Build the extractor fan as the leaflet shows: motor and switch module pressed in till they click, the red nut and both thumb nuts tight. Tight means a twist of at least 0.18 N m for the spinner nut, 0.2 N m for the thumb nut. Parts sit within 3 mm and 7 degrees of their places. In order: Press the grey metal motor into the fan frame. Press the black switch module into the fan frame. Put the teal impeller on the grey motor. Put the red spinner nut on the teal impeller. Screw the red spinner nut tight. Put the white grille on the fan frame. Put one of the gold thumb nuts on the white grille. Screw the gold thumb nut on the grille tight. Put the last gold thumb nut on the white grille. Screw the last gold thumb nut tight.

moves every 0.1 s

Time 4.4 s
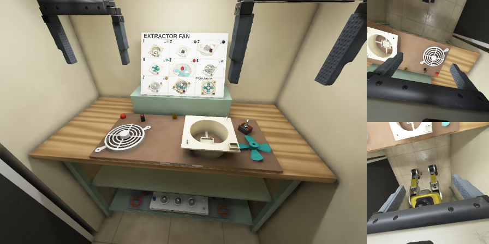C536 R531518297500600500600500495110e593496280 L453520332500600500400500505110e406498287

hold
L500503500
L500507499e497500498
L500511500e496499497
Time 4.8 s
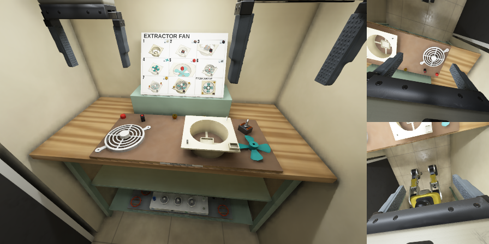C536 R531518297500600500600500495110e593496280 L453522331500600500400500505110e405498287

L501511500e496499497
L501508500e497500498
hold
L500501500
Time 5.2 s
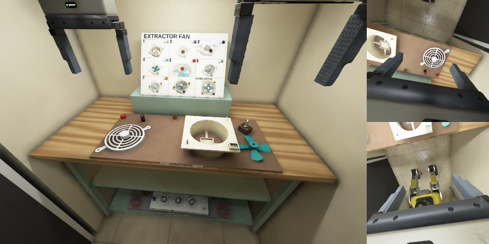C536 R531518297500600500600500495110e593496280 L453525331500600500400500505110e404498286

hold
hold
B500500504
B500500516
B500500532
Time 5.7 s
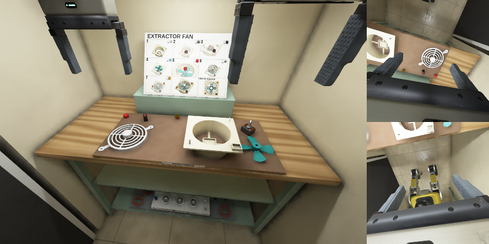C536 R531518297500600500600500495110e593496279 L453525331500600500400500505110e405498287

L498500499 B500500547
R498500500 B500500558
B500500566
B500500570
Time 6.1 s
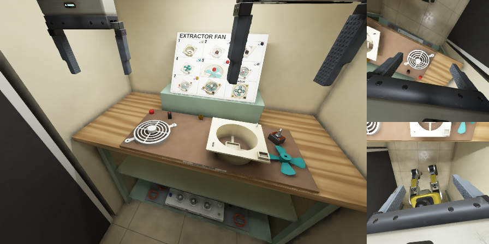C536 R531518297500600500600500495110e594496278 L453525331500600500400500505110e406498288

L499500500 B500500570
B500500566
B500500559
L501500500 B500500548
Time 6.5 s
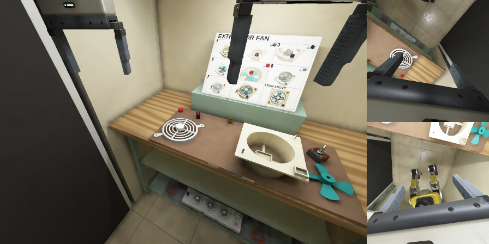C536 R531518297500600500600500495110e593496280 L452525331500600500400500505110e404498286

B500500534
R501500500 B500500518
L502500500 B503500505
R502500500 B513500499
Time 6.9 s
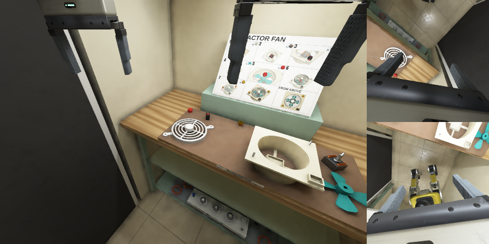C536 R531518297500600500600500495110e593496280 L453525331500600500400500505110e404498286

L501500502 B528500499
B541500500
B552500500
B558500500
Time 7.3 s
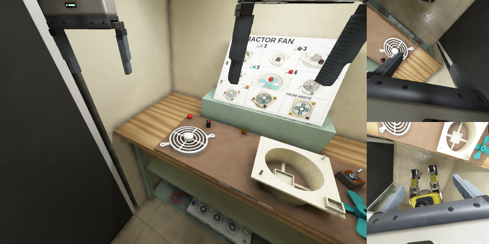C536 R531518297500600500600500495110e593496280 L453525332500600500400500505110e404498286

B561500501
B559500501
B554500500
B546500500
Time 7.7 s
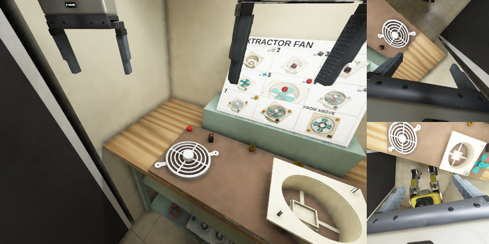C536 R531518297500600500600500495110e593496277 L453525331500600500400500505110e404498283

B534500500
B520500500
B507500499
B500500493
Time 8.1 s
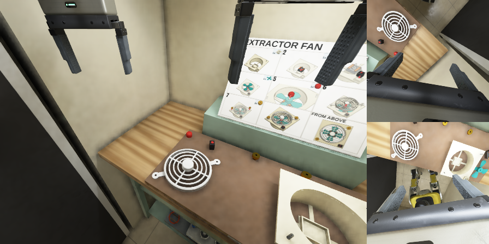C536 R531518297500600500600500495110e593496280 L453525331500600500400500505110e404498286

B498500483
B500500472
B501500462
L501500500 B501500452
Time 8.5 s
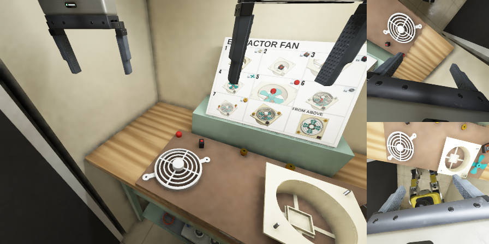C536 R531518297500600500600500495110e592496282 L453525331500600500400500505110e403498284

L501500500 B500500444
R501500499 B500500436
L501500500 B500500430
L501500500 B500500426
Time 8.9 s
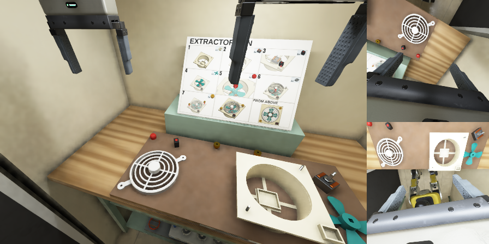C536 R531518297500600500600500495110e591496283 L453525331500600500400500505110e403498283

B500500423
B500500421
B500500421
B500500422
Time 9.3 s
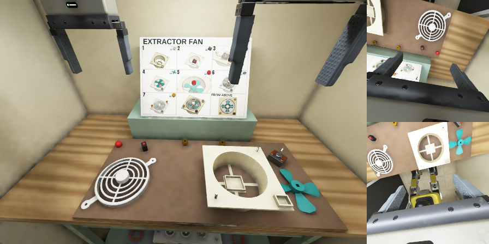C536 R531518297500600500600500495110e591496283 L453525331500600500400500505110e403498283

L500500500 B500500425
B500500429
B500500434
B500500441
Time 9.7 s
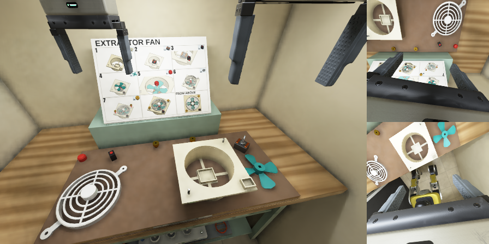C536 R531518297500600500600500495110e592496282 L453525332500600500400500505110e403498284

B500500450
B500500459
L499500500 B500500469
B500500479
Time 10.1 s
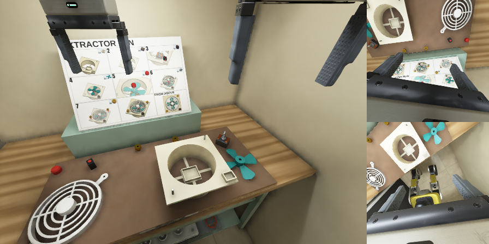C536 R531518297500600500600500495110e592496281 L453525332500600500400500505110e404498285

R499500500 B500500490
L498500499
hold
hold
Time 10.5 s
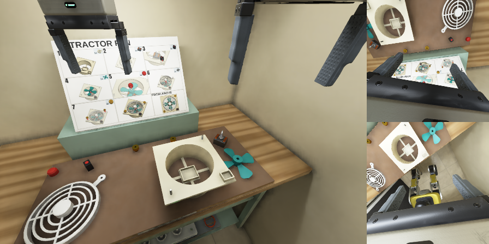C536 R531518297500600500600500495110e593496280 L453525331500600500400500505110e404498286

hold
R501499505500500500460
R501497513500502500460e498497499
R502498526500508500464e496491496
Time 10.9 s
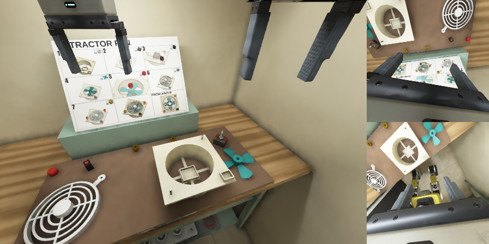C536 R531517301500600500600500493070e592496280 L453525331500600500400500505110e404498286

R504499537500516500500e493486494
R506500545500527500500e488480492
R506500549500535500500e482477493
R507500552501540500500e477484501
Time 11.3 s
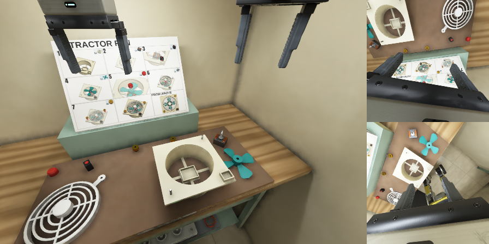C536 R534517321500600499588499452062e587488278 L453525331500600500400500505110e404498286

R507503553501541500500e474496511
R505512551501541500500e474504517
R504520547501541500500
R504530541501541500500
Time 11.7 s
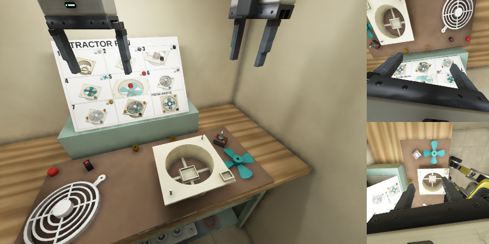C536 R536523342500600500544500410062e576489284 L453525331500600500400500505110e404498286

R504538534501540499500
R503545527500540500500
R502548522500541500500
R502549517501541500500
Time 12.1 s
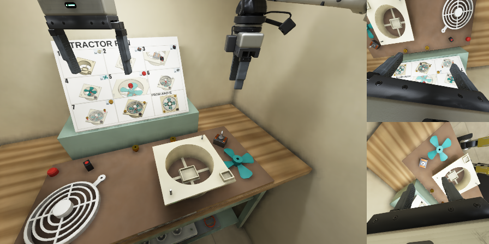C536 R537543353500600499484499401062e573497290 L453525331500600500400500505110e404498286

R502550513501538500500
R502552509500531500500
R502553508500522500500
R501553506501511500500
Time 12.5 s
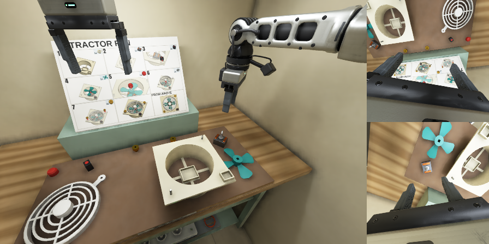C536 R538565357500600500446500416062e574505294 L453525331500600500400500505110e404498286

R501551504
R500545502
R500538501
R500528501
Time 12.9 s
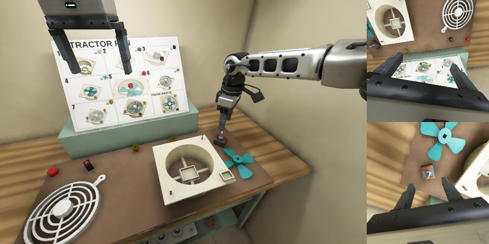C536 R538584358500600500446500416062e575514297 L453525331500600500400500505110e404498286

R500517500
R500507500
R500502500
hold
hold
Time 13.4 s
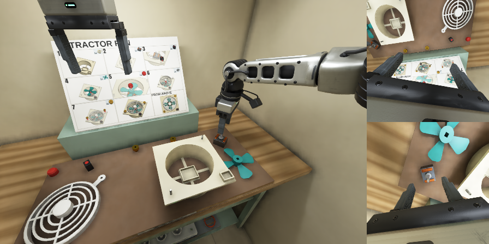C536 R538587358500600500446500416062e575516298 L453525331500600500400500505110e404498286

R499509500499501500500
R498519500e495507503
R498529500
R499533500
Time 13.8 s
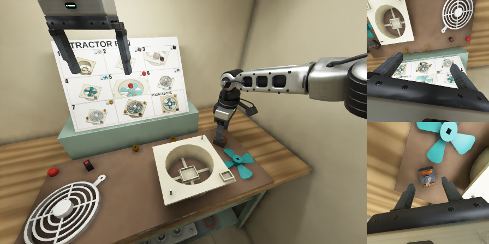C536 R538594358500600499445499416062e574520299 L453526331500600500400500505110e404498286

R500529500
R500520500
R499512500
R500507500
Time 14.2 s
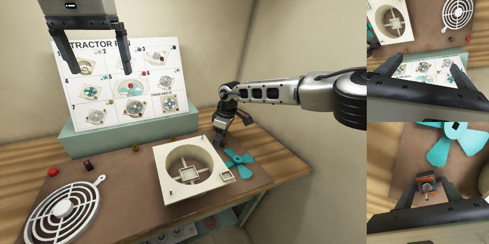C536 R538604358500600499445500417062e573525300 L453526331500600500400500505110e404498286

R500504500
hold
hold
R500499500500500500460
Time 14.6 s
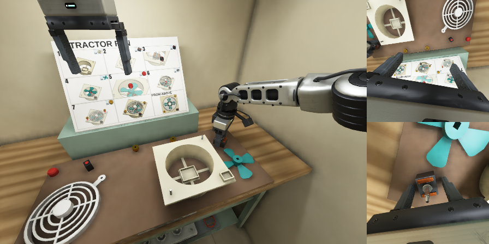C536 R538605358500600499445500416062e573526300 L453526331500600500400500505110e404498286

R500500500500500500460
R500500500500500500460
R500500500500500500490
R500500500500500500490
R500500500500500500490
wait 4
R500493500
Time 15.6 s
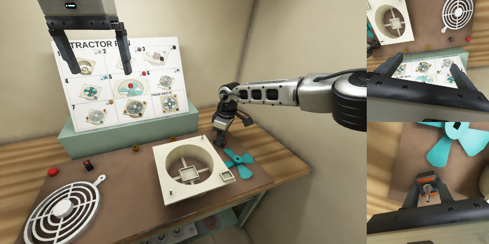C536 R538605358500600499445499417040e573526300 L453526331500600500400500505110e404498286

R499483500
R498468499
R497457495500497500500
R491450488500490500500
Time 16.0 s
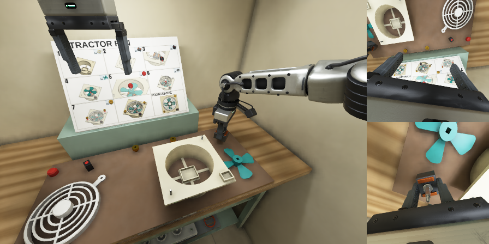C536 R537593357500600499446500416040e574519299 L453526331500600500400500505110e404498286

R484451480500482500500
R476459472500477500500e503471490
R470470466500476500500e500475491
R465484461500475500500e497483494
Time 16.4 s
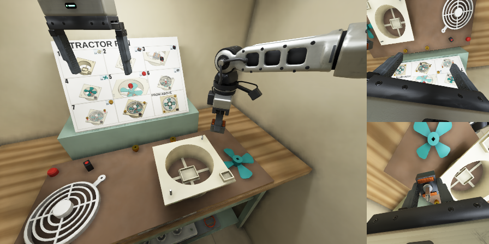C536 R527576346500600500475500403040e576507294 L453526331500600500400500505110e404498286

R462495459500475500500e494490497
R462505460499475500500e489495501
R463513462499475500500
R468526466500477500500
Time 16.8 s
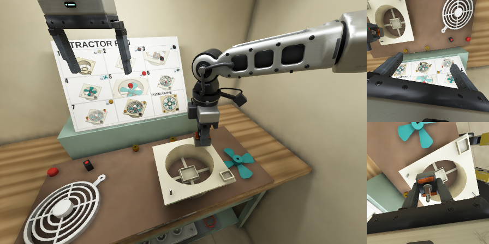C536 R511577329501600500513500401040e572504294 L453525331500600500400500505110e404498286

R474536472500480500500
R484540481499488500500
R493538490499495501500
R498529496500499501500
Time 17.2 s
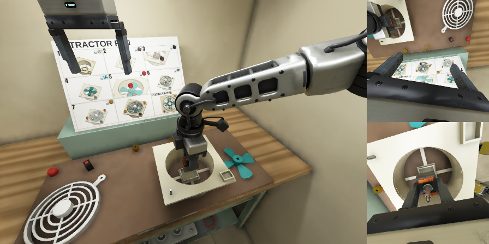C536 R504594320501600499532499405040e567511298 L453525331500600500400500505110e404498286

R500518499
R500508500
hold
hold
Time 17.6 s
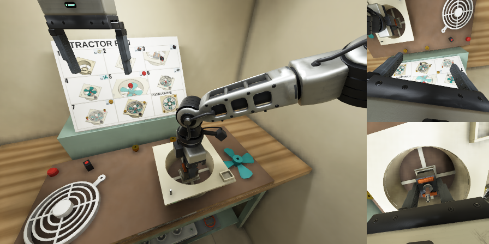C536 R504599319500600500532500405040e566514299 L453525331500600500400500505110e404498286

hold
R500500500
R500502501
R500504501
R500505501
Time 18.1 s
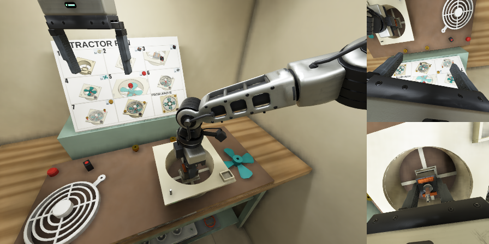C536 R504600320500600500532500405040e566515300 L453525331500600500400500505110e404498286

R500505500
R500505500
R500505500e497500500
R500505500
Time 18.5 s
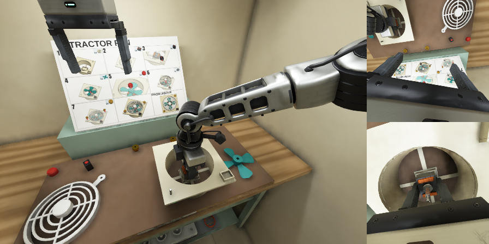C536 R504603320500600500532500405040e565516300 L453525331500600500400500505110e404498286

R500504500
R500505500
R501506500
R501506500
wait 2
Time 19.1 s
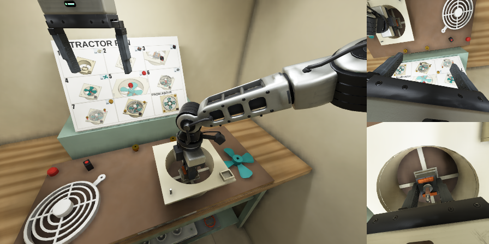C536 R504603320500600500532499405040e564516300 L453525331500600500400500505110e404498286

R501503500 L494499500500500500460e497496495
R501501500500500500514 L486497499500499500460e492492489
R501501500500500500513 L472496497500494500460e485490480
L459498495500489500467e479491474
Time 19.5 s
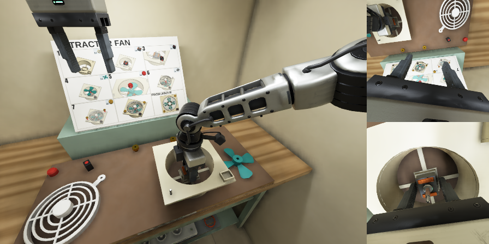C536 R504604320501600499532499405053e564516300 L446524331500600500400500501066e401496281

L451503494500484500500e474500474
R500498500 L450511494500481500500e472510477
R500493500 L457526495500479500500
R500484500 L468539496500478500500
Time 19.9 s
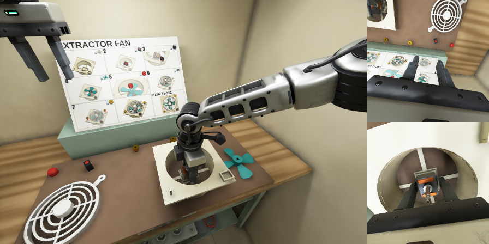C536 R504604320500600500532499405053e565516300 L428528328500600500402500478041e389499271

R502472500 L477548497499478500500
R504461499 L483552498499479500500
R506454500 L489554499500479501500
R509451501500501500500 L493554499500479501500
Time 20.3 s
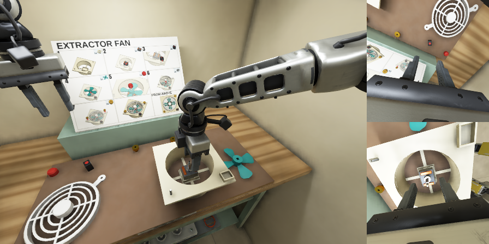C536 R505587320500600500532500405053e569508297 L418552327500600500417500444041e381510267

R516451503500503500500 L494555499500482500500
R522452505500505500500e519478483 L495556499500486500500
R530458507500506500500e523482482 L496555499500492500500e495515498
R537464508500506500500e527488482 L497553500e497512500
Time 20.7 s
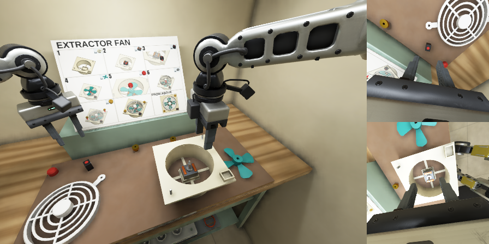C536 R515566322500600501526501403053e578498290 L416576327500600499431499428041e378518266

R543472509499506500500e530494483 L499547500e499511502
R547480511499506500500e530498483 L499540500e499513503
R550488512500506499500 L500528500e499513503
R551494513500506499500 L500518500
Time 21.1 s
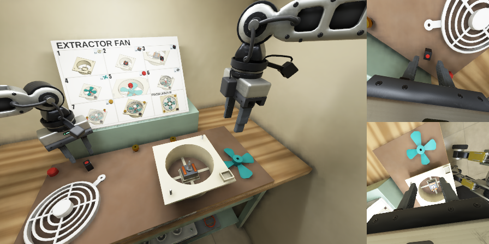C536 R535557326500600500517500401053e591497282 L416594327500600499431499428041e378524267

R551497513500506500500 L500508500
R552498513500506500500
R553499512500505499500
R551500511500505499500 L500500500
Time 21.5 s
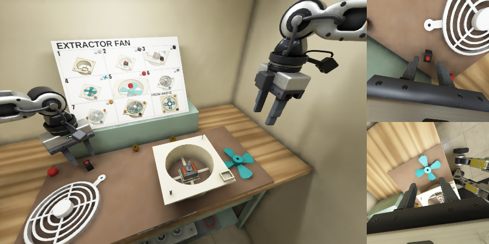C536 R557556332500600500509500400053e603502276 L416596327500600499431499428041e378525268

R546501510500504500500e514506488
R538502508
R524504506500501499500
R512507503
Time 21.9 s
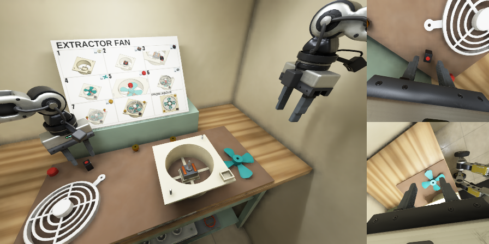C536 R573557335500600500505500400053e607504272 L416596327500600500431499428041e378525268

R504505501
hold
hold
hold
hold
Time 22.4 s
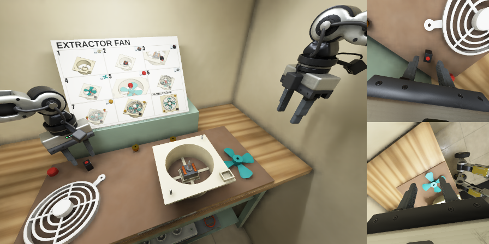C536 R575558336500600500504500400053e608505272 L416596327500600500431499428041e378525268

L500508500
L501515500501501500500
L501517500
L500516500
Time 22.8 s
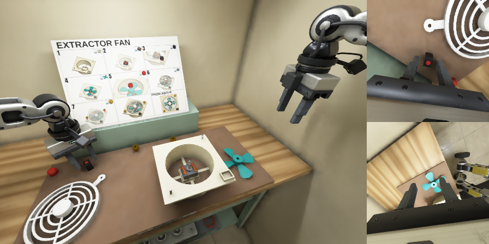C536 R574558336500600500504500400053e608505272 L416601327500600500430500429041e378526268

L500512500
L500508500
L500504500
hold
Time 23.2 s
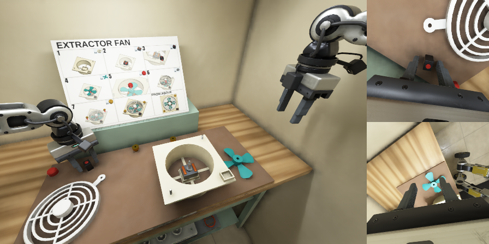C536 R574558336500600500504500400053e608505272 L416605327500600500430500429041e378527269

hold
L500500500500500500460
hold
hold
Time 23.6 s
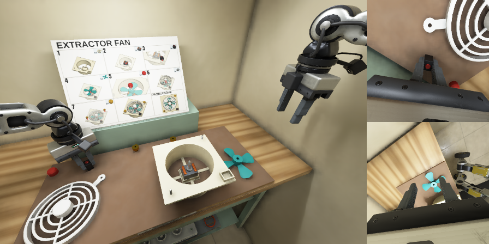C536 R574558336500600500504500400053e608505272 L416605327500600500430500429018e378527269

hold
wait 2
L500493500
L501485500
L506473499500499500500
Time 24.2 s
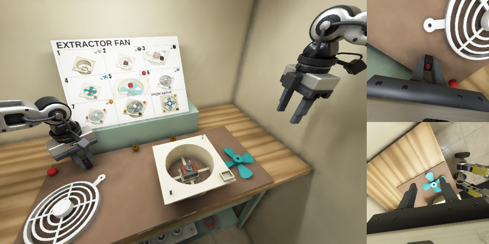C536 R574558336500600500504500400053e608505272 L416602327500600500430500429018e378526268

L513463498500498500500e501487499
L526460496500495500500e505483505
L538464494499491500500e510483512
L546473492499488500500e515484518
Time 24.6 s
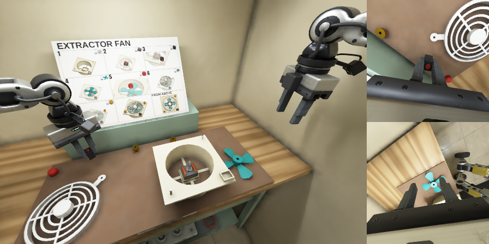C536 R574558336500600500504500400053e608505272 L424588325500600501434500425018e380521271

L550481490500485500500e518483521
L552488490500483499500e522484525
L554492491500483499500e526485527
L553497492500483500500e531487528
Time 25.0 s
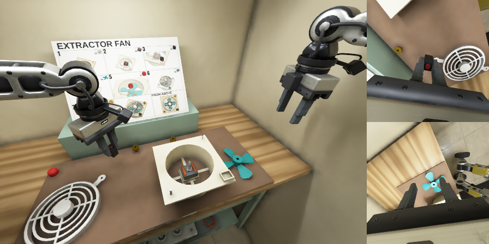C536 R574558336500600500504500400053e608505272 L449580321500600500456500410018e390513281

L552498492500483499500e534488527
L552499492500483499500e536488526
R500500500 L553500492500483499500e540489525
L553501491500484500500e543491522
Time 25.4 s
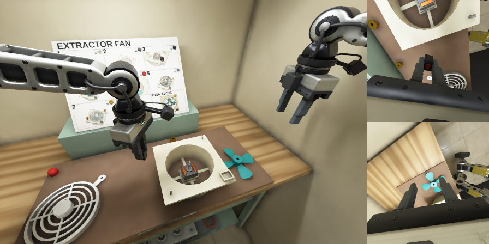C536 R574558336500600500504500400053e608505272 L469580318500600500477500403018e406508293

L553501489500484500500e545492519
L552500490500483499500e546493516
L551499491500483499500e546494513
L551500492500483499500e548496510
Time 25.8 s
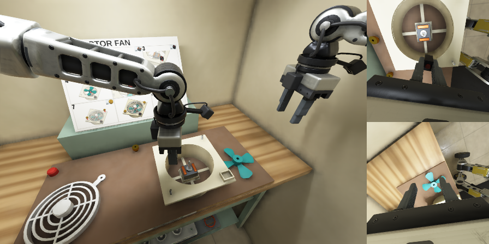C536 R574558336500600500504500400053e608505272 L494579313499600500504500400018e427505300

L553500491500483499500
L553500490500485500500
L551500490500487500500
L546500492500491499500
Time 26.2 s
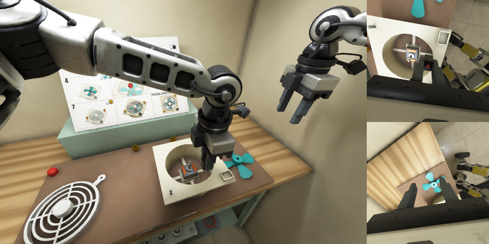C536 R574558336500600500504500400053e608505272 L517579309499600499527500404018e449505302

L539501494500495499500
L525504496
L512506498501499500500
L503504500
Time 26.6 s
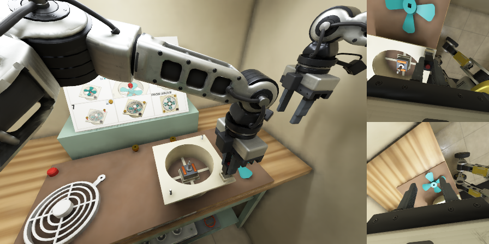C536 R574558336500600500504500400053e608505272 L529581307500600500532500405018e460507301

hold
hold
hold
L500501500
L500503499
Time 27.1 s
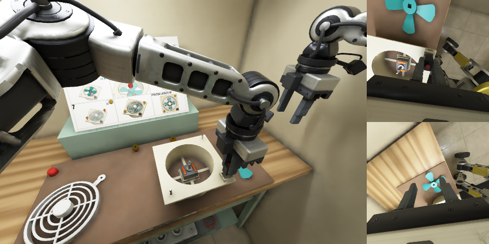C536 R574558336500600500504500400053e608505272 L529581307500600500532500405018e460507301

L500505499
L499505499
L499505499
L500505499
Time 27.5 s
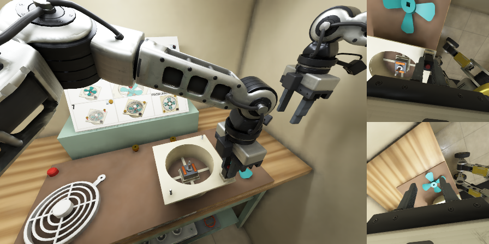C536 R574558336500600500504500400053e608505272 L529583307500600500532500405018e460508302

L500506500
L500506500
L500506500
L500507500
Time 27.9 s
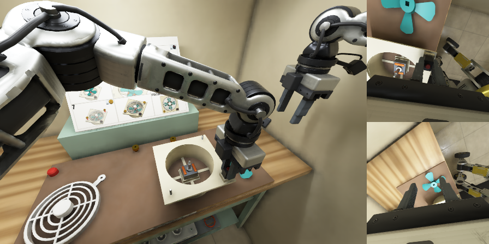C536 R575558336500600500504500400053e608505272 L529586307500600500532500405018e461509302

L499508500
hold
L499506500
hold
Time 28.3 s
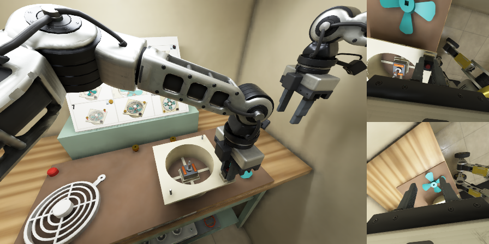C536 R575558336500600500504500400053e608505272 L529587307500600500532500405018e461509302

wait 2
L500501501
L500500501500501500514
L500499501500501500513
L500499501500500500500
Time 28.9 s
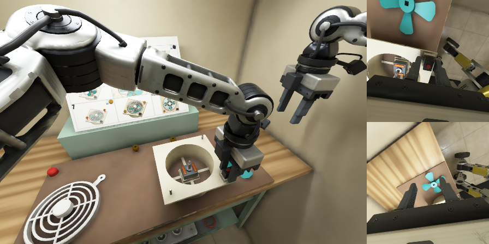C536 R575558336500600500504500400053e608505272 L529587307500600500531500405031e460510302

L500500500
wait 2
L500499500
L500493500
L499485500500500500519
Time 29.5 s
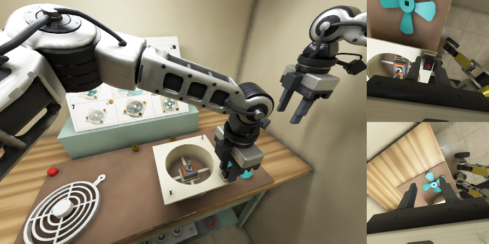C536 R574558336500600500504500400053e608505272 L529586307500600500532500405031e460509302

L491479501
R499500500500500500503 L480477502500499500500
R494498499 L465482504500495500500e466483498
R486497498 L453490506500490500500e457485497
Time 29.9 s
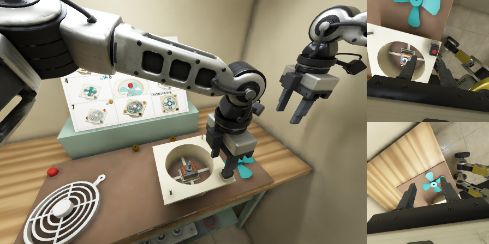C536 R574558335500600500504500400056e607505272 L520577308500600500535500406050e451503301

R473497496 L448495507499485500500e452489496
R462501495 L447498506499481500500
R458512495500499500500 L447499505500478501500
R460525495 L446500505500477501500
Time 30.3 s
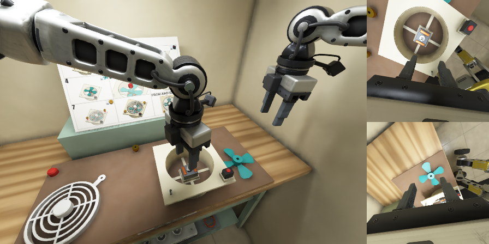C536 R559560334501600500505500400056e603503276 L498576310501600500558500419050e430499298

R470538496500499501500 L446501505500478501500
R480548498 L446501505500478501500e455498480
R488553499e495516512 L447501504499477501500e457500477
R493553499501499500500 L447501504499477501500e458503476
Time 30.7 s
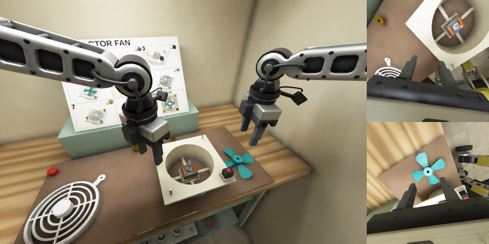C536 R549579332500600500506500400056e599508283 L474576312500600500582500443050e409498290

R497547499 L447501505500478501500e460506475
R500539499 L448501506500478500500e460514474
R500528500 L448500507500478500500e460521473
R500518501 L446499507500478501500e463526472
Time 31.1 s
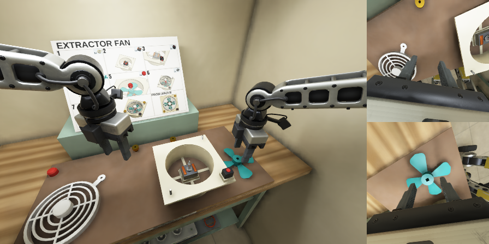C536 R548596332500600500507500400056e598515286 L451576315501600500597499474050e391505278

R500509500 L446499506500477501500e467526471
R500503500 L447500505500477501500e472527472
L447500506500478501500e477526473
L447501507500478501500
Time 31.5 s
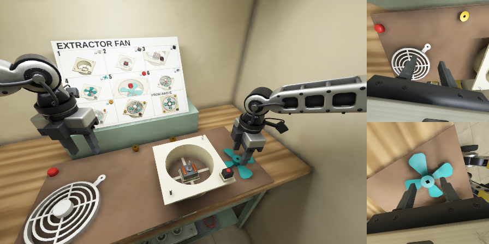C536 R548599332500600501507501400056e597516287 L428576317500600500600500508050e378516265

L447503508500477501500
L447506508500477501500
L448511507500479501500
L450516506500481501500
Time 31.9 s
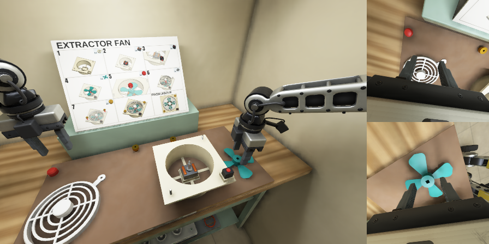C536 R548598332500600501507501400056e597516287 L408578320500600500593500537050e373524256

L455524505500485501500
L462532504500490500500
L474536503500495500500
L485535502
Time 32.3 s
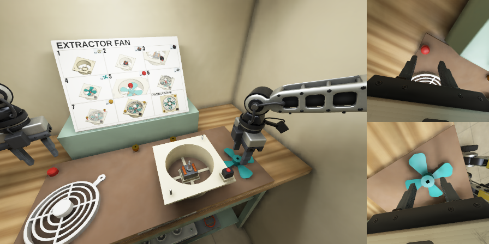C536 R548598332500600501507501400056e597516287 L389591322501600499583500555050e372529253

L494526501
L498516501
L500508501
hold
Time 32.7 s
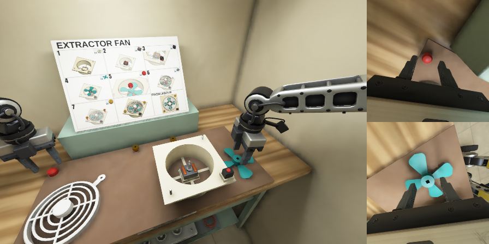C536 R548598332500600501507501400056e597516287 L387600322500600499584500555050e372530254

hold
hold
R499505500499500500500
R499511500
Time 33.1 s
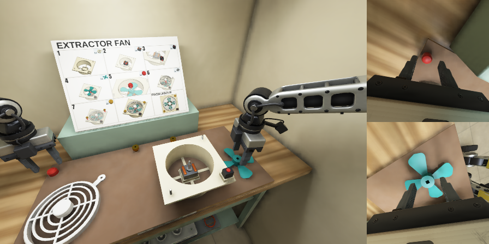C536 R548600332500600500507500400056e597516287 L387600322500600499584500555050e372530254

R498512501
R499510500
R499508500
R499506500
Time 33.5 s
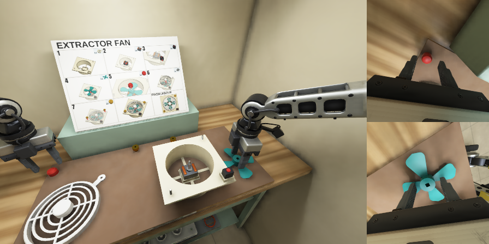C536 R547604332500600500507500400056e596519288 L387600322500600499584500555050e372530254

hold
R500501500
R500501500500500500460
R500501500500500500460
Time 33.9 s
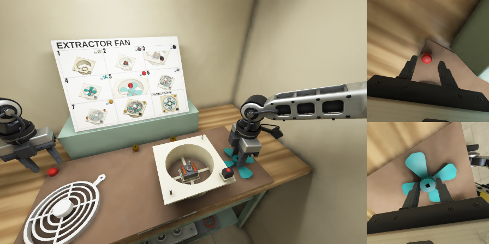C536 R547605332500600500507500400033e596519289 L387600322500600499584500555050e372530254

R500500500500500500462
hold
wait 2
R500493500
R500485500
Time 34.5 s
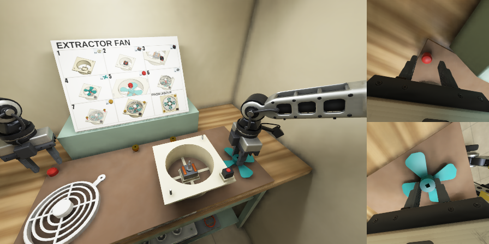C536 R547603332500600500507500400032e596519288 L387600322500600499584500555050e372530254

R500473501
R500463501
R500454500
R496450498
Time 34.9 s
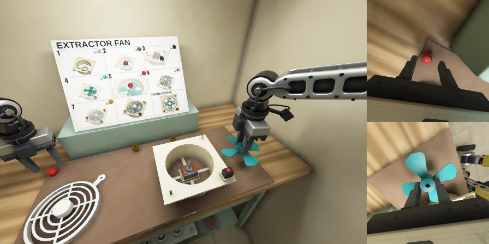C536 R547586332500600500507500400032e598512285 L387600322500600499584500555050e372530254

R484455495e492477497
R470464492e483479503 Le499503499
R458476490e476484508
R453487487499499500500e471489512
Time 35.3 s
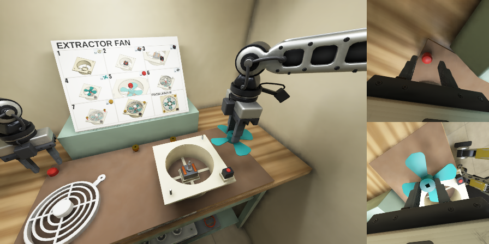C536 R533572329500600500507500400032e592504286 L387600322500600499584500555050e372530254

R451495487e469491513 L500499500
R452500487500499501500
R453506486
R455512486500499500500
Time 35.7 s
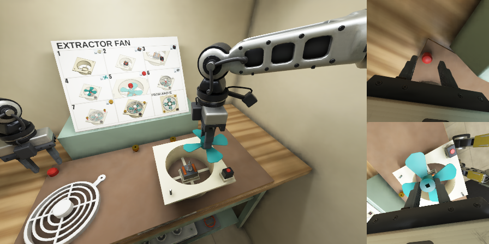C536 R513573323500600499508499400032e578502292 L387600322500600499584500555050e372531253

R464519489
R475524493
R488522497
R496516499
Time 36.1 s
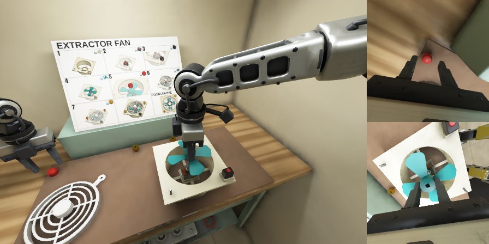C536 R503582320500600499509499400032e568505296 L387600322500600499584500555050e372531253

R500508500
hold
hold
R500500500
R500502500
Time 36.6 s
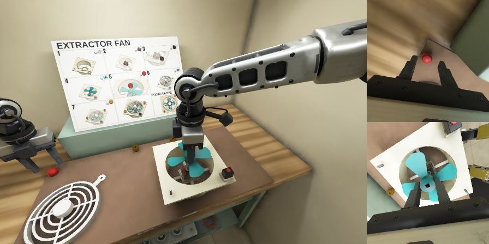C536 R503584320500600499509499400032e568506296 L387600322500600499584500555050e372531253

R500505499
R500506499
R500506499
R500506500
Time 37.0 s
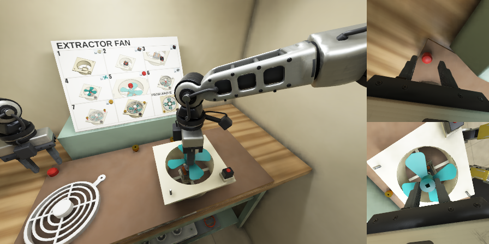C536 R503586320500600499509499400032e567507297 L387600322500600499584500555050e372531253

R500506500e498499500
R500506500
R500505500
R500506500
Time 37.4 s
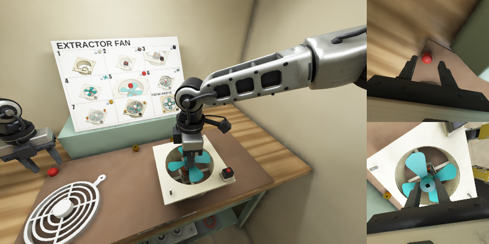C536 R503589320500600499509499400032e567508297 L387600322500600499584500555050e372531253

R500506500
R500505500
R500505500
R500506500
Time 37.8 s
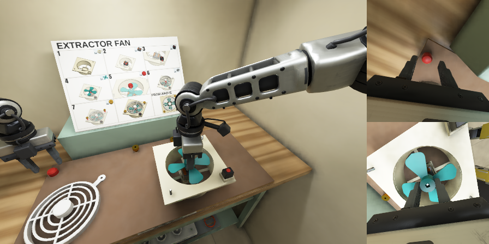C536 R503591320500600499509499400032e566509298 L387600322500600499584500555050e372531253

R500506500
R500506500
R500506500
R500506500
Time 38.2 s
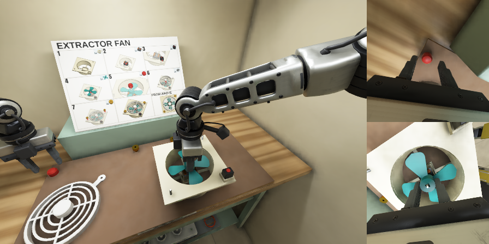C536 R503594320500600499509499400032e566510298 L387600322500600499584500555050e372531253

R500506500
R500506500
R500505500
hold
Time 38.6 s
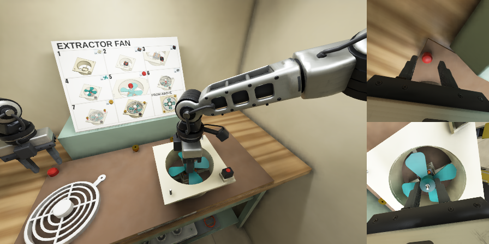C536 R503595320500600500509500400032e566511299 L387600322500600499584500555050e372531254

hold
R500502500 L500507499
R500500500500500500515 L501513498501499500500
R500500500500500500513 L500515498
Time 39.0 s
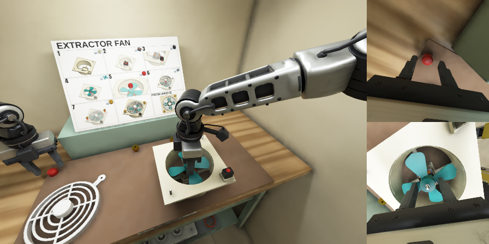C536 R503595320500600499509499400047e566511298 L387603322500600500583500556050e372531253

L500513498
L500510499
R500498500 L501506500
R500492500
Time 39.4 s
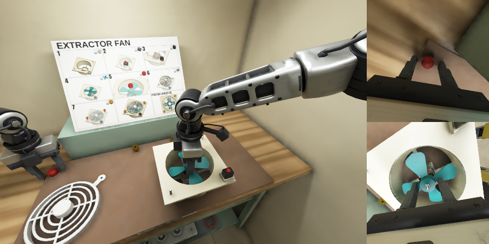C536 R503595320500600499509499400045e566511298 L388607321500600500583500556050e372532254

R500484500 L500501500500500500460
R501471499 L500500500500500500460
R502459499 L500500500500500500460
R502451499 L500500500500500500490
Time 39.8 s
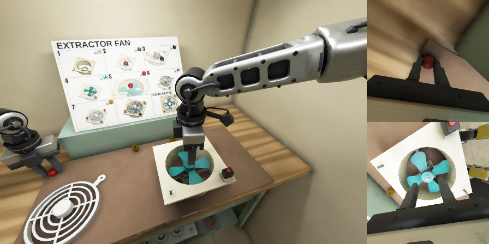C536 R504580319500600500509500400045e568506296 L388607321500600500583500556026e372532254

R502448498e506476487 L500500500500500500490
R505447497e507475485 L500500500500500500490
R507446495e509477484
R511448492e512480484
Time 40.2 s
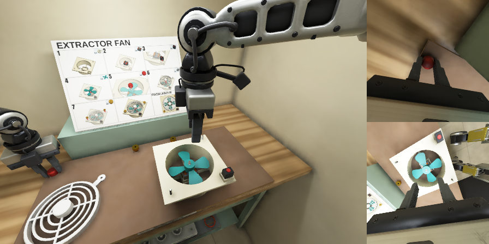C536 R506557318500600500509500400045e571495290 L388607321500600500583500556026e372532254

R515452489e514481483
R521456485
R527460480
R534471475
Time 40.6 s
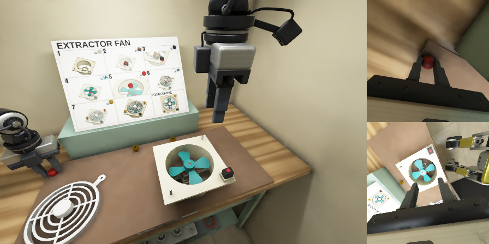C536 R516538310500600500509500400045e580488281 L388607321500600500583500556026e372532254

R540483471
R544493470e543503471
R544499470e542507469
R539501473
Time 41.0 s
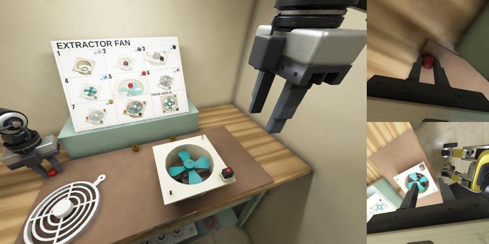C536 R535535297500600500509500400045e598489269 L388607321500600500583500556026e372532254

R532502477
R520505485
R510508492
R504506497
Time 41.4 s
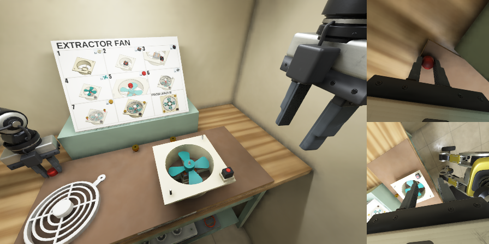C536 R543537292500600500509500400045e607493262 L388607321500600500583500556026e372532254

R501502499500500500500
hold
hold
L500493500
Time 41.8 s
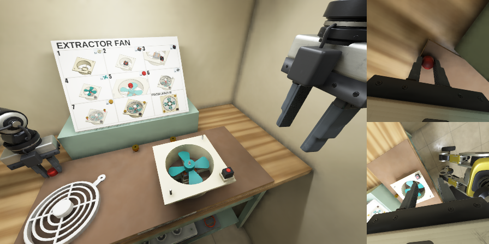C536 R543538292500600500509500400045e608494262 L388607321500600500583500556026e372532254

L502484499
L508473499
L515465500500499500500
L527465500499496500500
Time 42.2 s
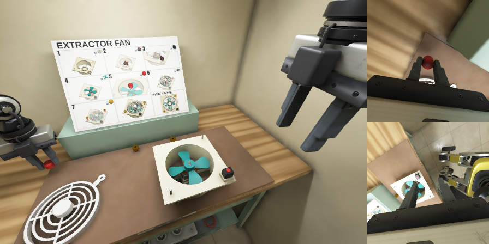C536 R543538292500600500509500400045e608494262 L392594321500600501582500557026e371531252

L539469499499493500500
L547476500500491500500e506487516
L549484500500489500500e508485520
L551492499500488500500
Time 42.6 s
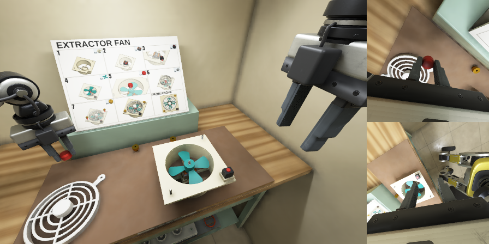C536 R543537292500600500509500400045e607493262 L410585321499600501575500566026e374525258

L553497499500488499500
L554499498500488499500
L554499497500487499500
L555500498500487499500e524485534
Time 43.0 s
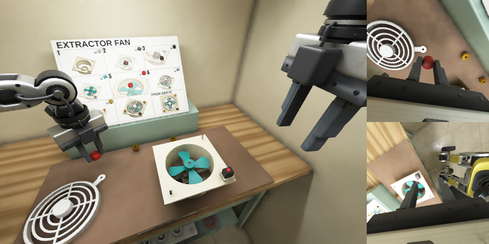C536 R543537292500600500509500400045e607493262 L433584320499600501561500579026e381521271

L555501499500488500500
L554501499500488500500
L553500499500488499500
L553498500500488499500
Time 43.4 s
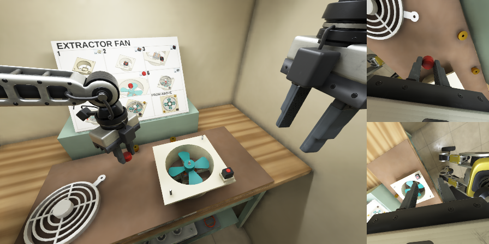C536 R543538292500600500509500400045e608494262 L459585320499600500544500590026e394516287

L554499500500488499500e542490529
L554499499500487500500e545490526
L553499499500488500500e546493523
L553500499500489499500
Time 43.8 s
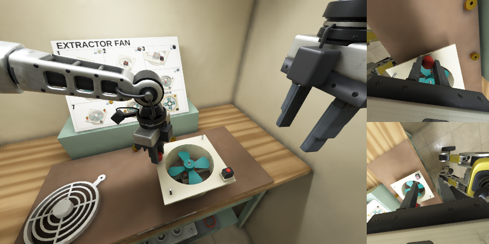C536 R543538292500600500509500400045e608494262 L483584319499600500527500596026e414512298

L552501501500490499500
L546501501500493500500
L538501500501496500500
L525504500
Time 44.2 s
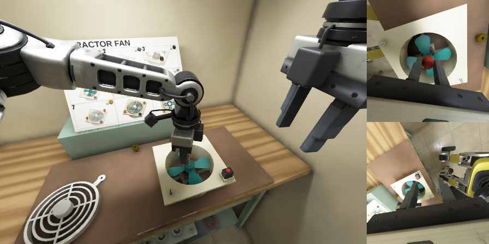C536 R543538292500600500509500400045e607494262 L501585319499600500518500598026e432512304

L512506500
L504505500
hold
hold
hold
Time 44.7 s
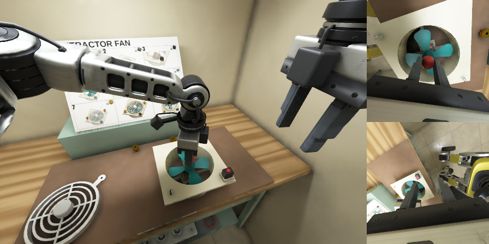C536 R543538292500600500509500400045e608494262 L503587319499600500518500598026e435513305

L500500501
L501502502
L502504501
L501506500
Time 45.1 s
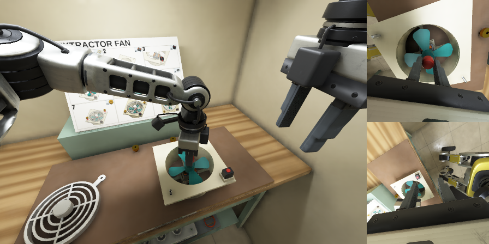C536 R543538292500600500509500400045e608494262 L504588320499600500518500598026e436514305

L500506500
L500506500
L501505500
L501505500
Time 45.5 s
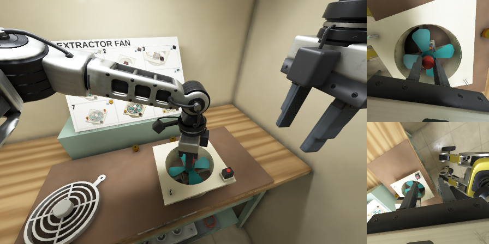C536 R543538292500600500509500400045e608494262 L504590320499600500518500598026e437515305

hold
hold
L501500500500503499500
L501500500500516499500
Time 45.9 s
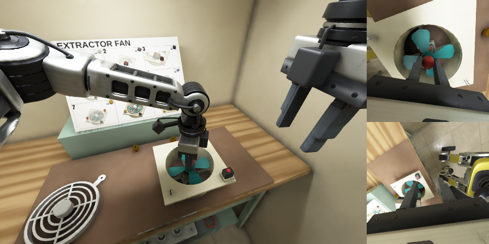C536 R543538292500600500509500400045e608494262 L504591320499600500519500598026e436515306

L501500500500531500500
L501500500500543500500
L501500500499551500500
L501500501499554500500
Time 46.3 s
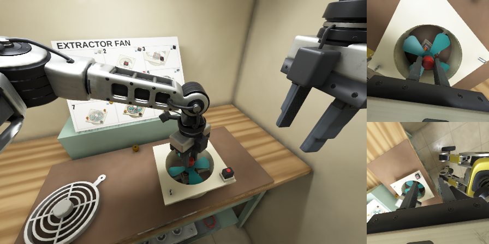C536 R543538292500600500509500400045e608494262 L504591320500600500577500563026e436518306

L501501501499555500500
L501501501500555500500
L502501501500555500500e500503500
L502501501500555500500
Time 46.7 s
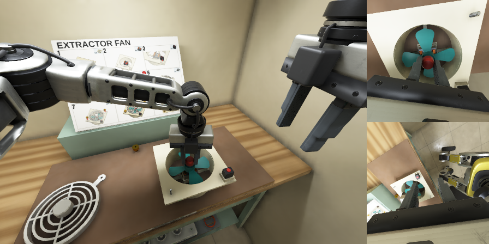C536 R543537292500600500509500400045e608493262 L504590320500600500599500487026e435520307

L502501500500554500500
L502501500500554500500
L502501500500555500500
L502501500500555500500
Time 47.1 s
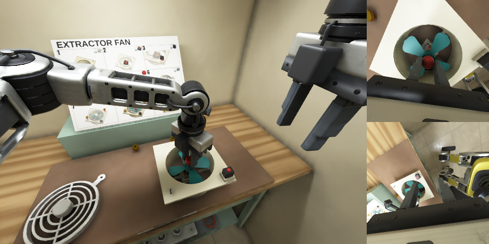C536 R543537292500600500509500400045e608493262 L504590320500600500560501420026e435522307

L502501500500555500500
L502501500500555500500
L502501500499555500500e501502501
L502501500499555500500
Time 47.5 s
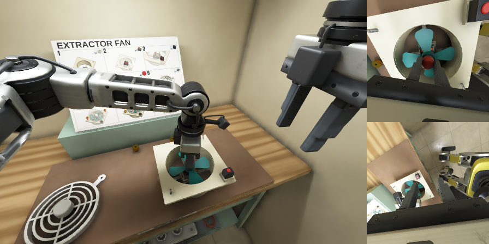C536 R543538292500600500509500400045e608494262 L504591320499600500483500401026e434525307

L502501500500555500500
L502501500499555500500
L502501500499555500500
L502501500499555500500
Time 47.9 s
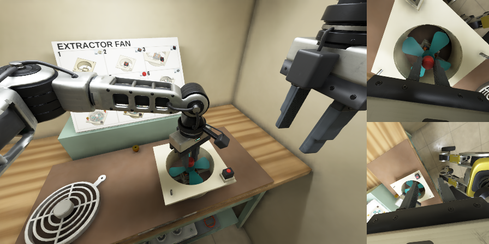C536 R543538292500600500509500400045e608494262 L504591320500600500417500445026e434526307

L502501500499555500500
L502501500500554500500
L501501500500554500500
L501501500499555500500
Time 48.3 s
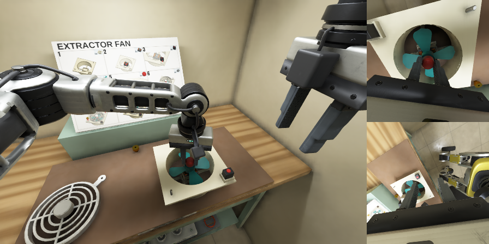C536 R543538292500600500509500400045e608494262 L504591320500600500402500522026e434528307

L502501500500554500500
L502501500500548500500
L502501500500540500500
L502501500500524500500e502498500
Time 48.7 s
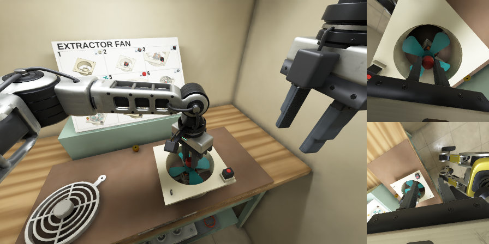C536 R543538292500600500509500400045e608494262 L504591320500600500435500576026e434529307

hold
hold
hold
L500500500
hold
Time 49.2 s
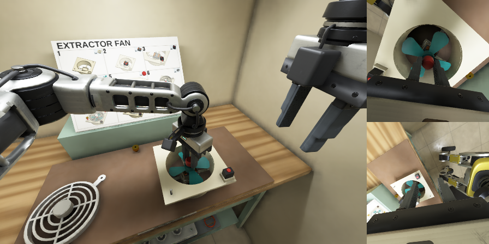C536 R543538292500600500509500400045e608494262 L504591320500600500437500578026e433528307

hold
hold
L501501500500484500515
L501501500500467500509
L501501500500455500500
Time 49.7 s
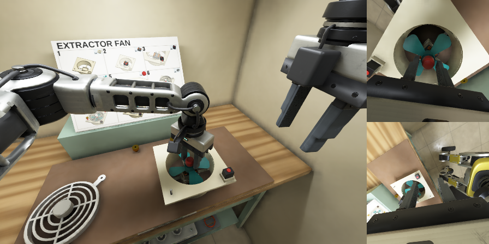C536 R543538292500600500509500400045e608494262 L504591320500600500421500561035e434528307

L500500500500449500500
L499500500500446500500
L499500500500445500500
L500500500500445500500
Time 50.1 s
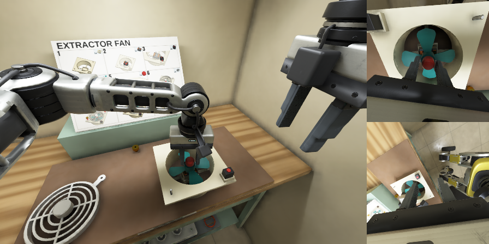C536 R543538292500600500509500400045e608494262 L504591320500600500401500487035e434528307

L500500500501445500500e502494500
L500500500501445500500e501493499
L500500500500445500500
L500500500500445500500
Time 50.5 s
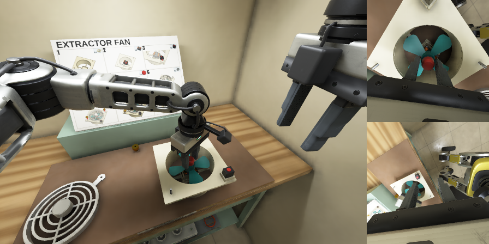C536 R543537292500600500509500400045e607493262 L504590320499600500442500418035e434525307

L500499500500445500500
L500500499500445500500
L500500500500445500500
L500500500500446500500
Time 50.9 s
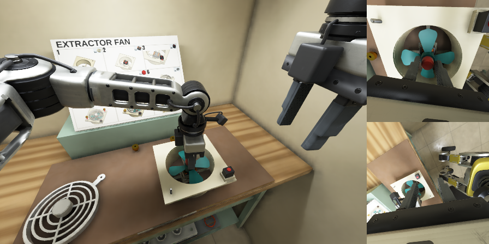C536 R543537292500600500509500400045e607493262 L504590320499600500521500402035e434524307

L500500500501445500500
L501499501501445500500
L501499501500445500500e501492499
L500500500500445500500
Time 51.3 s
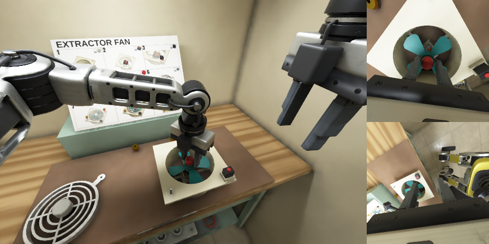C536 R543537292500600500509500400045e607493262 L504590320500600500586500449035e435522307

L499500500500445500500
L500500500500446500500
L499500500501445500500
L499500500501445500500
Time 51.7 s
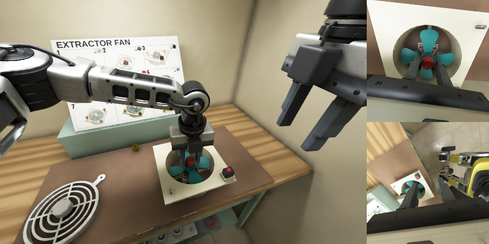C536 R543537292500600500509500400045e607493262 L504590320500600500596500528035e435520306

L499499500500445500500
L500500500500445500500
L500500499500446500500
L500500499500452500500
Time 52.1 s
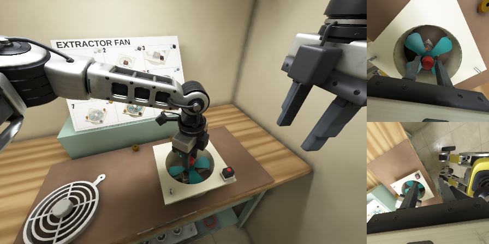C536 R543537292500600500509500400045e607493262 L504590320500600500545500589035e436517306

L499500500500464500464e502492499
L499500500500492500500
L500500500500521500500
L500500500500541500500
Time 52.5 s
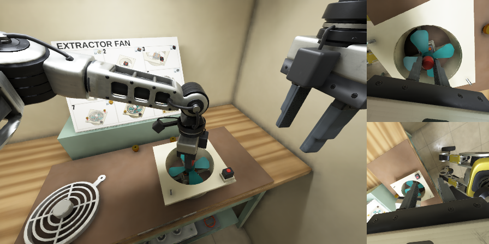C536 R543538292500600500509500400045e608494262 L504591320500600500524500597027e436517306

L500500500500549500500
L500500500500551500500
L500500500500552500500
L500500500500552500500
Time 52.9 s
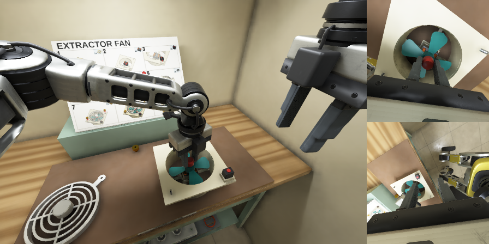C536 R543538292500600500509500400045e608494262 L504591320500600500588500548026e435520306

L500500500499552500500
L500500500499552500500
L500500500500551500500
L500500500500551500500
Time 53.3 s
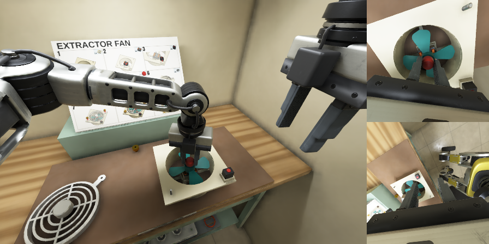C536 R543538292500600500509500400045e608494262 L504591320500600500596500473026e434522307

L500500500500552500500
L500500500500552500500e500501500
L500500500500552501500
L500500500500552501500
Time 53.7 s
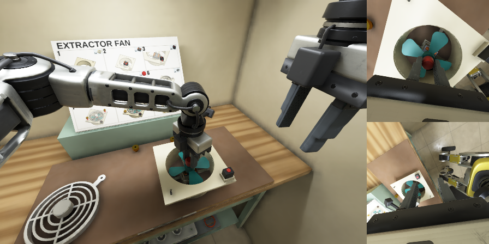C536 R543538292500600500509500400045e608494262 L504591320500600500558500419026e434523307

L499500500500552500500
L499500500500552500500
L499500500500552500500
L499500500500551500500
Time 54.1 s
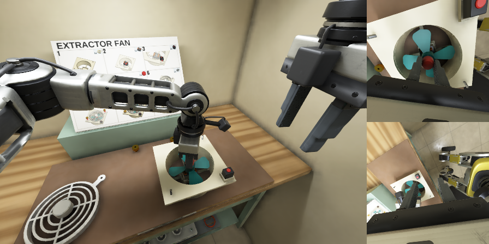C536 R543538292500600500509500400045e608494262 L504591320500600500475500403026e434526307

L499500501500551501500
L499501501500552500500
L499501501500552500500
L499501500500552501500e501499500
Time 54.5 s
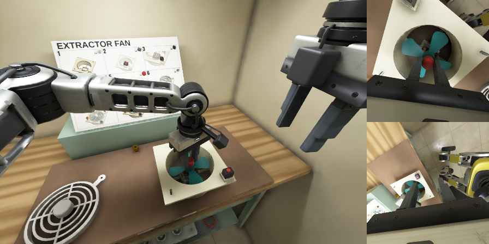C536 R543538292500600500509500400045e608494262 L504591320500600500414500448026e433527307

L499500500500552501500
L500501500500552500500
L500501500500551500500
L500501500500551501500
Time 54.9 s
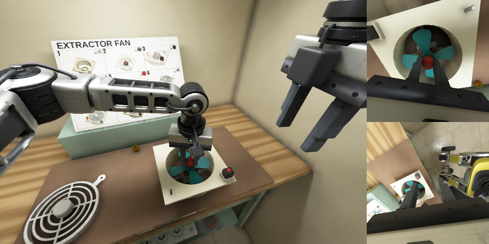C536 R543538292500600500509500400045e608494262 L504591320500600500401500513026e433528307

L500501500500551501500
L500500500500546500500
L500500500500537500500
L500500500500522500500
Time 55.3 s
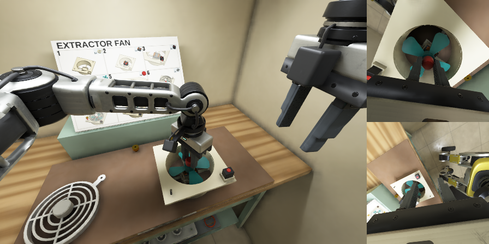C536 R543538292500600500509500400045e608494262 L504591320500600500438500578026e433529307

hold
hold
hold
L500500500500485500514
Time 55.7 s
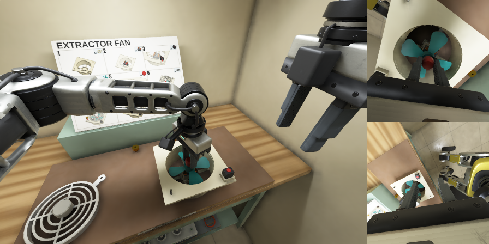C536 R543538292500600500509500400045e608494262 L504591320500600500443500582026e433529307

L500500500500469500509
L500500500500458500500e501495500
L500500500500451500500e502494500
L500500500500449500500
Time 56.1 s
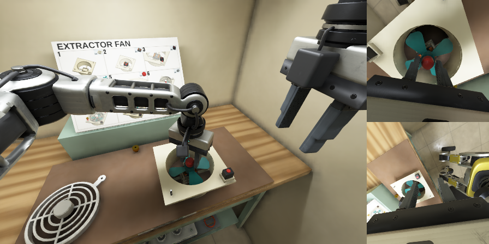C536 R543538292500600500509500400045e608494262 L504592320500600500407500537035e433528307

L500500500500448500500
L500499500500448500500
L500500500500448500500
L500500500500449500500
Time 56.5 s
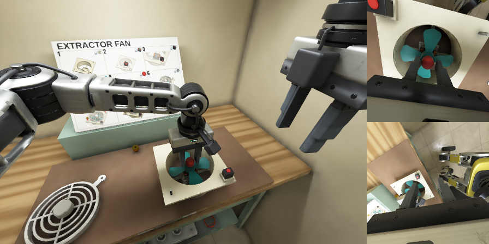C536 R543538292500600500509500400045e608494262 L504591320500600500404500471035e433527307

L500500500500449500500
L500500500501448500500e501493499
L500500500501448500500
L500500500500448500500
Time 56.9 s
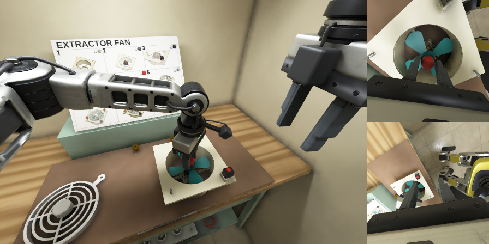C536 R543537292500600500509500400045e607493262 L504590320500600501461500408035e434525307

L500500500500448500500
L500500500500448500500
L500500500500449500500
L500500500500449500500
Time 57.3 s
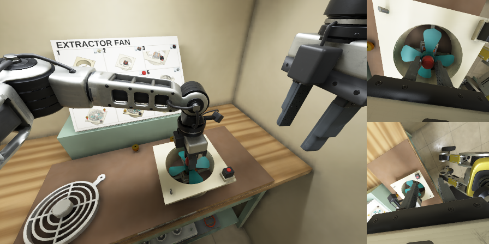C536 R543537292500600500509500400045e607493262 L504591320499600500536500407035e434524307

L501500500500448500500
L501500500500448500500
L500500501501448500500
L500500501501448500500e501492499
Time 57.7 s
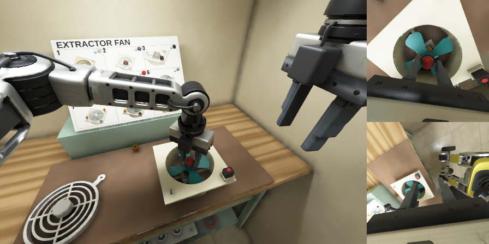C536 R543537292500600500509500400045e607493262 L504591320500600500591500459035e434522307

L500500500500449500500
L500500500500449500500
L500501500500448500500
L500500500500448500500
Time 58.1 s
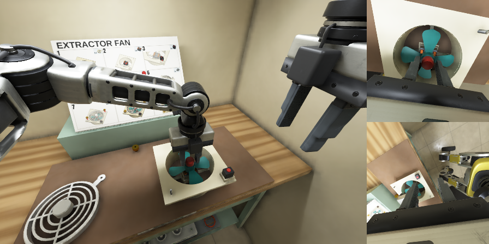C536 R543538292500600500509500400045e608494262 L504591320500600500594500535035e435520306

L500500500500448500500
L500500500500449500500
L500500500500450500500
L499500500500455500500
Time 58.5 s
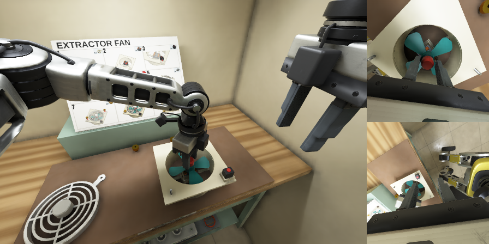C536 R543537292500600500509500400045e608494262 L504591320500600500544500590035e436518306

L500500500500465500464e502492499
L500499500500493500500e502495499
L500499500500522500500
L500499500500541500500
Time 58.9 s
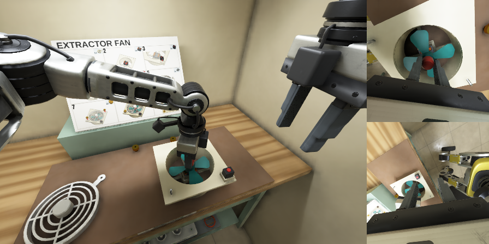C536 R543537292500600500509500400045e608494262 L504591320500600500531500595027e436517306

L500500500500550500500
L500499500500552500500
L500499500500552500500
L500499499500553500500
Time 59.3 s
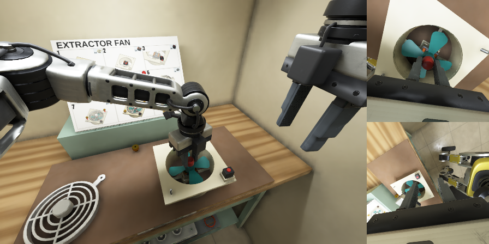C536 R543537292500600500509500400045e608493262 L504591320500600500588500548027e435520306

L500499499500553500500
L500499499500552500500
L499499499500552500500
L499499499500553500500e499501500
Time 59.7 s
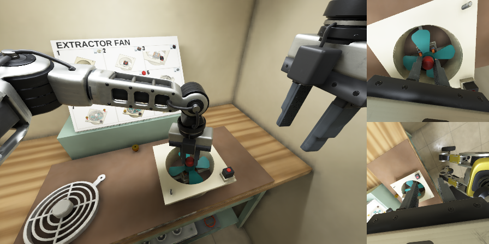C536 R543537292500600500509500400045e607493262 L504591320500600500596500471027e434522307

L500499500500553500500
L500499500500552500500
L500499500500552500500
L500499500500552500500
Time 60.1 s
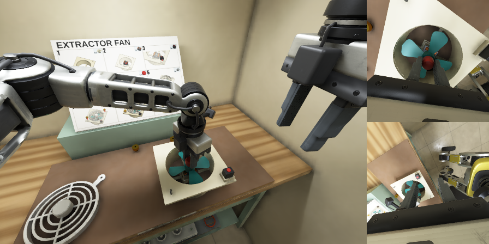C536 R543537292500600500509500400045e607493262 L504591320500600500547500412027e434524307

L500499500500552500500
L500499500500553501500
L500499500500553501500
L500500500500552500500e500500500
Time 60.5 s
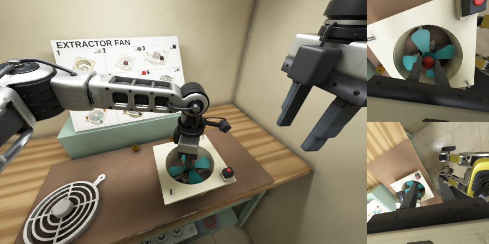C536 R543537292500600500509500400045e608493262 L504591320500600500471500404027e434526307

L500500500500552500500
L500500500500553500500
L500500500499553500500
L500500500500552501500
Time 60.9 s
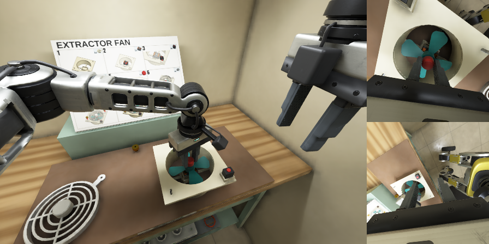C536 R543537292500600500509500400045e608493262 L504591320500600500412500453027e433527307

L500500500500552501500
L500500500500552501500
L500500500499553501500
L500500500499553501500
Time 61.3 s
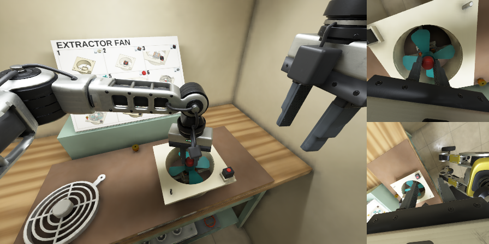C536 R543537292500600500509500400045e608493262 L504591320500600500404500529027e433528307

L500500500500551501500e501499500
L501500500500546500500e501498500
L501500501500538500500
L501500500500522500500
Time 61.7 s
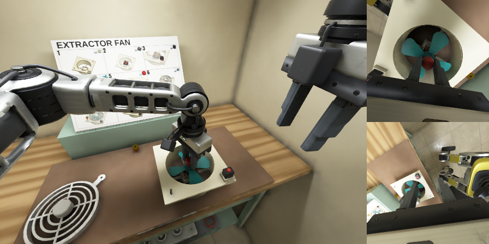C536 R543537292500600500509500400045e608493262 L504591320500600500443500582027e433528307

hold
L501500500500501500500
hold
L501500500500497500514
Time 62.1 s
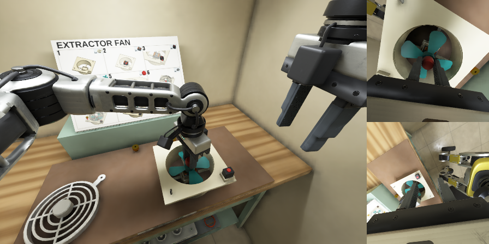C536 R543537292500600500509500400045e608493262 L504591320500600500449500586027e433529307

L501500500500484500509
L501500500500470501500
L500500500501458501500
L499500500501451500500
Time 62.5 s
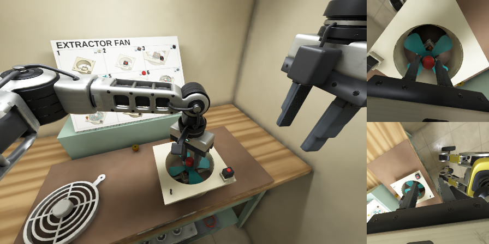C536 R543537292500600500509500400045e607494262 L504591320499600500414499552036e434528307

L499500500500448499500
L500500500500447500500
L500500500500448500500
L500500500500448500500e501495500
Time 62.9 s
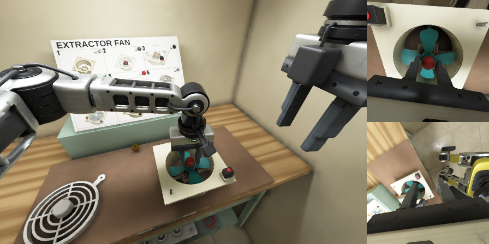C536 R543537292500600500509500400045e607494262 L504591320500600500403500476036e434528307

L500500500500448500500e501494500
L500500500500448500500
L500501500500447500500
L500500501501447500500
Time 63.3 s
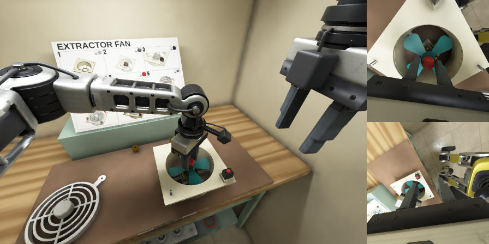C536 R543538292500600500509500400045e608494262 L504592320499600500440499420036e434527307

L500500500501448500500
L500500499500448500500
L500500500500448500500e500495499
L500500500500448500500e500493499
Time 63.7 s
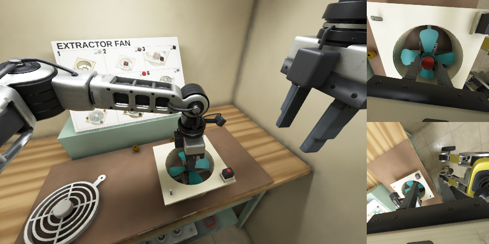C536 R543538292500600500509500400045e608493262 L504591320499600500523500403036e434525307

L500499500501447500500
L500499500501447500500
L500500500500448500500
L500500500500448500500
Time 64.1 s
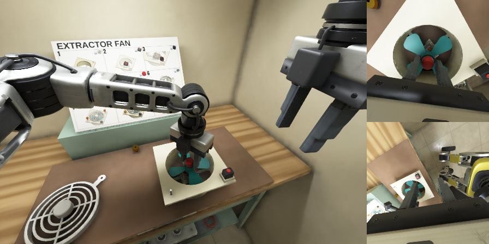C536 R543538292500600500509500400045e608494262 L504592320500600500585500448036e434524307

L499500500500448500500
L499500500500448500500
L500500500500447500500
L501500500501447500500e502492499
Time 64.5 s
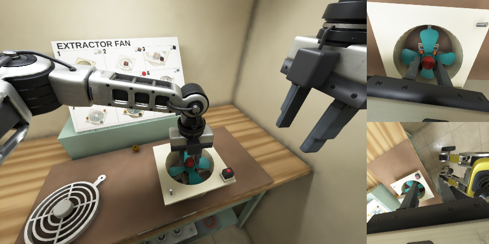C536 R543538292500600500509500400045e608494262 L504592320500600500597500524036e435522307

L501500500501448500500e502491499
L500500499500448500500e502493499
L500500499500448500500
L500500500500449500500
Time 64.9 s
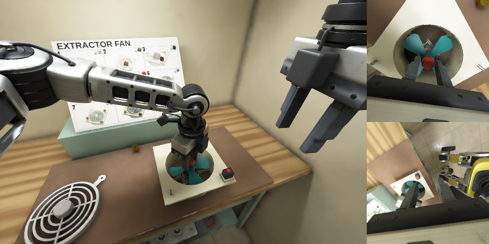C536 R543538292500600500509500400045e608494262 L504592320499600500552500585036e435519306

L500500500500454500500
L500500500500465500464
L501500500500493500500
L500500501500523500500
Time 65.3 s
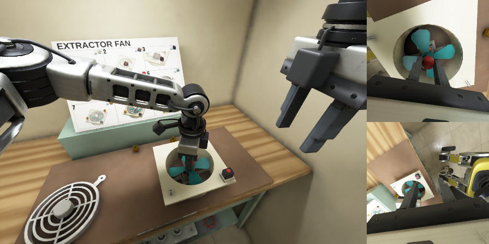C536 R543538292500600500509500400045e608494262 L504592320499600500520500598027e436518306

L500500500500542500500
L500500500500550500500
L500500501500553500500
L500500501500553500500
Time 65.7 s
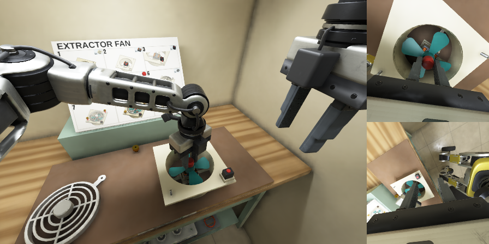C536 R543538292500600500509500400045e608494262 L504592320500600500584500554027e435521307

L500500501499553500500
L500500501499553500500
L500500501500553500500
L500500501500553500500
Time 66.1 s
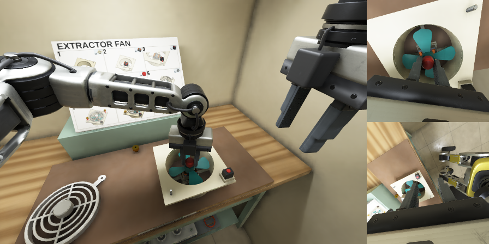C536 R543538292500600500509500400045e608494262 L504592320500600500599500488027e434523307

L501500501500553500500e501501500
L501500501500553500500
L501500501500553500500
L501500501500553500500
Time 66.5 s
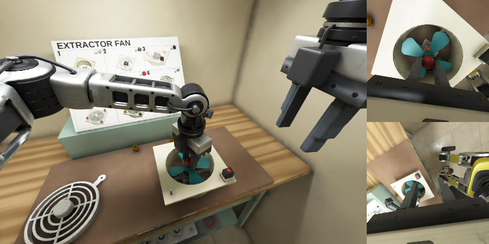C536 R543538292500600500509500400045e608494262 L504592320500600500553500415027e434524307

L501500501500553500500
L501500501500553500500
L501500501500553500500
L501500501500553500500
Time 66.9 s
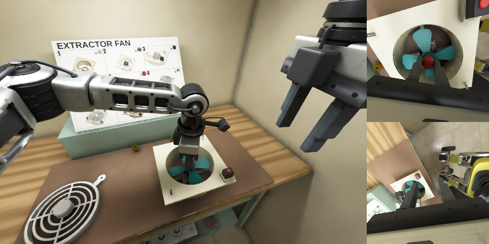C536 R543538292500600500509500400045e608494262 L504592320500600500477500403027e434526307

L501500500500553500500
L501500500500553500500
L501500500500553500500e501499500
L501500500500553500500
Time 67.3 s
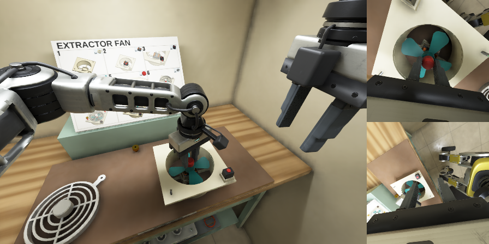C536 R543538292500600500509500400045e608494262 L504592320500600500415500448027e434527307

L501500500500553500500
L501500500500554500500
L500500501500554501500
L500500501500553501500
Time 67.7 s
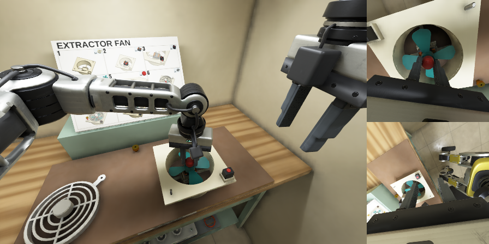C536 R543538292500600500509500400045e608494262 L504592320500600500401500516027e433528307

L500500500500553501500
L500500500500552501500
L500500500500546501500
L499500500500538501500
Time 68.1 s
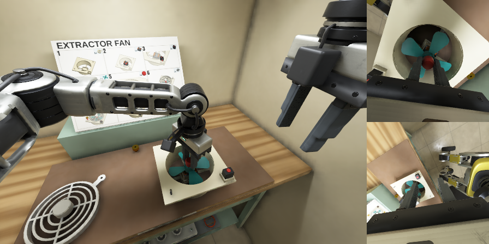C536 R543538292500600500509500400045e608494262 L504592320500600500444500583027e433529307

L499500500500522501500
L499500500500508501500
hold
hold
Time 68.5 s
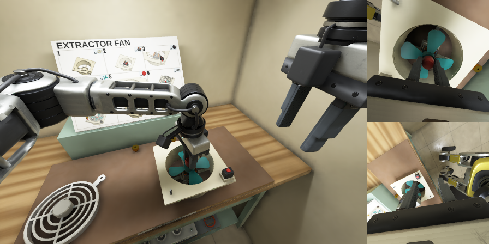C536 R543538292500600500509500400045e608494262 L504592320500600500456500590027e433530307

L499500500500484501515
L499500500500468501509e501495500
L500500500500457500500
L501500500501451500500
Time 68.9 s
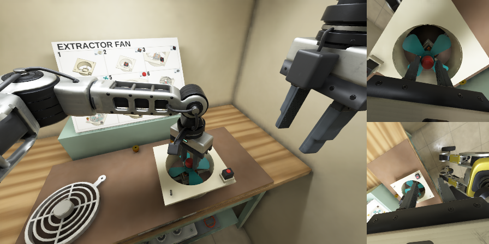C536 R543538292500600500509500400045e608494262 L504592320500600500424500565036e433529307

L500501500500449500500
L501500500500448500500
L501500500500448500500
L500500499500448500500
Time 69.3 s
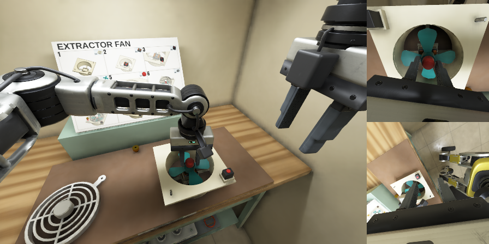C536 R543538292500600500509500400045e608494262 L504592320499600500401499484036e434529307

L500500500500448500500e500494499
L500500500500448500500
L500499500501447500500
L499499500501447500500
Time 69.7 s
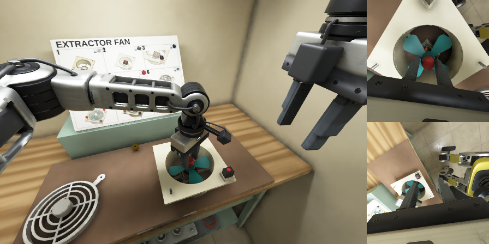C536 R543537292500600500509500400045e607493262 L504591320499600500442500418036e434526307

L499500500500448500500
L500500500500448500500
L501500500500448500500
L500500500501448500500
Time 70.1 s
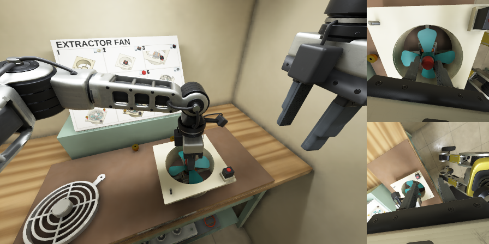C536 R543537292500600500509500400045e607493262 L504591320499600500516500401036e434525307

L500500500501448500500
L500500500500448500500
L500500500500448500500
L500500500500447500500e500493499
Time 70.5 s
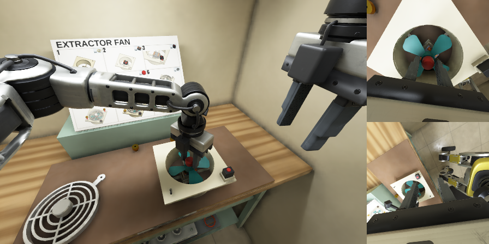C536 R543537292500600500509500400045e607493262 L504591320499600500581501441036e434524307

L500500500500447500500
L500500500501449500500
L500500500501455500500
L500500500500465500464
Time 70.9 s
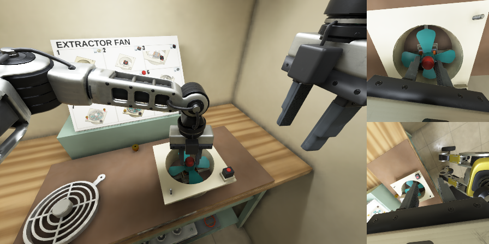C536 R543537292500600500509500400045e607493262 L504591320499600500600501502036e435521307

L500500500500494500500
L500501500500524500500
L500501500500543500500
L500501500500551500500
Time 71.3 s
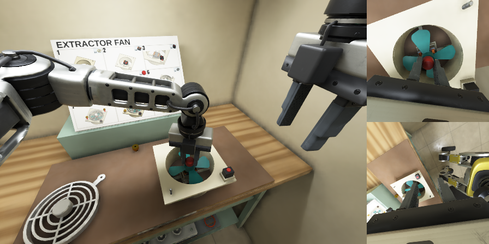C536 R543537292500600500509500400045e607493262 L504591320500600500596501471026e434522307

L500501500499554500500
L500501500499555500500e500502501
L500501500500555500500
L500501500500554500500
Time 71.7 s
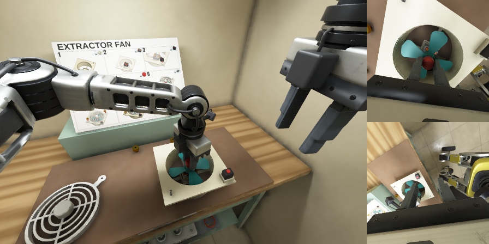C536 R543539292500600500509500400045e608494262 L504593320500600500544501410026e434525307

L500501500499554500500
L500502500499555500500
L500502500499555500500
L500502500499554500500
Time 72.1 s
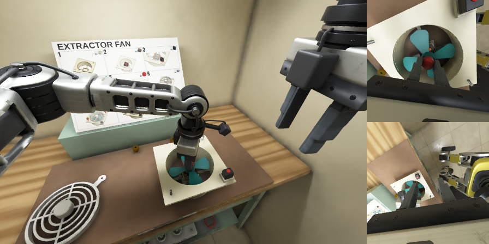C536 R543538292500600500509500400045e608494262 L504593320500600501465500406026e434527307

L500503500499554500500
L500503500499552500500
L500503500499539501500
L500503501499524501500
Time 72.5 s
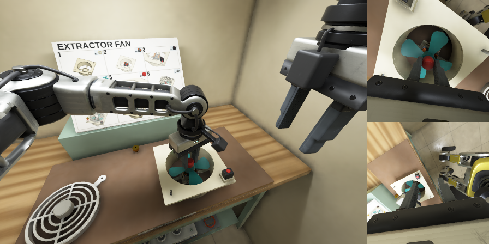C536 R543538292500600500509500400045e608494262 L504593320500600500415500447026e433528307

L500503500500517501500
L500503500500516501500
L500503500499516501500
L500503500499516500500
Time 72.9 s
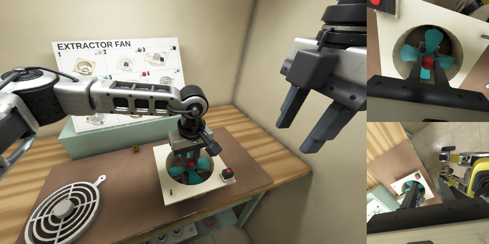C536 R543538292500600500509500400045e608494262 L504593320500600500405500469026e433529308

L500503500499516501500
L500503500500516501500
L500503500500516501500
L500503500500516501500
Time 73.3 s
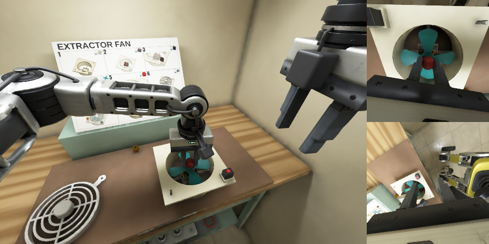C536 R543538292500600500509500400045e608494262 L504593320500600500400500492026e433529307

L500503500500516500500
L500503500500515501500
L500503500500512501500
L500503500499508500500
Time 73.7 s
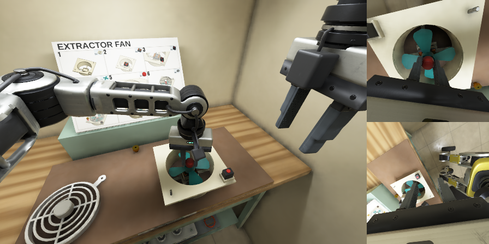C536 R543538292500600500509500400045e608494262 L504593320500600501400500510026e433529308

L500503500499506501500
L500503500500506501500
L500500500500500500500
hold
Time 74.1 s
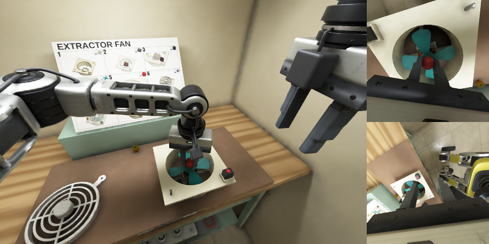C536 R543538292500600500509500400045e608494262 L504593320500600500401500515026e433530307

hold
hold
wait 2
L500500500500499500514
L500500500500500500509
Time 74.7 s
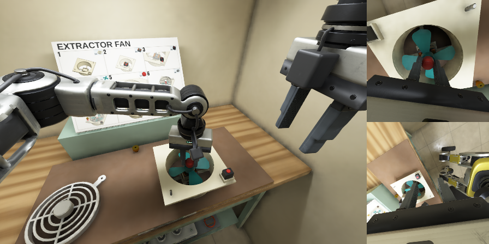C536 R543538292500600500509500400045e608494262 L504593320500600500401500515027e433530307

hold
hold
L500499500
L500493501
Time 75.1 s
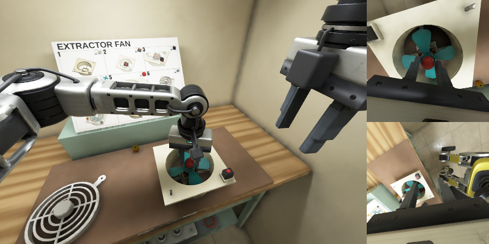C536 R543538292500600500509500400045e608494262 L504592320500600500401500515035e433529307

L498486500500499500527
L486481496500498500500
L473479490500497500500
L461484486500491500500
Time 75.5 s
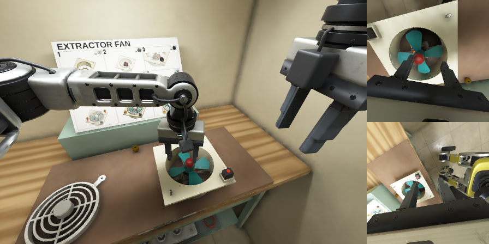C536 R543538292500600500509500400045e608494262 L496584317500600500401500510062e427526306

L455491484500485500500
L452495485499483500500
L451497485499482500500
L450499485500481500500
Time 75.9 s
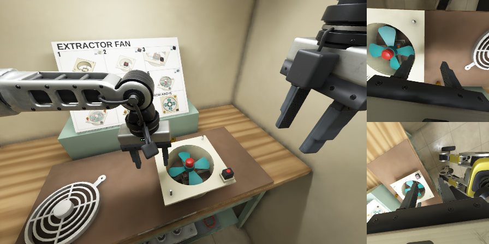C536 R543538292500600500509500400045e608494262 L478582311500600500401500488062e407525298

L450500484500481500500e456499468
L451500483499481500500
L452500483499481501500
L453501483500481501500
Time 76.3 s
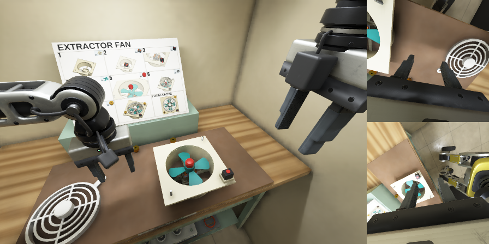C536 R543539292500600500509500400045e608494262 L454582303500600500410500457062e387526282

L453502484500481501500
L453504484499481500500
L453506484499482500500
L452510484500483501500
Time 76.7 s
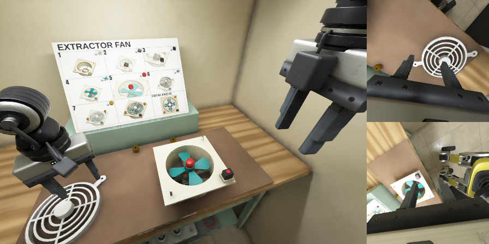C536 R543539292500600500509500400045e608494262 L433585296501600500425501434062e374530259

L453515484500485501500
L463522486500490500500
L476527490500495500500
L488525495
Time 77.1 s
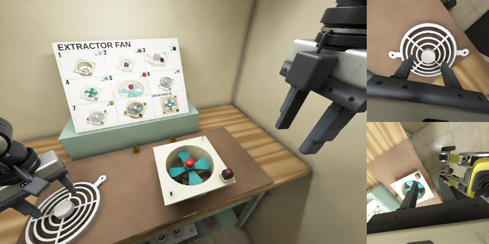C536 R543539292500600500509500400045e608494262 L420593291501600500434501425062e369534239

L496518499
L500509501
hold
L500500500
hold
L500501500
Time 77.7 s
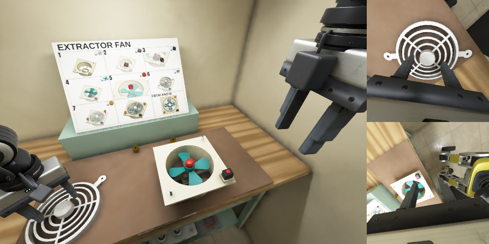C536 R543539292500600500509500400045e608494262 L419598291501600500434500425062e369535239

L500506501
L500511501500501501500
L500512501
L500511501
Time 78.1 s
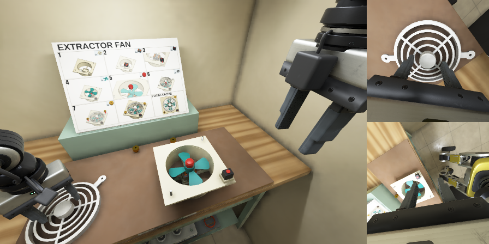C536 R543539292500600500509500400045e608494262 L419602291500600500434500425062e369535240

L500509501
L500506500
hold
hold
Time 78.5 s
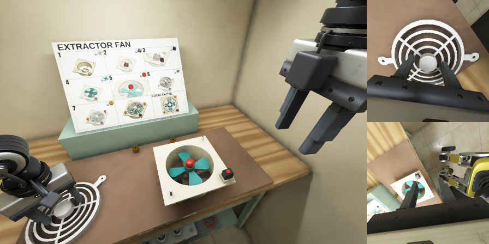C536 R543539292500600500509500400045e608494262 L419604291500600500434500425062e369535241

L500500500500500500460
L500500500500500500460
L500500500500500500460
L500500500500500500490
L500500500500500500490
L500500500500500500490
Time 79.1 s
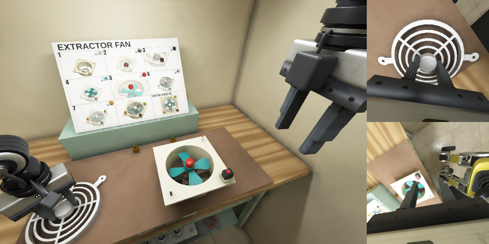C536 R543539292500600500509500400045e608494262 L419604291500600500434500425038e369535241

hold
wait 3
L500493500
L501485501
L505473502
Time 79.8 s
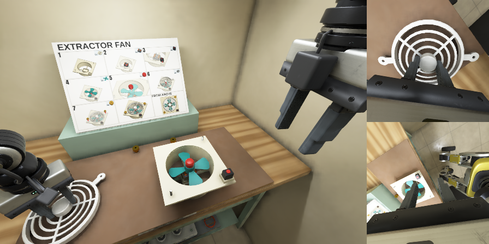C536 R543539292500600500509500400045e608494262 L419600291500600500434500425037e369535240

L510463504
L521459508
L531462512
L540470515e513485550
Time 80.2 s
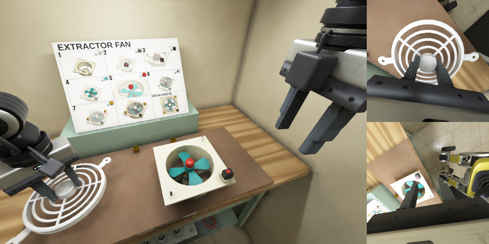C536 R543539292500600500509500400045e608494262 L430583295500600500434500425037e371533250

L546477516e520481556
L549484517e526481556
L551490516
L551494516500501499500
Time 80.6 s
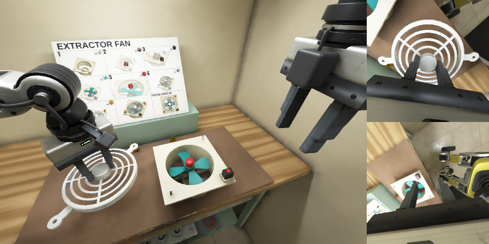C536 R543538292500600500509500400045e608494262 L448577302499600500434499425037e382524274

L551497516
L552499516
L552501517e545492537
L551501518e547493531
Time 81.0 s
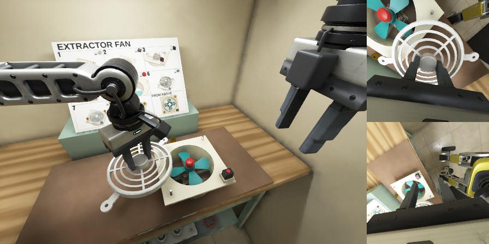C536 R543539292500600500509500400045e608494262 L473577310499600499433499426037e401521293

L550500519e547496527
L550500518e548498523
L549499517501501499500e547498518
L543501514
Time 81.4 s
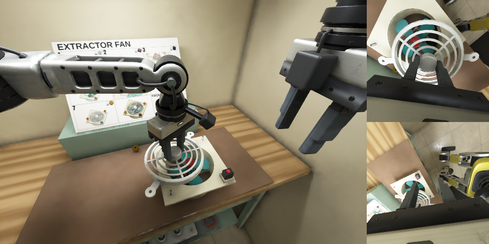C536 R543539292500600500509500400045e608494262 L495576317500600500433499426037e422519304

L535501512
L522504508
L510507505
L503505503500500500500
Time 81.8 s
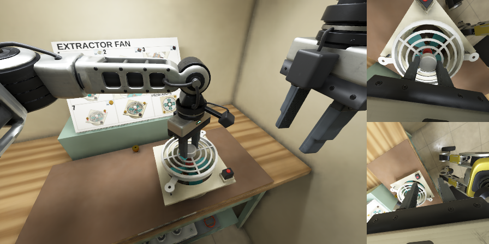C536 R543538292500600500509500400045e608494262 L503578320500600500433500426037e432521306

hold
L500500500
hold
hold
L501502499
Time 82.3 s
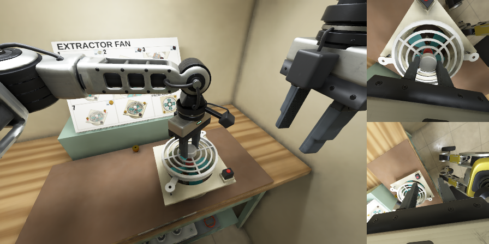C536 R543538292500600500509500400045e608494262 L503579320500600500433500426037e433521306

L502504499
L501506499
L500506499
L500505499
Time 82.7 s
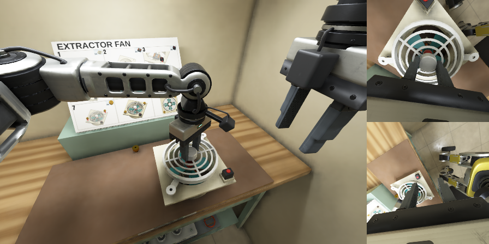C536 R543538292500600500509500400045e608494262 L504581320500600500433500426037e433522307

L500505500
L500506500
L500506500
L500505499
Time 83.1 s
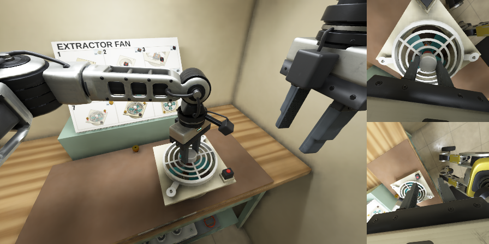C536 R543538292500600500509500400045e608494262 L504584320500600500433500426037e433523307

L500505500
L500505500
L500505500
L500505500
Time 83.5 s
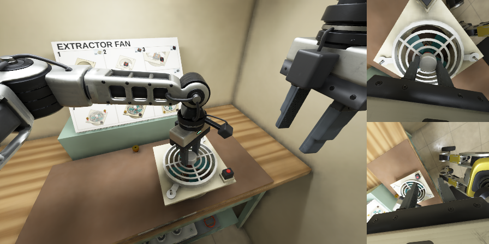C536 R543538292500600500509500400045e608494262 L504586320500600500433500426038e433524307

L500504500
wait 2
L500501500
L500500500500500500514
hold
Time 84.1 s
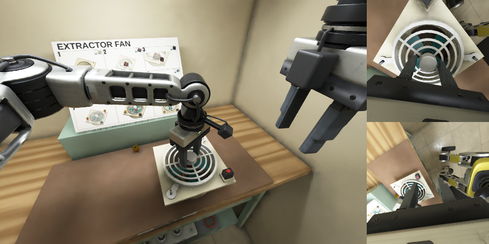C536 R543538292500600500509500400045e608494262 L504586320500600500433500426049e433525307

hold
hold
L500499500
L500493501
L497486502500501500496
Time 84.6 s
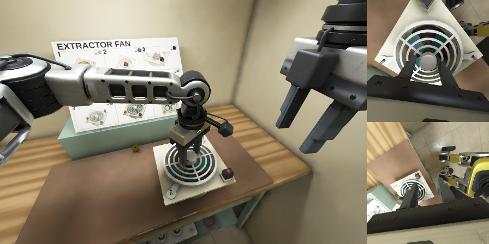C536 R543538292500600500509500400045e608494262 L504584320500600500432500426051e433524307

L483484509501502501500
L467487518502503502500
L456492524503504503500
L452496526504506504500
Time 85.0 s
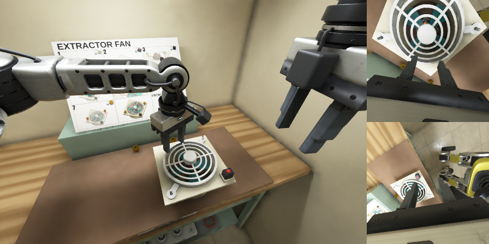C536 R543538292500600500509500400045e608494262 L489579328497600504429500430047e424521305

L450498526505507505500
L449500526505508505500e469496487
L450504526505508505500
L451509527506507504500
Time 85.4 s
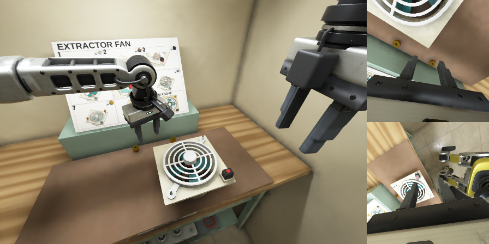C536 R543538292500600500509500400045e608494262 L467580339491599512421500439047e410521299

L455519525506506504500
L461528522505506504500
L473535515503504503500
L485537508
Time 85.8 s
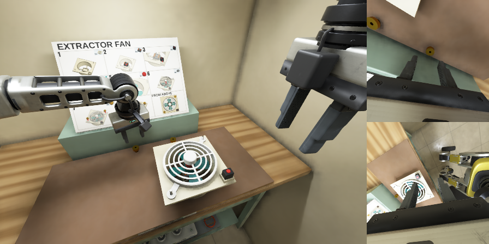C536 R543538292500600500509500400045e608494262 L453593347488598518417500445047e402527295

L494530503
L498518501
L500508499
hold
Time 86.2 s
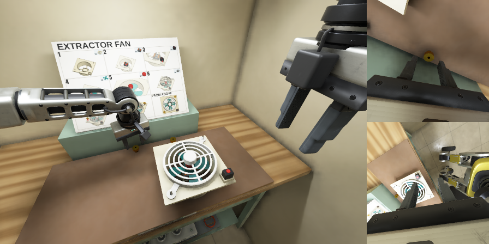C536 R543538292500600500509500400045e608494262 L452600348487597519417500445047e402531295

hold
hold
L500505500
L499510500
L499511500500501500500
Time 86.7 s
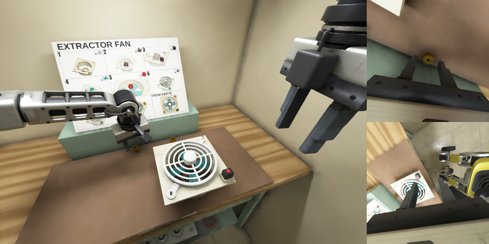C536 R543538292500600500509500400045e608494262 L451603347487597519417500445047e402532295

L499509500
L499507500
L500506500
L500503500
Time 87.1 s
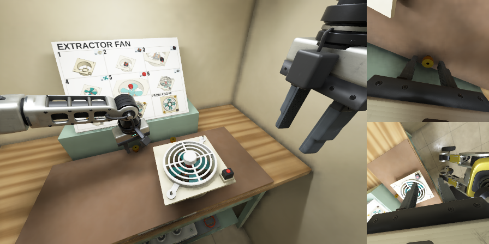C536 R543538292500600500509500400045e608494262 L451606347488597519416500445047e402533296

hold
L500500500500500500460
L500500500500500500460
L500500500500500500467
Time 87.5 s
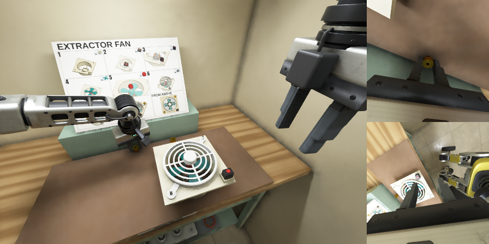C536 R543538292500600500509500400045e608494262 L451606347488597519416500445024e402533296

hold
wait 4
L500492500
L500483499500499500500
L502471496500497500500
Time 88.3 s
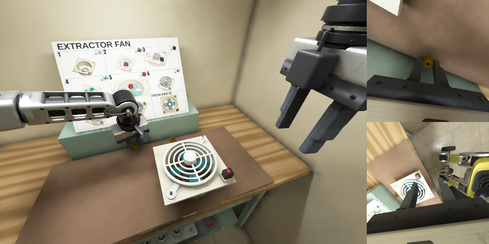C536 R543538292500600500509500400045e608494262 L451601347487597519417500444024e402532295

L504462492500493500500e499480498
L508461487500480500500e505478501
L513466481500466500500
L516473476499460500500
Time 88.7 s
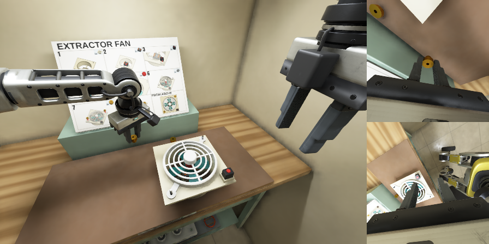C536 R543538292500600500509500400045e608494262 L456585340482597513442500418024e403524296

L517478473499459500500
L519486472500458500500
L521490472500458500500
L522493471500458500500
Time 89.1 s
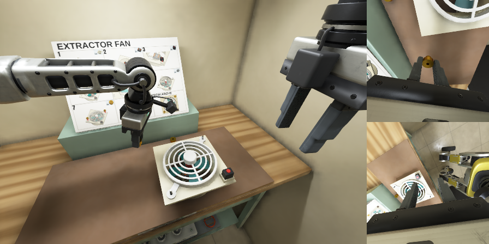C536 R543538292500600500509500400045e608494262 L463579330478597502493500400024e410520299

L523495470500458500500e514494506
L523498470500458500500e513494505
L524501471500458500500e511497504
L524501470500458500500e508499503
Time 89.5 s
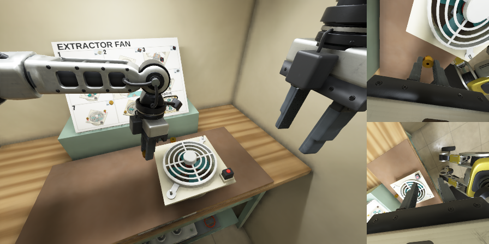C536 R543538292500600500509500400045e608494262 L474578315482597487559500419024e415518301

L523500470500458500500e506497502
L523499469500458499500e504496501
L524500469499459499500e504496500
L525499469499466500500
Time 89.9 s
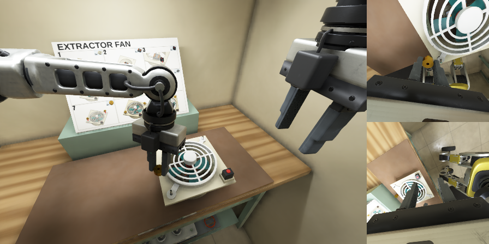C536 R543538292500600500509500400045e608494262 L485578302493597479595500468024e417517301

L523500471500476500500
L516502480500487500500
L508506490
L503505497
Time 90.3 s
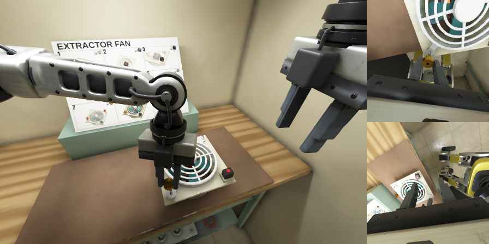C536 R543538292500600500509500400045e608494262 L490579295496597478599500484024e421516302

hold
hold
L500500500
L501502500
L501505501500499500500
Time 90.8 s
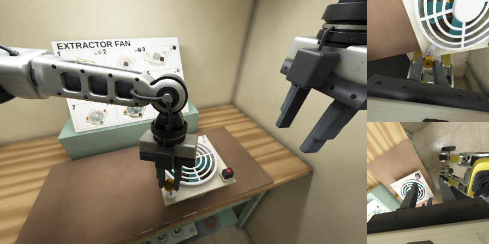C536 R543538292500600500509500400045e608494262 L491580294496597477599500484024e422516303

L501506501
L501506500
L501506499
L500506499
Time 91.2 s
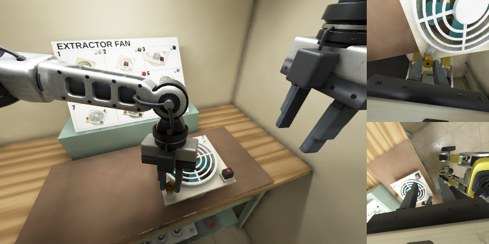C536 R543538292500600500509500400045e608494262 L491583294496597477599500484024e422517303

L500506500
L500506500
L500505501
L500504501
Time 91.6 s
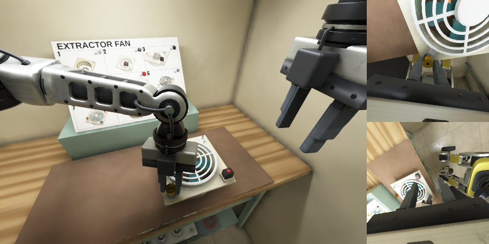C536 R543538292500600500509500400045e608494262 L491585295496597477599500484024e422519303

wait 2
L500502500
L500501500
L500500500500500500515
L500499500500500500509
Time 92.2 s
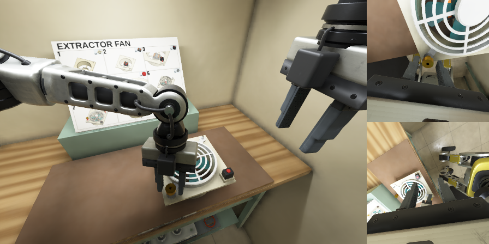C536 R543538292500600500509500400045e608494262 L491585295496597477599500484040e422519304

L500499500501499500500
L500500500503490500500
L500501500505480499500
L501501501507472500500
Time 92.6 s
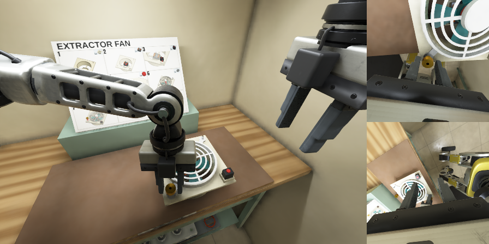C536 R543538292500600500509500400045e608494262 L491585295500598481600500499033e420518303

L501501501508467501500
L501501500509465502500
L500501500509465503500
L499501500507469504500
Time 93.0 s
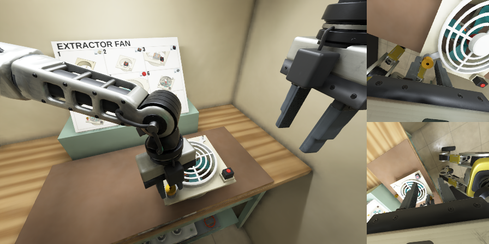C536 R543538292500600500509500400045e608494262 L492586295503600497585499553033e420512301

L499501500505475504500
L499500500503485502500
hold
L500500500
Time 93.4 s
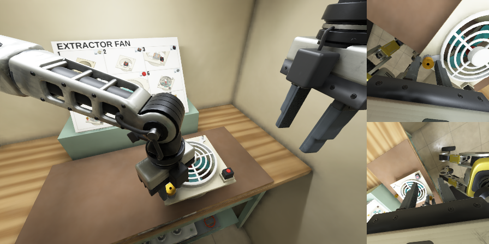C536 R543538292500600500509500400045e608494262 L491586295500600501574499568033e422510301

hold
L500500500500503500466
L500500500500516500500e501499500
L500499501500531501500
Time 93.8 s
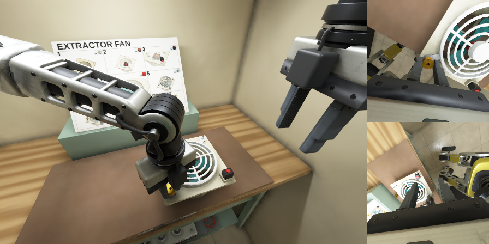C536 R543538292500600500509500400045e608494262 L491586295500600501584499555025e422510301

L500499501500544501500
L500500501500551500500
L500500500500554500500
L500500501500555500500
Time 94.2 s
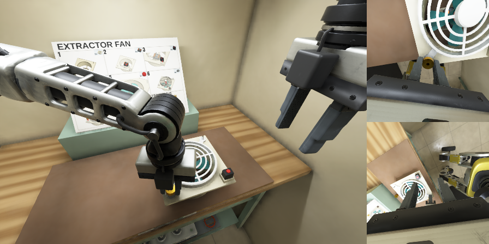C536 R543538292500600500509500400045e608494262 L491586295500600500598500482025e422513302

L500500501500555500500e499504501
L500500501500555500500
L500500501500555500500
L500500501501554500500
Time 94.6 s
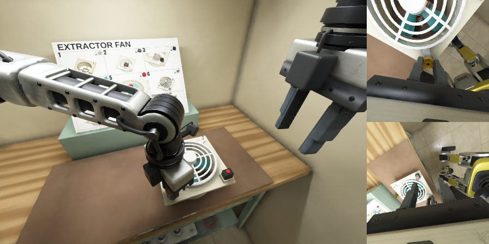C536 R543539292500600500509500400045e608494262 L491586295500600500562500421025e421516302

L501500501501554500500
L501500501500555501500
L501500501501555500500e501502500
L500500500501555500500
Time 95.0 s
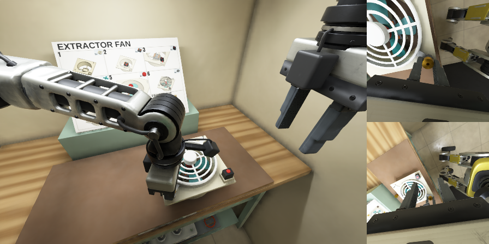C536 R543538292500600500509500400045e608494262 L491586295500600500485500401025e421518303

L500500500500555500500
L500500500500555500500
L500500500500555500500
L500501500500555500500e500502501
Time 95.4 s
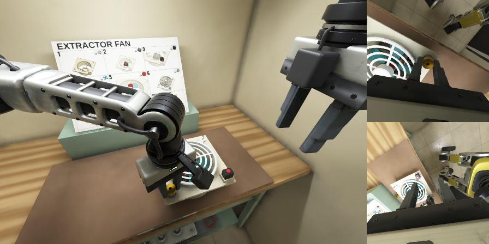C536 R543538292500600500509500400045e608494262 L491586295500600500412500452025e420521303

L500501500500555500500e500501500
L500501500500555500500e500503500
L500501500500554500500e499505500
L500501500500554500500e499504501
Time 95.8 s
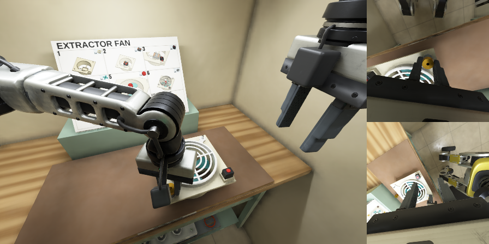C536 R543538292500600500509500400045e608494262 L491586295500600500402500522025e420521303

L500501500500555500500
L499501500501554500500
L499501500500548500500
L499501500500539500500
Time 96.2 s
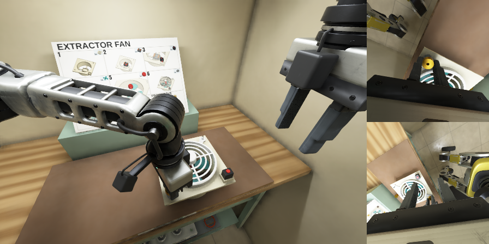C536 R543538292500600500509500400045e608494262 L491586295500600500452500588025e420524304

L499501500500523500500
hold
hold
hold
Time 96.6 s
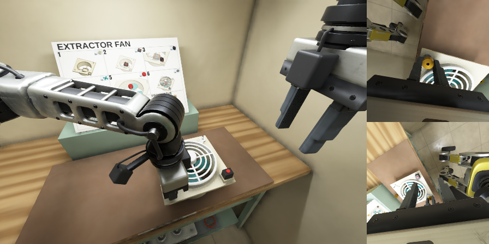C536 R543538292500600500509500400045e608494262 L491586295501600500464500593025e419525304

L499501500500484500514
L500501500500467500509e501495500
L500501500500454500500e502493499
L501500500500448500500
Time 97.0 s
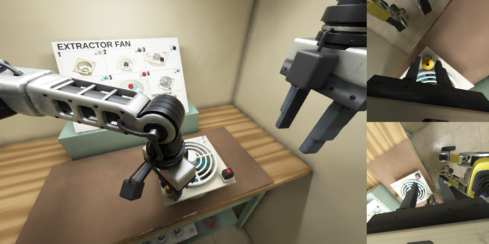C536 R543538292500600500509500400045e608493262 L491586295500600501422500563034e420522304

L500500500500446500500
L500499500500445500500
L500500500500445500500
L500500500500445499500e500494499
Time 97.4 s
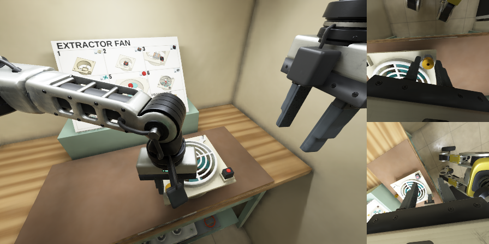C536 R543538292500600500509500400045e608494262 L491586295500600501401500487034e420521303

L500500500500445499500e500493499
L500500500500445499500e501495499
L500500500499445500500e501496500
L500499500499445500500e501496499
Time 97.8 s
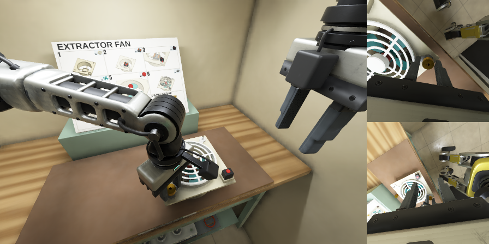C536 R543539292500600500509500400045e608494262 L491587295500600500443500418034e420520303

L500500500500445500500e501495499
L500500500500445500500
L500499500500445500500
L500500500500445500500
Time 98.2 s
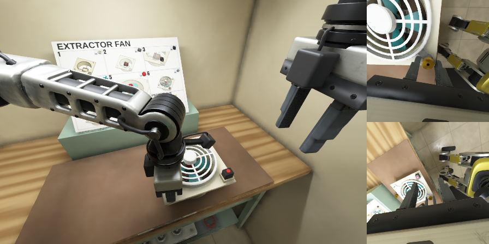C536 R543538292500600500509500400045e608494262 L491586295500600500521500402034e421517303

L500500500500445500500
L500500500500445500500e501492498
L500500500501445500500
L500499500501445500500
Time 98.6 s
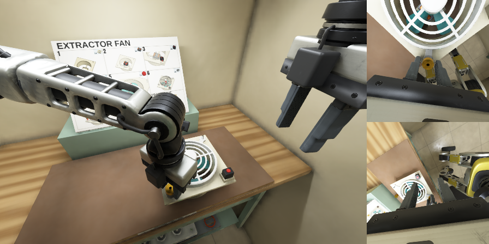C536 R543538292500600500509500400045e608494262 L491586295500600501586500449034e421514302

L500499499500445499500
L500500500500445499500
L500501500500445500500e503492499
L500500500499445500500e503490499
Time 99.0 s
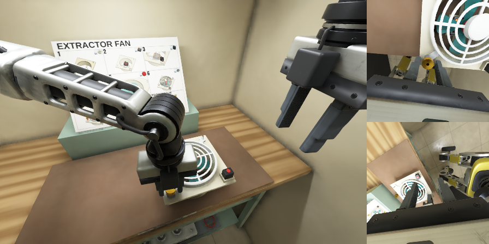C536 R543538292500600500509500400045e608494262 L491586295500600501598500519034e422512302

L500499500500445500500e502491498
L499500500500446500500e502493498
L500500500500452500500e502494498
L500499500500463500466e501494498
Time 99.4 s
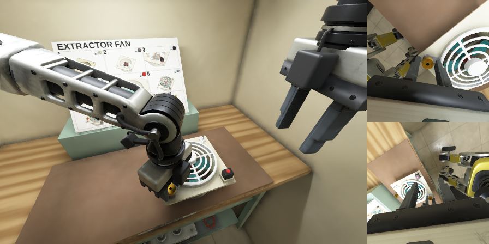C536 R543538292500600500509500400045e608494262 L491586295500600501551499586034e423509301

L500500500500492500500e500499500
L500500500500522500500e499503501
L500501500500541500500e498506502
L500501500500549500500e497508502
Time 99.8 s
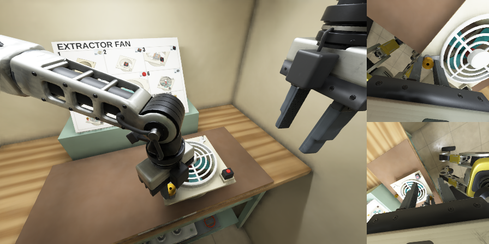C536 R543538292500600500509500400045e608494262 L491586295500600501577499564024e422510301

L500501500500551500500e498508502
L500500500500552500500e498507502
L500500500500552500500e498507501
L500500500500552500500e499507501
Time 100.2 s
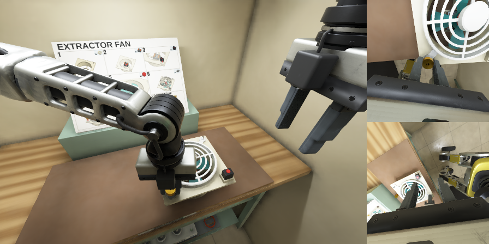C536 R543538292500600500509500400045e608494262 L491586295501600500600500491024e421512302

L499500500500552501500e499507501
L499500500500552500500e499506501
L500500500500551501500e499505502
L500500500501551501500e500505502
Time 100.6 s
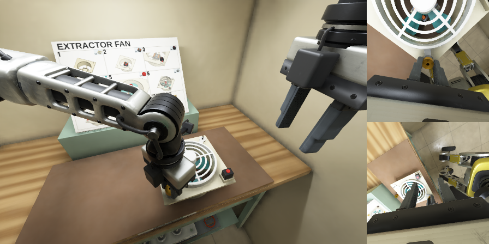C536 R543538292500600500509500400045e608494262 L491586295500600500565500424024e421515302

L500500500500552500500e499505501
L500500500500552500500e499505501
L500501500500552500500e499505501
L500501500500552500500
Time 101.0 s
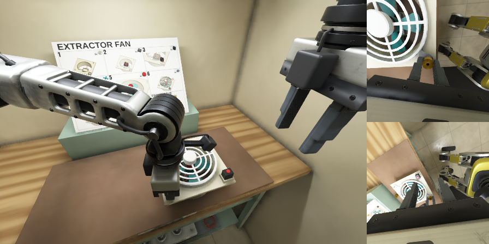C536 R543538292500600500509500400045e608494262 L491586295500600500493500400024e420518303

L500501500501552500500
L500501500500552500500
L500501500500552500500
L500501500501552500500e500502500
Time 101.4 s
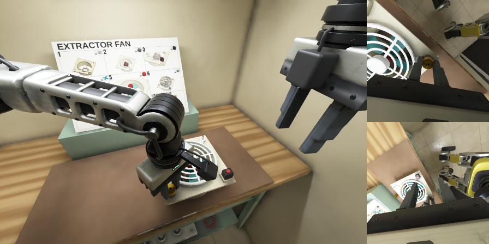C536 R543538292500600500509500400045e608494262 L491586295500600500432500427024e420520303

L500501500501552500500e501501500
L500501500500552500500e500503501
L500501500500552500500
L500501500500551500500
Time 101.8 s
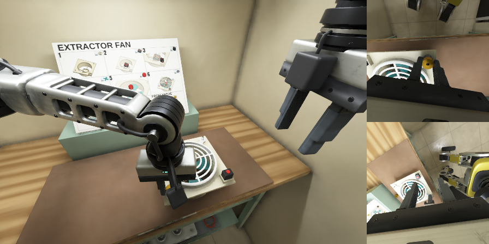C536 R543539292500600500509500400045e608494262 L491587295500600500400500505024e420522303

L500501500500551500500
L500501500500552500500
L500501500500552500500
L500501500501551500500e501501500
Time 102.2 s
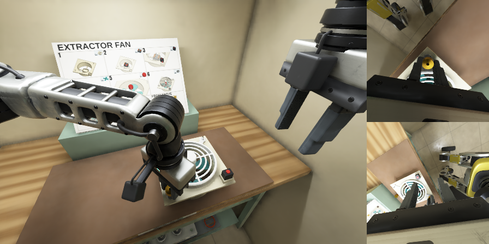C536 R543539292500600500509500400045e608494262 L491587295500600500425500566024e419524304

L500501500501546500500e501499500
L500501500500537500500
L500501500500522501500
hold
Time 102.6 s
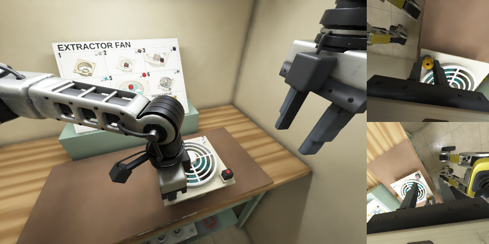C536 R543539292500600500509500400045e608494262 L491587295500600500471500596024e420525304

hold
hold
L501501500500484500514
L501501500500468500509
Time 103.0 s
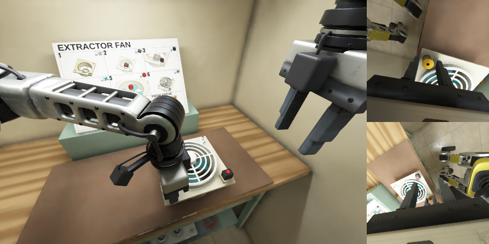C536 R543539292500600500509500400045e608494262 L491587295500600500456500590038e420525304

L500501500500457500500
L500500500500451500500e500495499
L500499500500449500500e500494499
L500499500500449500500e501495499
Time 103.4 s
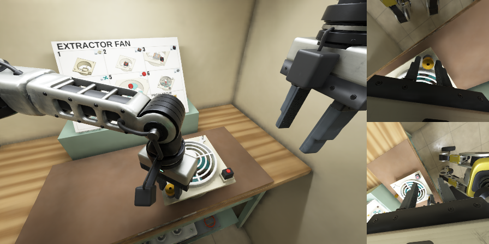C536 R543538292500600500509500400045e608494262 L491586295500600500408500539033e420523303

L500500500500448500500e500496500
L500500500500448500500e500496500
L500500500500448500500e500496499
L500500500500448500500e500496499
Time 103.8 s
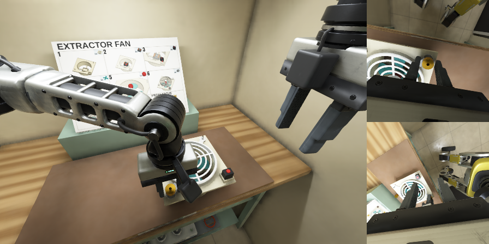C536 R543538292500600500509500400045e608493262 L491586295500600500407500463033e420520303

L500500500500448500500e500496499
L500499500500448499500e500495499
L500500500500448499500
L500500500500449500500
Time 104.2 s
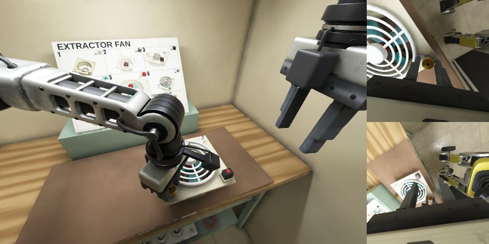C536 R543538292500600500509500400045e608494262 L491586295500600500460500408033e420519303

L500500500500449500500
L501499500500448500500
L500500500500448500500e501493499
L500500500500448500500e501492499
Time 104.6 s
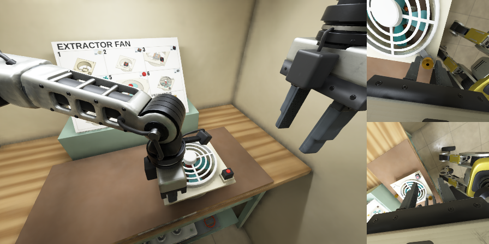C536 R543538292500600500509500400045e608494262 L491586295500600500526500404033e421517303

L500500500500448500500e501494499
L500500500500448500500e501495499
L500500501500448500500e501494498
L500500500500449500500e501493498
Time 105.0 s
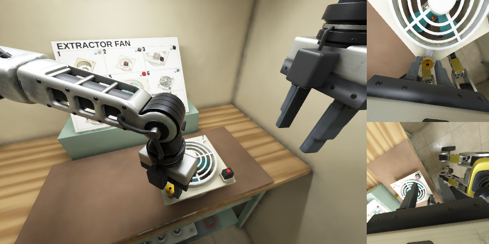C536 R543538292500600500509500400045e608494262 L491586295500600500591500458033e421514302

L500500500500449500500
L500499500500448500500
L500500500500448500500
L500500500500448500500
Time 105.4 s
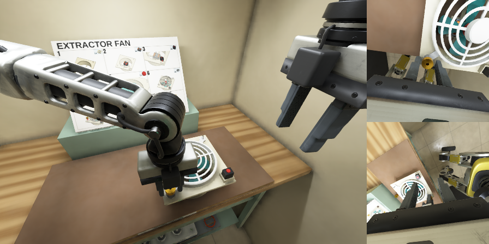C536 R543538292500600500509500400045e608494262 L491586295500600500594500534033e422512302

L500499500500448500500
L500499500500449500500
L500500500500455500500e502491498
L500500500500466500466
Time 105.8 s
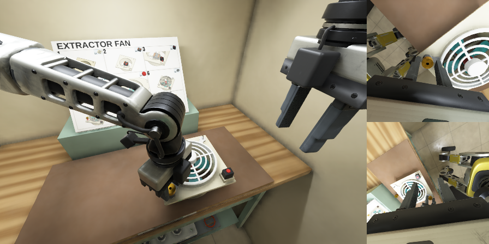C536 R543538292500600500509500400045e608494262 L491586295500600500555500583033e423509301

L500500500500494500500
L500501500500522500500
L500501500500541500500
L500501501500550500500
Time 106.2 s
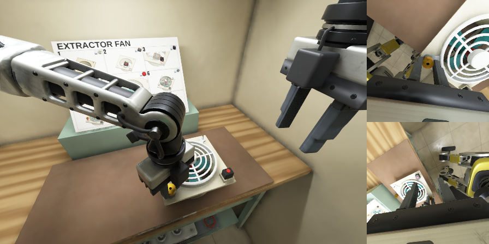C536 R543538292500600500509500400045e608494262 L491586295500600500577500564024e422510301

L500501501500553500500
L500501501500553500500e498505501
L500501501500553500500e499504501
L500501501500553500500e498505502
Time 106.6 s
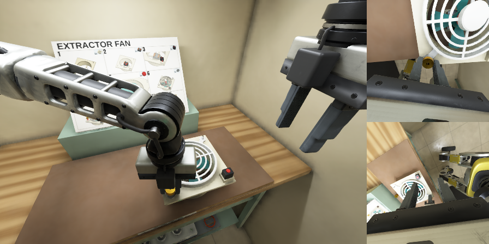C536 R543538292500600500509500400045e608494262 L491586295500600500600500490024e422513302

L500501501500553500500
L500501501500553500500
L500501501500552500500
L501501501500552500500
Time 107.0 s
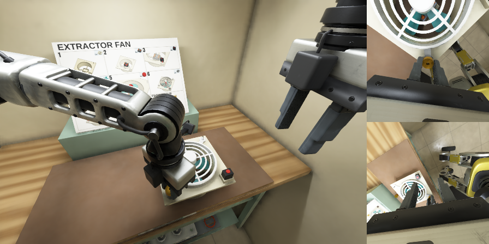C536 R543539292500600500509500400045e608494262 L491586295500600500563500423024e421516303

L501501501500553500500
L501501500500553500500e500503500
L501501500500552500500e499502500
L501501500500552500500e499504501
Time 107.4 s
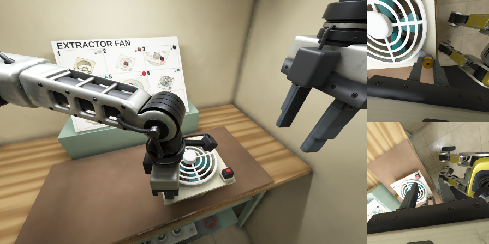C536 R543538292500600500509500400045e608494262 L491586295500600500490500400024e421517303

L501501500500553500500e499505502
L501501500500553500500e499505501
L501501500500552500500e499505501
L501501500500552500500e499505501
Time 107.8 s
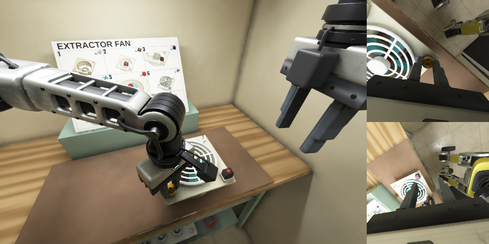C536 R543538292500600500509500400045e608494262 L491586295500600500429500429024e420520303

L501501500500553500500e499505501
L501501500500553500500e499505501
L500501500500553500500e499504500
L500501500500553500500e499504500
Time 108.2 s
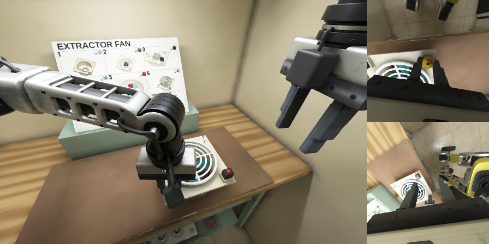C536 R543538292500600500509500400045e608493262 L491586295500600500401500511024e420521303

L500501500500552500500e499505501
L500501500500552500500e500504501
L500501500500553500500e500503500
L500501500500552500500
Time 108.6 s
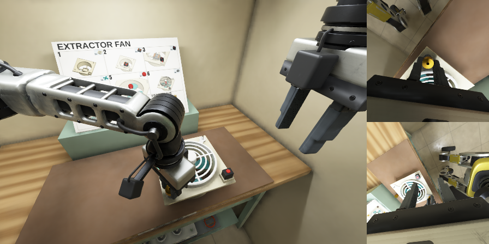C536 R543538292500600500509500400045e608494262 L491586295500600500437500578024e420523304

L500501500500546500500
L500501500500537500500
L500501500500522500500
hold
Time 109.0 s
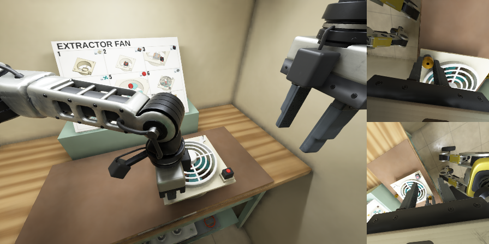C536 R543538292500600500509500400045e608494262 L491586295501600500477500597024e419524304

hold
hold
L500501500500484500514
L500501500500468500509
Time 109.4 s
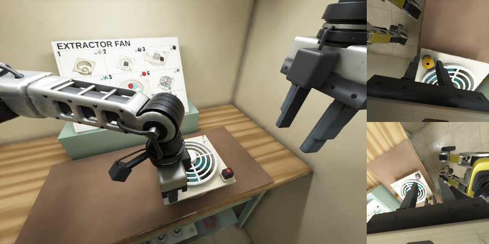C536 R543538292500600500509500400045e608494262 L491586295500600500463500593037e419524304

L500501500500457500500e501495500
L500500500500451500500e502494500
L500499500500448500500e501495499
L500500500500447500500e501496499
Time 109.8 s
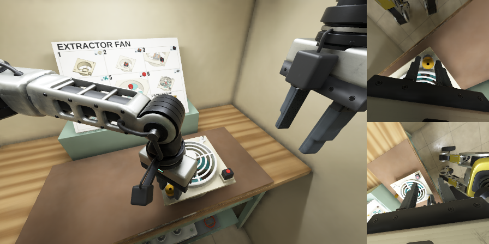C536 R543538292500600500509500400045e608493262 L491586295500600501410500544033e420522304

L500500500500447500500e501496500
L500499500500448500500e501496500
L500500499500448499500e500497499
L500501500500447499500e500496499
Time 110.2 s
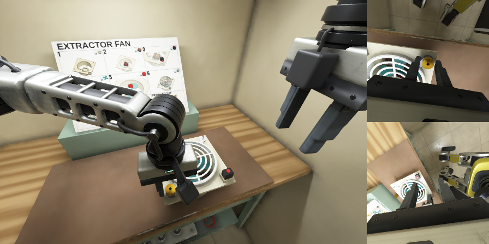C536 R543538292500600500509500400045e608494262 L491586295500600501405500468033e420521303

L500500500500447500500
L500500500500448500500
L500500500500448500500
L499500500500447499500
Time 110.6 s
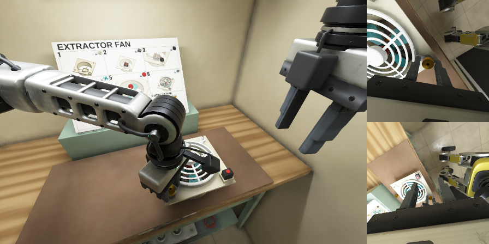C536 R543539292500600500509500400045e608494262 L491587295500600500456500410033e421520303

L500500500500447499500e500494498
L500500500500448500500e501492498
L500499500500448500500e501494499
L500499500500447500500e500495500
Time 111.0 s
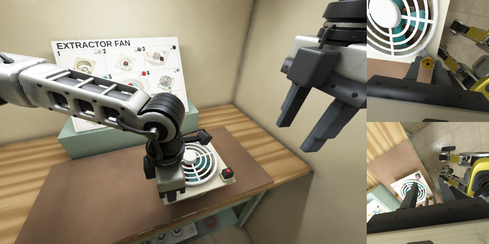C536 R543538292500600500509500400045e608494262 L491586295500600501533501406033e421517303

L500500500500447500500e501495500
L501501500500448500500e501495499
L501500500500448499500e501494499
L500500500500448499500e501494499
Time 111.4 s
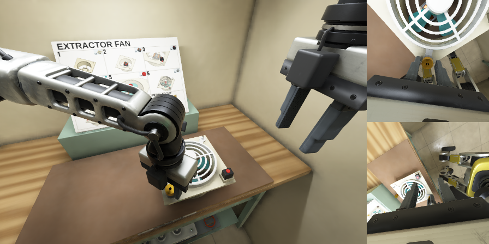C536 R543539292500600500509500400045e608494262 L491587295501600500590500457033e421516302

L500500500500448500500e501494499
L500501500500447500500e502495498
L500500501500447500500e501494498
L500500500500448500500e501493499
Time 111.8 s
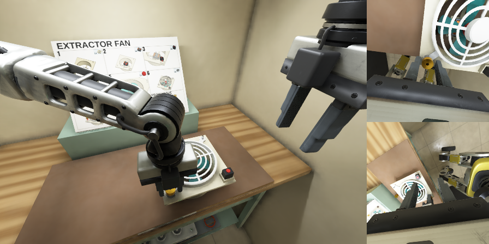C536 R543538292500600500509500400045e608494262 L491586295500600501597500524033e422512302

L500500500500448500500e502493499
L500500500500449500500e502493498
L500500500500454500500e501494498
L500500500500465500466e501495499
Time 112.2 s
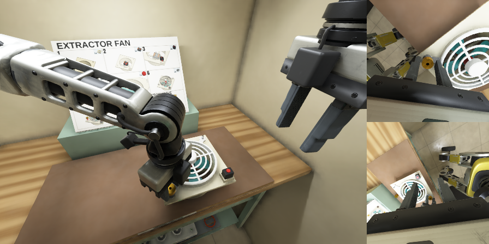C536 R543538292500600500509500400045e608494262 L491586295500600501550499587031e423509301

L500500500500493500500e499499500
L500500500500522500500e498503501
L500500500500542500500e497506502
L500500500500550500500e497507502
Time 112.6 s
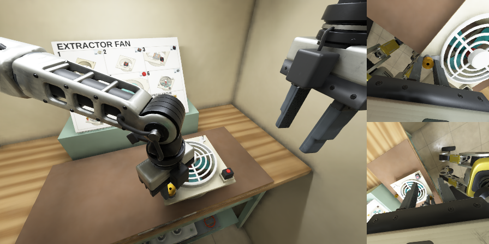C536 R543538292500600500509500400045e608494262 L491587295500600501578500563024e422511301

L500500500500553500500e497507501
L499500500500553500500e497506501
L499500500500553500500
L500500500500553500500
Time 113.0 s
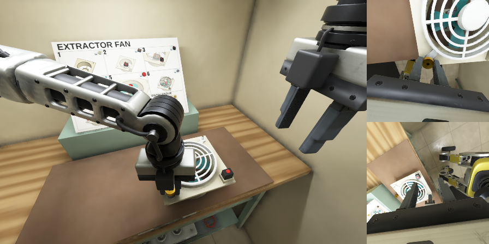C536 R543538292500600500509500400045e608494262 L491587295501600500599500489024e421514302

L500500500500553501500
L500500500500553501500
L500500500500553500500
L500500500500553500500e500503500
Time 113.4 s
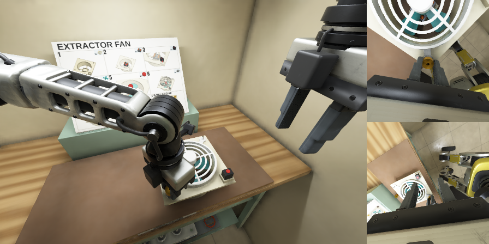C536 R543538292500600500509500400045e608494262 L491587295500600500562500421024e420517303

L500500500500554500500e500501500
L500500500500554500500
L501500500500553500500
L501500500501553500500
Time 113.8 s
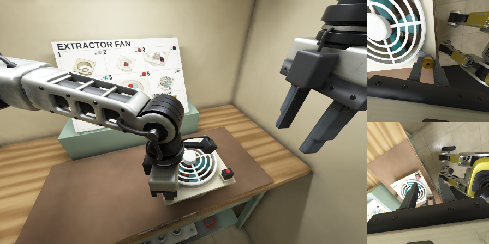C536 R543538292500600500509500400045e608494262 L491587295500600500496500400024e420519303

L501500500501553500500
L501500500500553500500
L501500500500553500500e500502500
L501500500500553500500e500501500
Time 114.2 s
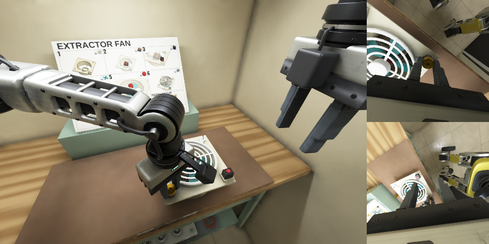C536 R543538292500600500509500400045e608493262 L491586295500600500420500440024e420520303

L501500500500553500500e500502501
L501500500500554500500
L501500500500554500500
L501500500500553500500
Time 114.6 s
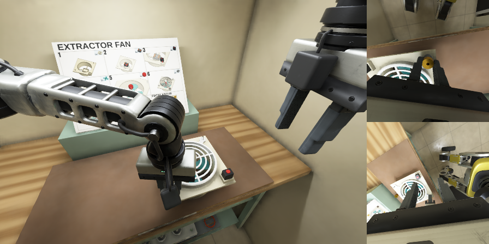C536 R543539292500600500509500400045e608494262 L491587295500600500400500506024e420523303

L500500500501553500500
L500500500501553500500e500501500
L500500500500553500500
L500500500500552501500
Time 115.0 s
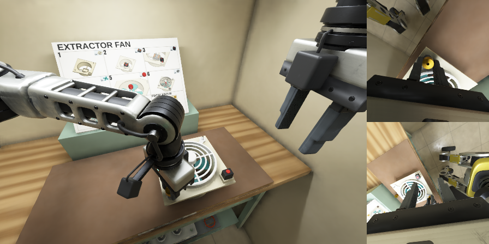C536 R543539292500600500509500400045e608494262 L491587295500600500442500581024e420524304

L500500500500547501500
L500500500500538500500
L500500500500522500500
L500500500500508500500
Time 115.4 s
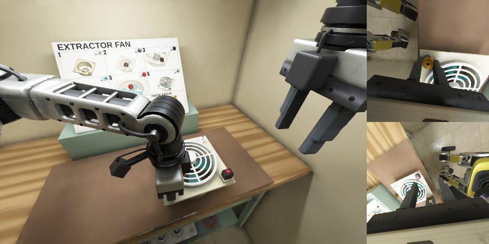C536 R543539292500600500509500400045e608494262 L491587295500600500484500599024e420526304

hold
hold
L500500500500485500514
L500500500500469500509e501495499
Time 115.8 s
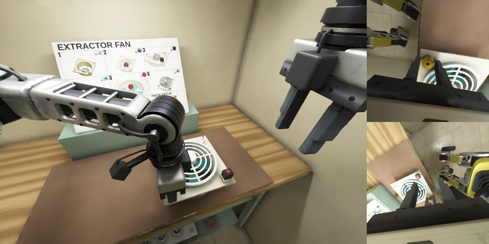C536 R543539292500600500509500400045e608494262 L491587295500600500476500597033e420526304

L500501500500458500500e501494499
L500500500500452500500
L500500500500449500500
L500500500500448500500
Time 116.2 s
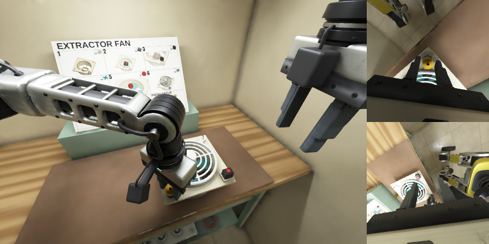C536 R543538292500600500509500400045e608494262 L491586295500600500414500552033e420523304

L500500500500449500500
L500500500500449500500e500495500
L500500500500448499500e500494499
L500500500500448499500e500495499
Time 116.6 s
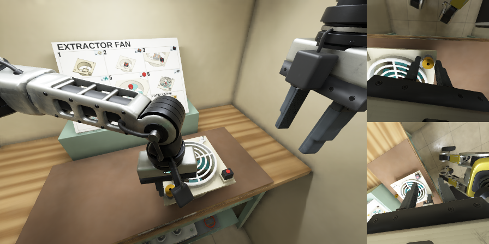C536 R543539292500600500509500400045e608494262 L491587295500600500403500477033e420522303

L500500500500449500500
L500500500500449500500
L500500500500449500500
L500500500500449500500
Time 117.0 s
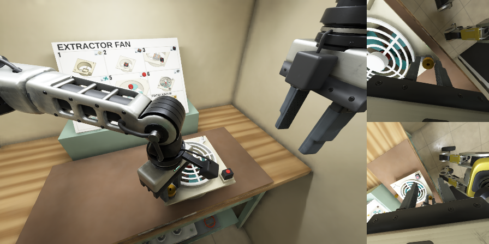C536 R543539292500600500509500400045e608494262 L491587295500600500446500416033e420521303

L500500500500449500500e500494499
L500500500500448499500e500493498
L500500500500448499500e500494498
L499500500500449500500
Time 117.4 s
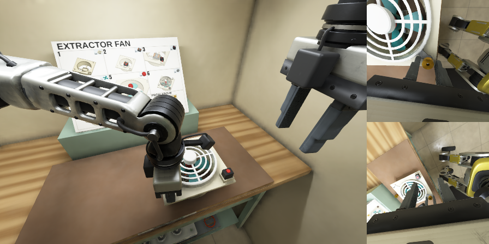C536 R543538292500600500509500400045e608494262 L491587295500600500520500402033e420518303

L500500500500449500500
L501500500500449500500
L500500500500449500500
L500499500500448500500e501493499
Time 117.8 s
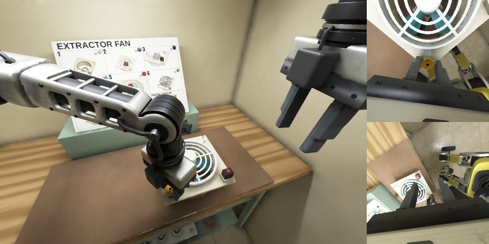C536 R543538292500600500509500400045e608494262 L491587295500600500582500443033e421517303

L500499500500448500500e501492499
L500500500500450500500e501493499
L500500500500455500500
L500500500500466500466
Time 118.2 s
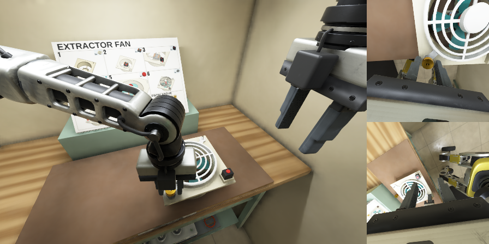C536 R543539292500600500509500400045e608494262 L491587295500600500600500503033e422514302

L500500500500494500500
L500500500500523500500
L500500500500541500500
L500500500500550500500
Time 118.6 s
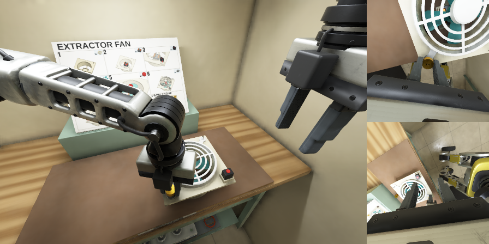C536 R543539292500600500509500400045e608494262 L491587295500600500598500483024e421515302

L500500500500553500500e499504501
L500501500500553500500e500503500
L500501500500553500500e499504500
L500501500500552500500
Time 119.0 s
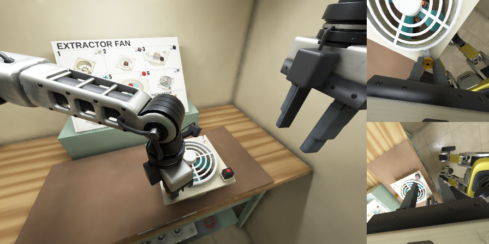C536 R543538292500600500509500400045e608494262 L491586295500600500548500412024e421517303

L500501500500552500500
L500501500500553500500
L500502500500553500500
L500502500500553500500e500503501
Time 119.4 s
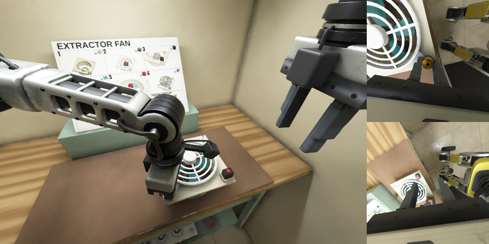C536 R543538292500600500509500400045e608494262 L491587295500600500472500404024e420520303

L500502500500553500500e500501501
L500502500501553500500
L500502500501553500500
L500503501500550500500
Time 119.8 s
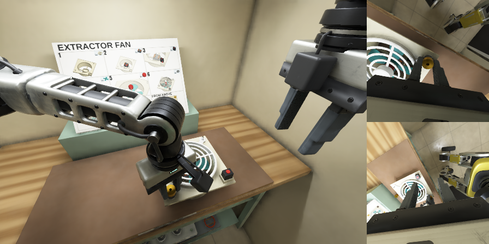C536 R543539292500600500509500400045e608494262 L491587295500600500412500452024e420522303

L500502501500537500500
L500502501500524500500
L500502501500517500500
L500502501500516500500
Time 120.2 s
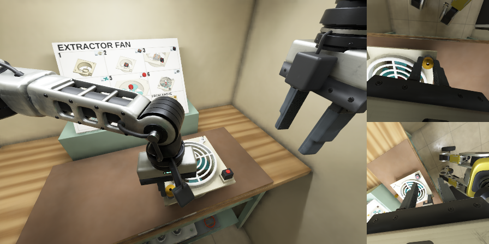C536 R543539292500600500509500400045e608494262 L491587295500600500401500487024e420523304

L500502501500516500500
L500502501500515500500
L500502500500515500500
L500502500500516500500
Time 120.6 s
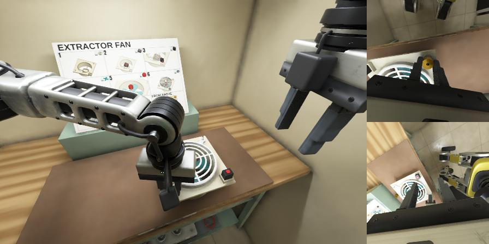C536 R543539292500600500509500400045e608494262 L491587295500600500400500508024e420524304

L500502501500516500500
L500502501500516500500
L500502501501516500500e502498499
L500502500501516500500
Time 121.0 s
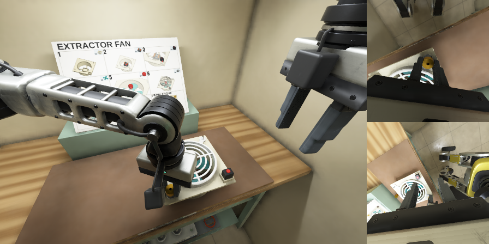C536 R543538292500600500509500400045e608493262 L491586295501600501406500535023e420522304

L500502500500515501500
L500502500500515501500
L500502500500516500500
L500502500500516500500
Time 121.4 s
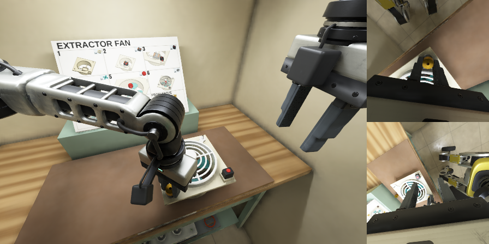C536 R543538292500600500509500400045e608494262 L491586295500600501415500553023e420523304

L500502499500516500500
L499502499500516501500
L499502499500512501500
L499502500500508500500
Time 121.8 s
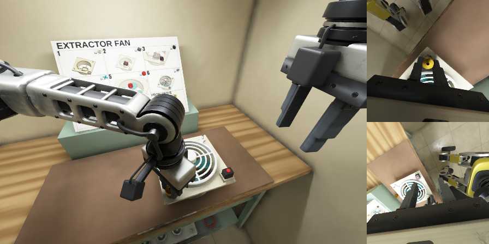C536 R543538292500600500509500400045e608494262 L491586295500600501428500569023e420523304

L500502500499506500500
L500502499499506500500
L500502499500506500500
L500502499500506500500
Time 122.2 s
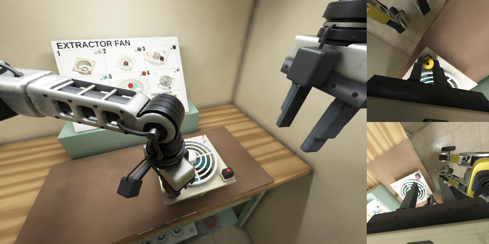C536 R543538292500600500509500400045e608494262 L491586295501600501434500575023e420524304

L500500500500499500500
hold
hold
hold
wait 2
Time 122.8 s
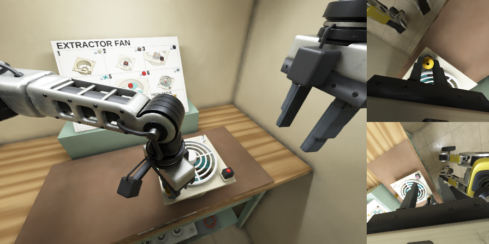C536 R543538292500600500509500400045e608494262 L491586295501600501433500575023e420524304

L500499500500500500514
L500499500500500500510
hold
hold
L500499500
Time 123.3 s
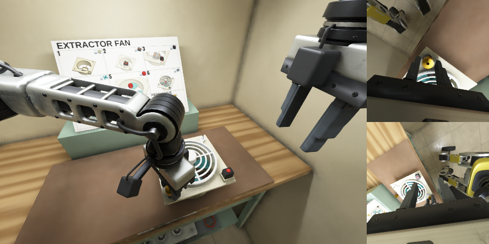C536 R543538292500600500509500400045e608494262 L491586295501600501434500575033e420523304

L500494500
L500488503500499500514
L499486516500497500500
L499487531501492499500
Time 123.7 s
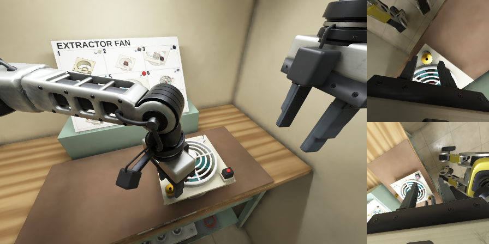C536 R543538292500600500509500400045e608494262 L491582298501600501432500573047e419522303

L498491542503483498500
L498495548504474497500
L498497552505470497500
L497498554505470497500e504497501
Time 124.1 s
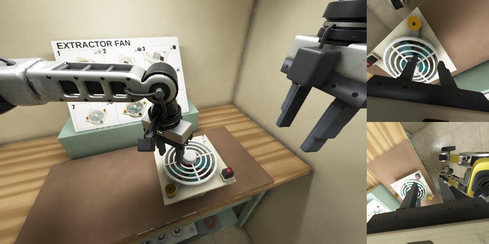C536 R543538292500600500509500400045e608494262 L490579315503600505414500551047e417522302

L497501555506470498500
L498504555507469499500
L498507553506469499500
L497510551506470500500
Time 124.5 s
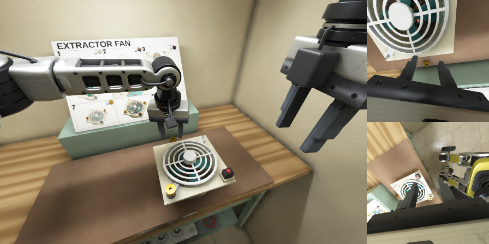C536 R543538292500600500509500400045e608494262 L489580339501599514400500508047e423522304

L497519545506472501500
L498528538505477501500
L499533526504486501500
L499532514502494500500
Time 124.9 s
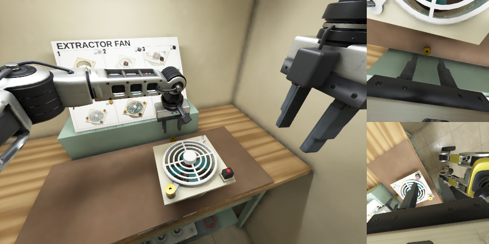C536 R543538292500600500509500400045e608494262 L488591358493598520405499469047e432528307

L500526505501499500500
L500517502
L500509500
hold
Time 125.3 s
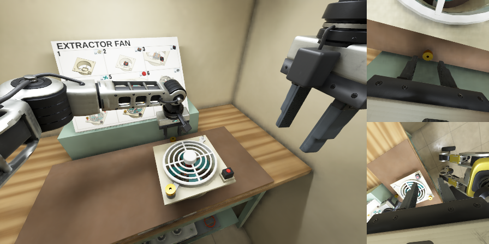C536 R543538292500600500509500400045e608494262 L487599360492597521405500468047e433532307

hold
hold
L501506501
L502511501500500499500
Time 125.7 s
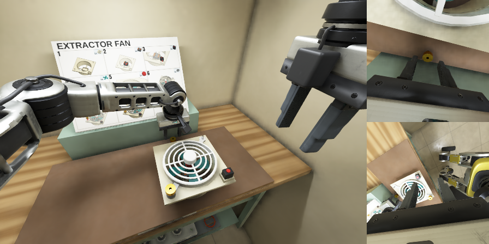C536 R543538292500600500509500400045e608494262 L487600360492597521405500468047e433533308

L501513501
L500510501
L500508501
L500506500
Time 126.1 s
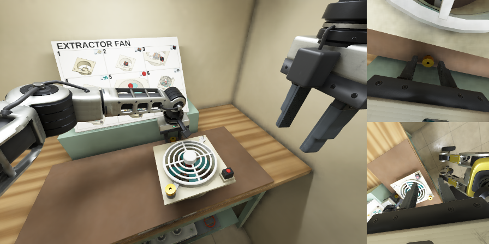C536 R543538292500600500509500400045e608494262 L488605360493598521405500468047e434535308

L500503500
L500501500
L500500500500500500460
L500500500500500500460
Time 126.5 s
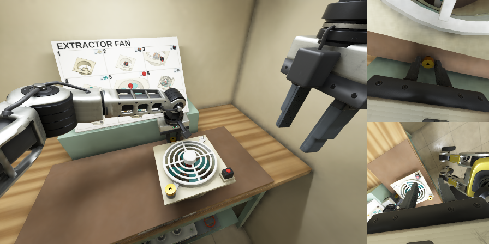C536 R543538292500600500509500400045e608494262 L488606360493597521405500468032e434536308

L500500500500500500467
hold
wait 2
L500492500
L500483500
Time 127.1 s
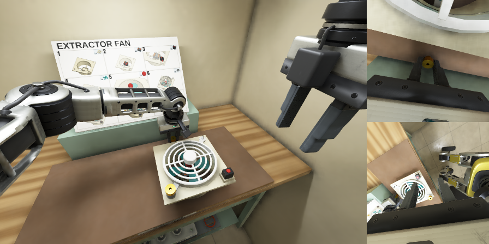C536 R543538292500600500509500400045e608494262 L488603360493597521405500468024e434535308

L501470499500497500500
L504460496500491500500
L509456494500478500500
L515459491500465500500
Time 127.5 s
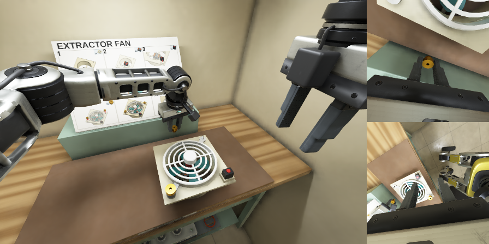C536 R543538292500600500509500400045e608494262 L490587358489598519416501446024e436527308

L523468488500459500500
L531477485500458500500
L536488482500458501500
L538496481500460500500
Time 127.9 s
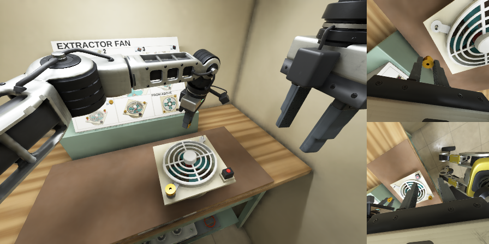C536 R543538292500600500509500400045e608494262 L504578351479597508463500407024e453523307

L536500481501466500500
L531501483501473500500
L521504490500485500500
L511507496500495499500
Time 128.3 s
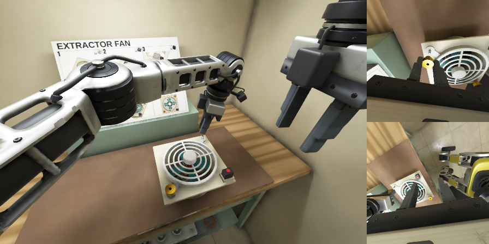C536 R543538292500600500509500400045e607494262 L515579345477597502495500400024e468525304

hold
L500502500500500500500
L500500500
hold
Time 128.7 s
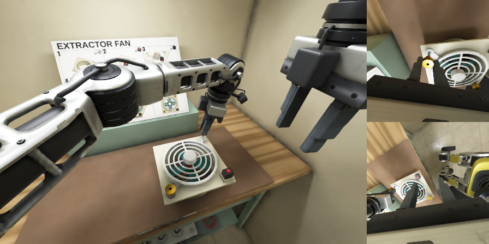C536 R543538292500600500509500400045e608494262 L516580345478597502495501400024e469526303

L500500500
L500502500
L501504499
L501505499
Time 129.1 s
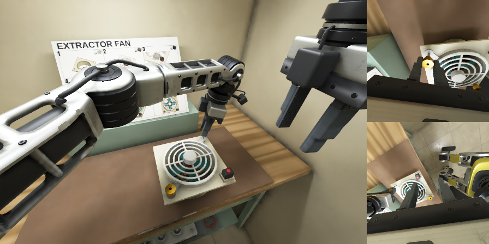C536 R543538292500600500509500400045e608494262 L516581345478597502495501400024e469526303

L500505499
L500505499
L500505500
L500506500
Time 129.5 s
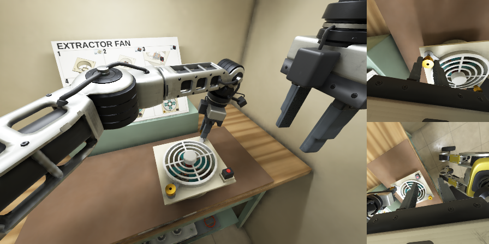C536 R543538292500600500509500400045e608494262 L516584345478597502495501400024e469527304

L501507500
L501505500
hold
hold
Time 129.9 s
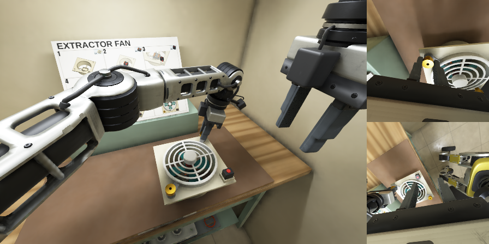C536 R543538292500600500509500400045e608494262 L516585345478597502495501400024e469528304

L501501499500500500514
L501501499500500500509
hold
L499499501
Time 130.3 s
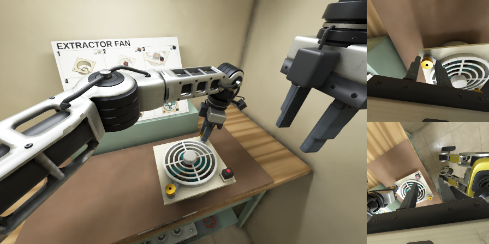C536 R543538292500600500509500400045e608494262 L517586344478597502495500400033e469528304

L499499501500499500500
L499500500500491498500
L500501499501481495500
L500501499501472493500
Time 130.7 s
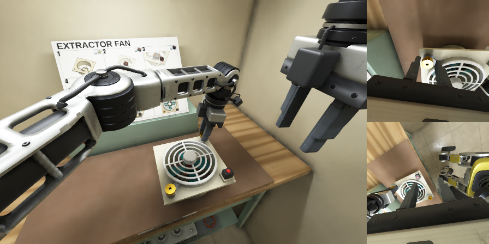C536 R543538292500600500509500400045e608494262 L516586344481598499509501400033e467529304

L501500499502467492500
L501500500503465491500
L501500500504465491500e477496505
L500500500504468493500
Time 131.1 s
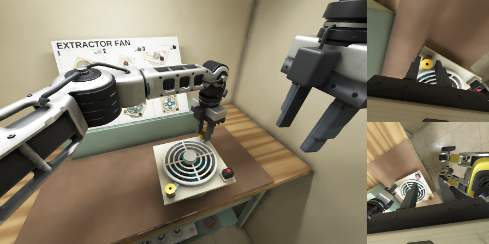C536 R543538292500600500509500400045e608493262 L517585344496600498562501421033e459528306

L500499500503474495500
L500500500502485497500
L500500500
L500500500500499500500
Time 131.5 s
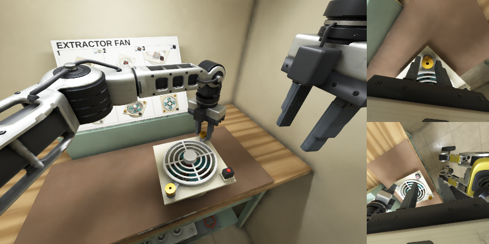C536 R543537292500600500509500400045e608494262 L517585344500600500575500434033e455527307

hold
L500500500500499500500
L500500500500486500500
L500500500500471500500
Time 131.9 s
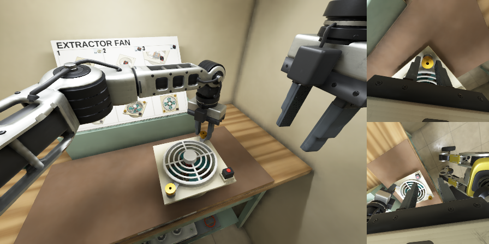C536 R543537292500600500509500400045e608494262 L517585344500600500584500446033e455527307

L500500500500459500500
L500500500500451500500
L500500500500447500500
L500500501500447500500
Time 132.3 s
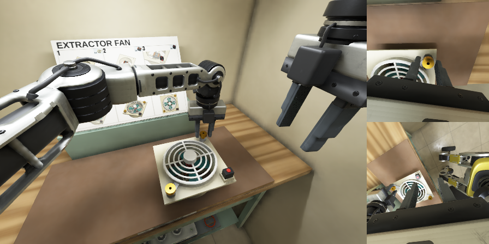C536 R543537292500600500509500400045e608494262 L517585344500600500599500516033e455526307

L500500501500447500500
L501500501500446500500
L500500501500446500500
L500500501500447500500
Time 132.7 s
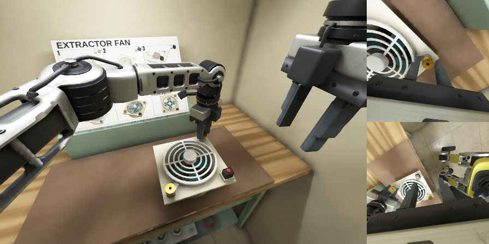C536 R543537292500600500509500400045e608494262 L517585345500600500565500576033e456525307

L500499500500447500500
L500499500500448500500
L500500501500453500500
L500500501500462500466
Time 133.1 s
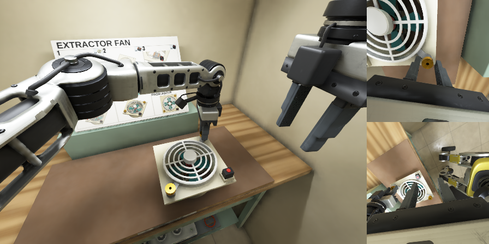C536 R543537292500600500509500400045e608493262 L517585345500600500488500599032e456524307

L500500501500490500500
L500500501500521500500
L500500501500542500500
L500500501500552500500
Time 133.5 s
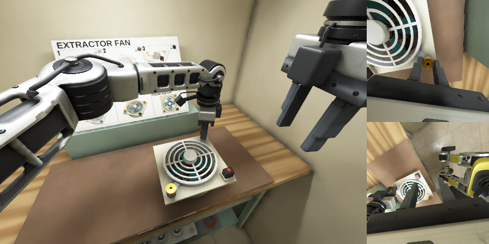C536 R543537292500600500509500400045e608494262 L517585345500600500512500599024e456524307

L499500501500555500500
L499500501500555500500
L499500501500556500500
L499500502500556500500
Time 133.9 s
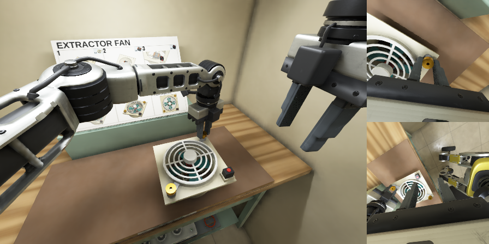C536 R543537292500600500509500400045e608494262 L517585345500600500580500559024e455526307

L499500502500556500500
L500500502500555500500
L500500502500555500500
L500500502501555500500
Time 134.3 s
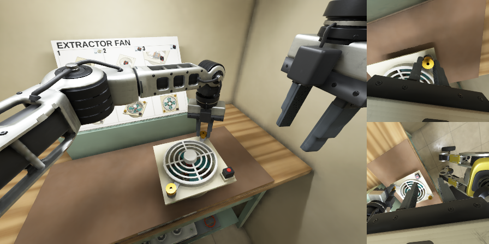C536 R543537292500600500509500400045e608494262 L517585345500600500596500472024e455527307

L500500502501550500500
L500500502500542500500
L500500502501526500500
L500500502501510500500
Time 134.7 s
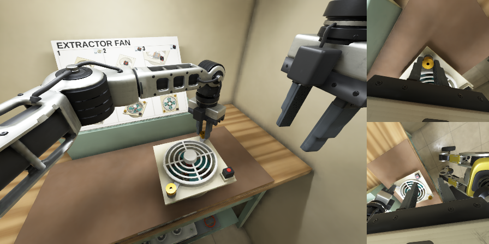C536 R543537292500600500509500400045e608494262 L517585345500600500571500430024e455528307

hold
hold
L500500500500500500500
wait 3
L500500501500484500514
L500500502501467500509
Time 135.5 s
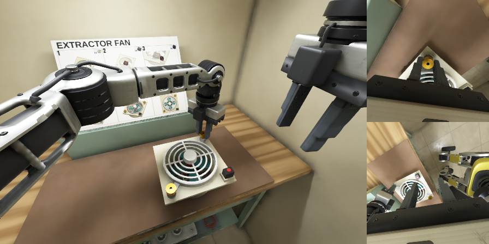C536 R543537292500600500509500400045e608494262 L517585345500600500577500436030e455528307

L500500501501456500500
L500500500500449500500
L500500500500446500500
L501500500500445500500
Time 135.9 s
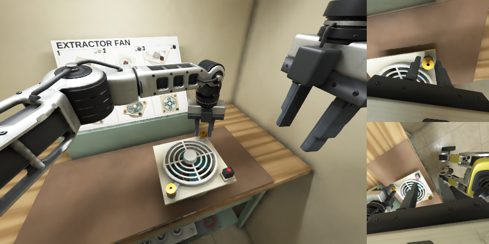C536 R543537292500600500509500400045e608494262 L517585345500600500600500504033e455527307

L501500500500445500500
L500500500500445500500
L500500500500445500500
L500500500500445500500
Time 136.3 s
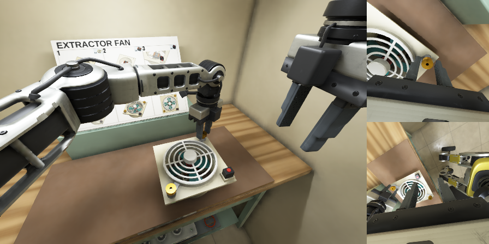C536 R543537292500600500509500400045e608494262 L517585345500600500565500576033e456526307

L500500500500445500500
L500500500500446500500
L500500500500452500500
L500500500500463500466
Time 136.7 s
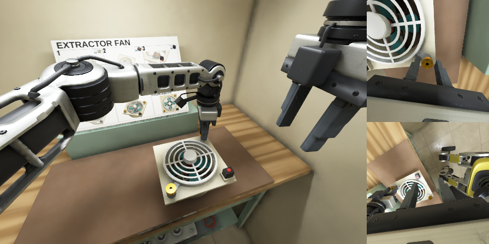C536 R543537292500600500509500400045e608494262 L517585345500600500493500600033e456525307

L500501500500491500500
L500501500500520500500
L500501501500538500500
L500500501500546500500
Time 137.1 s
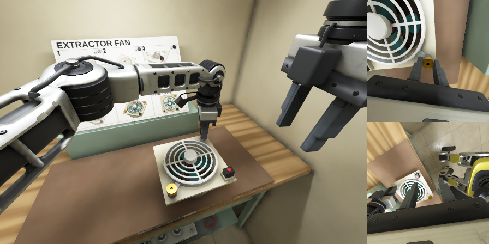C536 R543537292500600500509500400045e608494262 L517585345499600500509500600024e456525307

L500500501500549500500
L500500501500549500500
L500500501500549500500
L500500501500549500500
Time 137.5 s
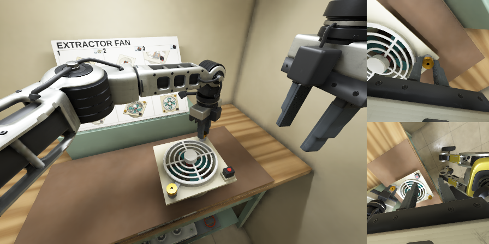C536 R543537292500600500509500400045e608494262 L517585345500600500573500568024e456526307

L500500501500549500500
L500500501500549500500
L500500501500549500500
L500500501500549500500
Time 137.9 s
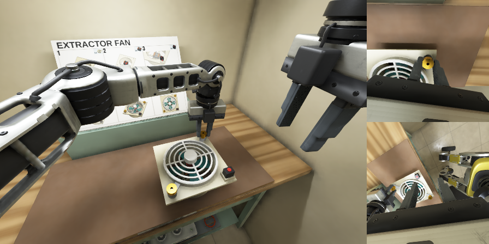C536 R543537292500600500509500400045e608494262 L517585345500600500600500502024e455527307

L500500501500548500500
L500501501500547500500
L500501501500543500500
L500501501500535500500
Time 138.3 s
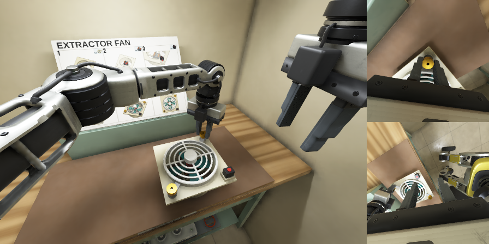C536 R543537292500600500509500400045e608494262 L517585345500600500578500438024e455528307

L500501501500521500500
hold
hold
hold
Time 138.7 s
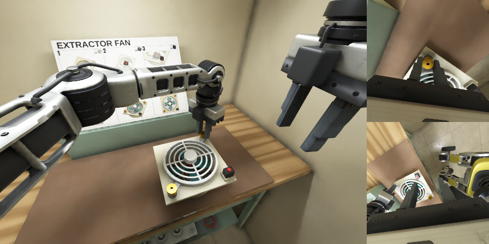C536 R543537292500600500509500400045e608494262 L517585345500600500565500424024e455528307

L500501501500485500514
L500501501500470500509
L500501501500459500500
L501500500500454500500
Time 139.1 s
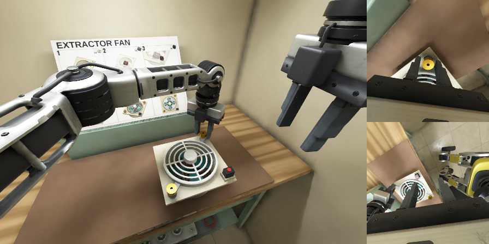C536 R543537292500600500509500400045e608493262 L517585345500600500589500454033e455528307

L501499500500452500500
L501499500500451500500
L500499500500451500500
L500499500500451500500
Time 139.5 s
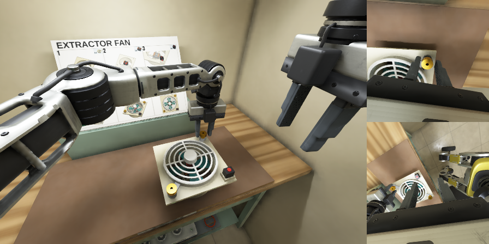C536 R543537292500600500509500400045e608494262 L517585345500600500597500524033e456527307

L500500500500451500500
L500500500500451500500
L501500500500451500500
L501500500500451500500
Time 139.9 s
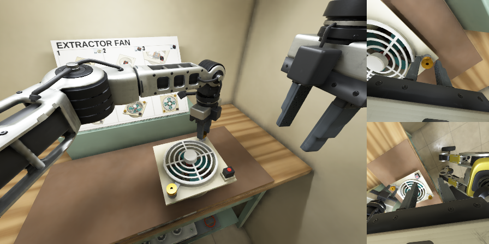C536 R543537292500600500509500400045e608493262 L517585345500600500556500583033e456527307

L500500501500451500500e502494499
L500499501500452500500
L500499500500458500500
L500500500500468500467
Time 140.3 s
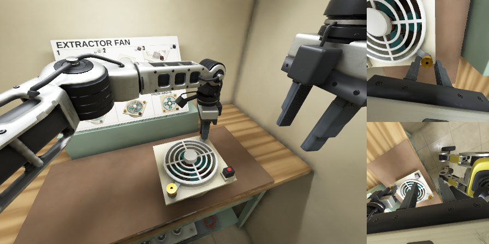C536 R543537292500600500509500400045e607493262 L517585346500600500489500599033e456524307

L500500500500494500500
L500500501500522500500
L500500501500539500500
L500500501500547500500
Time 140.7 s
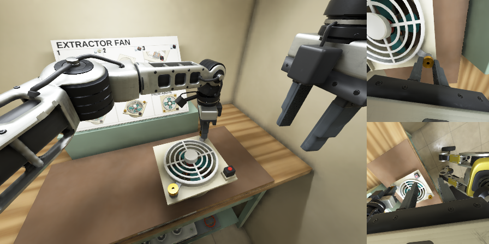C536 R543537292500600500509500400045e608493262 L517585346500600500509500600023e456525307

L500500501500551500500
L500500501500551500500
L500500502500551500500
L500500502500551500500
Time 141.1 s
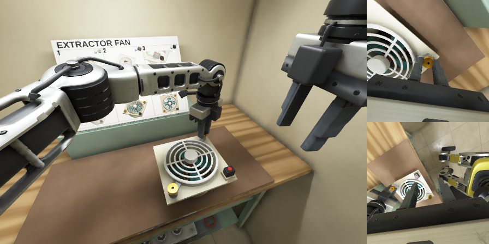C536 R543537292500600500509500400045e608493262 L517585345500600500568500574023e456526307

L501500502500551500500
L501500502500551500500
L501500502500551500500
L501500502501550500500
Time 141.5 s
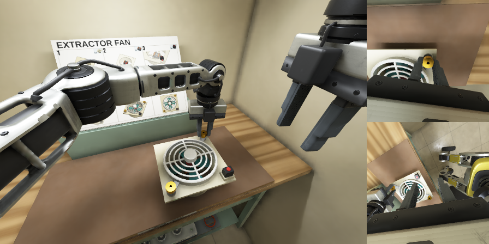C536 R543537292500600500509500400045e608493262 L517585345500600500600500498023e456527307

L501500502501551500500
L501500502500550500500
L501500501500545500500
L501500501501537500500
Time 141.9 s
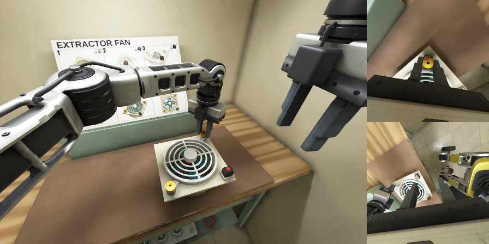C536 R543537292500600500509500400045e608493262 L517585346500600500579500439023e456528307

L501500501500522500500
hold
hold
hold
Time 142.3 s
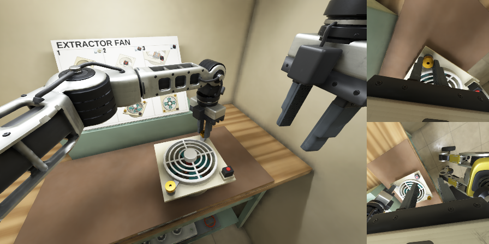C536 R543537292500600500509500400045e608493262 L517585346499600500560500420023e457528307

L501500500501486499514
L501500500501470499510
L500500500500459500500
L500500500500453500500
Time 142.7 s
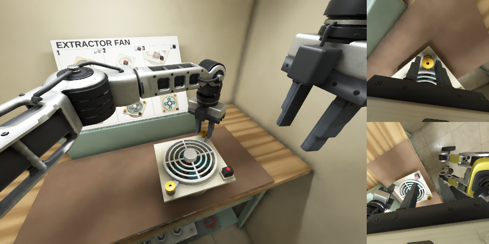C536 R543537292500600500509500400045e607493262 L517585346500600500586500448033e456528307

L500500500500450500500
L500500500500450500500
L500500501500450500500
L500500501500450500500
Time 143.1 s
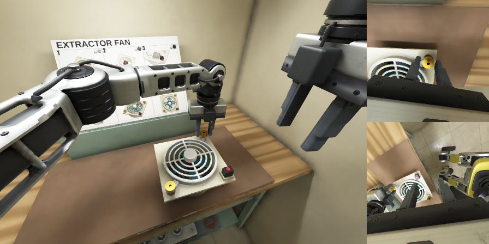C536 R543537292500600500509500400045e608493262 L517585346500600500598500521033e456527307

L500500500500450500500
L500500500500450500500
L500500500500450500500
L500500500500449500500
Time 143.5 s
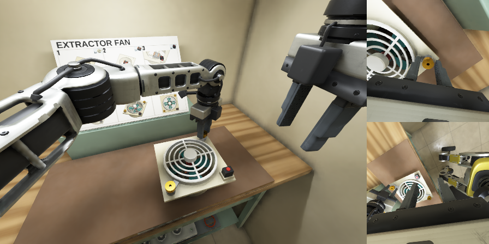C536 R543537292500600500509500400045e607493262 L517585346500600500558500582033e457526307

L500500500500449500500
L500500500500451500500
L500501500500456500500
L500501500500467500467
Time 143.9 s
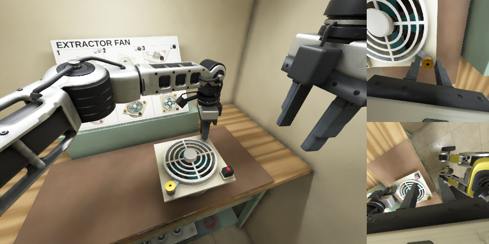C536 R543537292500600500509500400045e607493262 L517585346500600500489500599033e457526307

L500500500500494500500
L500500501500522500500
L500500501500540500500
L500500500500549500500
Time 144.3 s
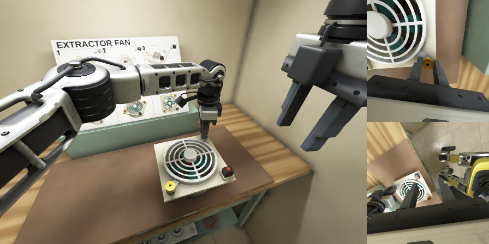C536 R543537292500600500509500400045e608493262 L517585346499600500509500600025e457526307

L500500500500552500500
L500500500500552500500
L500500500500551500500
L500500500500551500500
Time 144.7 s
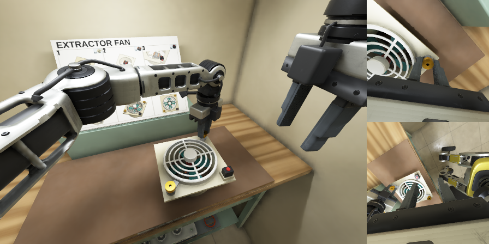C536 R543537292500600500509500400045e608493262 L517585346500600500570500572025e456527307

L500500500500552500500
L500500500500552500500
L500500500500551500500
L500500500500551500500
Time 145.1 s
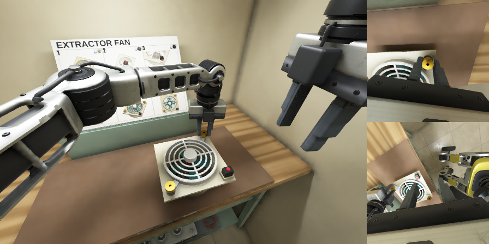C536 R543537292500600500509500400045e607493262 L517585346500600501600500503025e456528307

L500500500500552501500
L500500500500551501500
L500500500500545500500
L499500500500537500500
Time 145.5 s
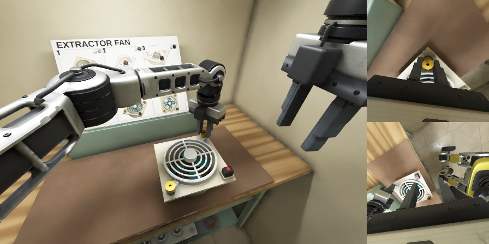C536 R543537292500600500509500400045e607493262 L517585346500600500570500428025e456529307

L499500500500522501500
hold
hold
hold
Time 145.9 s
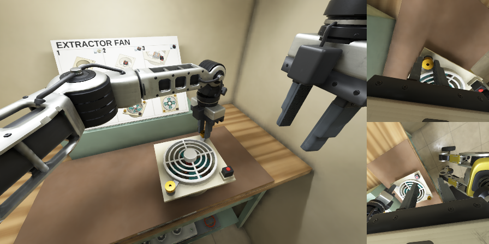C536 R543537292500600500509500400045e607493262 L517585346500600500554500416025e456529307

L499500501500485500514
L500500501500469500509
L500500500500457500500
L500500499500451500500
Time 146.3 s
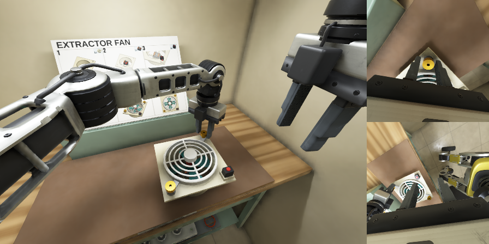C536 R543537292500600500509500400045e608493262 L517585346500600500583500444034e457529307

L500500500500449500500
L500500500500449500500
L500499500500448500500
L500499500500448500500e500494499
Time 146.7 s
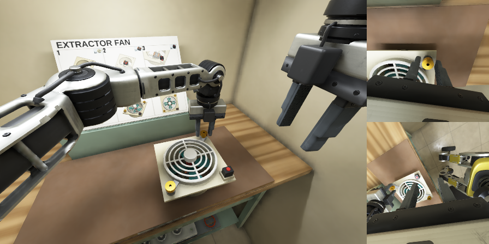C536 R543537292500600500509500400045e607493262 L517585346500600500600500507034e456528307

L500500500500448500500
L500500499500449500500
L500500500500449500500
L500500500500448500500
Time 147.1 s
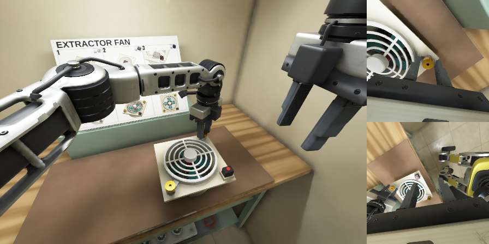C536 R543537292500600500509500400045e607493262 L517585346500600500559500581034e457526307

L501500500500448500500
L501499500500450500500
L500499500500455500500
L500500500500465500466
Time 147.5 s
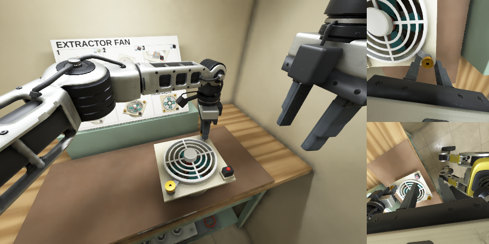C536 R543537292500600500509500400045e607493262 L517585346500600501489499599034e457525306

L500501500500494500500
L500500500500523500500
L500500500500541500500
L500501500500550500500
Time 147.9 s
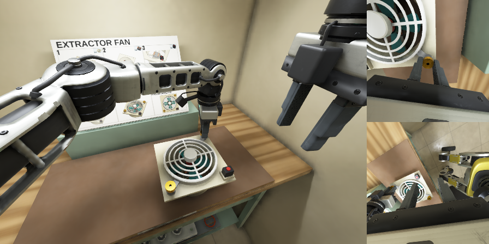C536 R543537292500600500509500400045e607493262 L517585346500600500510500600024e457525306

L500501500500553500500
L500501500500553500500
L500501500500553500500
L499501500500553500500
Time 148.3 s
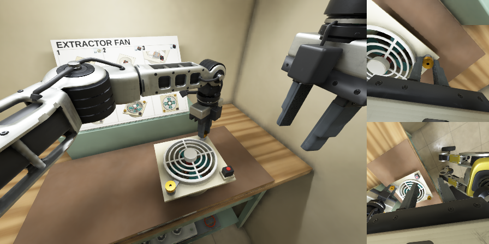C536 R543537292500600500509500400045e607493262 L517585346500600500571500570024e457526307

L500501500500553500500
L500501500500553501500
L500501500500553501500
L500501500500553500500
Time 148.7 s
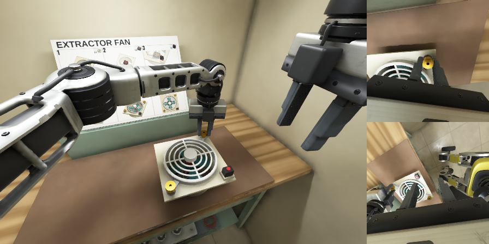C536 R543537292500600500509500400045e607493262 L517585346500600500599500489023e457527307

L500500500500553500500
L500500500500552500500
L500500500500546500500
L500501500500538500500
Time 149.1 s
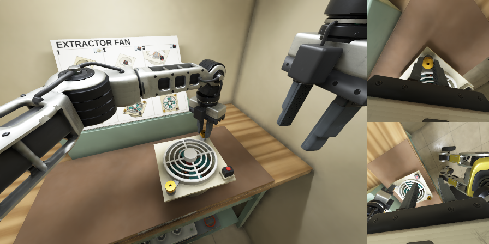C536 R543537292500600500509500400045e607493262 L517585346500600500565500424023e456528307

L500501500500522500500
L500501500500508500500
hold
hold
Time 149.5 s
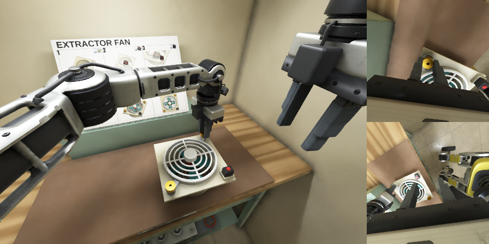C536 R543537292500600500509500400045e607493262 L517585346500600500548500412023e456528307

L500501500500484500515
L500501500500468500510
L500501500500456500500
L500499501500450500500
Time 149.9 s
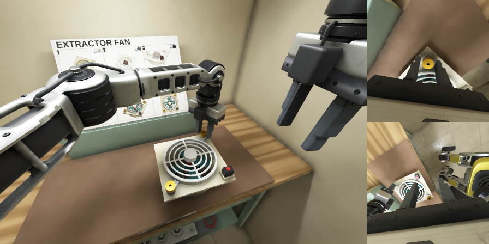C536 R543537292500600500509500400045e607493262 L517585346500600500579500439033e456528307

L500499501500448500500
L500500500500447500500
L500500500500447500500
L500499500500447500500
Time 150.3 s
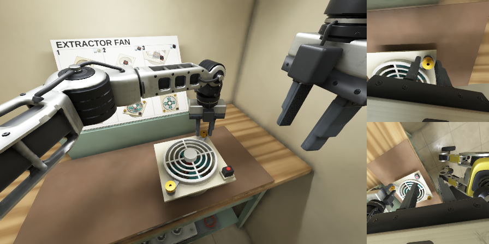C536 R543537292500600500509500400045e607493262 L517585346500600500599500513033e456528307

L500500500500447500500
L500501500500447500500
L500501500500447500500
L501500501500447500500
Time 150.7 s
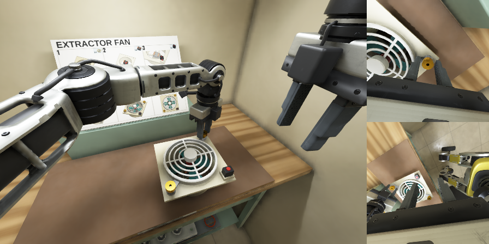C536 R543537292500600500509500400045e607493262 L517585346500600500560500580033e457527307

L501500501500447500500
L500500500500449500500
L499500500500454500500
L500500500500465500467e500494499
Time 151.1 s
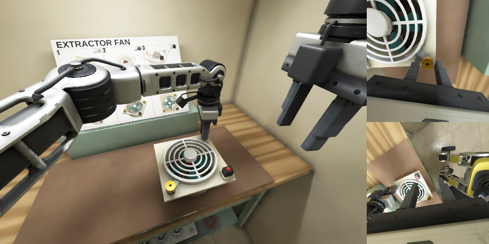C536 R543537292500600500509500400045e607493262 L517585346500600500490500600033e457526307

L500500500500494500500
L500499500500523500500
L500500501500542500500
L500500501500551500500
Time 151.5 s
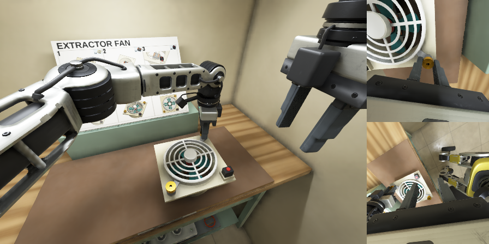C536 R543538292500600500509500400045e608494262 L517586346500600500511500599025e457526307

L500500501500554500500
L500500501500554500500
L500500501500554500500
L500500501500555500500
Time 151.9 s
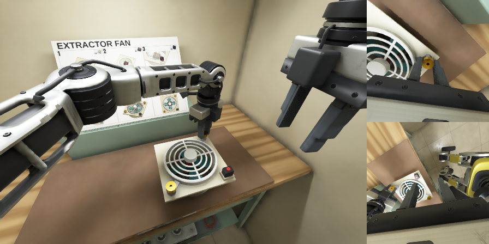C536 R543538292500600500509500400045e608494262 L517586346500600500579500561025e457527307

L500500501500555500500
L500500501500554500500
L500500501500554500500
L500500501500555500500
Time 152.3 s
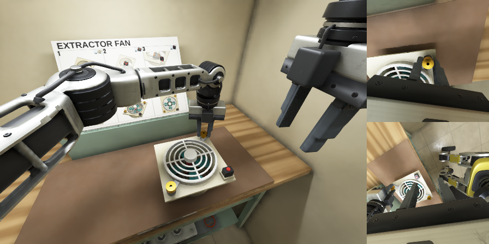C536 R543538292500600500509500400045e608494262 L517586346500600500599500484025e457528307

L501500501500555500500
L501500501500553500500
L501500501500547500500
L501500501500539500500
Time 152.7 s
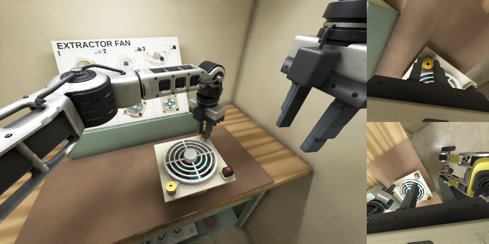C536 R543538292500600500509500400045e608494262 L517586346500600500560500420025e457529307

L501500501500523500500
L501500501500509500500
hold
hold
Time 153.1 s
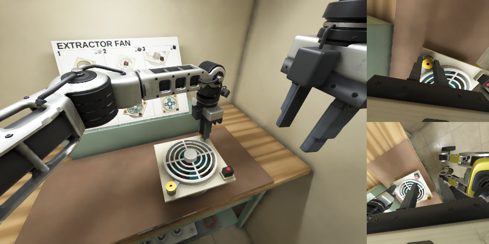C536 R543538292500600500509500400045e608494262 L517586346500600500542500409025e457529307

L500500500
hold
hold
hold
L501500501500484500514
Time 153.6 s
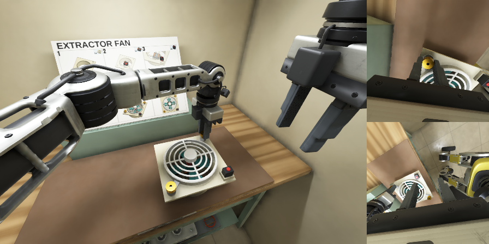C536 R543538292500600500509500400045e608494262 L517586346500600500542500409025e457529307

L501499501501467500509
L501500501501455500500
L500501500500449500500
L500500500500446500500
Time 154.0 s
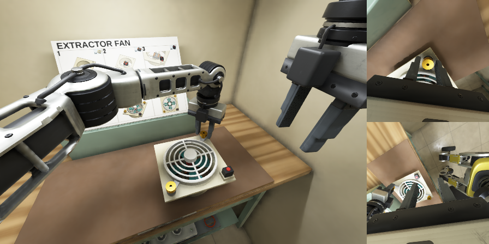C536 R543538292500600500509500400045e608494262 L517586346500600500591500459034e457529307

L500499500500445500500
L500500500500446499500
L500500500500446499500
L500500500500445500500
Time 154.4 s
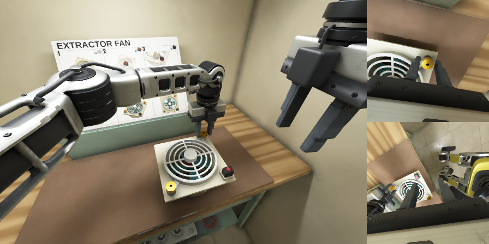C536 R543538292500600500509500400045e608494262 L517586346500600500596500529034e457528307

L500500500500445500500
L500500500500446500500
L499500500500446500500
L500500500500446500500
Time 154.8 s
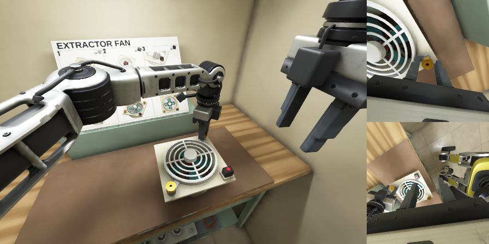C536 R543538292500600500509500400045e608494262 L517586346500600501545499589034e457527307

L500500500500447500500
L501500499500452500500
L500500499500463500466
L500500500500492500500
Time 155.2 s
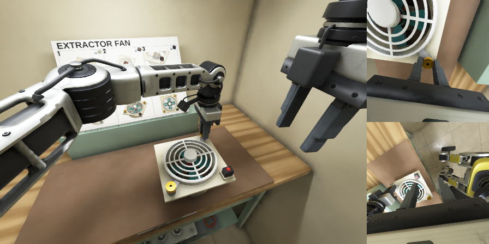C536 R543538292500600500509500400045e608494262 L517586346500600501477499597023e457526307

L500500500500520500500
L500500500500538500500
L500500500499546500500
L500500500499549500500
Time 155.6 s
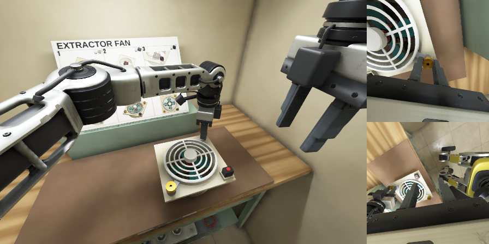C536 R543538292500600500509500400045e608494262 L517586346500600500533500595023e457527307

L500500501500549500500
L500500501500549500500
L500500501500549500500
L500500501500549500500
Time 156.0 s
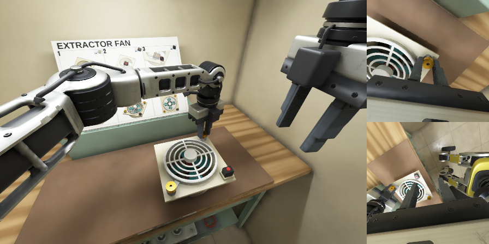C536 R543538292500600500509500400045e608494262 L517586346500600500583500556023e457528307

L500500501500549500500
L500500501500549500500
L500500501500549500500
L500500501500549501500
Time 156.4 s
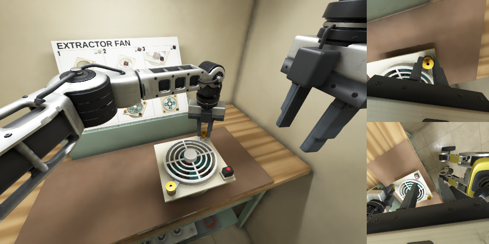C536 R543538292500600500509500400045e608494262 L517586346500600500599500486023e456529307

L501500501500549501500
L501500501500549500500
L501500501500548500500
L500500501500543500500
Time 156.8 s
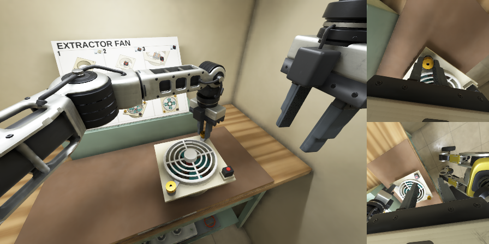C536 R543538292500600500509500400045e608494262 L517586346500600500564500424023e457529307

L500500501500535500500
L500500501500520500500
L500500501500507500500
hold
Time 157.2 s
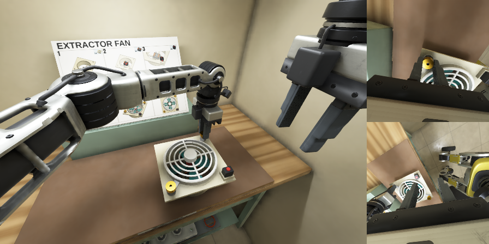C536 R543538292500600500509500400045e608494262 L517586346500600500535500406023e457530307

hold
L500500501501485500515
L500500501501470500510
L500500500500460500500
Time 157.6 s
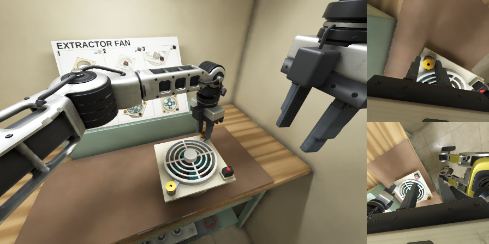C536 R543538292500600500509500400045e608494262 L517586346500600501554501416033e457529307

L501500500500454500500
L501500500500451500500
L500500500500451500500
L500500500500451500500
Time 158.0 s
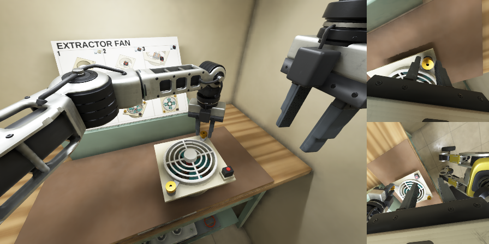C536 R543538292500600500509500400045e608494262 L517586346500600500598500481033e457529307

L500500500500451500500
L500500500500451500500
L500500500500451500500
L500500499500451500500
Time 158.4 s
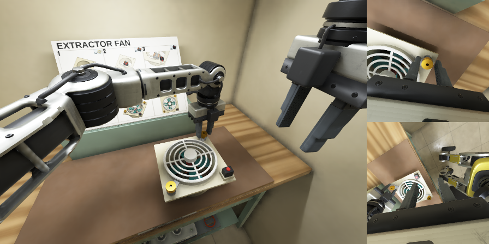C536 R543538292500600500509500400045e608494262 L517586346500600500586500552033e457529307

L500500499500451500500
L500500500500451500500
L500500500501451500500
L500500500501451500500e499494499
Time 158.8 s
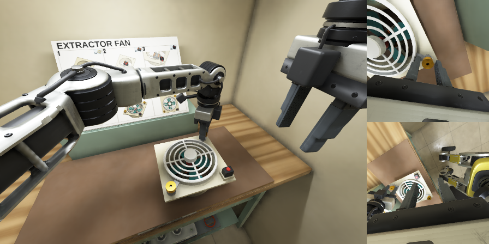C536 R543538292500600500509500400045e608494262 L517586346500600501529500596033e457528307

L499500500500452500500
L500499500499458499500
L500499500500468499467
L500500500500494500500
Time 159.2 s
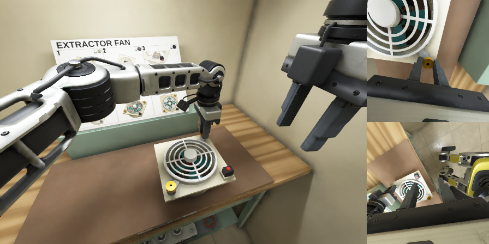C536 R543537292500600500509500400045e608493262 L517586346500600500476500597024e457526307

L500500500500521501500
L500500500500539500500
L500500500500547500500
L500500500500550500500
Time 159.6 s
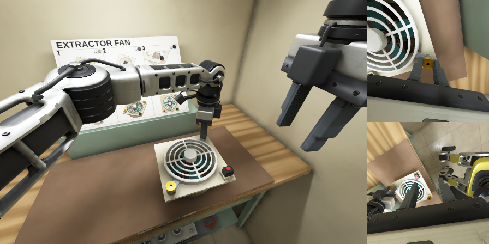C536 R543537292500600500509500400045e608493262 L517586346500600500534500594024e457526307

L500500501500550500500
L500501501500550500500
L501501501500550500500
L501501501500550500500
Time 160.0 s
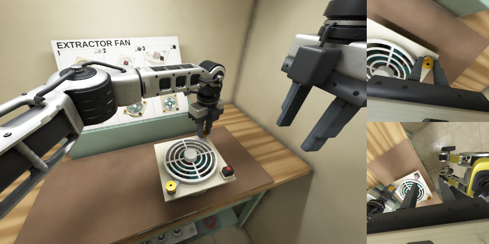C536 R543537292500600500509500400045e608493262 L517586346500600500589500546024e457528307

L501501501500550500500
L501501501501551500500
L500501501501551500500
L500501501500550500500
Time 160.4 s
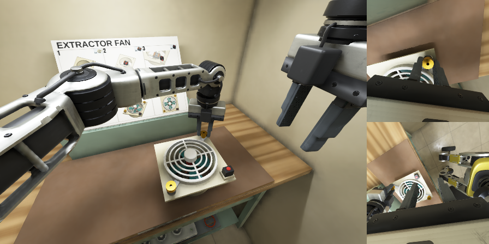C536 R543537292500600500509500400045e608494262 L517586346500600500596500472024e457528307

L501501501500550500500
L501501501500550500500
L501501501500549500500
L501501501500544500500
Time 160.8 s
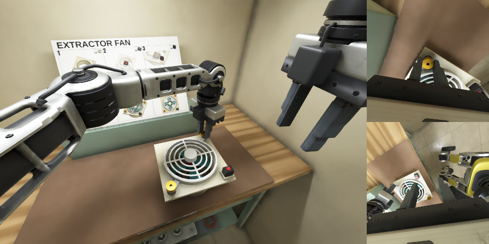C536 R543537292500600500509500400045e608494262 L517586346500600500553500415024e457529307

L501500501500536500500
L501500501500521499500
hold
hold
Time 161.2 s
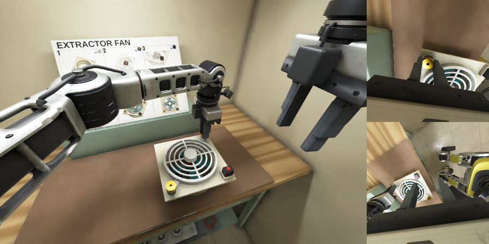C536 R543537292500600500509500400045e608494262 L517586346500600500529500404024e457529307

L501500501500500500500
hold
hold
L500500500500500500500
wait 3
L501500500500484500514
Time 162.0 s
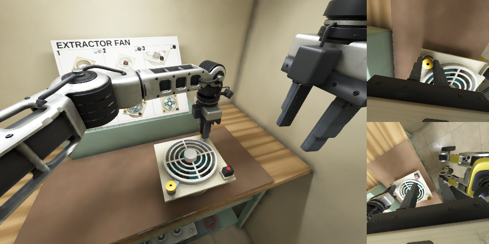C536 R543537292500600500509500400045e608493262 L517586346500600500531500405024e457529307

L501500500501467500510
L500501500501456500500
L499501501500450500500
L500500501500448499500
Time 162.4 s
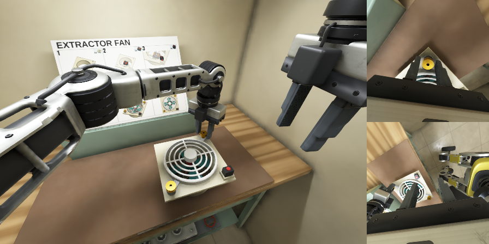C536 R543537292500600500509500400045e608493262 L517586346500600500584500446034e457529307

L500500500500447500500
L500500500500447500500
L500500500500447500500
L500500500500447500500
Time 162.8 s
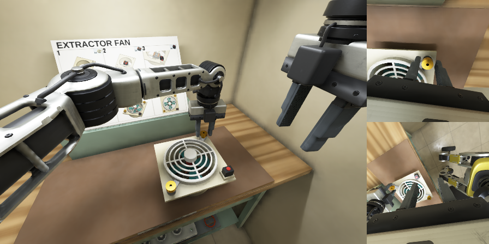C536 R543537292500600500509500400045e608493262 L517586346500600500599500512034e457528307

L500499500500448500500
L501499500500454500500
L501500500500465500466
L500501500500494500500
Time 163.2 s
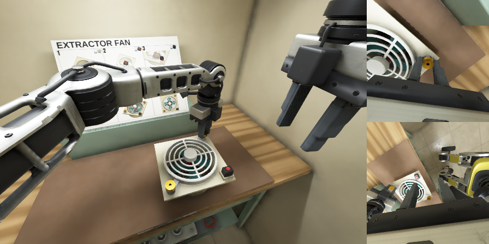C536 R543537292500600500509500400045e608494262 L518586346500600500570500572024e458528307

L500501500500523500500
L500501500500543500500
L500501501500552500500
L500501501500554500500
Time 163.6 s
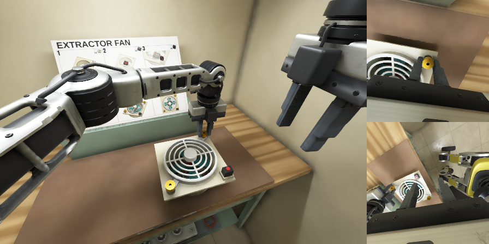C536 R543537292500600500509500400045e608494262 L518586346500600500599500515024e457528307

L500501501500554500500
L500501501500555500500
L500501501500555500500
L500501501500555500500
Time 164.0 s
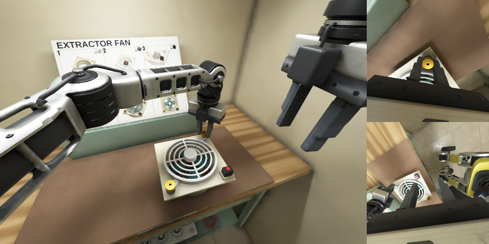C536 R543537292500600500509500400045e608494262 L518586346500600500578500438024e457529307

L500500501500554500500
L499500500500548500500
L499500500500539500500
L499500500500523500500
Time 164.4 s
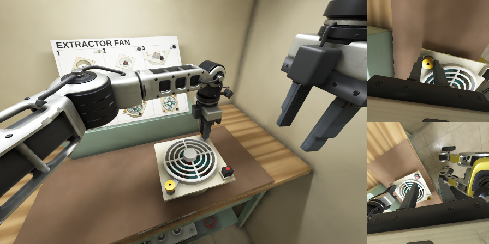C536 R543537292500600500509500400045e607493262 L517586346500600500525500403024e457530307

hold
hold
hold
L499500500500486500514
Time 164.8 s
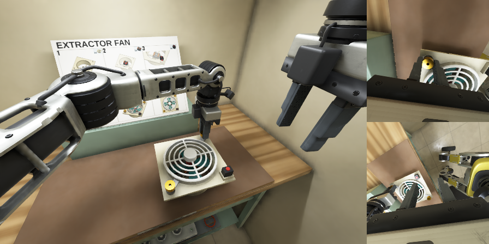C536 R543537292500600500509500400045e607493262 L517586346500600500524500403024e457530307

L499500501500471500509
L500500500500461500500
L501500500500456500500
L501500499500454500500
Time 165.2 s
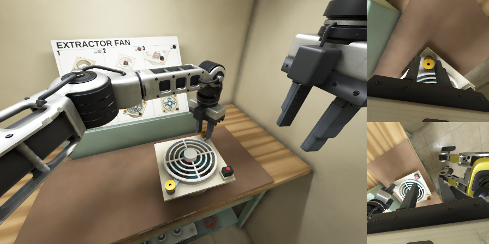C536 R543537292500600500509500400045e607493262 L517586346500600500575500434033e457529307

L500500500500453500500
L500500500500453500500
L500500500500453500500
L500500500500453500500
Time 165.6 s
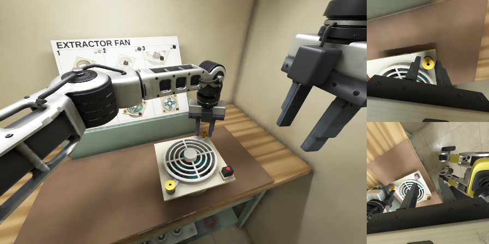C536 R543537292500600500509500400045e608493262 L517586346500600500600500498033e457529307

L500500500500453500500
L500500500500453500500
L500500499500454500500
L500500499500459500500
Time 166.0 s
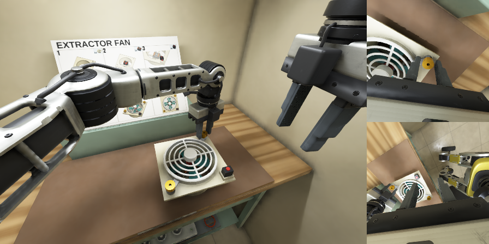C536 R543537292500600500509500400045e608493262 L517586346500600500578500562033e457528307

L500500500500468500466
L500500500500492500500
L500501500500517500500
L500501499500533500500
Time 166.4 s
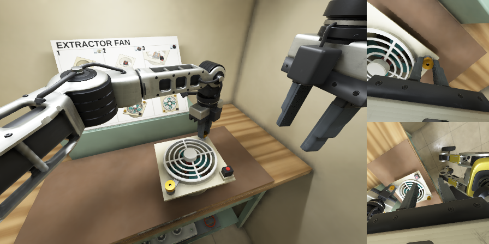C536 R543537292500600500509500400045e607494262 L517586346500600500578500563023e457528307

L500501499500537500500
L500501499500531500500
L500501499500522500500
L500502499500516500500
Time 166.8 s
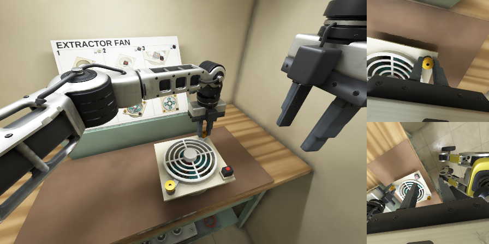C536 R543537292500600500509500400045e607493262 L517586346500600500596500526023e457529307

L500502499500515500500
L500502499500515500500
L500502499500516500500
L499502499500516500500
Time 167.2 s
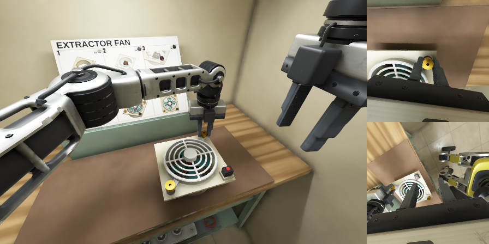C536 R543537292500600500509500400045e608493262 L517586346500600500600500504023e457529307

L499502499500515500500
L499502499500515500500
L499502499500515500500
L499502499500516500500
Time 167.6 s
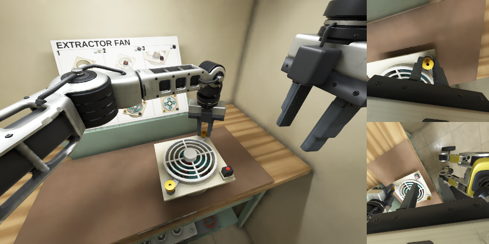C536 R543537292500600500509500400045e607493262 L517586346500600501598500482023e457529307

L499502499500516500500
L499502499500515500500
L499502499500515500500
L499502499499516500500
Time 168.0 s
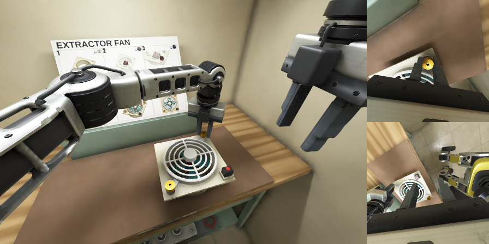C536 R543537292500600500509500400045e607493262 L517586346500600501592500461023e456529307

L499502499499516501500
L499502499500516501500
L499502499500515500500
L499502500499512500500
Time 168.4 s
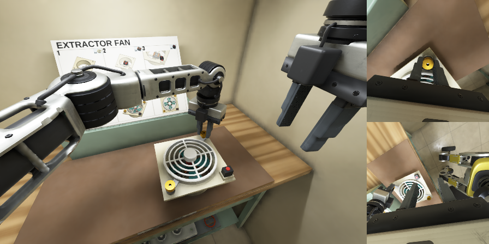C536 R543537292500600500509500400045e607493262 L517586346500600501582500442023e456529307

L499502500499508501500
L499502500500506501500
L499502500500506500500
L499502500500506500500
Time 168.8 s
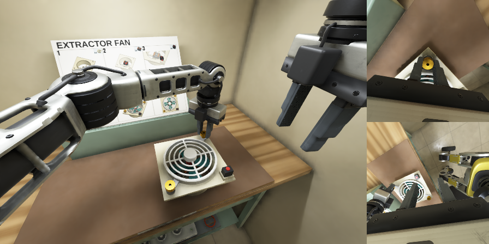C536 R543537292500600500509500400045e607494262 L517586346500600500577500436023e457530307

L499502500500507500500
L500500500500498500500
hold
hold
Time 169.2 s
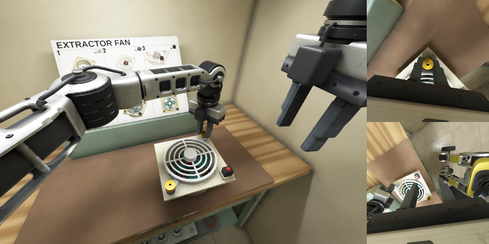C536 R543537292500600500509500400045e608493262 L518586346500600500577500436023e457530307

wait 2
L500500500500500500500
L500500500500500500514
L500500500500500500510
hold
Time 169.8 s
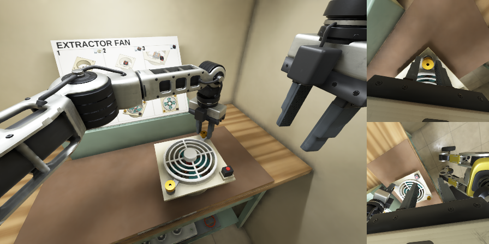C536 R543537292500600500509500400045e608493262 L518586346500600500577500436033e457530307

hold
L500499500
L500495500
L500490500
L500482500
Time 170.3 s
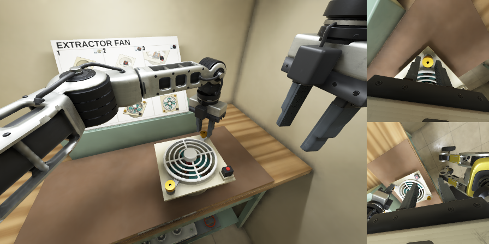C536 R543537292500600500509500400045e608493262 L517583346500600500577500436033e457528307

L498475499500500500540
L492466496500500500540
L484462494500500500540
L473465490500500500511
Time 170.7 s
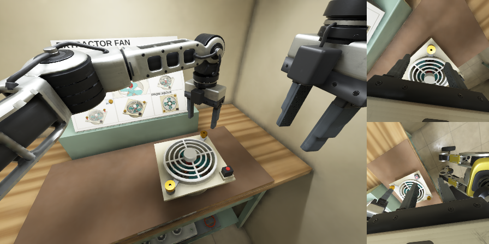C536 R543537292500600500509500400045e607494262 L513568344500600501577500436080e453521307

L467471486
L464474485
L466477486499500501500
L474483489
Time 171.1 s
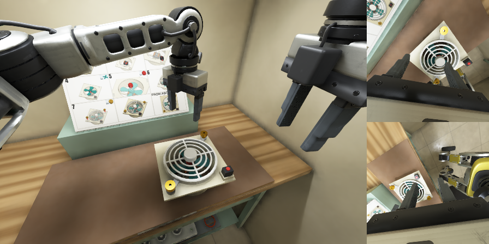C536 R543537292500600500509500400045e608494262 L498557338500600501577500436080e436515306

L483488492
L491494496
hold
hold
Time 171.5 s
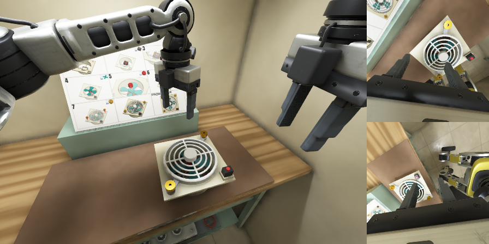C536 R543537292500600500509500400045e608494262 L495555337500600500577500436080e432514305

hold
hold
hold
hold
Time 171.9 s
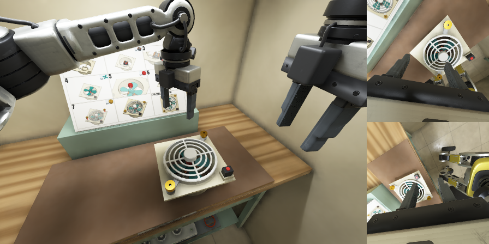C536 R543537292500600500509500400045e608493262 L495555337500600500577500436080e432514305

hold
hold
hold
hold
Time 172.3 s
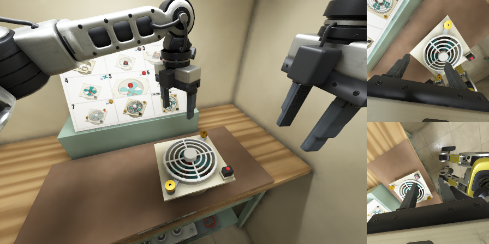C536 R543537292500600500509500400045e608493262 L495555337500600500577500436080e432514305

done
